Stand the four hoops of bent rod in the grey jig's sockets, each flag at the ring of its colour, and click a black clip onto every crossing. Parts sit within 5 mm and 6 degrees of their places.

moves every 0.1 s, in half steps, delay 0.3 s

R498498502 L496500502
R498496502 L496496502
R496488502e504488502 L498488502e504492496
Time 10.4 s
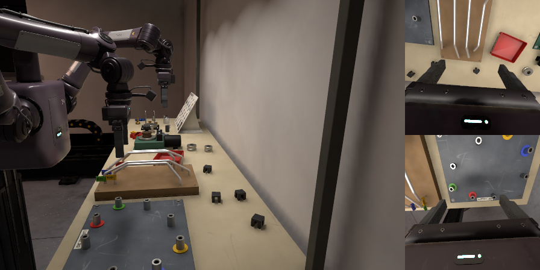C516 R443561426500600500517500401110e389485372 L461541517500600500483500599110e390478544

R496478502e504478502 L498480502e504482498
R498470502e506468503 L496470502e504472498
R498462502e504462502 L496462502e504464496
R496454502e502456504 L498454502e503460494
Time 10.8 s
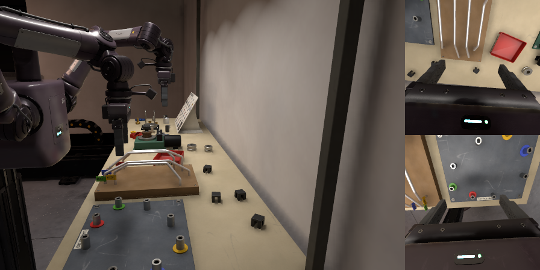C516 R443559426500600500517500401110e389484372 L461540517500600500483500599110e390477544

R496446502e499454506 L498446502e503458488
R498448502e501454506 L496448502e503458488
R498456502e504458504 L496458502e503460494
R498458502e504460504 L498460502e504462496
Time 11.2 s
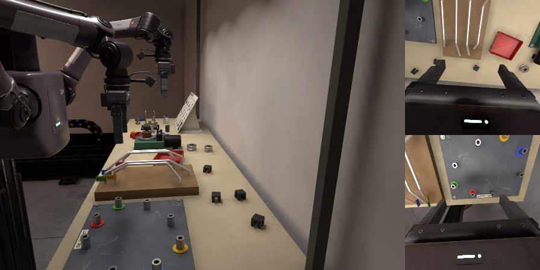C516 R443550426500600500517500401110e389476373 L461530517500600500483500599110e389469543

R498462502e506460503 L498462502e506464501
R498460502e506458503 L496462502e504462500
R498458502e504458502 L496458504e504460498
R496456502e504456504 L496456502e504460496
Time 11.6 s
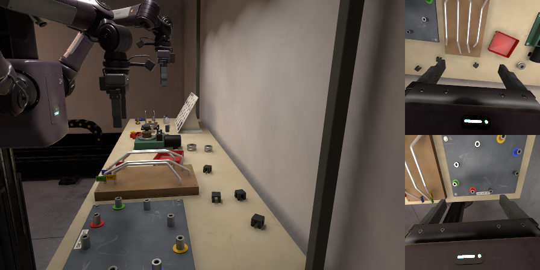C516 R443540426500600500517500401110e388466373 L461520517500600500483500599110e389459542

R496456502e504456504 L496456502e505460494
R498456502e504458504 L498456502e505460494
R498458502e506458503 L498460502e504462498
R498456502e504458504 L496460502e504462496
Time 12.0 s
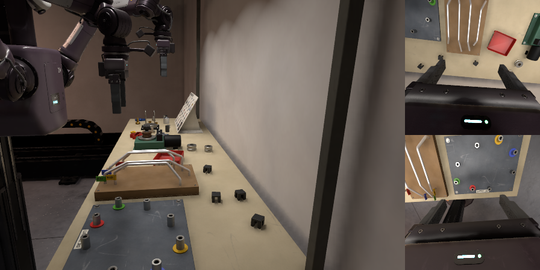C516 R443531426500600500517500401110e388457373 L461511517500600500483500599110e389450543

R498460502e504460504 L496460502e504462498
R496462502e506460503 L496460502e504462498
R496460502e506458503 L496460504e504462498
R496458502e504458504 L498460502e504462496
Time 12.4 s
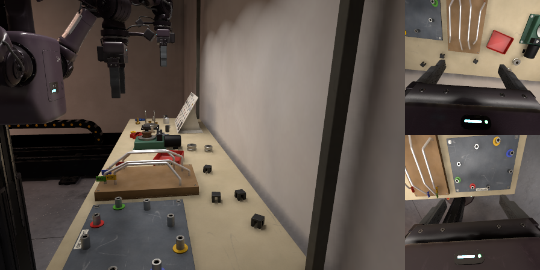C516 R443521426500600500517500401110e388447373 L461502517500600500483500599110e389441542

R496456502e504458504 L498460502e504462496
R498456502e506458505 L496458502e504462496
R498458502e506458505 L496460502e504462498
R496466502e508460503 L496466502e506464503
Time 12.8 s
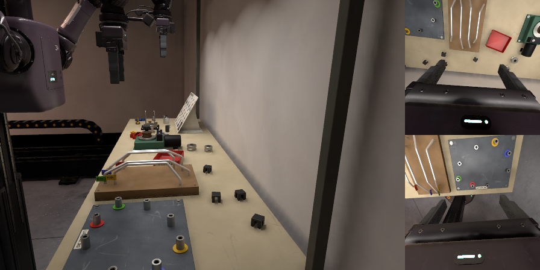C516 R443514426500600500517500401110e388438373 L461494517500600500483500599110e389431543

R496474504e508466501 L496474504e507470507
R498484504e508478503 L496484504e506482503
hold
L498498502
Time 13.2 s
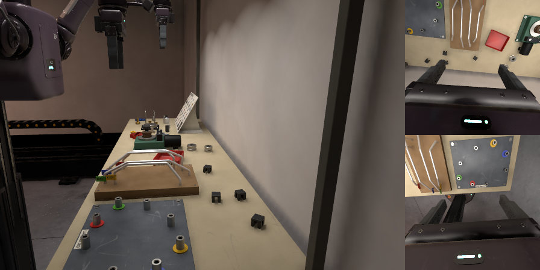C516 R443505426500600500517500401110e389429373 L461486517500600500483500599110e389422543

hold
hold
hold
B500499500
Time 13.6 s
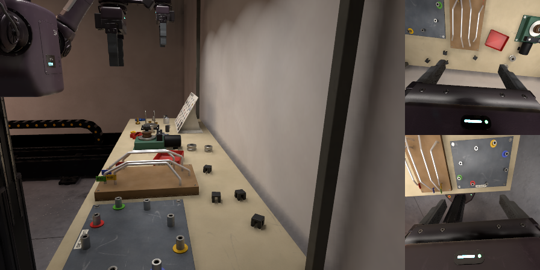C516 R443503426500600500517500401110e389427372 L461484517500600500483500599110e390420544

B499494500
B498486499
R496498496 B498476499
B497467498
B496459498
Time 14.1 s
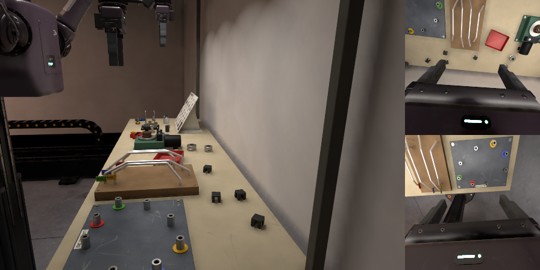C516 R443503426500600500517500401110e389427371 L461484517500600500483500599110e390420543

B495453497
B494449497
B494448497
B495448498
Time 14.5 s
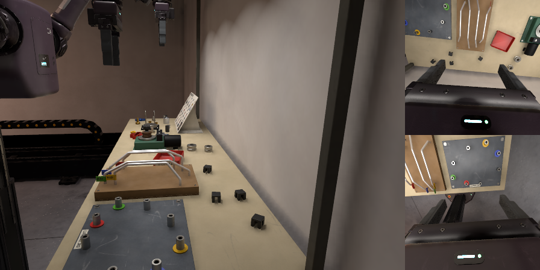C516 R444503412500600500516500401110e389427357 L462484502500600500484500599110e391420528

B495449498
B495452498
B495457498
B496463498
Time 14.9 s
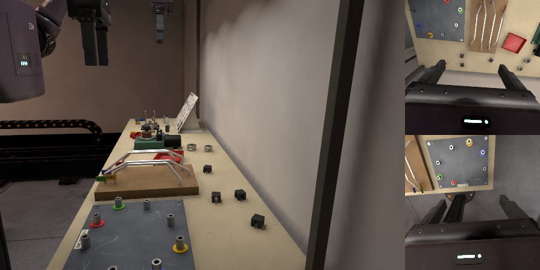C516 R444503386500600500515500401110e390427334 L464483477500600500485500599110e393420505

B497471498
B498480499
B499490499
hold
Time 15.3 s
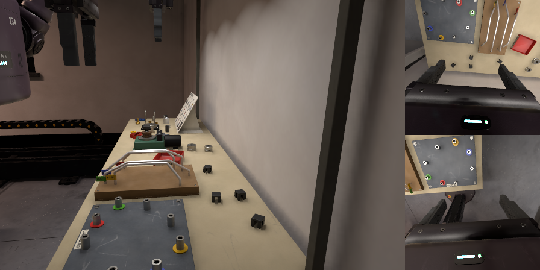C516 R445503368500600500515500401110e390427314 L465484458500600500485500599110e394420485

R497498508
hold
hold
hold
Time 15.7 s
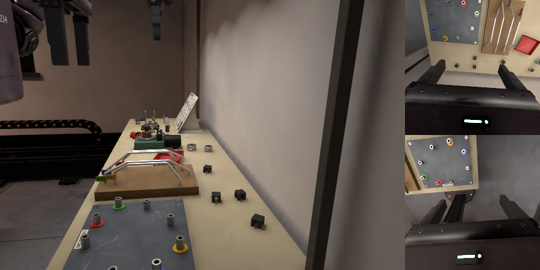C516 R445503360500600500515500401110e390426308 L466483450500600500486500599110e395420480

hold
hold
hold
hold
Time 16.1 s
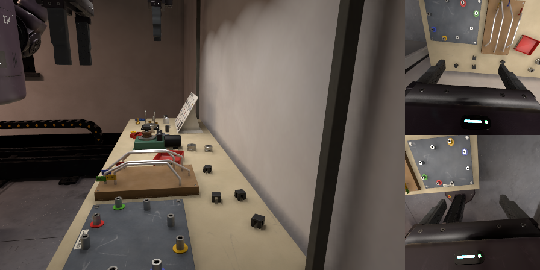C516 R445503361500600500515500401110e390427308 L466484451500600500486500599110e395420479

R504518494 L491520517500500500460e497502516
R509540481 L486544529500500500460e489502537
R514554475 L481564537500500500460e494512558
R516560471 L479576545500500500460e499524570
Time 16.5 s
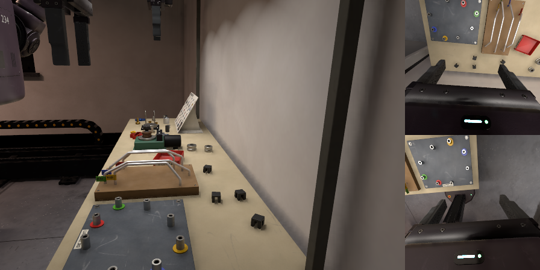C516 R445503360500600500515500401110e390427308 L466484451500600500486500599110e395420479

R516562467 L476582552500500500460e501532572
R514562467 L474584554500500500460e499534566
R514562467 L474588552498500498464e500536560
R516562467 L476588551e506546561
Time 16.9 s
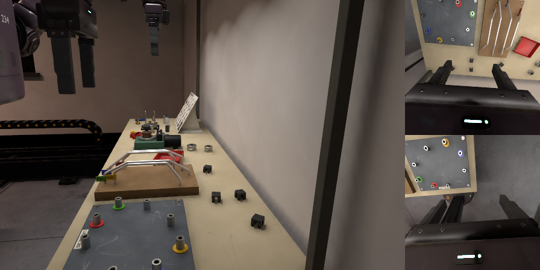C516 R449515355500600500515500401110e394431305 L463497458499600500486499599076e393422492

R516562469 L476588553500500500500e510554559
R516560469 L478586553e508556553
R514550473 L478584551e504562552
R509536481 L477584549e500564552
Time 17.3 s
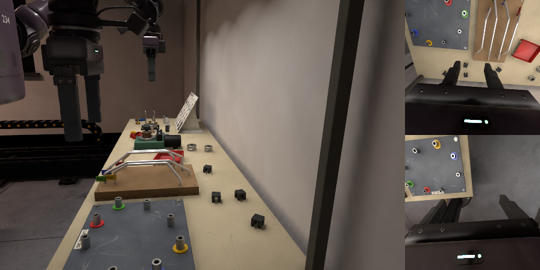C516 R453529347500600500515500401110e398437301 L458517470500600500485500599042e392431507

R503518490 L474584550e499564548
L476584553e495566544
L476588553e493570540
L479588547e494570534
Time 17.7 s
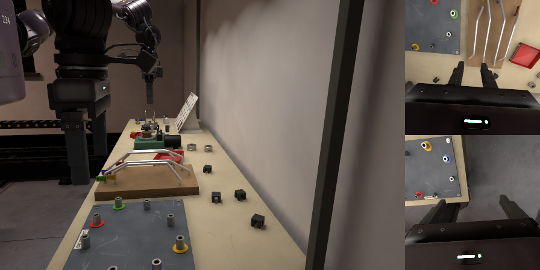C516 R457541341499600500515500401110e401442300 L453537481500600500486500599034e392445519

L483584537e496560524
L488582525e503554514
L491580513e512556507
L494576504e514554503
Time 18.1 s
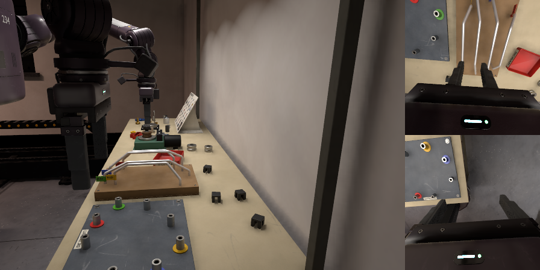C516 R457542341500600500515500401110e401442299 L449556492500600500486500599034e390460529

L496566500e514544499
L498550498
L498526500
L498508500
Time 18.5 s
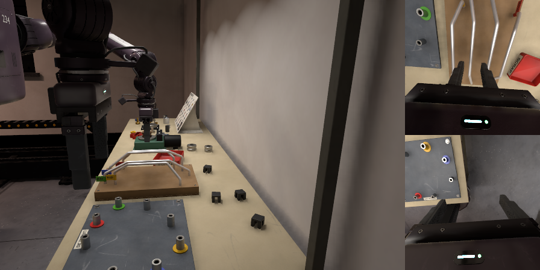C516 R457542341500600500515500401110e402442299 L447573496499600500486500599034e391472531

hold
hold
hold
hold
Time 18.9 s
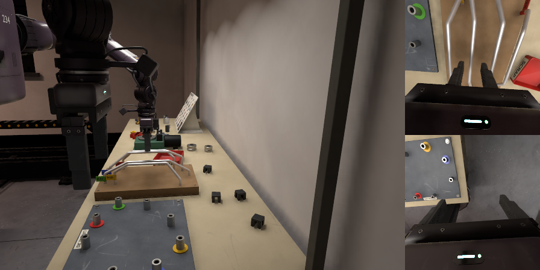C516 R457542341500600500515500401110e402442299 L447582496500600500486500599034e393476531

R496498500 L496498500
L496496500
hold
R496498498
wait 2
L498526496
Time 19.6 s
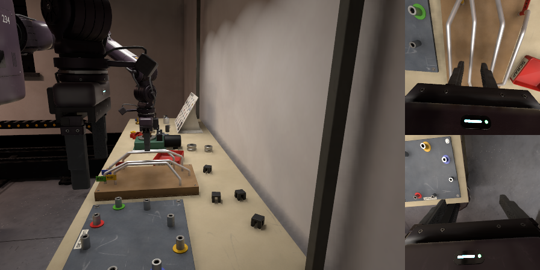C516 R457542341500600500515500401110e401442299 L447582496500600500485500599034e392476531

L500552494e519538491
L500562494
L500562494
L500556496
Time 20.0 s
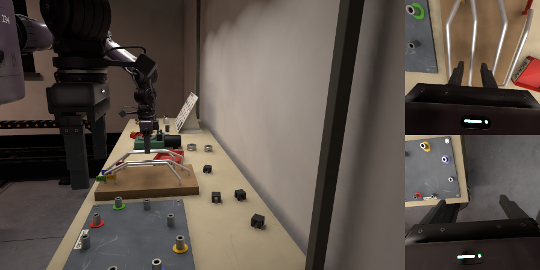C516 R457541341500600500515500401110e401442299 L447586495500600500486500599034e393477530

R496498500 L498544498
L496524498
L496506500
hold
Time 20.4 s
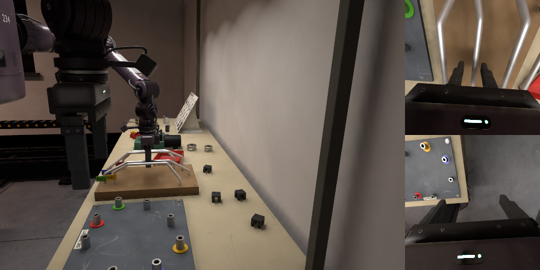C516 R457542341500600500515500401110e401442299 L447599494499600500486500599034e397485528

hold
L498498502
L498498504500500500466
hold
hold
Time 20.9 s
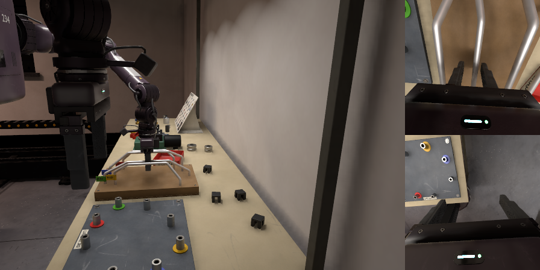C516 R457541341500600500515500401110e401442299 L447601494500600500486500599034e398487527

hold
hold
hold
L498496500
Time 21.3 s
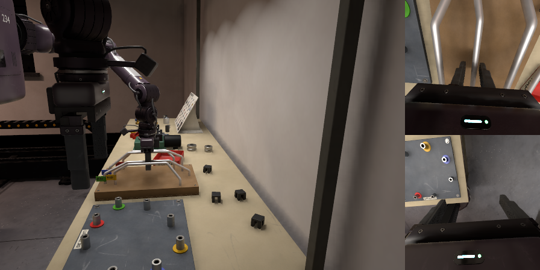C516 R457541341500600500515500401110e401442299 L447601494500600500486500599020e397487528

L498484500
L498472500
L498466500
L498462500
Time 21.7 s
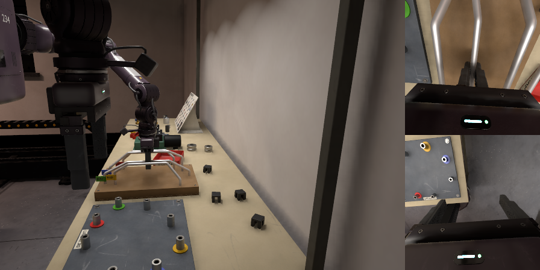C516 R457541341500600500515500401110e401442299 L447601495500600500486500599009e397487528

L496456500
L496444500e489472507
L498422500e490462505
L498400500
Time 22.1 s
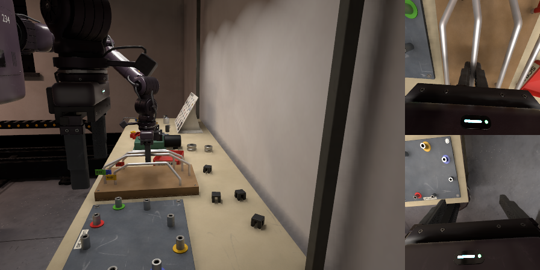C516 R457541341500600500515500401110e401442299 L447593494500600500486500599009e395484529

L498392498
L498398498
L498418500e492462499
L498440502e496460496
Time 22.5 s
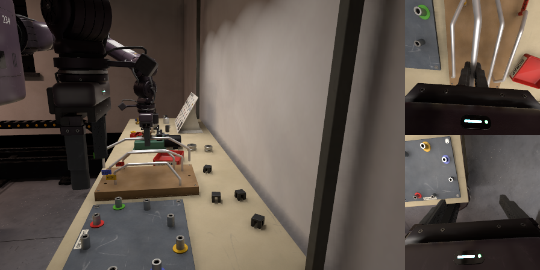C516 R457541341500600500515500401110e401442299 L447574494500600500486500599009e391477532

L498468500e500478496
Le504492496
hold
hold
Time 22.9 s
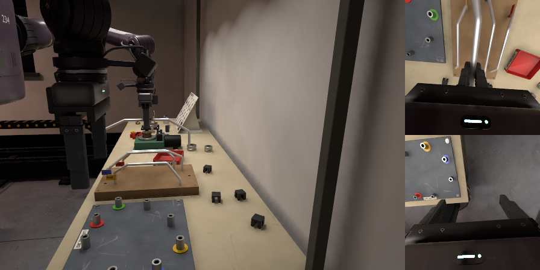C516 R457541341500600500515500401110e401442299 L447558495500600500485500599009e388469532

L495500482500510500500
L493500459500522500500
L492496435500536498500
L490494415500546498500
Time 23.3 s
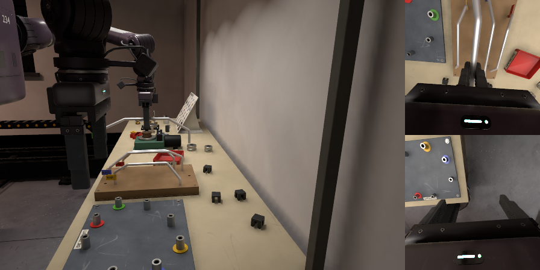C516 R457541341500600500515500401110e401442299 L447558494500600500486500599009e388468532

L489496397500552500500e557486458
L490500389500556502500e566484446
L488498387500560500500e567484436
L488496387498560500500e563486430
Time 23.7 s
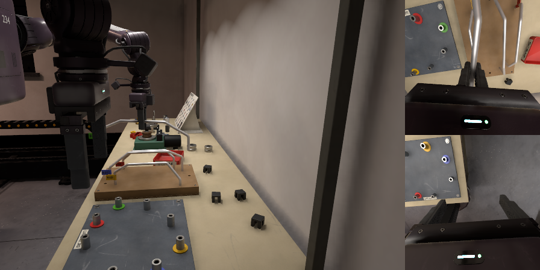C516 R457541341500600500515500401110e401442299 L446558478500600500517500599009e394466528

L488496389498558500500e561490422
L488498389498558500500e558492416
L488500389500558500500e554494410
L489504391500558500500e546496407
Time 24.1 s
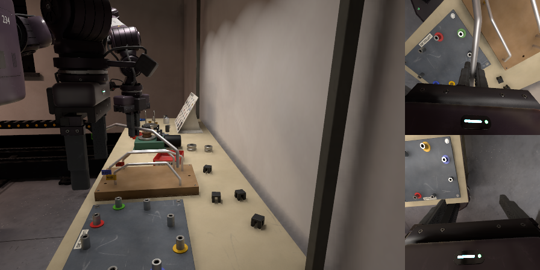C516 R457542341500600500515500401110e401442299 L444558453500600500559500581009e408463515

L489504393498558500500e539500406
L489508399498556498500e530500408
L492526419498546498500e524512417
L496548442498534500500e519526433
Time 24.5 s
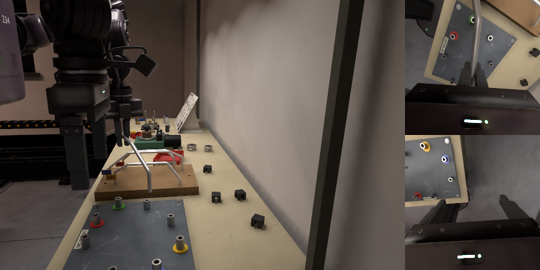C516 R457542340500600500515500401110e401442299 L442559427499600501589500546009e420461495

L498570468498518500500
L497582488500508498500
L494580500500502498500
L494572502
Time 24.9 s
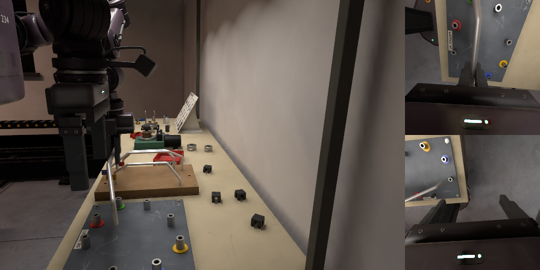C516 R457542340500600500515500401110e401442299 L441565411500600500598500517009e426463477

L496558502
L498542502e503522488
L498522504
hold
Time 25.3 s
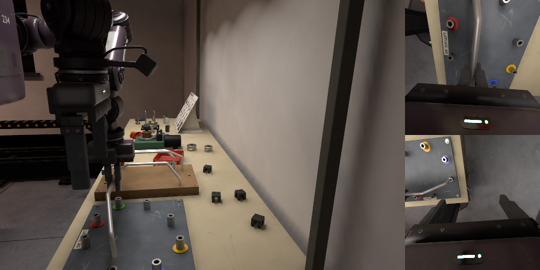C516 R457542341500600500515500401110e401442299 L441585409500600500599500514009e429475471

hold
hold
L498498502
hold
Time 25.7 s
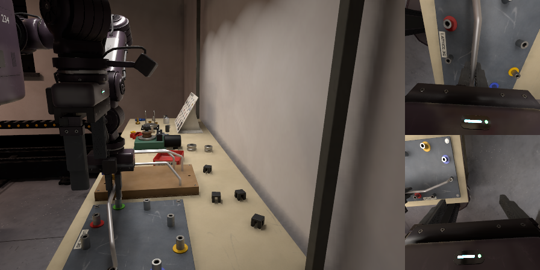C516 R457542340500600500515500401110e401442299 L441589409500600500599500514009e429478470

hold
L498498504
hold
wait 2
L496508502
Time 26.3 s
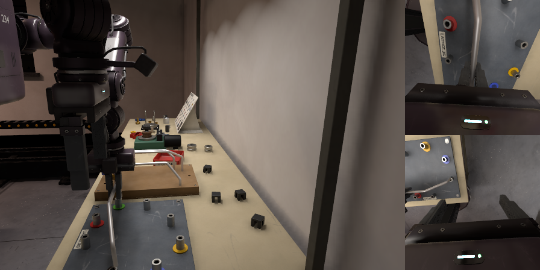C516 R457542340500600500515500401110e401442299 L441589410500600500599500514009e429478470

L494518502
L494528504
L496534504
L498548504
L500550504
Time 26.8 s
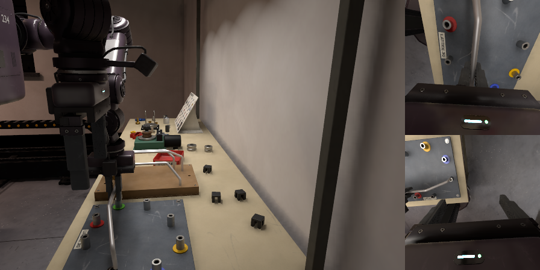C516 R457542341500600500515500401110e401442299 L441591410500600500599500514009e429479470

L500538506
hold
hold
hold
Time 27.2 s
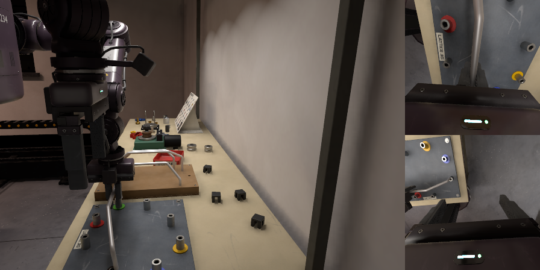C516 R456541340500600500515500401110e402442299 L440597410500600500599500514010e429483469

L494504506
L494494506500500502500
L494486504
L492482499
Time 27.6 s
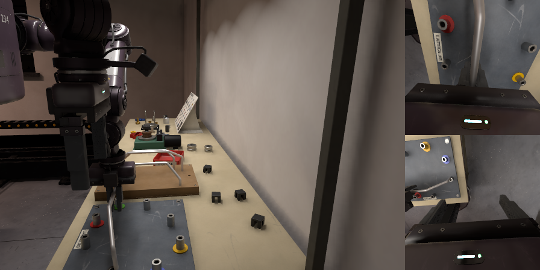C516 R457542340500600500515500401110e401442299 L441598410501600500599499514009e429484468

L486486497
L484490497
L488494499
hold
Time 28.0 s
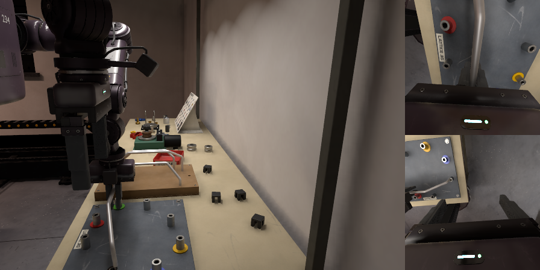C516 R457542341500600500515500401110e401442299 L440597410500600500599500514009e429483469

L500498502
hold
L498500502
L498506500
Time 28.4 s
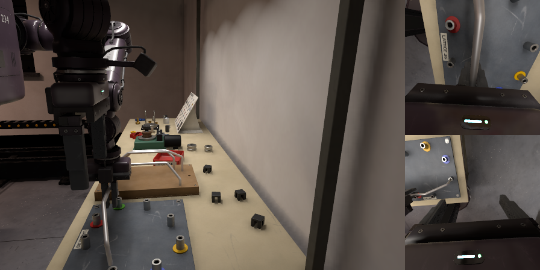C516 R457541340500600500515500401110e401442299 L438595409500600500599500514009e429483469

L500514500500498500500e501506486
L502518500
L504520502
L506522504
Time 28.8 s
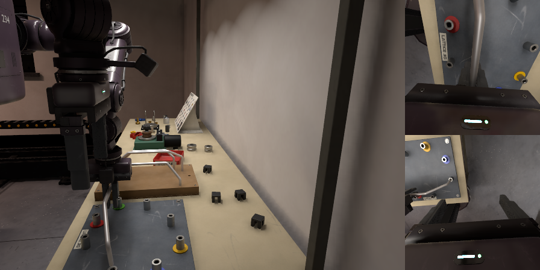C516 R457541341500600500515500401110e401442299 L438596409500600500599500514009e429483469

L508524505498500498500
L506526502
L502526502
L500514502e498522500
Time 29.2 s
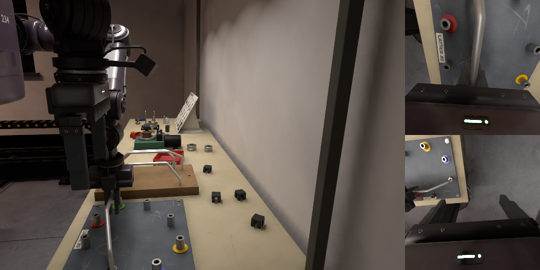C516 R457542340500600500515500401110e401442299 L439600409499600500599501515009e429486467

L498504502
hold
L498498502
L498498502500500500525
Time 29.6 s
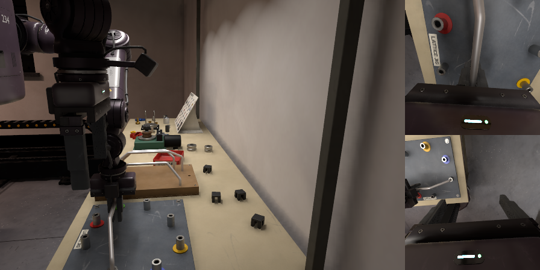C516 R457542340500600500515500401110e401442299 L441606409500600499599500514009e429490467

hold
hold
hold
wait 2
L498494502
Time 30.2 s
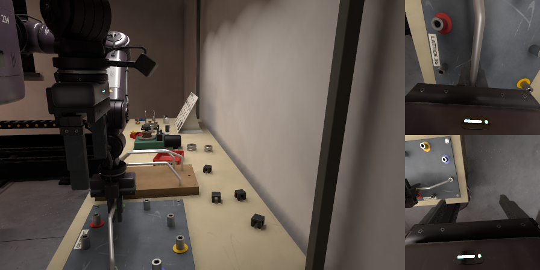C516 R457542341500600500515500401110e401442299 L441606409500600499599500514011e429490467

L496470502
L496442504
L498414502
L498398502500498500500e499436518
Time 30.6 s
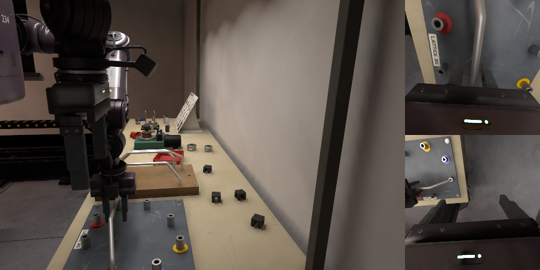C516 R457542341500600500515500401110e401442299 L441606409500600499599500514034e429490467

L499400510500492500500e496438524
L500416524500486500500e494454536
L504450552500470500500e490474555
L508484581500452502500e485492569
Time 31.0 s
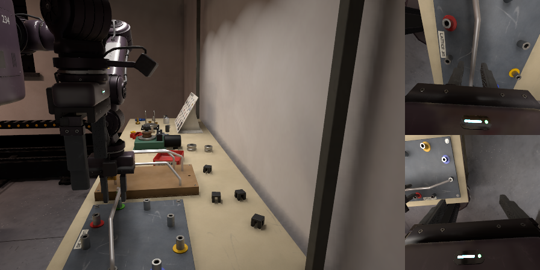C516 R457542341500600500515500401110e401442299 L441588410500600499599500515034e429479472

L511496599500440502500
L511496603500436500500
L511498605502434500500
L511500607502434502500
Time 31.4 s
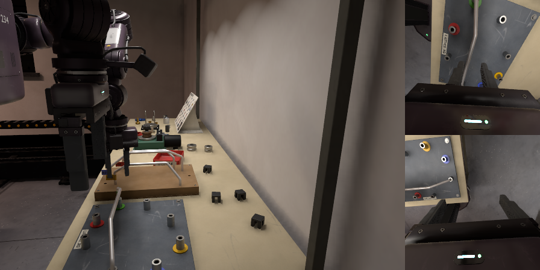C516 R457542340500600500515500401110e401442299 L442577420500600499593500537034e426472485

L511500607500434500500e454504579
L511500607500434500500e453500569
L511500605500434500500
L511502605500436500500
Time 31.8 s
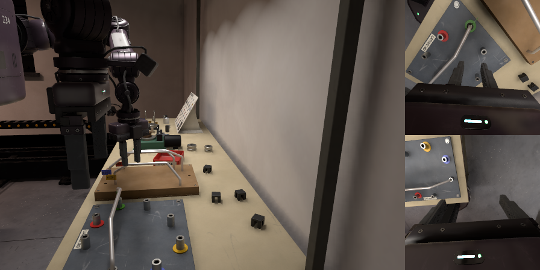C516 R457541341500600500515500401110e401442299 L445576444500600500563500578034e418474505

L509502599502440500500
L508508587502448500500
L506532561500464500500e481514519
L504560534500480500500e502524500
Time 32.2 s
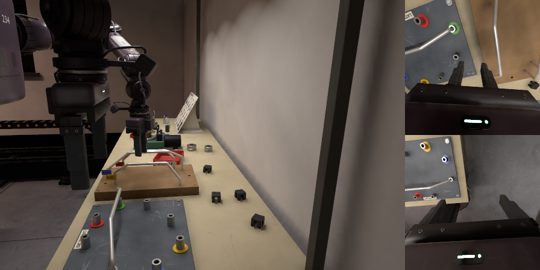C516 R457542341500600500515500401110e401442299 L447576464500600500522500598034e406475520

L501572514e515534489
L498570502e517536485
L498558498500500498500e519528483
L496546500e513526487
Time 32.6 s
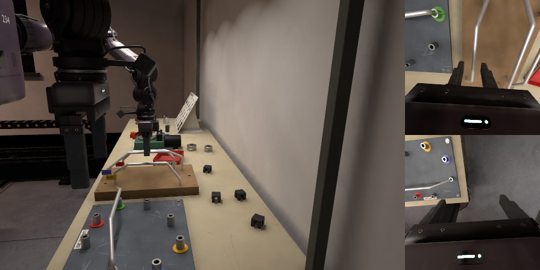C516 R457541341500600500515500401110e401442299 L449584481500600500486500599034e401479525

L496524500e507518492
Le504504496
hold
hold
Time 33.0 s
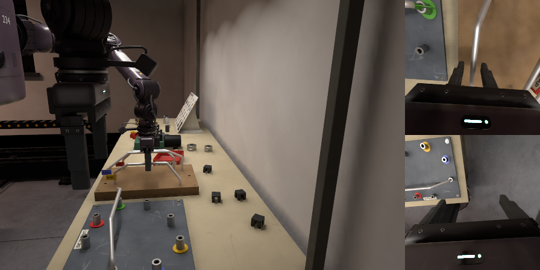C516 R457541341500600500515500401110e401442299 L450597482500600500486500599034e404485523

hold
hold
L498500498
L498498498500498500466
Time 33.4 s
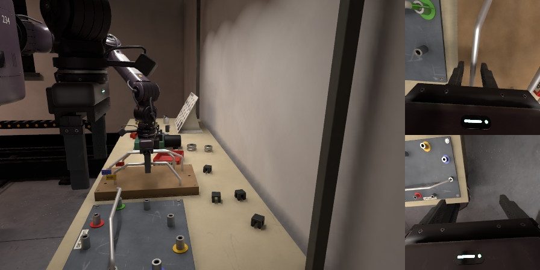C516 R457541341500600500515500401110e401442299 L449599482500600500486500599034e404486522

L498498498
hold
hold
hold
hold
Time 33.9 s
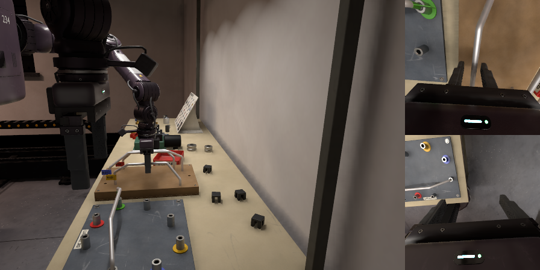C516 R457541341500600500515500401110e401442299 L449599481500600500485500599027e404486522

L496496502
L496486500
L496472500
L496466498
L496464498
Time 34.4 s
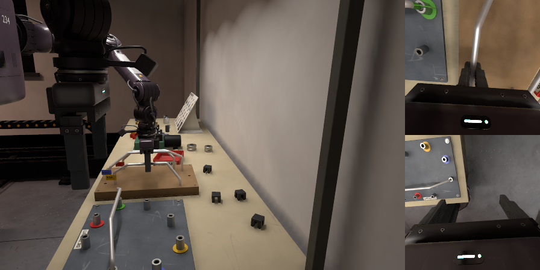C516 R457541341500600500515500401110e401442299 L449599481500600500485500599009e404486522

L498460500
L498452502
L498432500
L498412500e487458507
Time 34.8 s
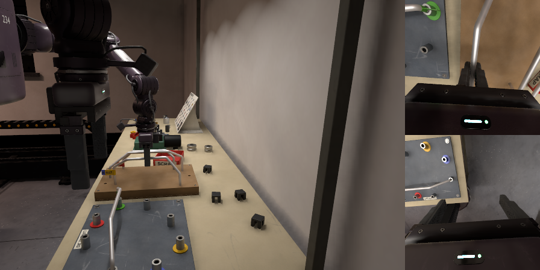C516 R457541341500600500515500401110e401442299 L449592481501600500485500599009e403483524

L498400500e485452507
L496400500e486458505
L496420500e492466499
L496444502e496470496
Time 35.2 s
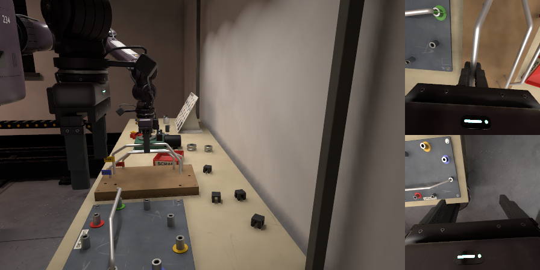C516 R457542341500600500515500401110e401442299 L449577481501600500485500599009e399476526

L498472502e500482496
L498492502e504492494
Le504498496
L498498500
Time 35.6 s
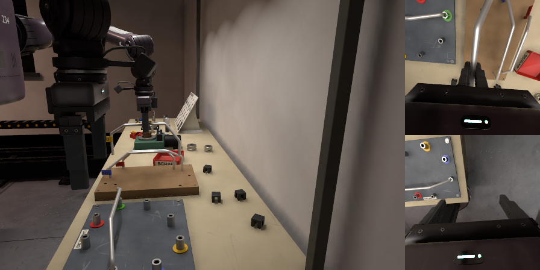C516 R457541341500600500515500401110e401442299 L449559481500600500485500599009e396468527

L498498498500502500500
L497496486500516500500
L498496472500530500500
L501498458500546500500
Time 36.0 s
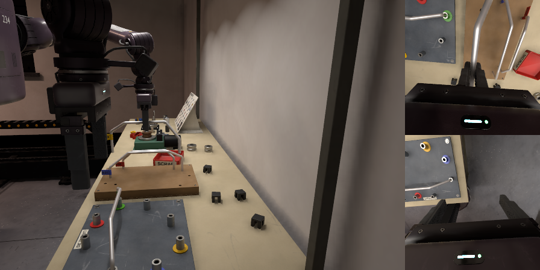C516 R457541341500600500515500401110e401442299 L449559481500600500485500599009e396467527

L502498446500560500500
L500498440500564500500
L500498438500566500500e539486459
L500498438500566500500e539486455
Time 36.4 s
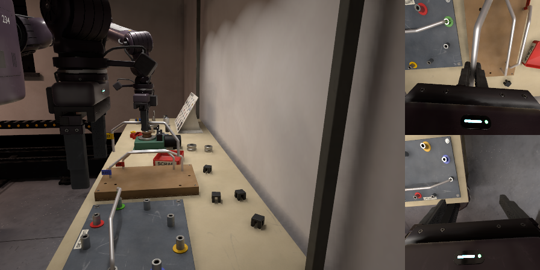C516 R457541341500600500515500401110e401442299 L449558475500600500508500600009e399466524

L498496440500566500500e535486456
L500498440498566500500e533488454
L502498440498564500500e534488448
L502498440500566500500
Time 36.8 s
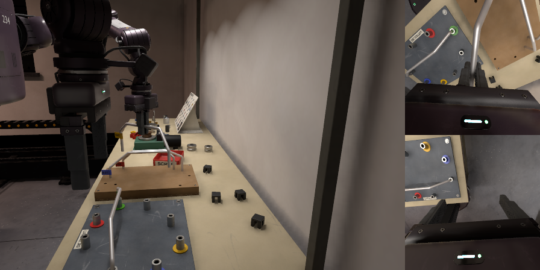C516 R457542341500600500515500401110e401442299 L450558461500600501556500583009e408463516

L502496442500566500500
L502496442498566500500
L502498442498566500500
L500498442500566498500e522488439
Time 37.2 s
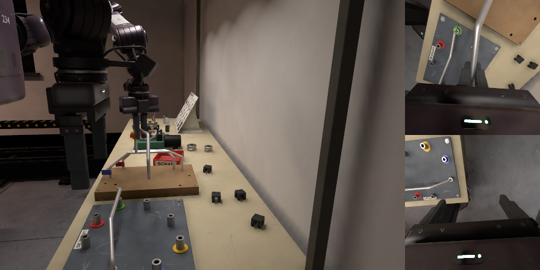C516 R457541341500600500515500401110e401442299 L451558447499600500590500544009e415460505

L498498440500566500500e518482437
L500498440498566500500
L500498440498566500500
L500500440500566500500
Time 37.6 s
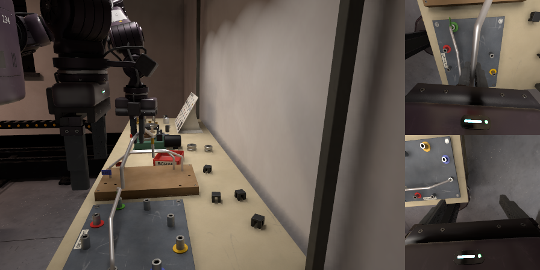C516 R457542341500600500515500401110e401442299 L452558434499600500600501494009e420458494

L500500442500566500500
L500500442498566498500
L500498442498566498500e501488434
L500496442498566500500
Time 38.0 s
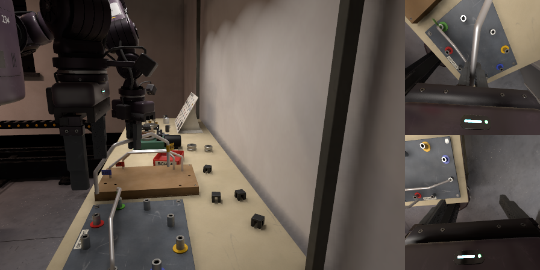C516 R457542340500600500515500401110e401442299 L453558420499600500584501445009e423456480

L498498442498564500500
L497508452500554500500
L498522464500540500500
L499550480498522498500
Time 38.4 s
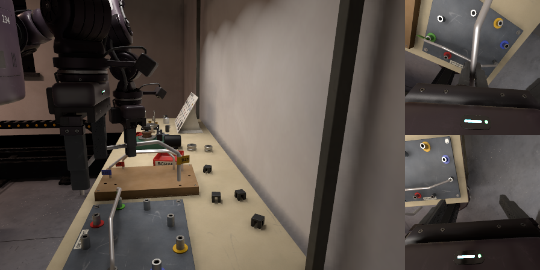C516 R457542341500600500515500401110e401442299 L454558406499600500545500411009e424453466

L498576496498508498500e523572492
L496584504e524588498
L496580504500500500500e518586501
L496564502e510570495
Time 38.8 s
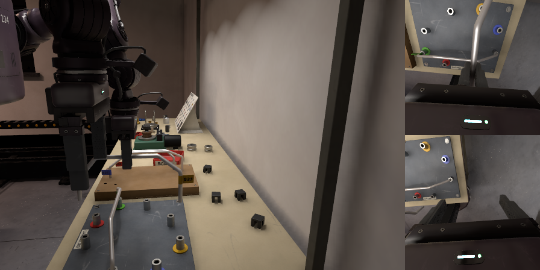C516 R457542340500600500515500401110e401442299 L454564397499600500516500401009e424456456

L496548502e504548494
L496524502e502530498
L496504502e500508496
L498498504e500502498
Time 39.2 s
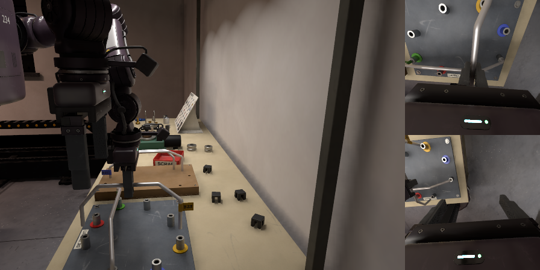C516 R457542341500600500515500401110e401442299 L454582397499600500515500401009e428474456

Le500504498
hold
hold
L496504504500502500500
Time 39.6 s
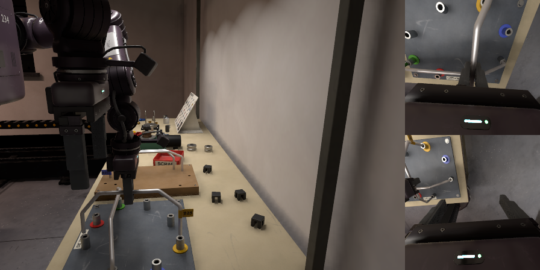C516 R457542340500600500515500401110e401442299 L454585397499600500515500401009e428477456

L494512506e500520500
L496518504e504528500
L498522504e502528496
L500526502
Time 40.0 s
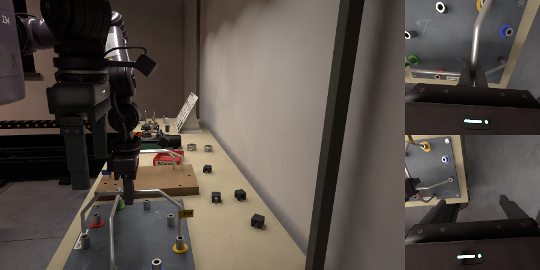C516 R457542341500600500515500401110e401442299 L454586398499600500514500401009e428478457

L498528500
L498528500
L498528500
L498516500e498526494
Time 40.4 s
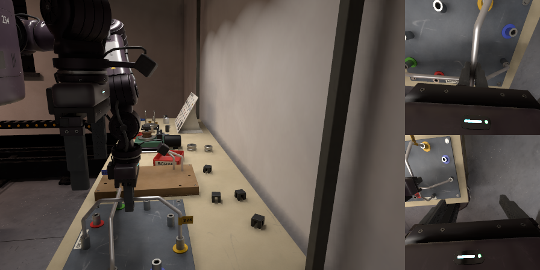C516 R457542341500600500515500401110e401442299 L454592398499600500514500401009e429483457

Le498516502
L500500502498500500500
hold
L500500502500500500525
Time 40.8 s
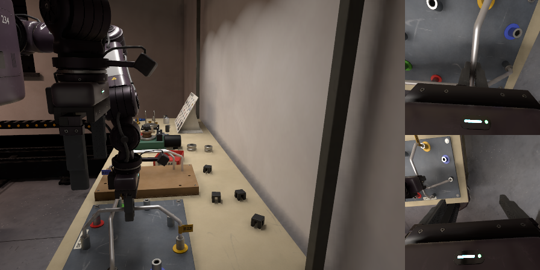C516 R457541340500600500515500401110e401442299 L453597397499600500514501401009e428488455

hold
hold
hold
hold
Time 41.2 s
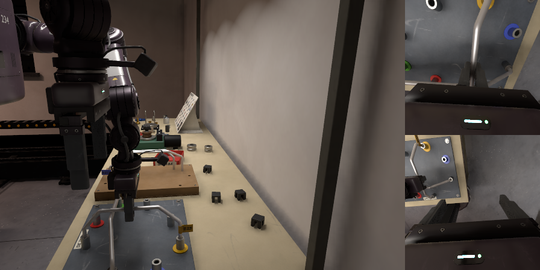C516 R457541341500600500515500401110e401442299 L453597397499600500514500401009e428489456

L496498504
L496494504
L498470502
L498442504
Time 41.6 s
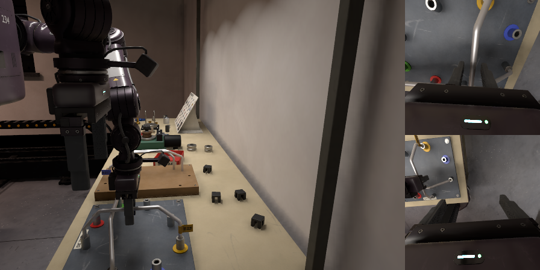C516 R457542340500600500515500401110e401442299 L454597397499600500514500401034e428489456

L497420510
L496412522
L492434556e500450554
L488464589
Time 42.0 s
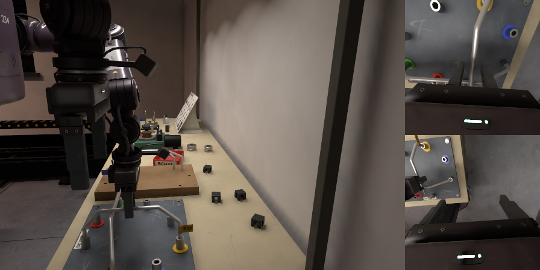C516 R457541340500600500515500401110e401442299 L454593398499600500514500401034e429485458

L488484611
L490494618
L490500620
L488502617
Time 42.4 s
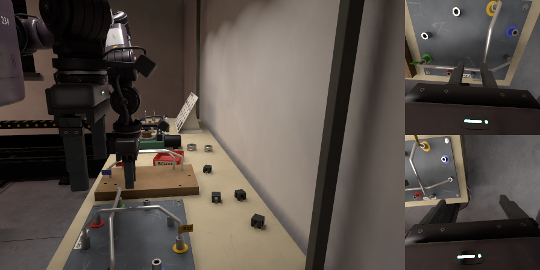C516 R457542340500600500514500401110e401443299 L453578406500600500514500401034e429474471

L488500617e464484588
L488496619e456482585
L486498619e450486581
L486500621
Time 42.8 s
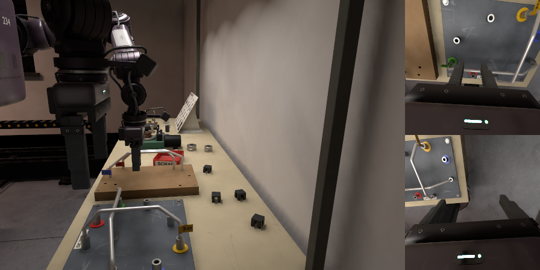C516 R457541341500600500515500401110e401443299 L451577435500600500514500401034e423471494

L488498621
L488498621e433516574
L490498622e427524571
L492500622e428528561
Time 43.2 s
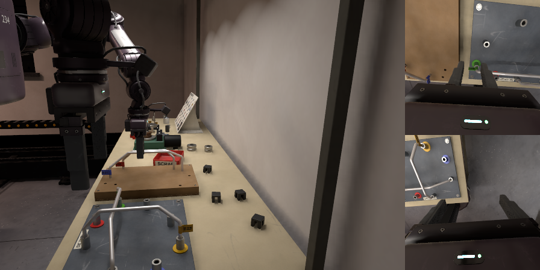C516 R457542341500600500515500401110e401442299 L448576462500600500514500401034e411468514

L492498622e435516546
L492498620e437514538
L492500616e442520532
L488510609e454516523
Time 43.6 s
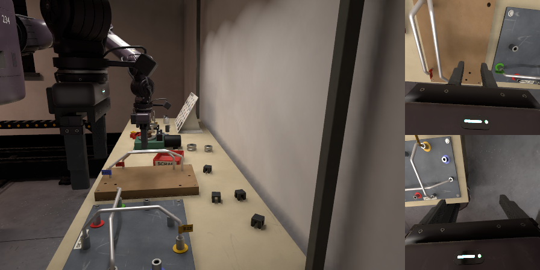C516 R457541341500600500515500401110e401442299 L446576489500600500514500401034e394472529

L491536578e481518511
L493560544e506528500
L497572518e518532497
L500574502e527530488
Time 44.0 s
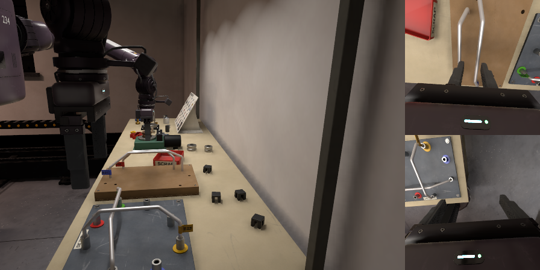C516 R457541341500600500515500401110e401442299 L444576512500600499514499401034e381476537

L500562498500500498500
L500546498
L498524500
hold
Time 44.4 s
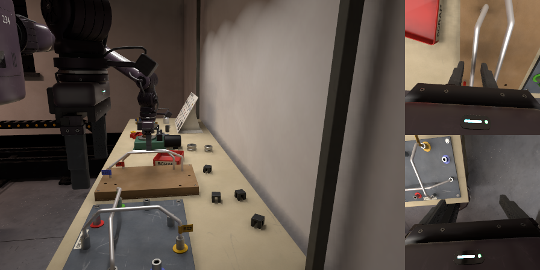C516 R457542341500600500514500401110e401442299 L443593521499600500514500401034e383482536

hold
L498498498
hold
hold
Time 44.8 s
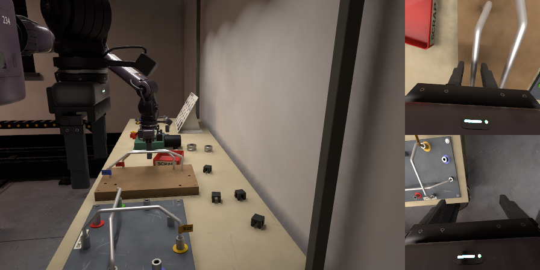C516 R457541341500600500515500401110e401442299 L443599521500600500514500401034e385485535

L498498498
L498498496
hold
hold
hold
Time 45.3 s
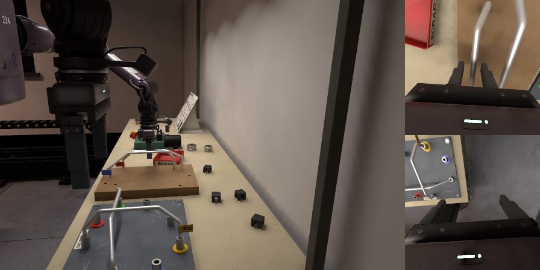C516 R457541341500600500515500401110e401442299 L444599521500600500514500401034e385485535

L498498504
L498498506500498500466
hold
hold
hold
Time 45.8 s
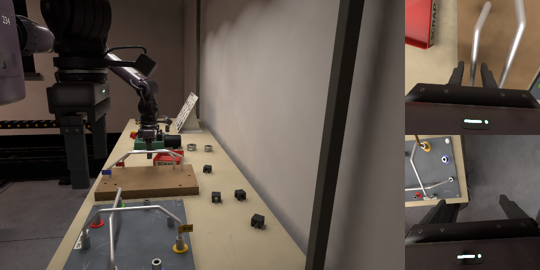C516 R457541341500600500515500401110e401442299 L444599521500600500514500401034e385485535

hold
hold
hold
hold
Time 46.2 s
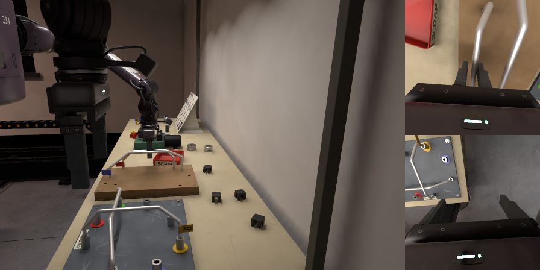C516 R457541341500600500515500401110e401442299 L444599522500600500515500401019e385485535

L496496500
L496486498
L498474498
L498466498
L496464498
L498458498
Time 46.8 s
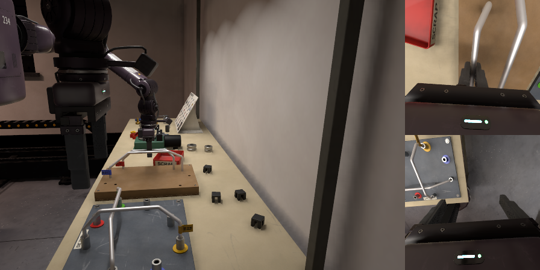C516 R457541341500600500515500401110e401442299 L443598522500600500515500401009e384484535

L500448498
L500426500
L498408502
L500398500e486466503
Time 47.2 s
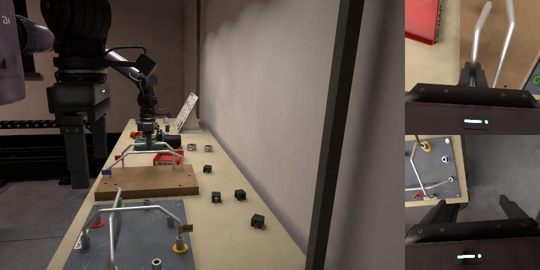C516 R457541341500600500515500401110e401442299 L443591521500600500515500401009e381482537

L500400500
L500420500
L498444498
L498470498
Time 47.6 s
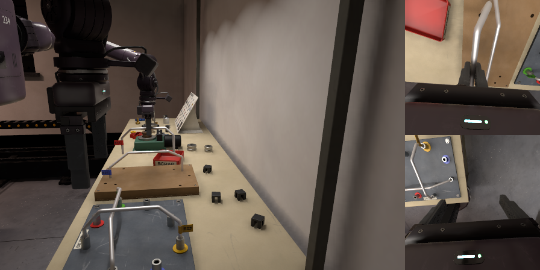C516 R457541341500600500515500401110e401442299 L444571522500600500515500401009e376476538

hold
hold
hold
L498498470
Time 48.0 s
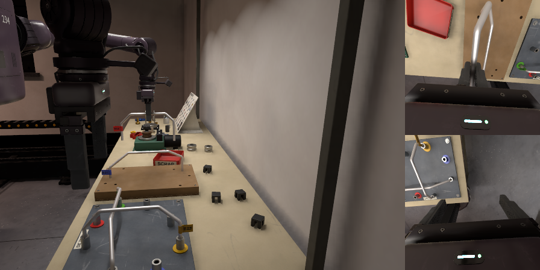C516 R457541341500600500515500401110e401442299 L444558522500600500515500401009e374473538

L500498436
L502498406e543476481
L504498386e556470474
L504498378e564480468
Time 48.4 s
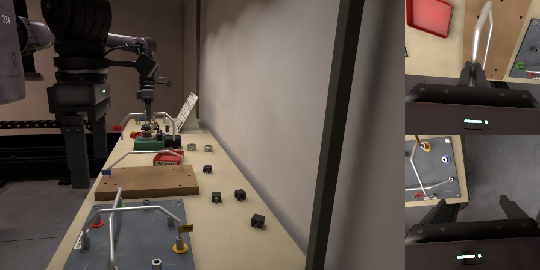C516 R457541341500600500515500401110e401442299 L444558519500600499515499401009e375473538

L503500376e569484463
L502498378e574474451
L504496380e576474441
L502496380e574486437
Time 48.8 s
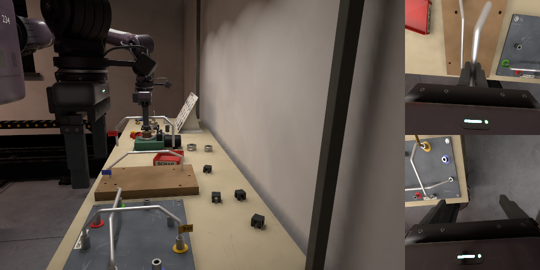C516 R457541341500600500515500401110e401442299 L446558496500600500515500401009e386468533

L500498380e573496431
L502496380e571498423
L506496380e566488410
L506500380e559482400
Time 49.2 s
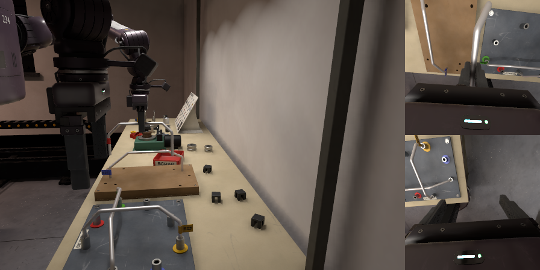C516 R457541341500600500515500401110e401442299 L447558469500600500515500401009e402464521

L506502386500502500500e551492403
L505510400e542508413
L501524422
L499552456
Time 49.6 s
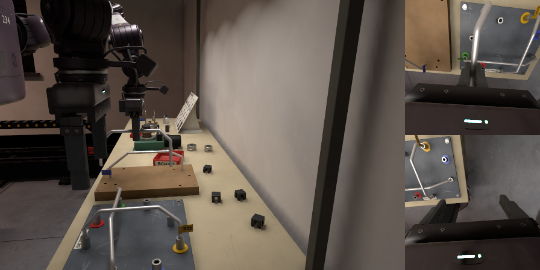C516 R457542341500600500515500401110e401442299 L449558441499600500515500401009e417461502

L497578486
L496588502
L496584506
L494568504
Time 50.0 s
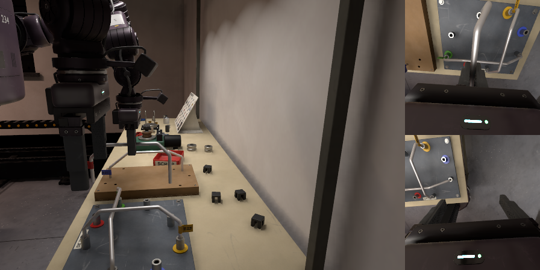C516 R457542340500600500515500401110e401442299 L450563424499600500514501401009e425465486

L496548504
L498524502
L496506502
hold
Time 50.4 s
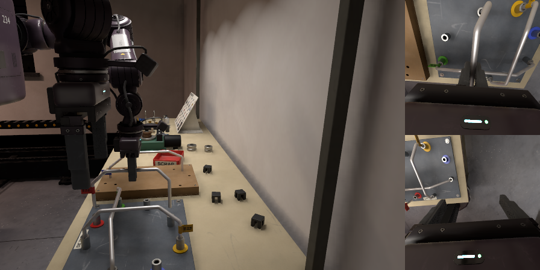C516 R457542341500600500515500401110e401442299 L450583423499600500514500401009e427476483

hold
hold
hold
L498498504
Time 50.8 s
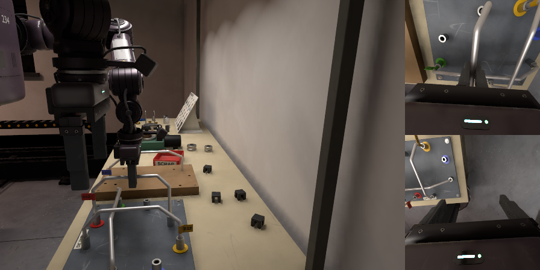C516 R457542340500600500515500401110e401442299 L450587423499600500514500401009e427478483

hold
L496498504
hold
hold
hold
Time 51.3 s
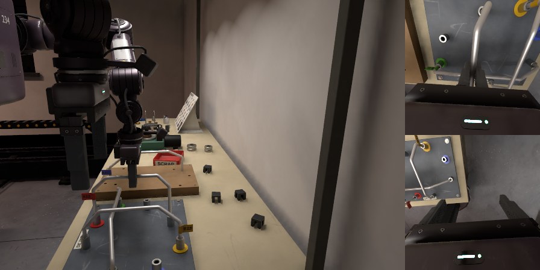C516 R457542340500600500515500401110e401442299 L450587424499600500514500401009e427478483

L502504502
L506510502
L504516502
L498520500
L498524500500498498500
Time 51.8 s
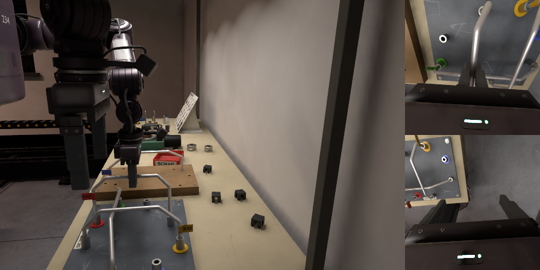C516 R457542341500600500515500401110e401442299 L450587424499600500514500401009e427479483

L500528502
L498528502
L498526502
L498514502
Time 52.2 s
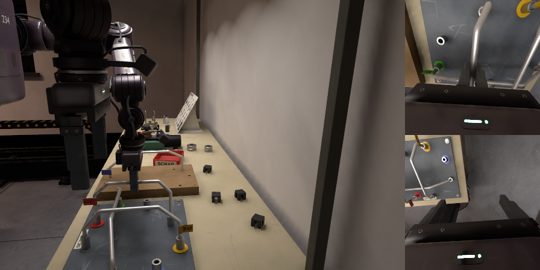C516 R457542341500600500515500401110e401442299 L451592424499600500514500401009e428482482

hold
hold
L498500502500500500525
hold
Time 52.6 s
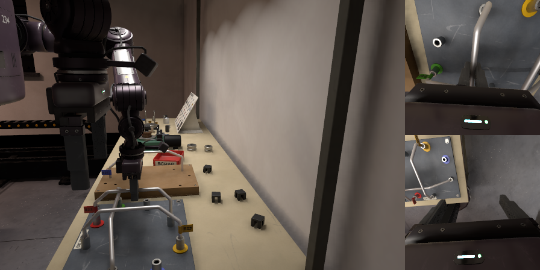C516 R457542341500600500515500401110e401442299 L450597424500600500515500401009e428485480

hold
hold
hold
hold
L498482502
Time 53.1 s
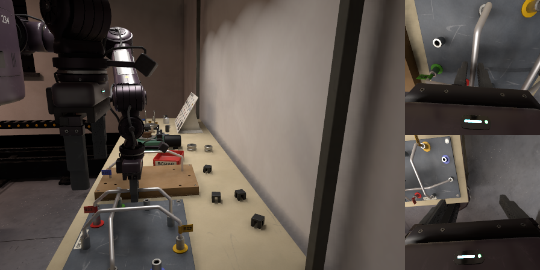C516 R457542341500600500515500401110e401442299 L451598424500600500515500401027e428485480

L498456500
L498430504
L497412514
L497420538
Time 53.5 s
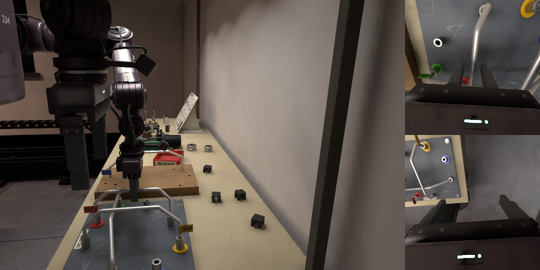C516 R457542341500600500515500401110e401442299 L451595424500600500515500401034e428485481

L495448572
L493474598500500500500
L490488612
L488498619e452486585
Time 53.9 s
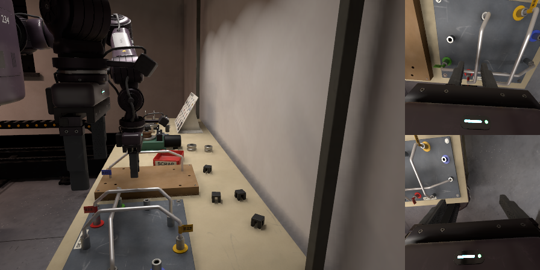C516 R457542340500600500515500401110e401442299 L451578429500600500514500401034e426474488

L490502622e446488581
L490502622e443494574
L490502620e439496568
L490502620e433512568
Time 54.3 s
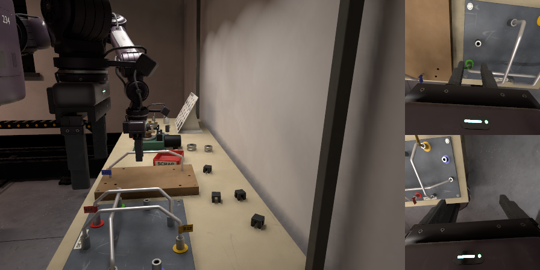C516 R457541341500600500515500401110e401442299 L449576454500600500515500401034e416470507

L490500616e434518560
L492500616e434522552
L494502618e437522544
L493514600
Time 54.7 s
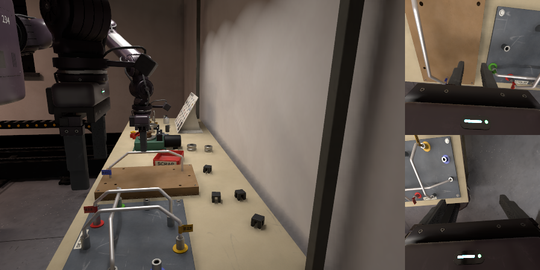C516 R457541341500600500515500401110e401442299 L447577481500600500515500401034e401470524

L493534570
L495552538e496532506
L499564514
L500562502
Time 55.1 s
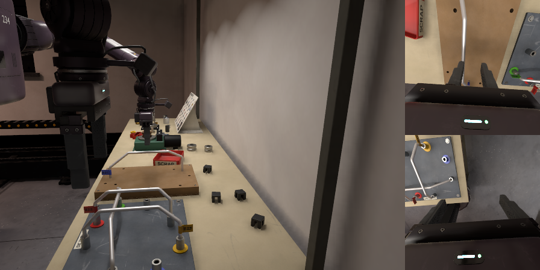C516 R457541341500600500515500401110e401442299 L445579504500600500515500401034e387474534

L498552498
L496534500
L496514500
hold
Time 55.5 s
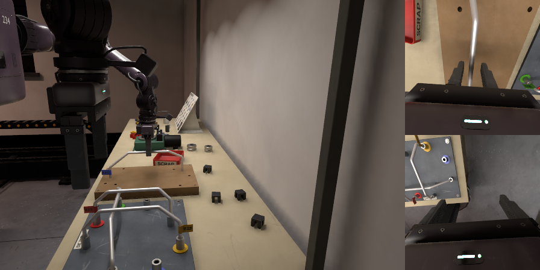C516 R457541341500600500515500401110e401442299 L445593508500600500515500401034e388481533

hold
hold
hold
hold
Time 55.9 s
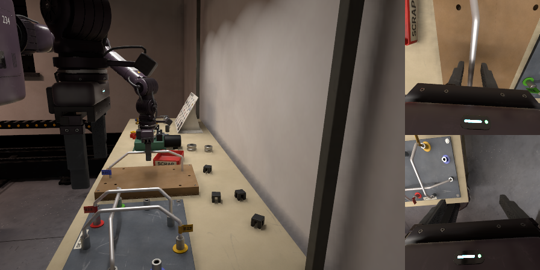C516 R457541341500600500515500401110e401442299 L445596508500600500515500401034e390483533

L498498498
L498498498
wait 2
L498498504
L498500506500500500466
L496500504
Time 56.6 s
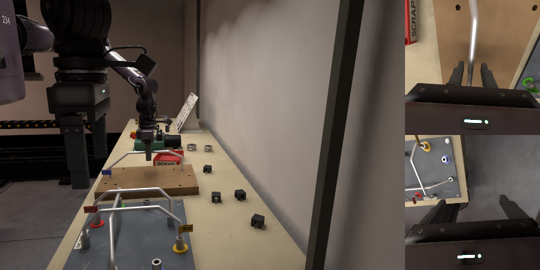C516 R457541341500600500515500401110e401442299 L445596507500600500515500401034e390483533

hold
L498498500
hold
hold
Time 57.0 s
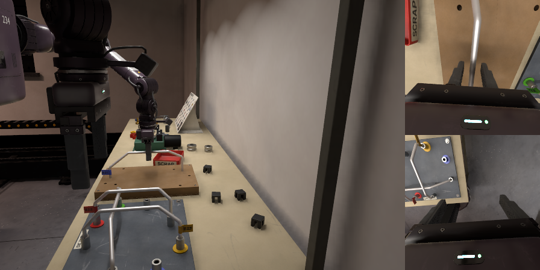C516 R457541341500600500515500401110e401442299 L445596508500600500515500401034e389483533

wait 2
L498496500
L498484500
L498472500
L498468500
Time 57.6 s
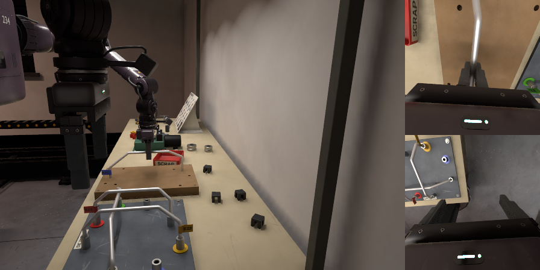C516 R457541341500600500515500401110e401442299 L445596508500600500515500401009e389483533

L498468500
L498462500
L498452502
L498434502
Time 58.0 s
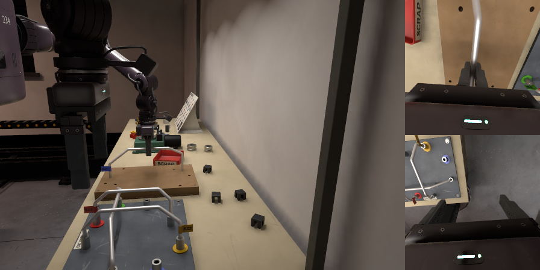C516 R457541341500600500515500401110e401442299 L445592508500600500515500401009e388481534

L498418500
L496426498
L496448500
L496472500
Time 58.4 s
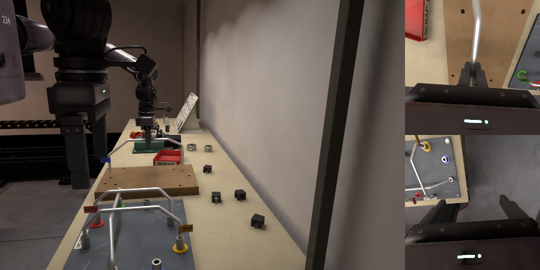C516 R457541341500600500515500401110e401442299 L445583509500600500514500401009e384478535

hold
hold
hold
hold
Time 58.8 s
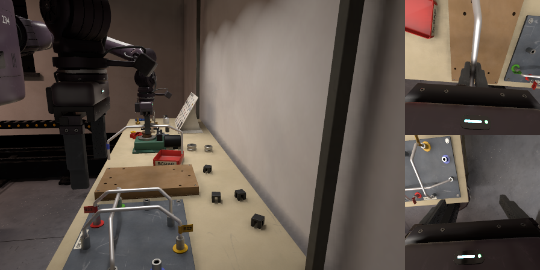C516 R457541341500600500515500401110e401442299 L445569509500600500515500401009e381475536

hold
hold
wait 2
L500492478500492500500
L503486456500482500500
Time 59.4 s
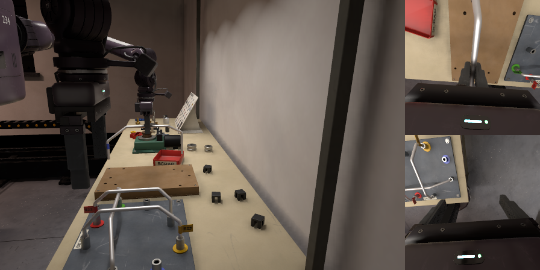C516 R457541341500600500515500401110e401442299 L445569509500600500515500401009e381475536

L511476433500470500500
L516468413500460500500e554480472
L517466401500454500500e563464460
L517466395500452500500e565460452
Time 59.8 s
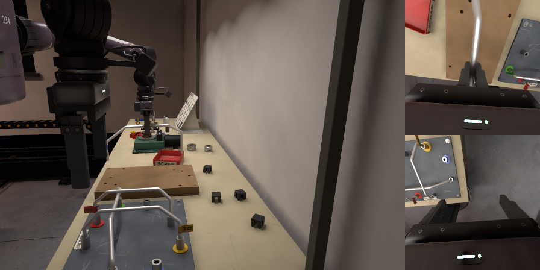C516 R457541341500600500515500401110e401442299 L445568504500600500521500402009e383474535

L517472393500450500500e568462443
L518478391500448500500e569464435
L516488389500448500500e569484431
L516496389498448500500e567500424
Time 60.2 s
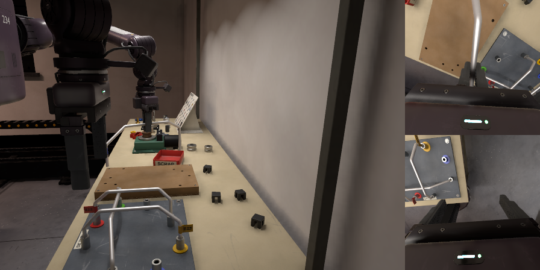C516 R457542341500600500515500401110e401442299 L451560480500600500557500418009e396468528

L516500391498448500500e560492420
L517498395498448498500e554496416
L517498393500448498500e550510415
L514500391500448500500e545506407
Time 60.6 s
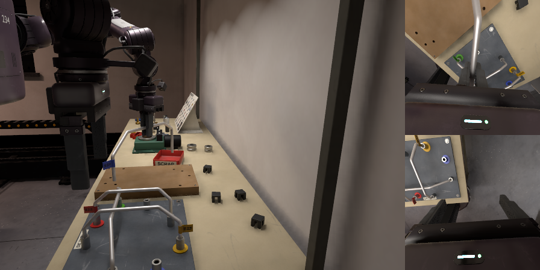C516 R457541341500600500515500401110e401442299 L454558458500600500582500443009e411464512

L512500391498448500500e537500400
L511498399498452500500e529508406
L508506416500460500500
L508520440500470498500
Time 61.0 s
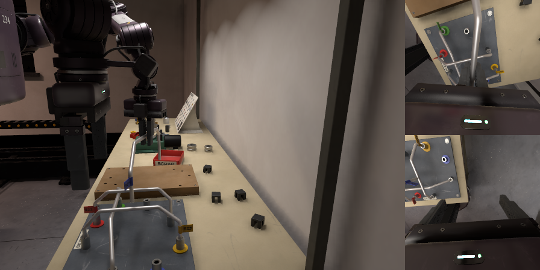C516 R457542341500600500515500401110e401442299 L459559430500600500599500485009e422464493

L506546470498484498500
L501570492498494500500
L498580500
L498574500
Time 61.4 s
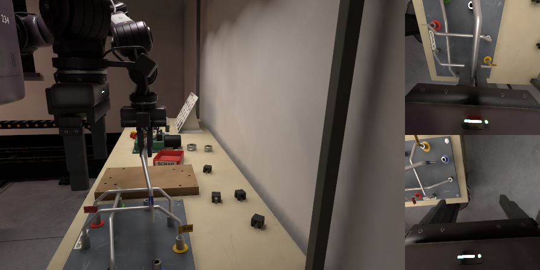C516 R457542340500600500515500401110e401442299 L462562413500600501599500513009e427467475

L498560502
L496546504e501522486
L496524502e501512490
Le502506496
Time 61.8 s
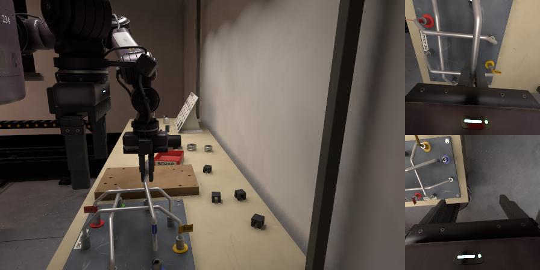C516 R457542341500600500515500401110e401442299 L463579412500600500599500514009e429477471

hold
hold
hold
hold
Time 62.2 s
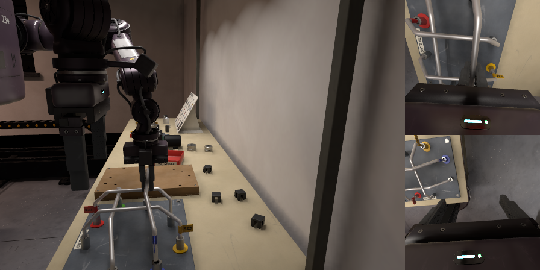C516 R457542340500600500515500401110e401442299 L462584412500600500599500514009e429481470

hold
L496498504
hold
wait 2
L500508502
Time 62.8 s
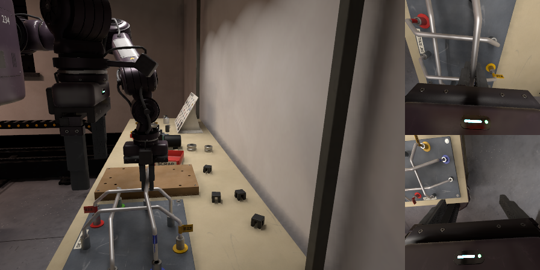C516 R457542340500600500515500401110e401442299 L462584413500600500599500514009e429481470

L502518502
L500526502
L498530504
L498532504500500498500
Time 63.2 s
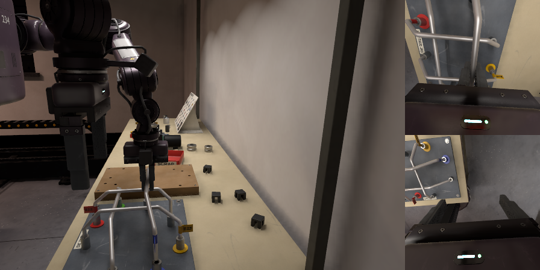C516 R457541341500600500515500401110e401442299 L463585413500600500599500514009e429481470

L498530504
L498518504
hold
hold
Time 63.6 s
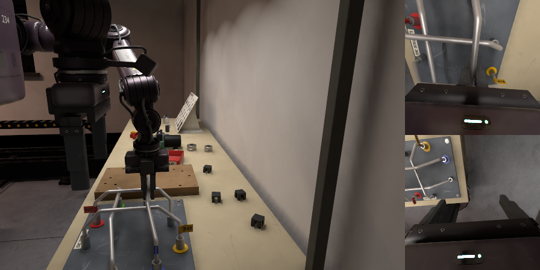C516 R457542340500600500515500401110e401442299 L463592413500600500599500514009e429486469

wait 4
L498498504
hold
hold
L498498504500500500525
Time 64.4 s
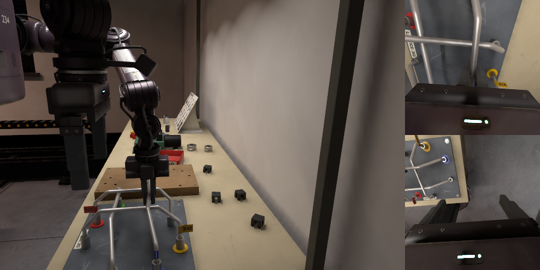C516 R457542340500600500515500401110e401442299 L463595413500600500599500514009e429487468

hold
hold
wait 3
L496486500
L496462502
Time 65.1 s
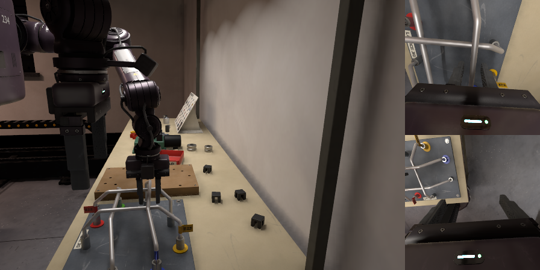C516 R457542341500600500515500401110e401442299 L463595413500600500599500514034e429487468

L498438504e501460508
L498422504
L496424504
L496440504
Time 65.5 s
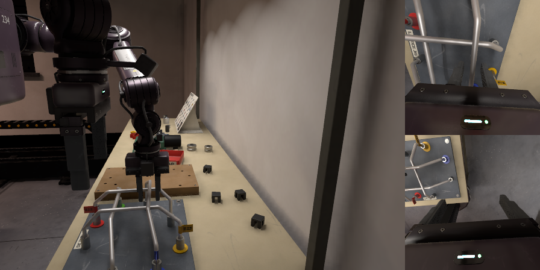C516 R457542340500600500515500401110e401442299 L463591413500600500599500514034e429485469

L498464504
L498484500
hold
L496500502
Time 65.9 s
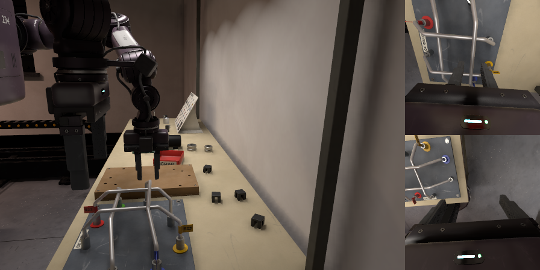C516 R457541341500600500515500401110e401442299 L463575414500600500599500514034e429475473

hold
hold
hold
hold
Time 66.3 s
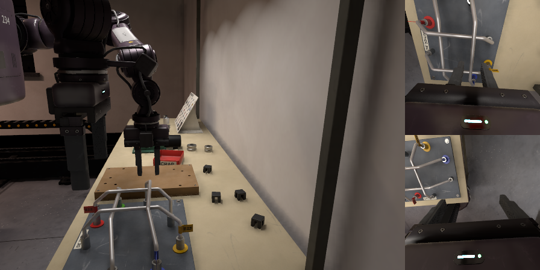C516 R457542340500600500515500401110e401442299 L463574414500600500599500514034e429475473

R498498500 L498498502
R498498496
R497496492500502498500
R497496486
R497494482502502498500e490500493
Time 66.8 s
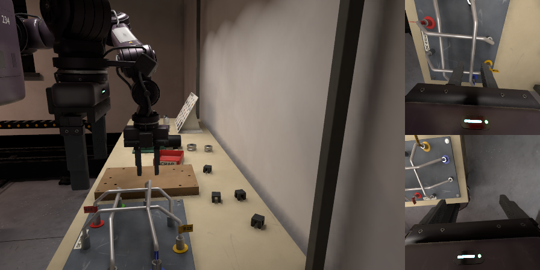C516 R457542340500600500515500401110e401442299 L463574414500600500599500514034e429475473

R500494478502504496500e487500491
R498496474502504496500e483506489
R496498472504504496500e479510487
R496498470504504496500e477512484
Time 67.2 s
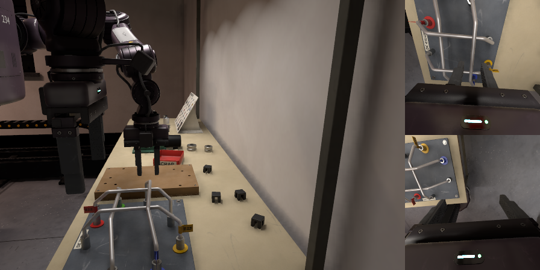C516 R457541337501600501513501401110e398443297 L463573414500600500599500514034e429474473

R494498470504502496500e477516482
R492502469506502496500e475520480
R490506471508502497500e473524480
R490510477508502497500
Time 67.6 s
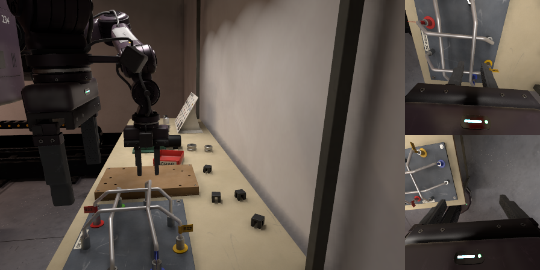C516 R457541330504600504510504401110e392445293 L463574414500600500599500514034e429474473

R489514483510500497500
R487518487512498497500e479538481
R488522495512494497500e483548479
R490526505512492497500e487554479
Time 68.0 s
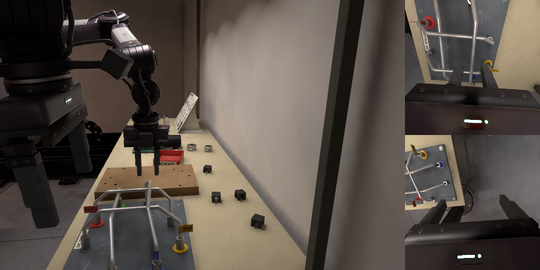C516 R456543324507599511509511401110e385451288 L463574414500600500599500514034e429475473

R489528513512490497500e493554483
R490530523514488497500e497556486
R494532534514484497500e507560488
R497530542514480495500e511562491
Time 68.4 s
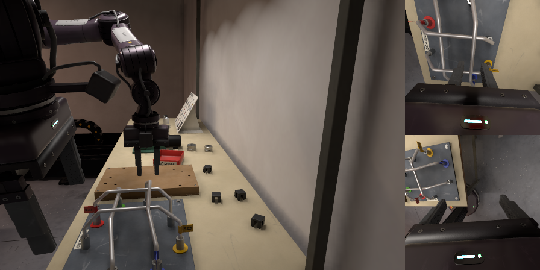C516 R454549323508597522514521403110e380460284 L463573414500600500599500514034e429474473

R499530550512478495500e519564493
R500528556512474495500e530560500
R502524562510472495500
R504520564508470495500
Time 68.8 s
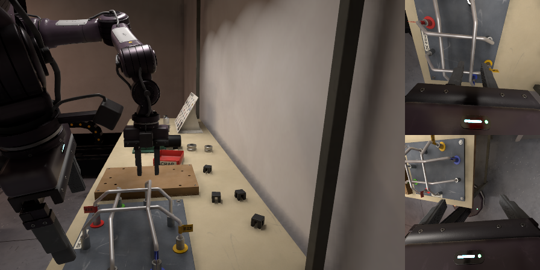C516 R454556331507594534528531409110e380472281 L463574414500600500599500514034e429475473

R504518564506468494500e545544509
R504514562505466492500e549528513
R504510560503464490500e553520516
R502510556499464492500e557516520
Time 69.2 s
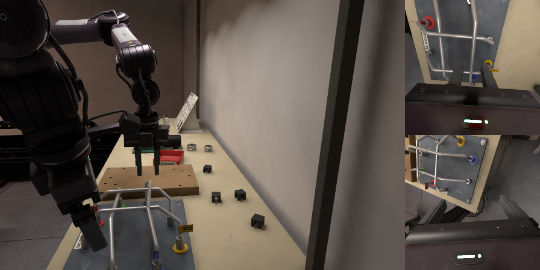C516 R455562344502591542548536420110e387483282 L463574414500600500599500514034e429475473

R503506550497464490500e557504520
R503502542495464490500e553494522
R504500534493464489500e553490524
R506500526489466489500e554482526
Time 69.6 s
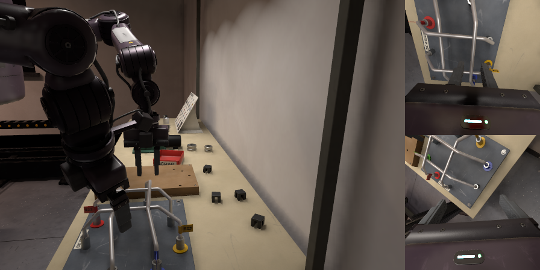C516 R456564356496590543568534435110e398488285 L463574414500600500599500514034e429474473

R507500517487466489500e550480526
R509496509487468491500e544476527
R510494503487472491500e538470527 Le500500496
R512494497485474491500e535468522
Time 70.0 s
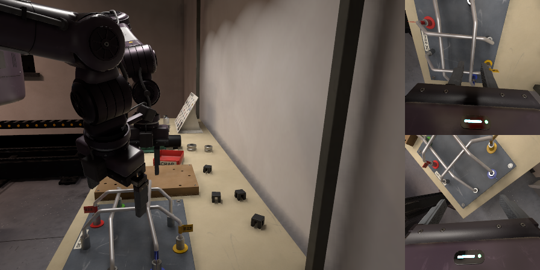C516 R457565363492593536586524455110e408485290 L463574414500600500599500514034e429474473

R513492491485476491500e529468522
R513490487485478491500e526466526
R513488485485480491500e522466524
R513488483484482493500e519468519
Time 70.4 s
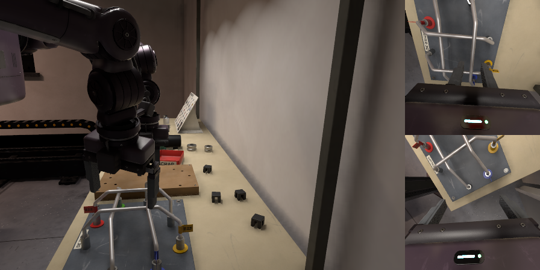C516 R461564363492597522596513477110e416479295 L463574414500600500599500514034e429474473

R513488481486486493500e517470521
R513488481486488493500e513474517
R511488483488490495500e511478515
R507490486490492497500e509480513
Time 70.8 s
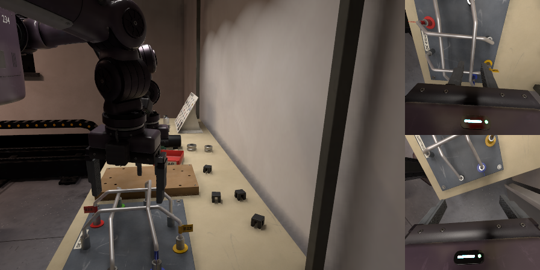C516 R465562359496599510599505490110e420471299 L463573414500600500599500514034e429474473

R505490490492494497500e507484511
R502492494494496498500e505488508
R500496498
R498498500
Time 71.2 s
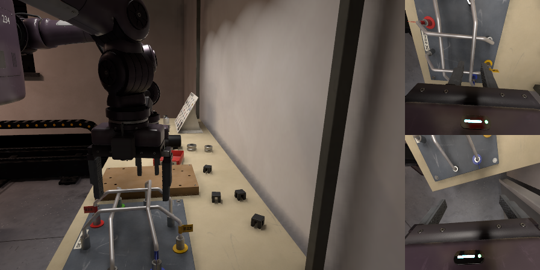C516 R467560355499600502600501497110e421466302 L463574414500600500599500514034e429474473

hold
hold
hold
hold
hold
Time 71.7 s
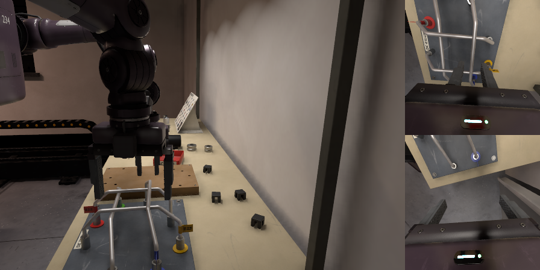C516 R468560354500600500600500499110e422465303 L463574414500600500599500514034e429474473

R496496504
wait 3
B502502500
B509508500
B519516500
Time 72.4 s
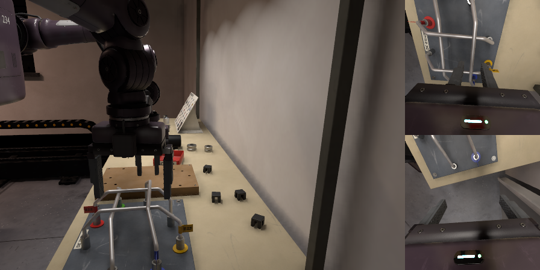C516 R468559355500600500600500499110e422465303 L463574414500600500599500514034e429474473

R503500510 B528524499
R507502513498498500500 B534530499
R503500508 B537533500
R496498502500500500500 B537533500
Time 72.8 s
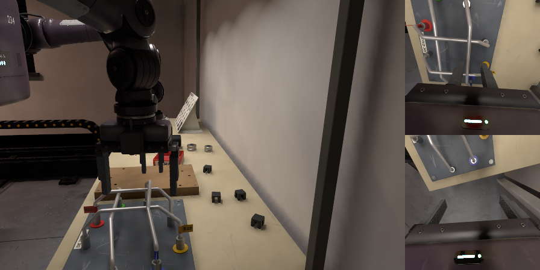C516 R472559359500600501600500499110e425465307 L467573418501600501599499514034e432474477

B533529500
B527523500
B518515500
hold
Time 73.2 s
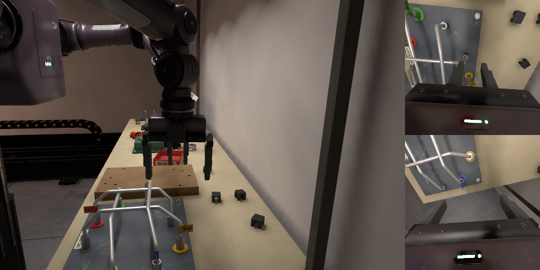C516 R488560378500600500600500499110e439465323 L483574437500600500599500514034e446474493

hold
hold
hold
hold
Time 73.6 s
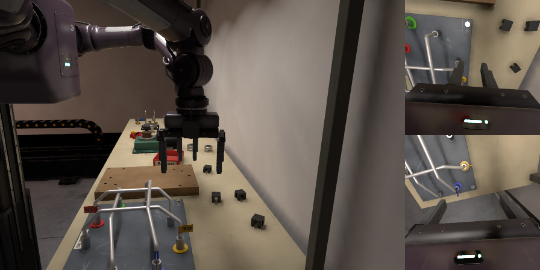C516 R493560384500600500600500499110e445465331 L488574443500600500599500514034e453474502

hold
hold
hold
hold
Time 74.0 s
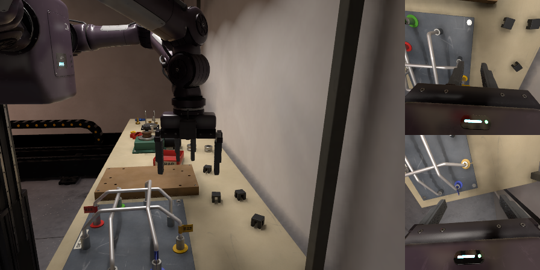C516 R492560382500600500600500499110e445465331 L487573441500600500599500514034e453474501

hold
L507506509502512496516
L525518520503524492500
L538528531505536486500
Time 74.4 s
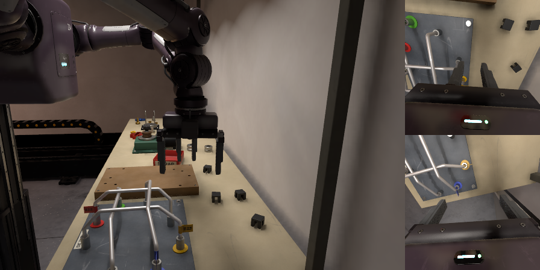C516 R492560383500600500600500499110e446465331 L487574442500600500599500514034e453474501

L548536537509548483500
L552540538511556483500
L553540540513558481500
L553540540517556481500
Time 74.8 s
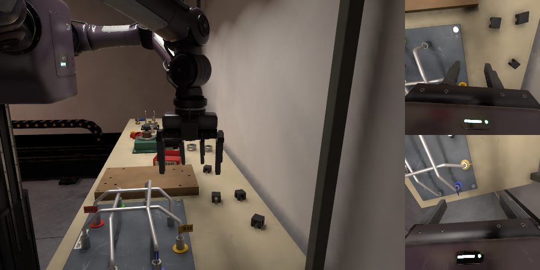C516 R492560383500600500600500499110e446465331 L494579446508600503599492492050e453475501

L553540540519556483500e501522488
L555540540521556483500e502542500
Re506496504 L555540542523556484500e501554508
L555540544525554484500e497554510
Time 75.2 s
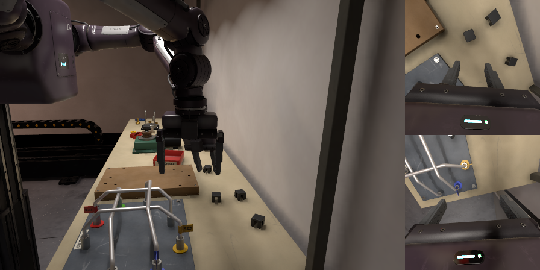C516 R492560383500600500600500499110e446465331 L506588455523597508584484449050e453476498

L553542544527552486500e496558504
L552542538527548488500e494560494
L548540531523540488500e493556489
L537538521515524491500e491558483
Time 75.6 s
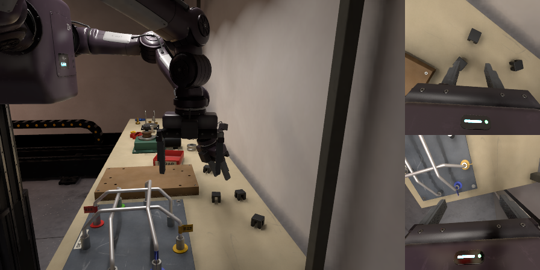C516 R492560383500600500600500499110e446465331 L519598464538592512553489416050e453486500

L525534512506510496500e489554479
L512520507e491534485
hold
L496498502
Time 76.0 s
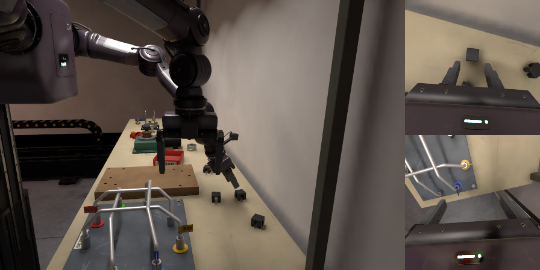C516 R492560383500600500600500499110e446465331 L530607470547587515530500405050e452498498

hold
L498500502
L508514505
L518530507500502498500e484550469
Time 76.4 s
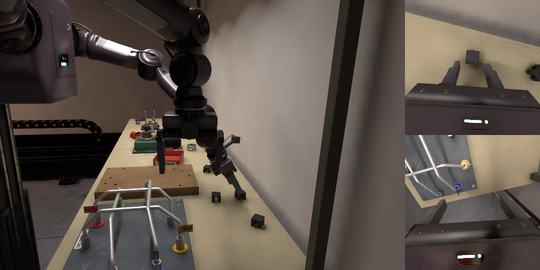C516 R492560383500600500600500499110e446465331 L531609470548587515530500405050e451501497

L520536507e477562460
L513532511e475558452
L506518506e481536461
Le491516479
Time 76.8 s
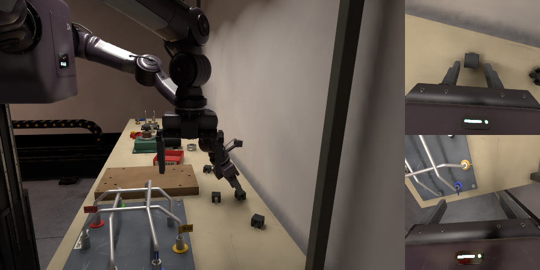C516 R492560383500600500600500499110e446465331 L534614471548586515529500404050e449506494

hold
L494496506500500500460
L494496504500500500460
L494496502500500500460
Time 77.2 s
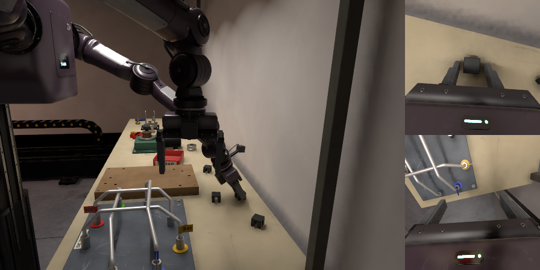C516 R492560383500600500600500499110e446465331 L536618472548586515529500404050e446514488

hold
L494496504500500500463
L494496504
L494494504
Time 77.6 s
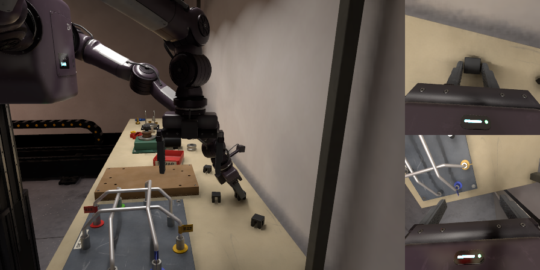C516 R492560383500600500600500499110e446465331 L536617472548586515529500404032e446514488

L494480504
L492462503
L488446503
L486440501
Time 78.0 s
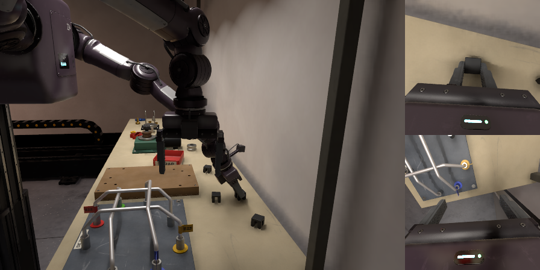C516 R492560383500600500600500499110e446465331 L536617472548586515529500404031e446513489

L486448501
L488464501
L492480501
hold
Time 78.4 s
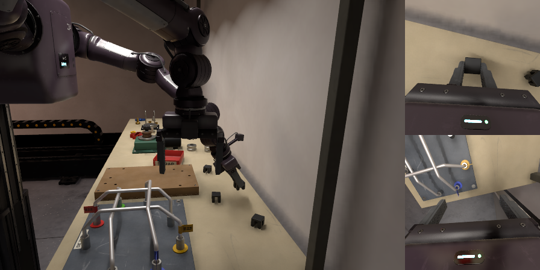C516 R492560383500600500600500499110e446465331 L535607472548586515529500404031e450504499

L498498502
hold
L494498502
L480494493500508504500
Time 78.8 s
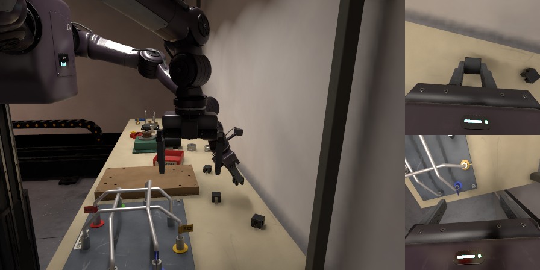C516 R492560383500600500600500499110e446465331 L533602472548586515529500404031e451500502

L465486484501520508500
L446480472503534512500
L428474461503544514500
L419468452501550514500
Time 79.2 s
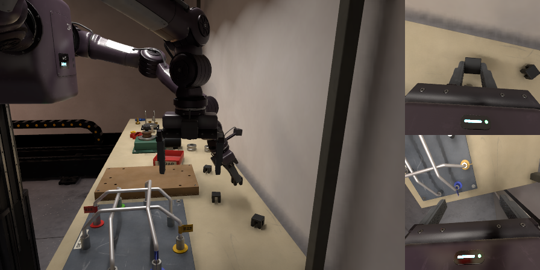C516 R492560383500600500600500499110e446465331 L531602470547587513525501403031e451499503

L415466448501554514500
L415468446501558514500e501452514
L415468446499558512500e499458512
L417468446495558508500e497466518
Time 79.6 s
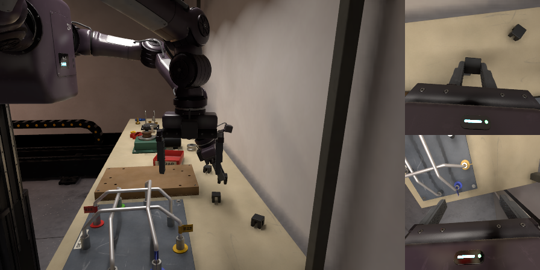C516 R492560383500600500600500499110e446465331 L516596460540592499490504401031e451491511

L417466448494558506500
L417466448494558504500
L417466448492558499500
L415466448490558497500
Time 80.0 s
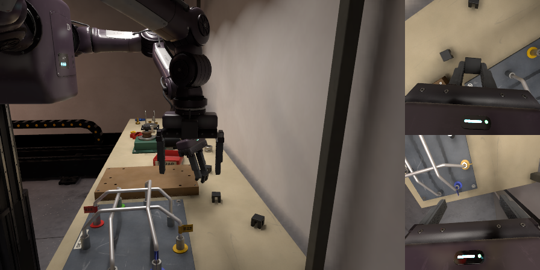C516 R492559383500600500600500499110e446465331 L497589448529594482447500415031e451481516

R498498502 L415466448488556497500
L417466450486554493500
L421468455487552491500e496482504
L434476462488542493500
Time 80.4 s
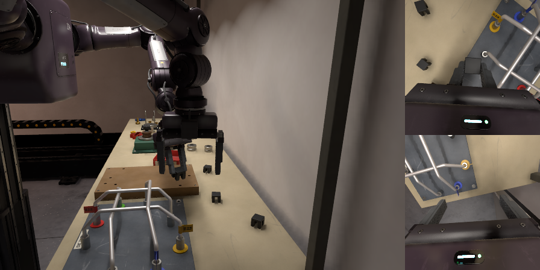C516 R492560383500600500600500499110e446465331 L479581436518592466416497446031e449475519

L450490471490530495500
L469512484494518496500
L482530495496508498500
L492522497
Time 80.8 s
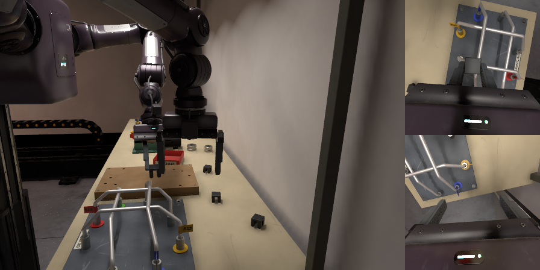C516 R492560383500600500600500499110e446465331 L464575426509588453402499479031e448471520

hold
L498498502500500500500
L498498502
hold
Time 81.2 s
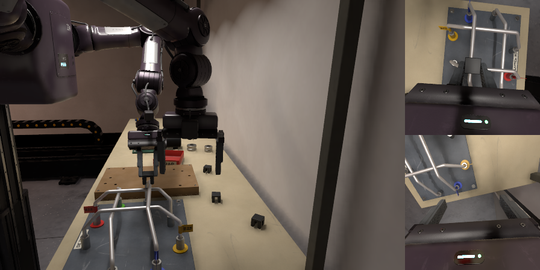C516 R492560383500600500600500499110e446465331 L461580424507586450401500485031e449475519

L499502508
L501508512500502500500
L501514510
L500518506
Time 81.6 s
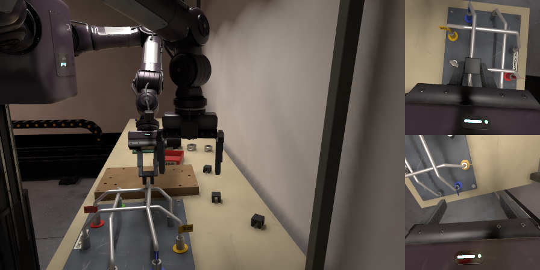C516 R492560383500600500600500499110e446465331 L461580424507587450401500486031e449475519

L496522504
L496522502e502524498
L498522502e502532502
L498520504e500528506
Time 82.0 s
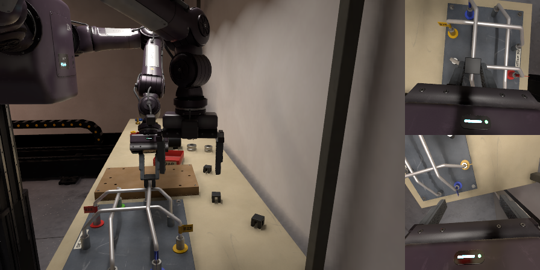C516 R492560383500600500600500499110e446465331 L461584426506587450401500486031e449476520

L498512504e500516504
L498508506502500498500e500510500
hold
hold
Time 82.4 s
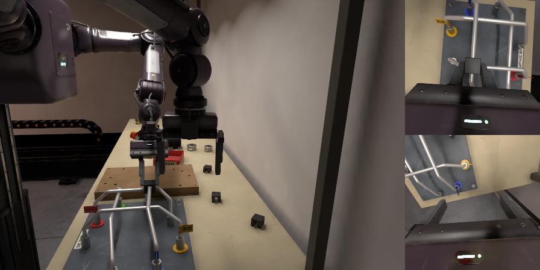C516 R492560383500600500600500499110e446465331 L461587425506586450401499486031e449482520

L500502506
L499498508
L497494508
L497490508500500500500
L497490508
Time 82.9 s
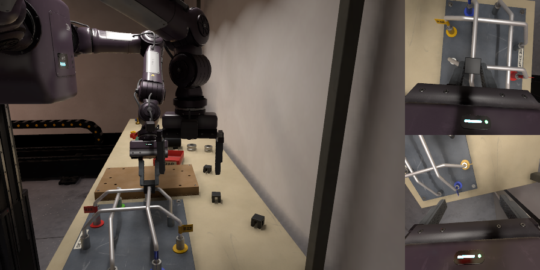C516 R492560383500600500600500499110e446465331 L461587425507586450401500487031e449483521

hold
hold
hold
L496504502
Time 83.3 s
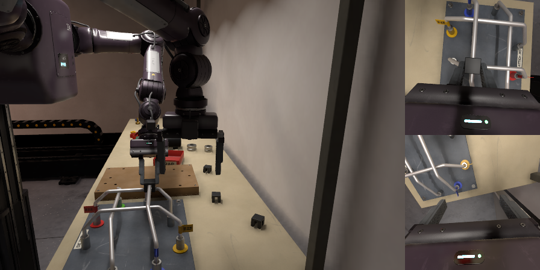C516 R492560383500600500600500499110e446465331 L461586426506586449401499486031e448482522

L494510500502500498519
hold
L496502504
hold
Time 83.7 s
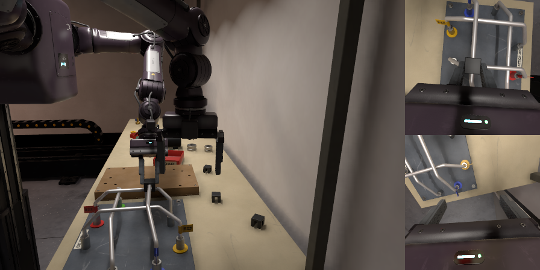C516 R492560383500600500600500499110e446465331 L461587426506586449401499486031e449482522

hold
hold
R498500506500500500460
R502510524502500500460
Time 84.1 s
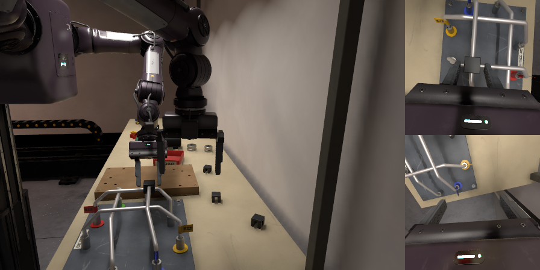C516 R492560383500600500600500499110e446465331 L461588426507586450401500487050e449483521

R509522547504500500460
R517536573506500498460
R524546594508500499460 L500496504
R525550600510500499500e554524568 L500472504
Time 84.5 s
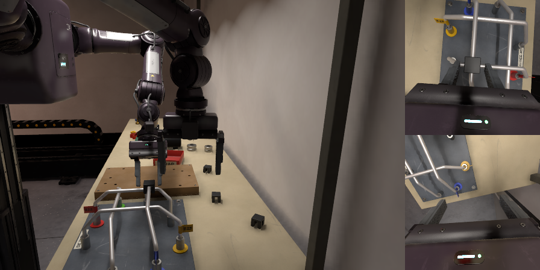C516 R493561385500600501600500499104e447465332 L461588426507586450401500486050e449483521

R523550600510500499500e549528571 L500448506500500502500
R522548598510500499500e543534571 L505446520502496504500
R520548598512500499500e537540571 L513458539506492506500
R522548596510500499500e533542574 L526486568509484509500
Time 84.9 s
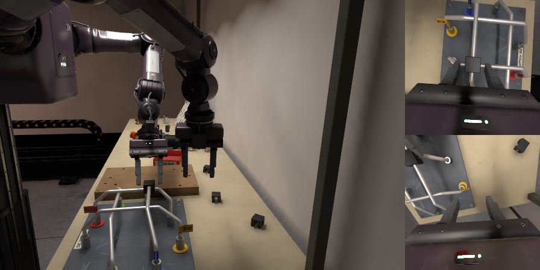C516 R498571404500600507600500499050e458469345 L461585426507586450401500486050e449481522

R526550596510500499500e529544580 L534510590511478513500
R525550600510500499500 L541522605511474515500
R523550602510500499500 L545526609513474513500
R523550602510500497500 L545526607513472513500
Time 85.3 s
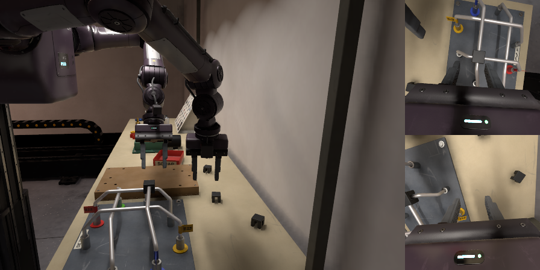C516 R503582425500599514600501499050e466477361 L465577435506589454402496479050e445474528

R526550598510500497500 L543526607513472513500e482520529
R522548586510500499500 L543524607515472511500
R517550571508500499500 L545524605515472511500
R511546547 L547524603513472509500e493522510
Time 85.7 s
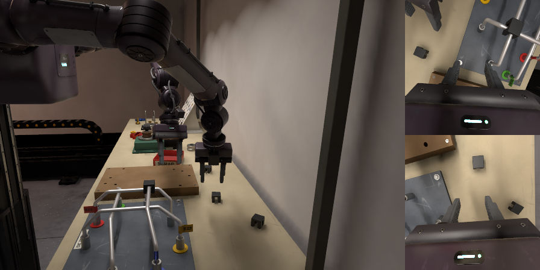C516 R509594448500598522600501499050e469489380 L475583459505593463410489459050e440474537

R505536522502500498500 L545526603513470509500e495526510
R500518504 L541524603515470509500e502524502
R498504498 L541524601516472507500e506530496
L543526605516472505500e511530491
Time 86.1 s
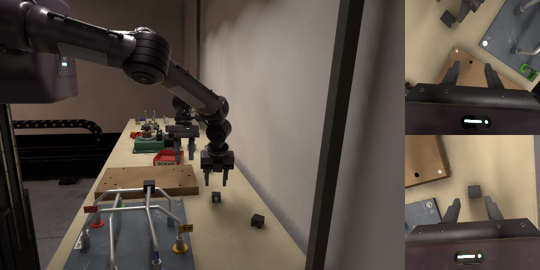C516 R512606465499596527600501499050e466500399 L485589483503596474422486439050e437478542

L545526607516470505500e517528479
L545522605516470505500
L541520601514470503500
L536522591514472501500e520544465
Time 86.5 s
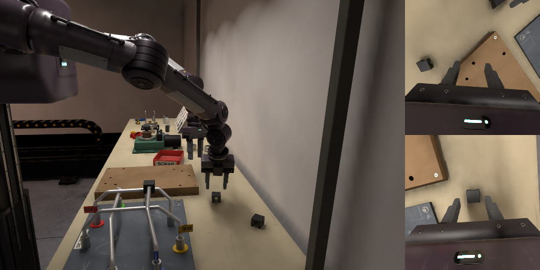C516 R513608466500596527600500499050e465502401 L495595507502599485439489422050e436483543

L529526578514478501500
L517534547508486501500
L507536518504494500500
L498524502
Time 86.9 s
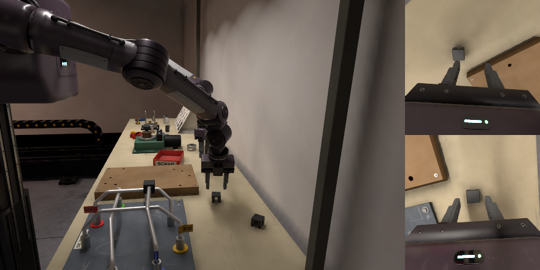C516 R513608466500596527600500499050e465502401 L505600530501600496459497409050e440490537

L496506498502500498500
hold
hold
hold
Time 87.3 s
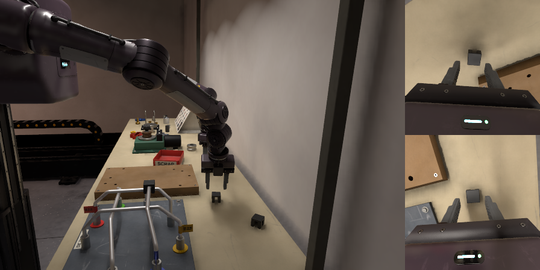C516 R513608466500596527600500499050e465502401 L507607537499600499465499406050e443497531

hold
R496498494 L494496494
R497500490 L495496492
hold
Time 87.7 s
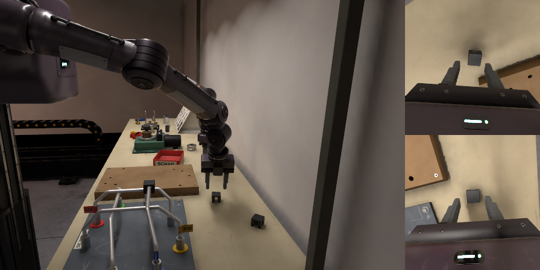C516 R513608466500596527600500499050e465502401 L507608537500600500465500406050e442497531

hold
hold
R496514500 L496518496
R496532504502500500500 L498536494
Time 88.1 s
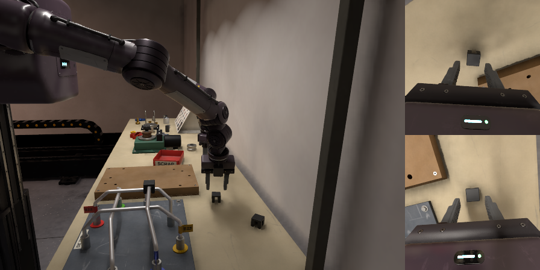C516 R513609465500596527600500499050e465502400 L507608537500600500465500406050e442497531

R496540506 L496540494
R498534504 L496534496
R496518502500500498500 L494520496
L492504497500500500500
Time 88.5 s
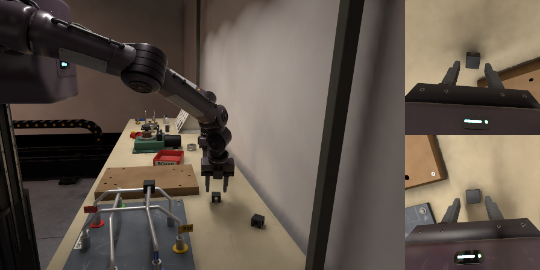C516 R513611466500596527600500499050e463505403 L507611536500600500465500406050e443501528

hold
R494496494500500500460 L494494498500500500460
R496496496500500500460 L494496498500500500460
R494496496500500500460 L492496497500500500460
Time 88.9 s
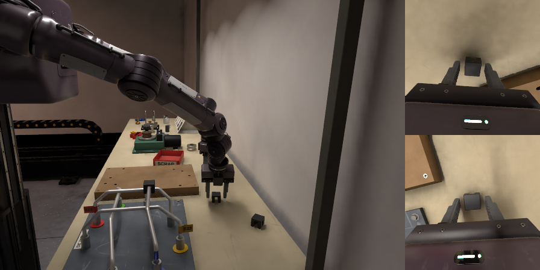C516 R513618467500596528600500500050e460510408 L508618536500600500465500406050e444506523

hold
R494496496 L494496498500500500460
R494498496500500500465 L494496496500500500468
L492496495
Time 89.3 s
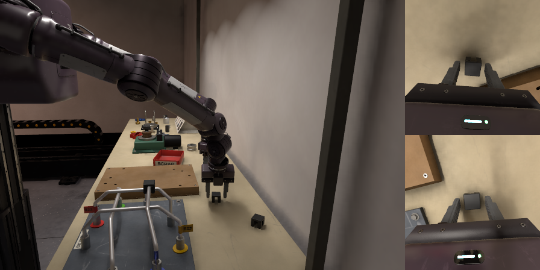C516 R513617467500596528600500500049e460510408 L508618536500600500465500406047e444507523

hold
R494494496 L494494498
R494480496 L494480498
R494462494 L494460498
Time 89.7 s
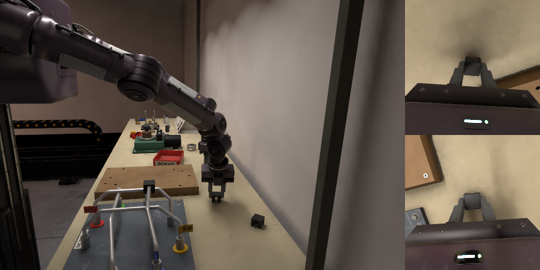C516 R513617467500596528600500500031e460510409 L508617536500600499465499406031e444507522

R494448494 L494444500
R494442496 L494440498
R496450496e513466489 L494448498
R496464496 L494464496
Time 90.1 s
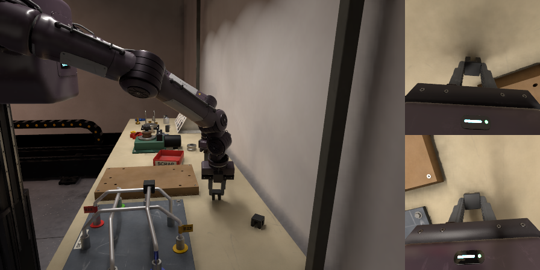C516 R513614467500596528600500500031e462507405 L508614536500600500465500406031e444503526

R498480498 L496480498
hold
L496498498
hold
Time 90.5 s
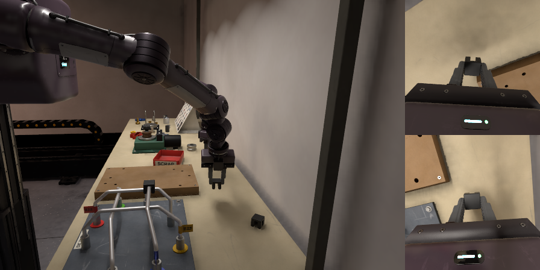C516 R513603467500596528600500500031e466499399 L508603536500600500465500406031e442494532

R492496493500498500500
R481486481498490498500
R466474466496480498500
R447460448496468498500
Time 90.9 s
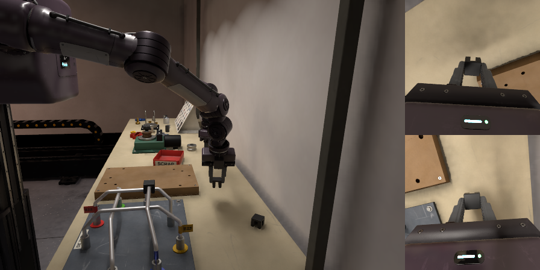C516 R514603467500596528600500500031e466498399 L508603536500600499465499406031e442494532

R430448433494456498500
R423444425492450497500
R419444420492446497500e498430438 L494496498
R419444422494444500500
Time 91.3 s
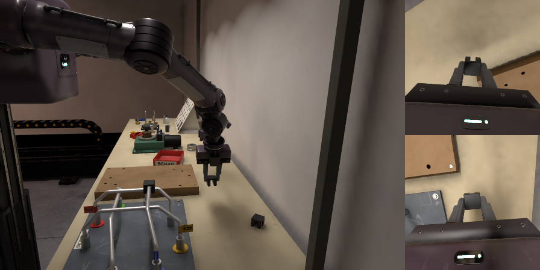C516 R507598460498597525599498515031e469492389 L508603536500600499465499406031e442494532

R419446422494444502500
R417448420494444502500
R417448420496444502500
R413462418496444504500e474466440
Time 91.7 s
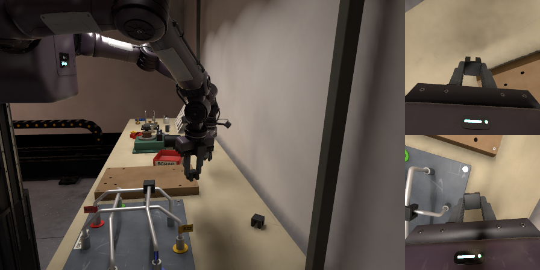C516 R490585444492598518585497553031e469476372 L508602536500600500465499406031e442494532

R411478418498442506500e474486440
R413492416499440508500e476508442
R417500416499440508500e476514444
R417506416501442508500e472520446
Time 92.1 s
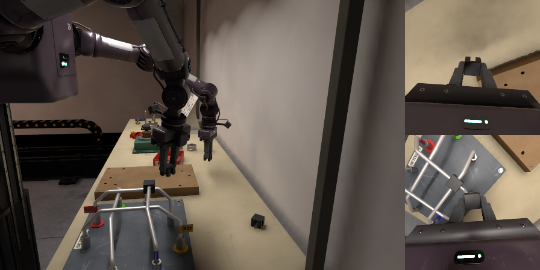C516 R472575426485598510555500583031e464465358 L508603536500600500465499406031e442494532

R419506420501446508500e468528442
R432514433501456508500e473534452
R449524450502466506500
R472534472500480504500
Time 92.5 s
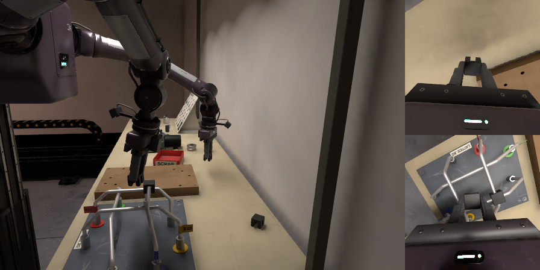C516 R456574410478598503518501598031e457468344 L508603536500600500465499406031e442494532

R489538489e506528500
R498524498500498500500
R498508500
hold
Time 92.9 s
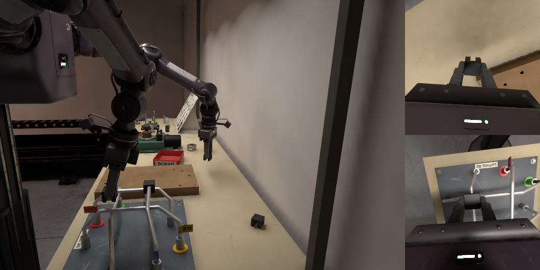C516 R442580396473596496486500599031e453474337 L508602536500600500465500406031e442494532

hold
hold
hold
R500498502
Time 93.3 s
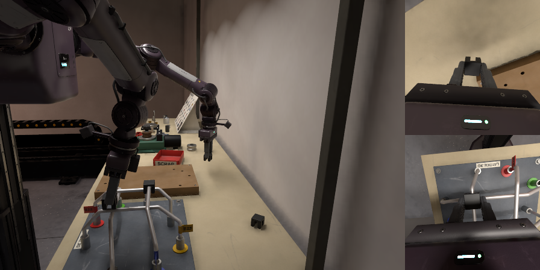C516 R442583396473596496485500599031e453477336 L508603536500600500465499406031e442494532

R502498504
hold
hold
hold
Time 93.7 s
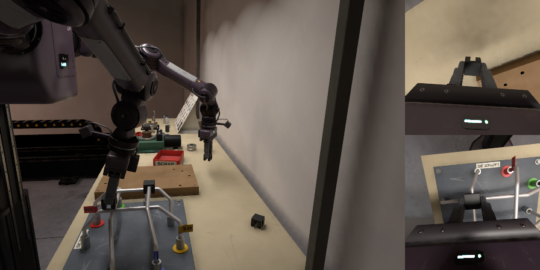C516 R442583396473596496485500599031e453477337 L508602536500600500465500406031e442494532

R494508498
R494518496
R496524496e502522498
R498526500e502534498
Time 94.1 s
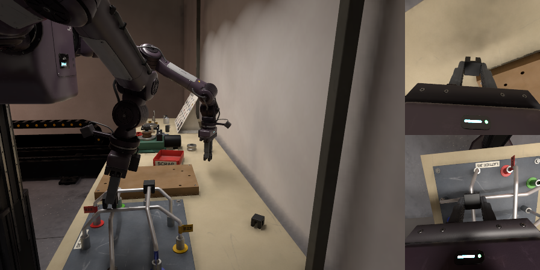C516 R442583396473596496485500599031e453477337 L508603536500600500465499406031e442494532

R498526500500502500500
R498532500
R500532500
hold
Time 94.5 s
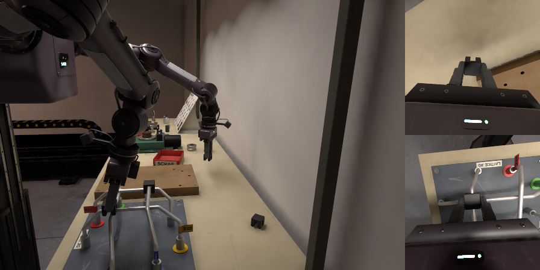C516 R442587396472596496486500599031e453481337 L508602536500600500465500406031e442494532

hold
hold
R498496500
R496490500500500500500
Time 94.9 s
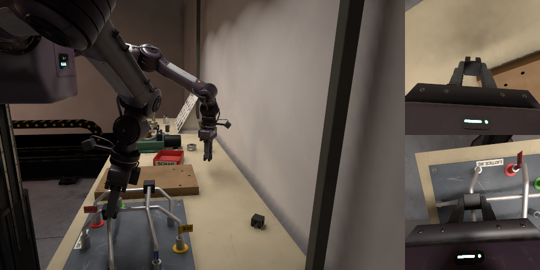C516 R442591396472596496486500599031e454484337 L508603536500600500465499406031e443494532

R496490500
hold
hold
hold
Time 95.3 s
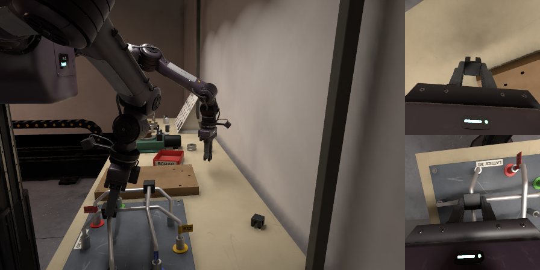C516 R442590396472596496486500599031e454483337 L508603536500600500465499406031e442494532

R498488500
R498478500
R498474500
R496474500
R496484500
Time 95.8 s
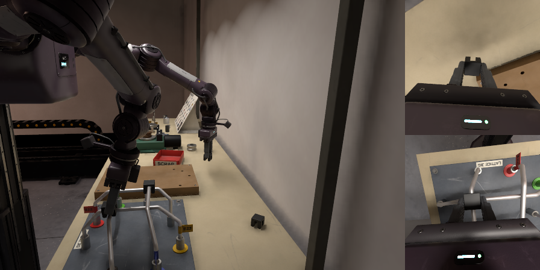C516 R442589396472596496486500599031e454483337 L508602536500600500465499406031e442494532

hold
R498498500
hold
R498500500
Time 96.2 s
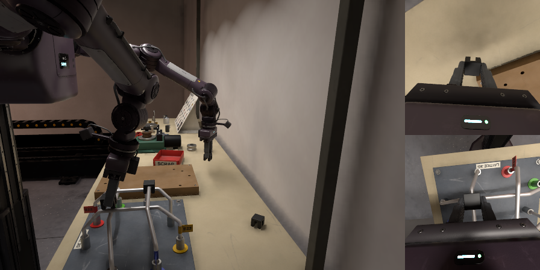C516 R442584396472596496486500599031e452480335 L508602536500600500465500406031e442494532

R500508500500500498500
R502516500
R500520500500500498500
R498522500
R498522500
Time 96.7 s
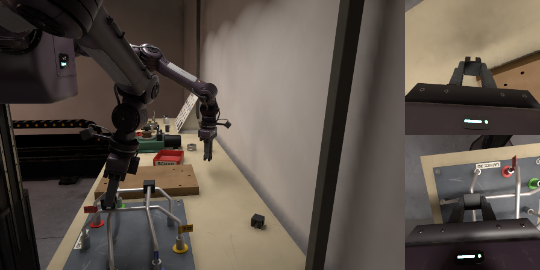C516 R442585396472596496486500599031e453481336 L508603536500600500465499406031e442494532

R498520498
R498512498
R498504500
hold
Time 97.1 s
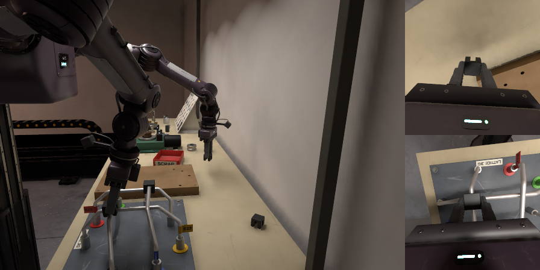C516 R442590396473596496486500599031e454483337 L508603536500600500465500406031e442494532

hold
R498496498
R498490498
R498490500
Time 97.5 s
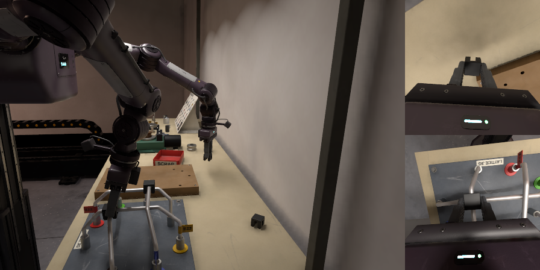C516 R442591396473596496486500599031e454484337 L508602536500600500465500406031e442494532

hold
hold
hold
R498488498
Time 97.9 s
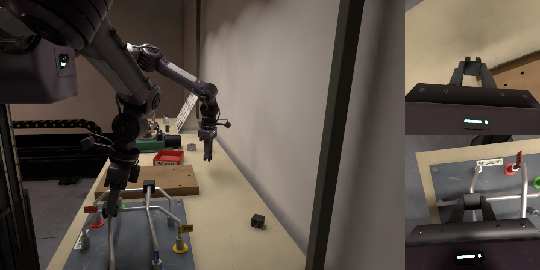C516 R442590396473596496486500599031e453483336 L508603536500600500465500406031e442494532

R498476498
R496472500
R496474500e500482502
R498484500
R498494500
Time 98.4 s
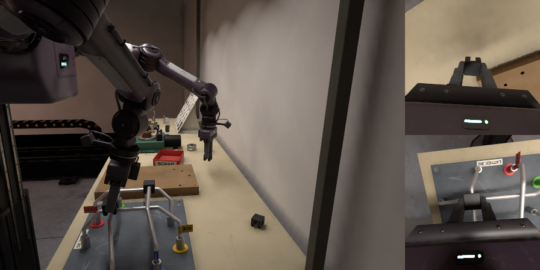C516 R443588395473596496486500599031e453482336 L508603536500600500465499406031e442494532

hold
hold
R498508498
R498514498
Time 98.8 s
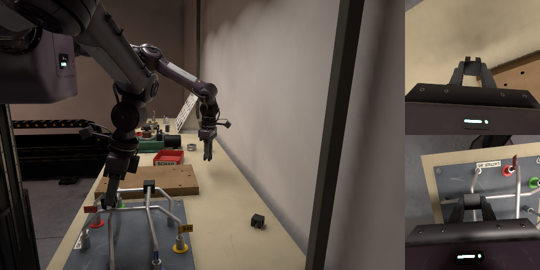C516 R442584395473596496486500599031e452480335 L508603536500600500465499406031e442494532

R498518500
R498520502
R498522502
R496520502500498498514
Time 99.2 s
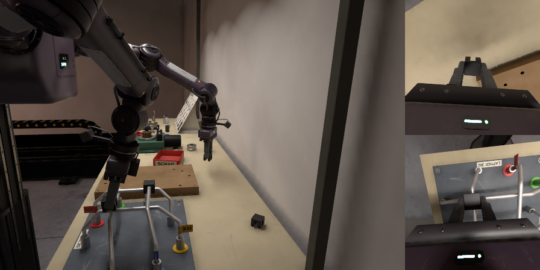C516 R442586395473596496486500599031e452481335 L508602536500600500465500406031e442494532

R496510500500498500513
R498502500500500500500
hold
hold
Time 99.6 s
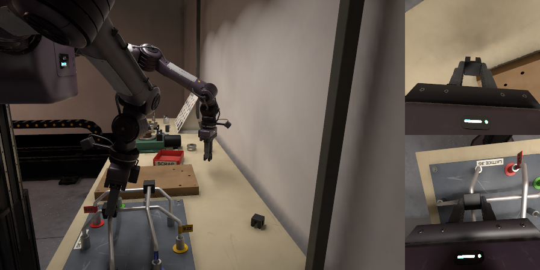C516 R442591396473596496485500599031e454483337 L508603536500600500465499406031e442494532

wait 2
R500496498
R500494498500500502460
R498496500500500502460
R498498500500500500460
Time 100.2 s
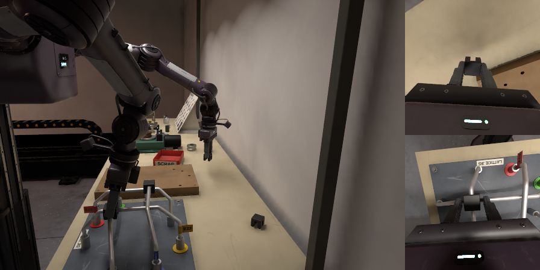C516 R442591396473596496485500599044e454483337 L508602536500600500465500406031e442494532

hold
hold
R498498500500500500468
hold
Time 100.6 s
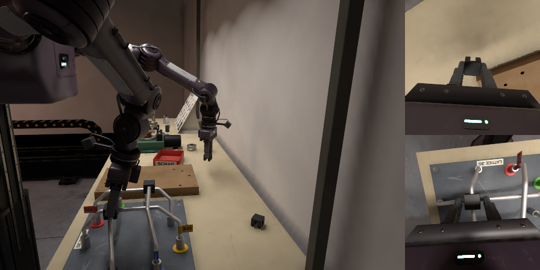C516 R443590396473596496486500599044e454483337 L508603536500600500465500406031e442494532

hold
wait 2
R498510500
R496518500
Re500514500
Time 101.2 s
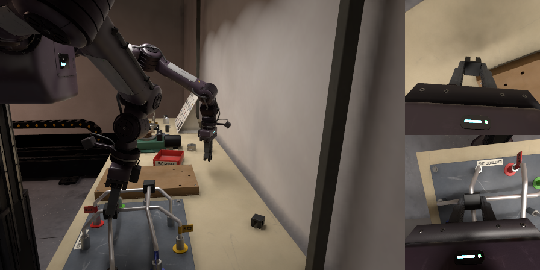C516 R443590396473596496486500599031e454483337 L508603536500600500465499406031e442494532

hold
R498516498
hold
R498514498
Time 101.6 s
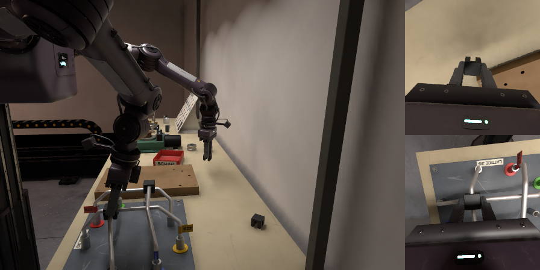C516 R443590396472596496486500599031e454484337 L508602536500600500465500406031e443494532

R498508498
R496502498
R498496498
R498490498
R496490500
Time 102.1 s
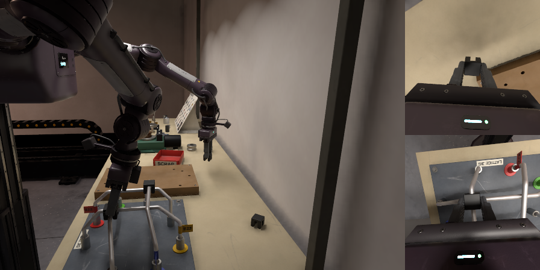C516 R443590396472596496486500599031e454484337 L508603536500600500465499406031e443494532

R496494500
hold
hold
R498504498 L482494475500496500500
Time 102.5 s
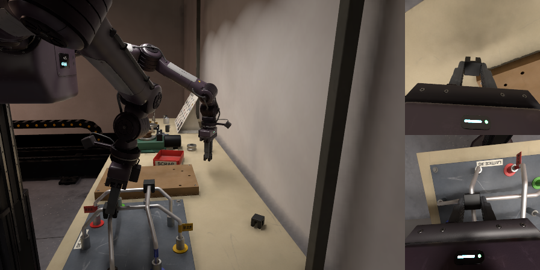C516 R443589396472596496486500599031e453484336 L508603536500600500465499406031e442494532

R498508498500500500519 L464486445500494500500
L447480422500492500500
L436478408500488500500
R496500500 L434474401500486500500
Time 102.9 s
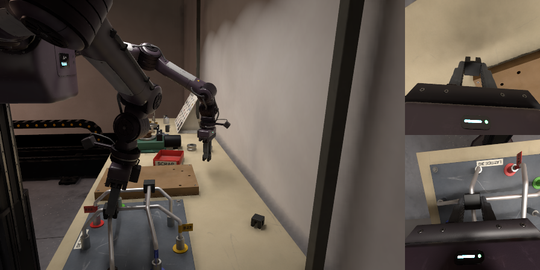C516 R443590396472596496486500599031e453484336 L507602534500600499466499406031e442493534

L437474400500488500500
L438474402500488502500
R500494500 L440474404500488502500
R498470500 L438474402500488500500
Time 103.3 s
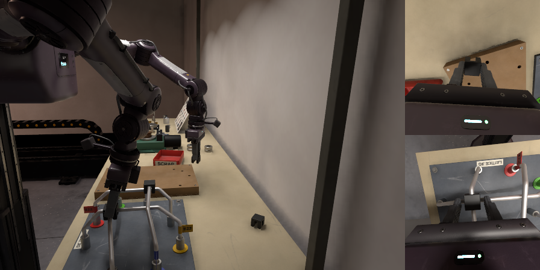C516 R442590396472596496486500599050e453484336 L493597511500600500475500403031e437489542

R502446502 L436476402500488500500
R524442508504494496500 L436476404500488500500
R549452513509488491500 L438476404500488500500e527500462
R583474522515480485500 L438476404500488502500
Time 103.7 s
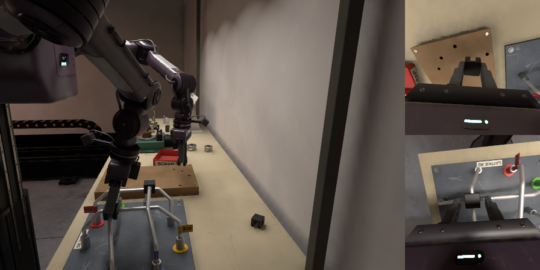C516 R443586396472596496486500599050e453483336 L480591489500600500484500401031e437488541

R608496527521474481500e507488509 L438476402500486502500e536494440
R620512532521472479500e513496515 L436478402500486500500e537482426
R622520534522472477500e517506521 L439478400500488500500e536472414
R618528536520472475500e520510523 L438476402498488500500e530472408
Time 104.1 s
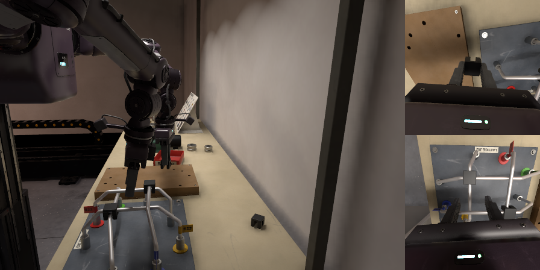C516 R457578400481598502474493596050e451478334 L466586467500600500494500400031e443489533

R614534536520472473500e524514532 L438474404500488500500e526474406
R612540536518474473500e526524534 L436476406500488500500e517474401
R612544534516474473500e528528538 L436480410500486502500e511476402
R610544533516474473500 L445490420500488502500e504492416
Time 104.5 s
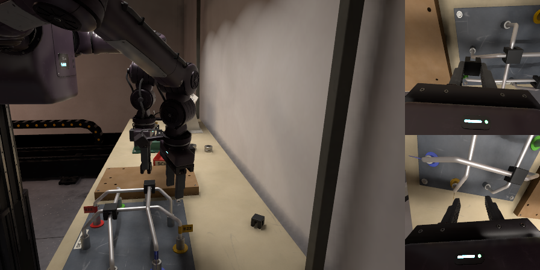C516 R484583407496599516451484586050e455478338 L453581444500600500504500400031e451484515

R610542533514474471500 L456500433498492500500
R610542531512474469500 L473518460498494500500
R610542529512476469500 L489532485
R600542529510478473500 L496522500
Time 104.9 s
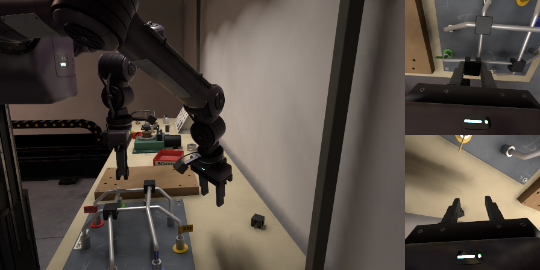C516 R510593414510595529432485572050e460483346 L441578425500600501512501401031e454480493

R588542528508482474500
R558540526505490482500
R529538520503496492500 L496500500
R509524513502498496500
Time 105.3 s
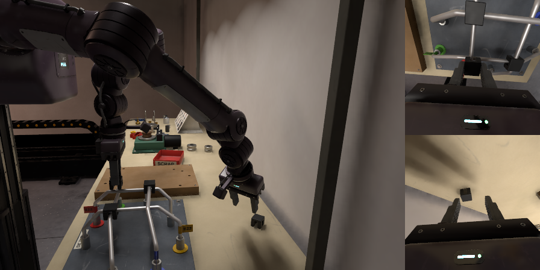C516 R534602421523589539418496557050e465493358 L439582421500600500515500401031e453484486

hold
L498498502
hold
hold
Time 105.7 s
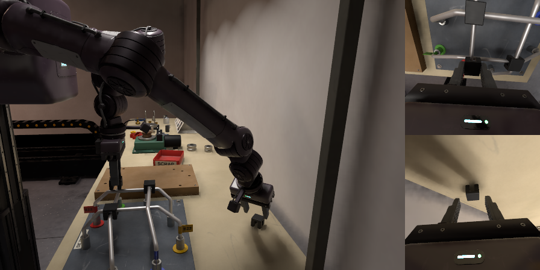C516 R541609424526587542416499554050e466502368 L439583421500600500514500401031e453484486

hold
L498498504
R494498504 L500500506
hold
hold
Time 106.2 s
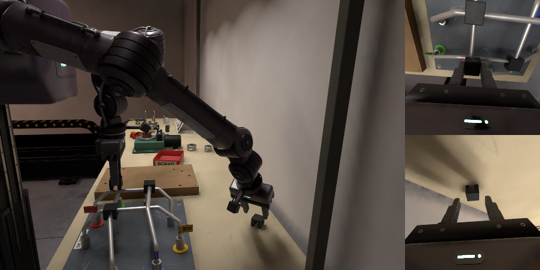C516 R541609424527587542416500554050e465502368 L439583421500600500514500401031e453484486

hold
R503512508498500500500 L498508504
R511528515498502500500 L496518506500500498500
R511534519 L497524508
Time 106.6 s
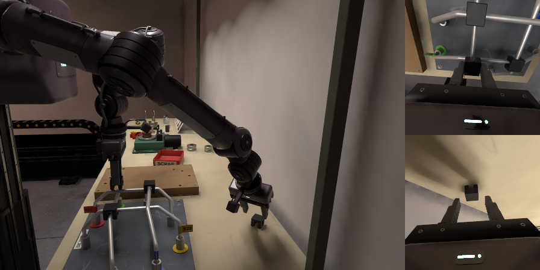C516 R540609425527587542416500554050e465502368 L439583422500600500514500401031e453484487

R509530517500500498460 L498526506
R501516510500500498460 L498526502
R496502502500500500460 L498524502
hold
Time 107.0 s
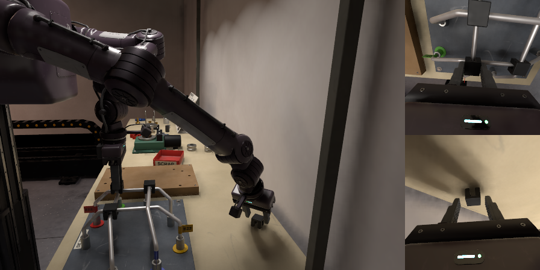C516 R543615427527587541416500555050e465508376 L439586422500600500514500401031e453486487

L498508506
R496498502498500500462
hold
hold
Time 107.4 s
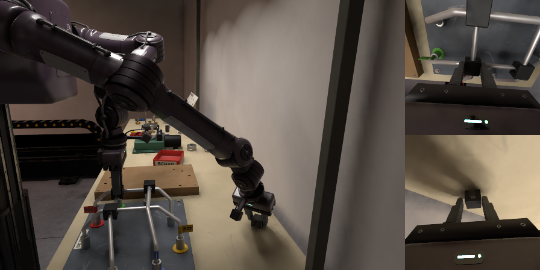C516 R543617428527587542416500554032e464511380 L439590422500600500514500401031e453488486

hold
hold
R496494502
R496480502
R496462502
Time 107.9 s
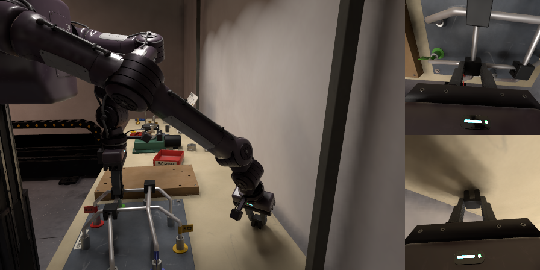C516 R543617428527587541416500554031e464511380 L439590422500600500514500401031e453488486

R492446501
R486440499
R486448499
R488464501
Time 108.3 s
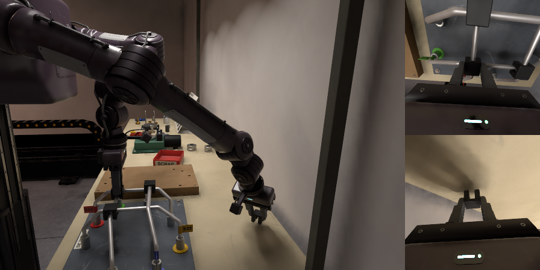C516 R543613428527587541416500555031e465507376 L439590422500600500514499401031e453488486

R492482503
hold
R498498502
hold
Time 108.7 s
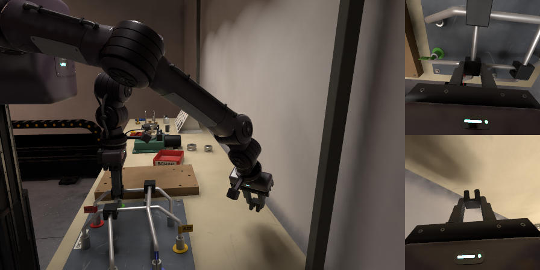C516 R541602428527587541416500555031e466498368 L439590422500600500514500401031e453488486

hold
hold
hold
R498498500
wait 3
L498504504
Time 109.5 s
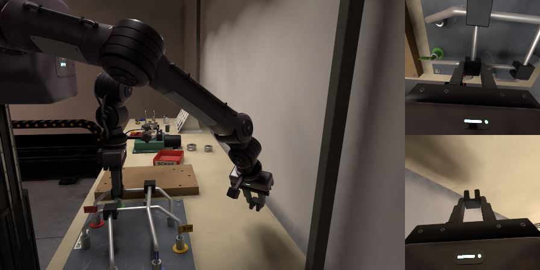C516 R541602428527587541416500554031e466498368 L439590422500600500514500401031e453488486

L496498504
L498494504
L498490502
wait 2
L498496504500500498500
hold
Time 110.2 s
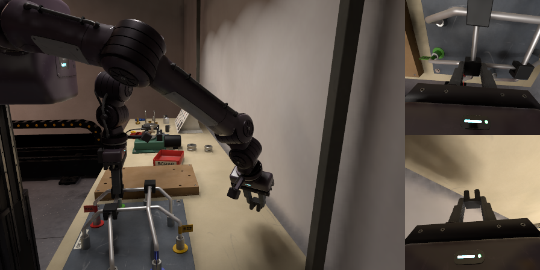C516 R541602428527587541416500554031e466498368 L439589422500600500515500401031e453488487

R492496499 L498498502
R472490492500494500500 L498504502
R447480480498486500500 L498510502500500500519
R420470471498478500500 L498508502
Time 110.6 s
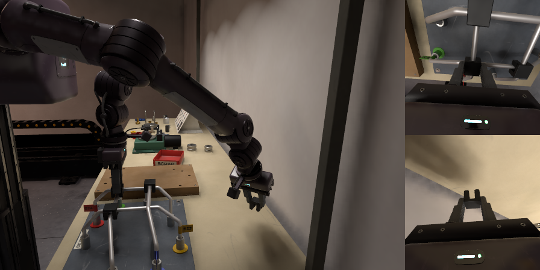C516 R541602428527587541416500554031e466498368 L439589422500600500514500401031e453487487

R400462465498474502500
R394460463498472504500
R394458463498470504500e465466429
R392458465498468502500e455478427
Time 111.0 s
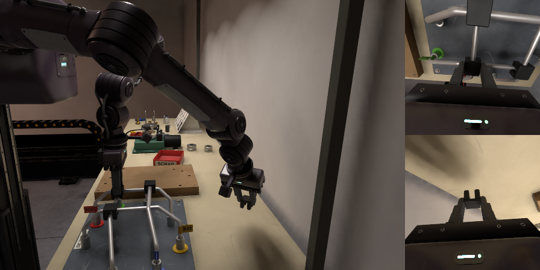C516 R530598424523587543411501546031e464492357 L439590422500600499514500401031e453488486

R390458465500468502500e445484428 L498494502
R388458460502470502500 L496474502
R386458460502470502500e430492433 L496450504
R388460462502470500500e426496437 L493430520500500498500
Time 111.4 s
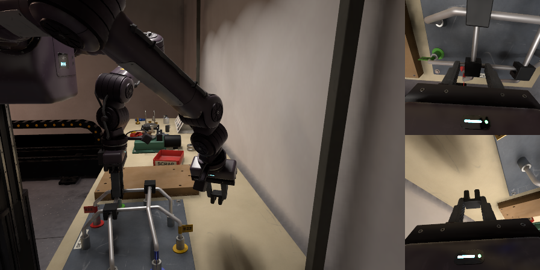C516 R507589415513588545403501525031e455483338 L439591422500600500514500401050e453488486

R394460463502470500500e426496445 L492418536e502444536
R404466468502474502500 L491416551e497418546
R420478475504478502500 L492422562e488400553
R447506482502484500500 L494440554e485422547
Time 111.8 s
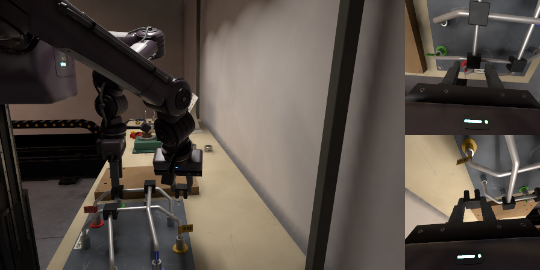C516 R486581407503588548400500506031e439481322 L439583423500600500514500401050e453483490

R473528490 L495460538
R490524495500498502500e504512504 L499480520
hold
hold
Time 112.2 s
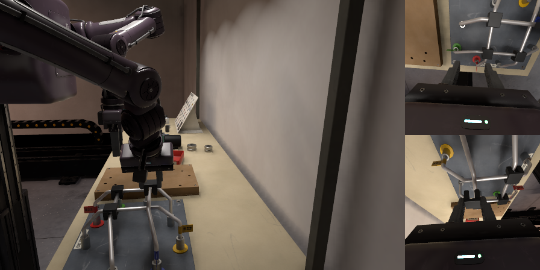C516 R466576399494587550401501487031e425482315 L437564435501600499514499401050e451464501

hold
L494498502
hold
R498498504
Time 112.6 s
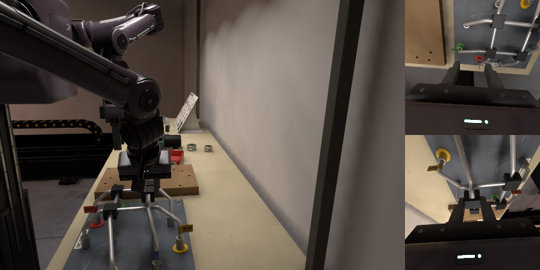C516 R465579398493586550401500486031e426483315 L437562437501600500514500401050e451463503

L496498502
hold
hold
hold
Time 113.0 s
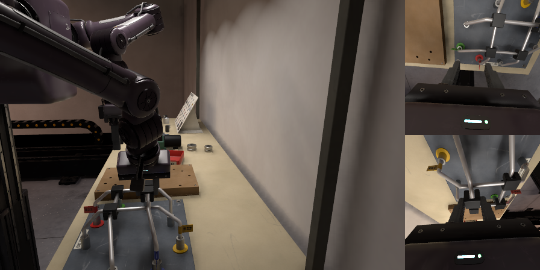C516 R465579399493587550401500486031e425483315 L437562437501600500514500401050e451462503

R498504504
R498512506
R498518504
R498520500
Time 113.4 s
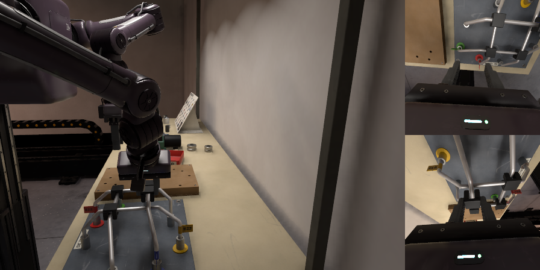C516 R465579399493586550401500486031e426483315 L437561437501600500514500401050e451462503

R496522500 L498500502
R496522502
R496522504
R496518504
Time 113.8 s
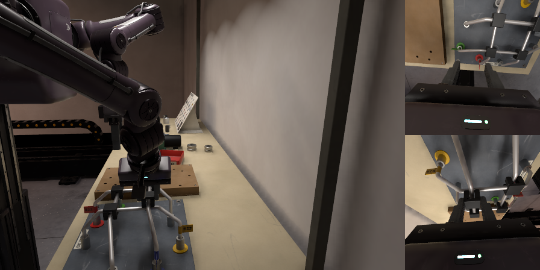C516 R465583399493587550401500486031e428484316 L437561437501600500514500401050e451462503

R496514504
R496512504
hold
hold
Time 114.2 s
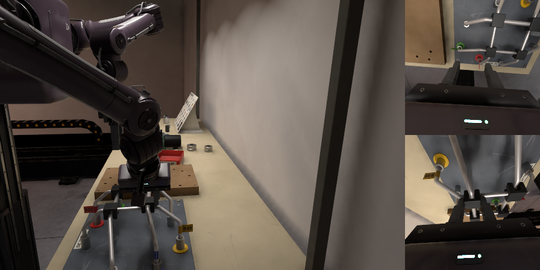C516 R465587399493586550401500486031e429485317 L436561437501600500514500401050e451462503

R496506504
R496500504
R494494504500500498500
R494490504
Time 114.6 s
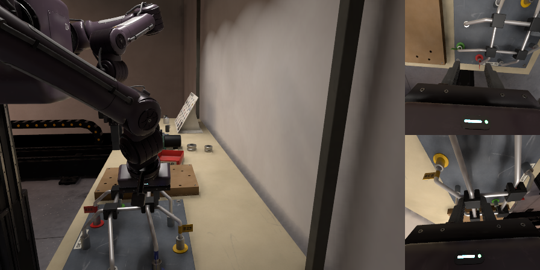C516 R465587399493586550401500486031e429485317 L436562437501600500514500401050e451463503

hold
R496494502
hold
hold
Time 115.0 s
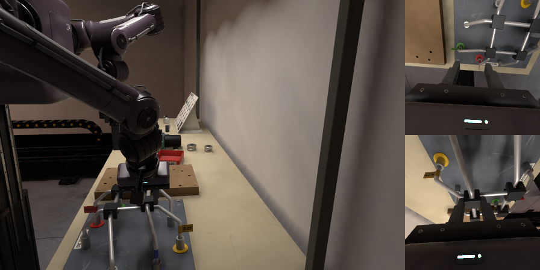C516 R465586399494587549401501486031e428485316 L437562437501600500514500401050e451463503

R496502502
R496506500502500500519
R496506500
hold
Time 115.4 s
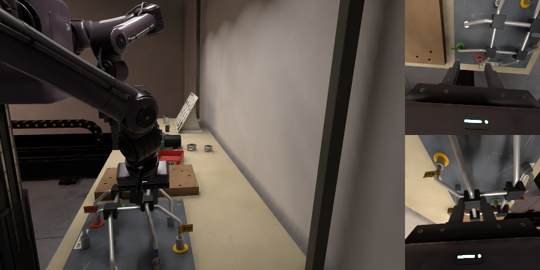C516 R464586399494587549401501486031e428485316 L437562437501600500514500401050e451462503

R496500502500500502500
hold
hold
R498494502
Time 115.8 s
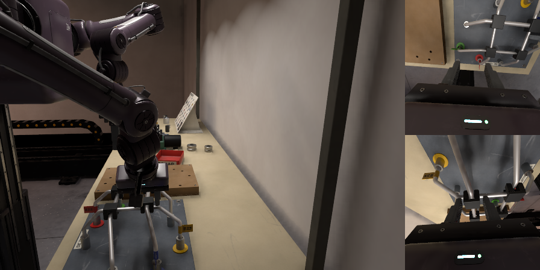C516 R464587399494586550401501486049e428485316 L437562437501600500514500401050e451462503

R498476500
R500454498
R509432491
R515420479
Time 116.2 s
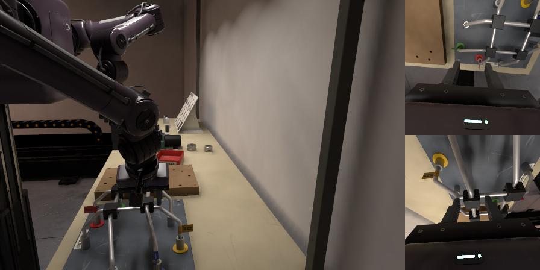C516 R464586399493586550401500486050e428485316 L437562437501600500514500401050e451462503

R524424464
R531432456500502502500
R529448462
R522464475
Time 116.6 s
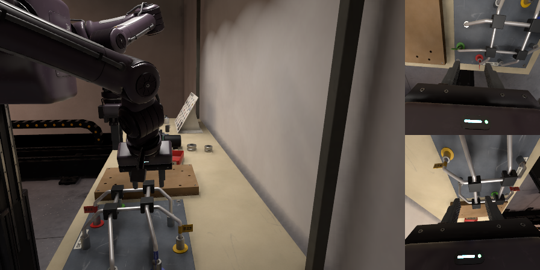C516 R467571395494586550401501486050e421483313 L437562437501600500514500401050e451462503

R511480489
hold
hold
hold
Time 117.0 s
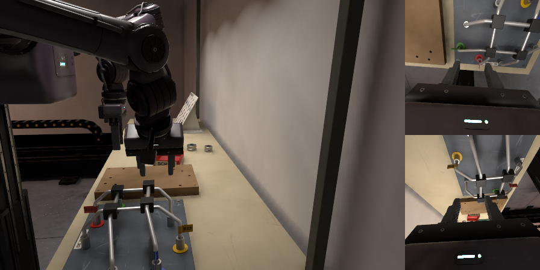C516 R473561387493586550401500487050e417482312 L437562437501600500514500401050e451463503

hold
hold
R500500502
hold
hold
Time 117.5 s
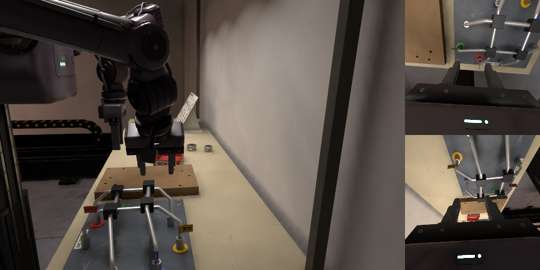C516 R473561387493586550401500487050e417481312 L437562437501600500514500401050e451462503

hold
hold
R498498500
hold
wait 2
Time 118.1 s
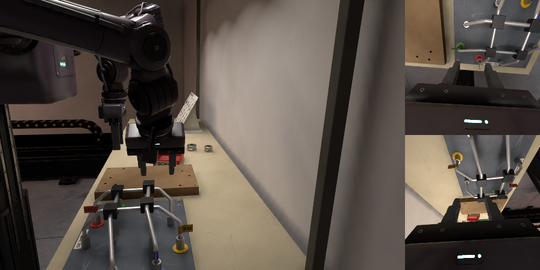C516 R474561387493586550401500487050e418481312 L437562437501600500514500401050e451462503

hold
hold
hold
hold
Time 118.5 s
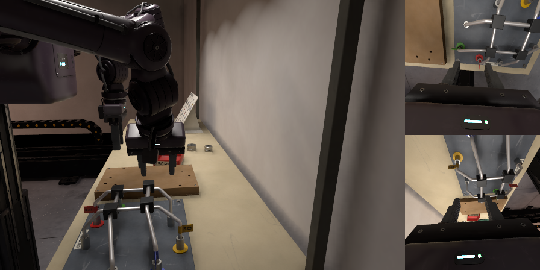C516 R474561387493586550401500487050e418481312 L437562437501600500514500401050e451462503

hold
hold
hold
hold
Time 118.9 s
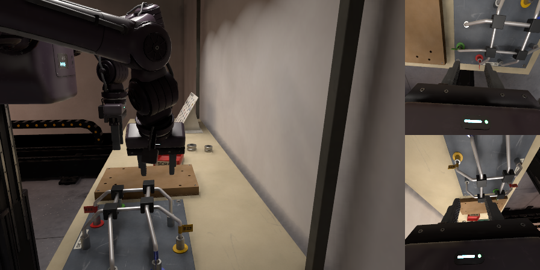C516 R474561387493586550401500487050e418481312 L437562437501600500514500401050e451462503

done
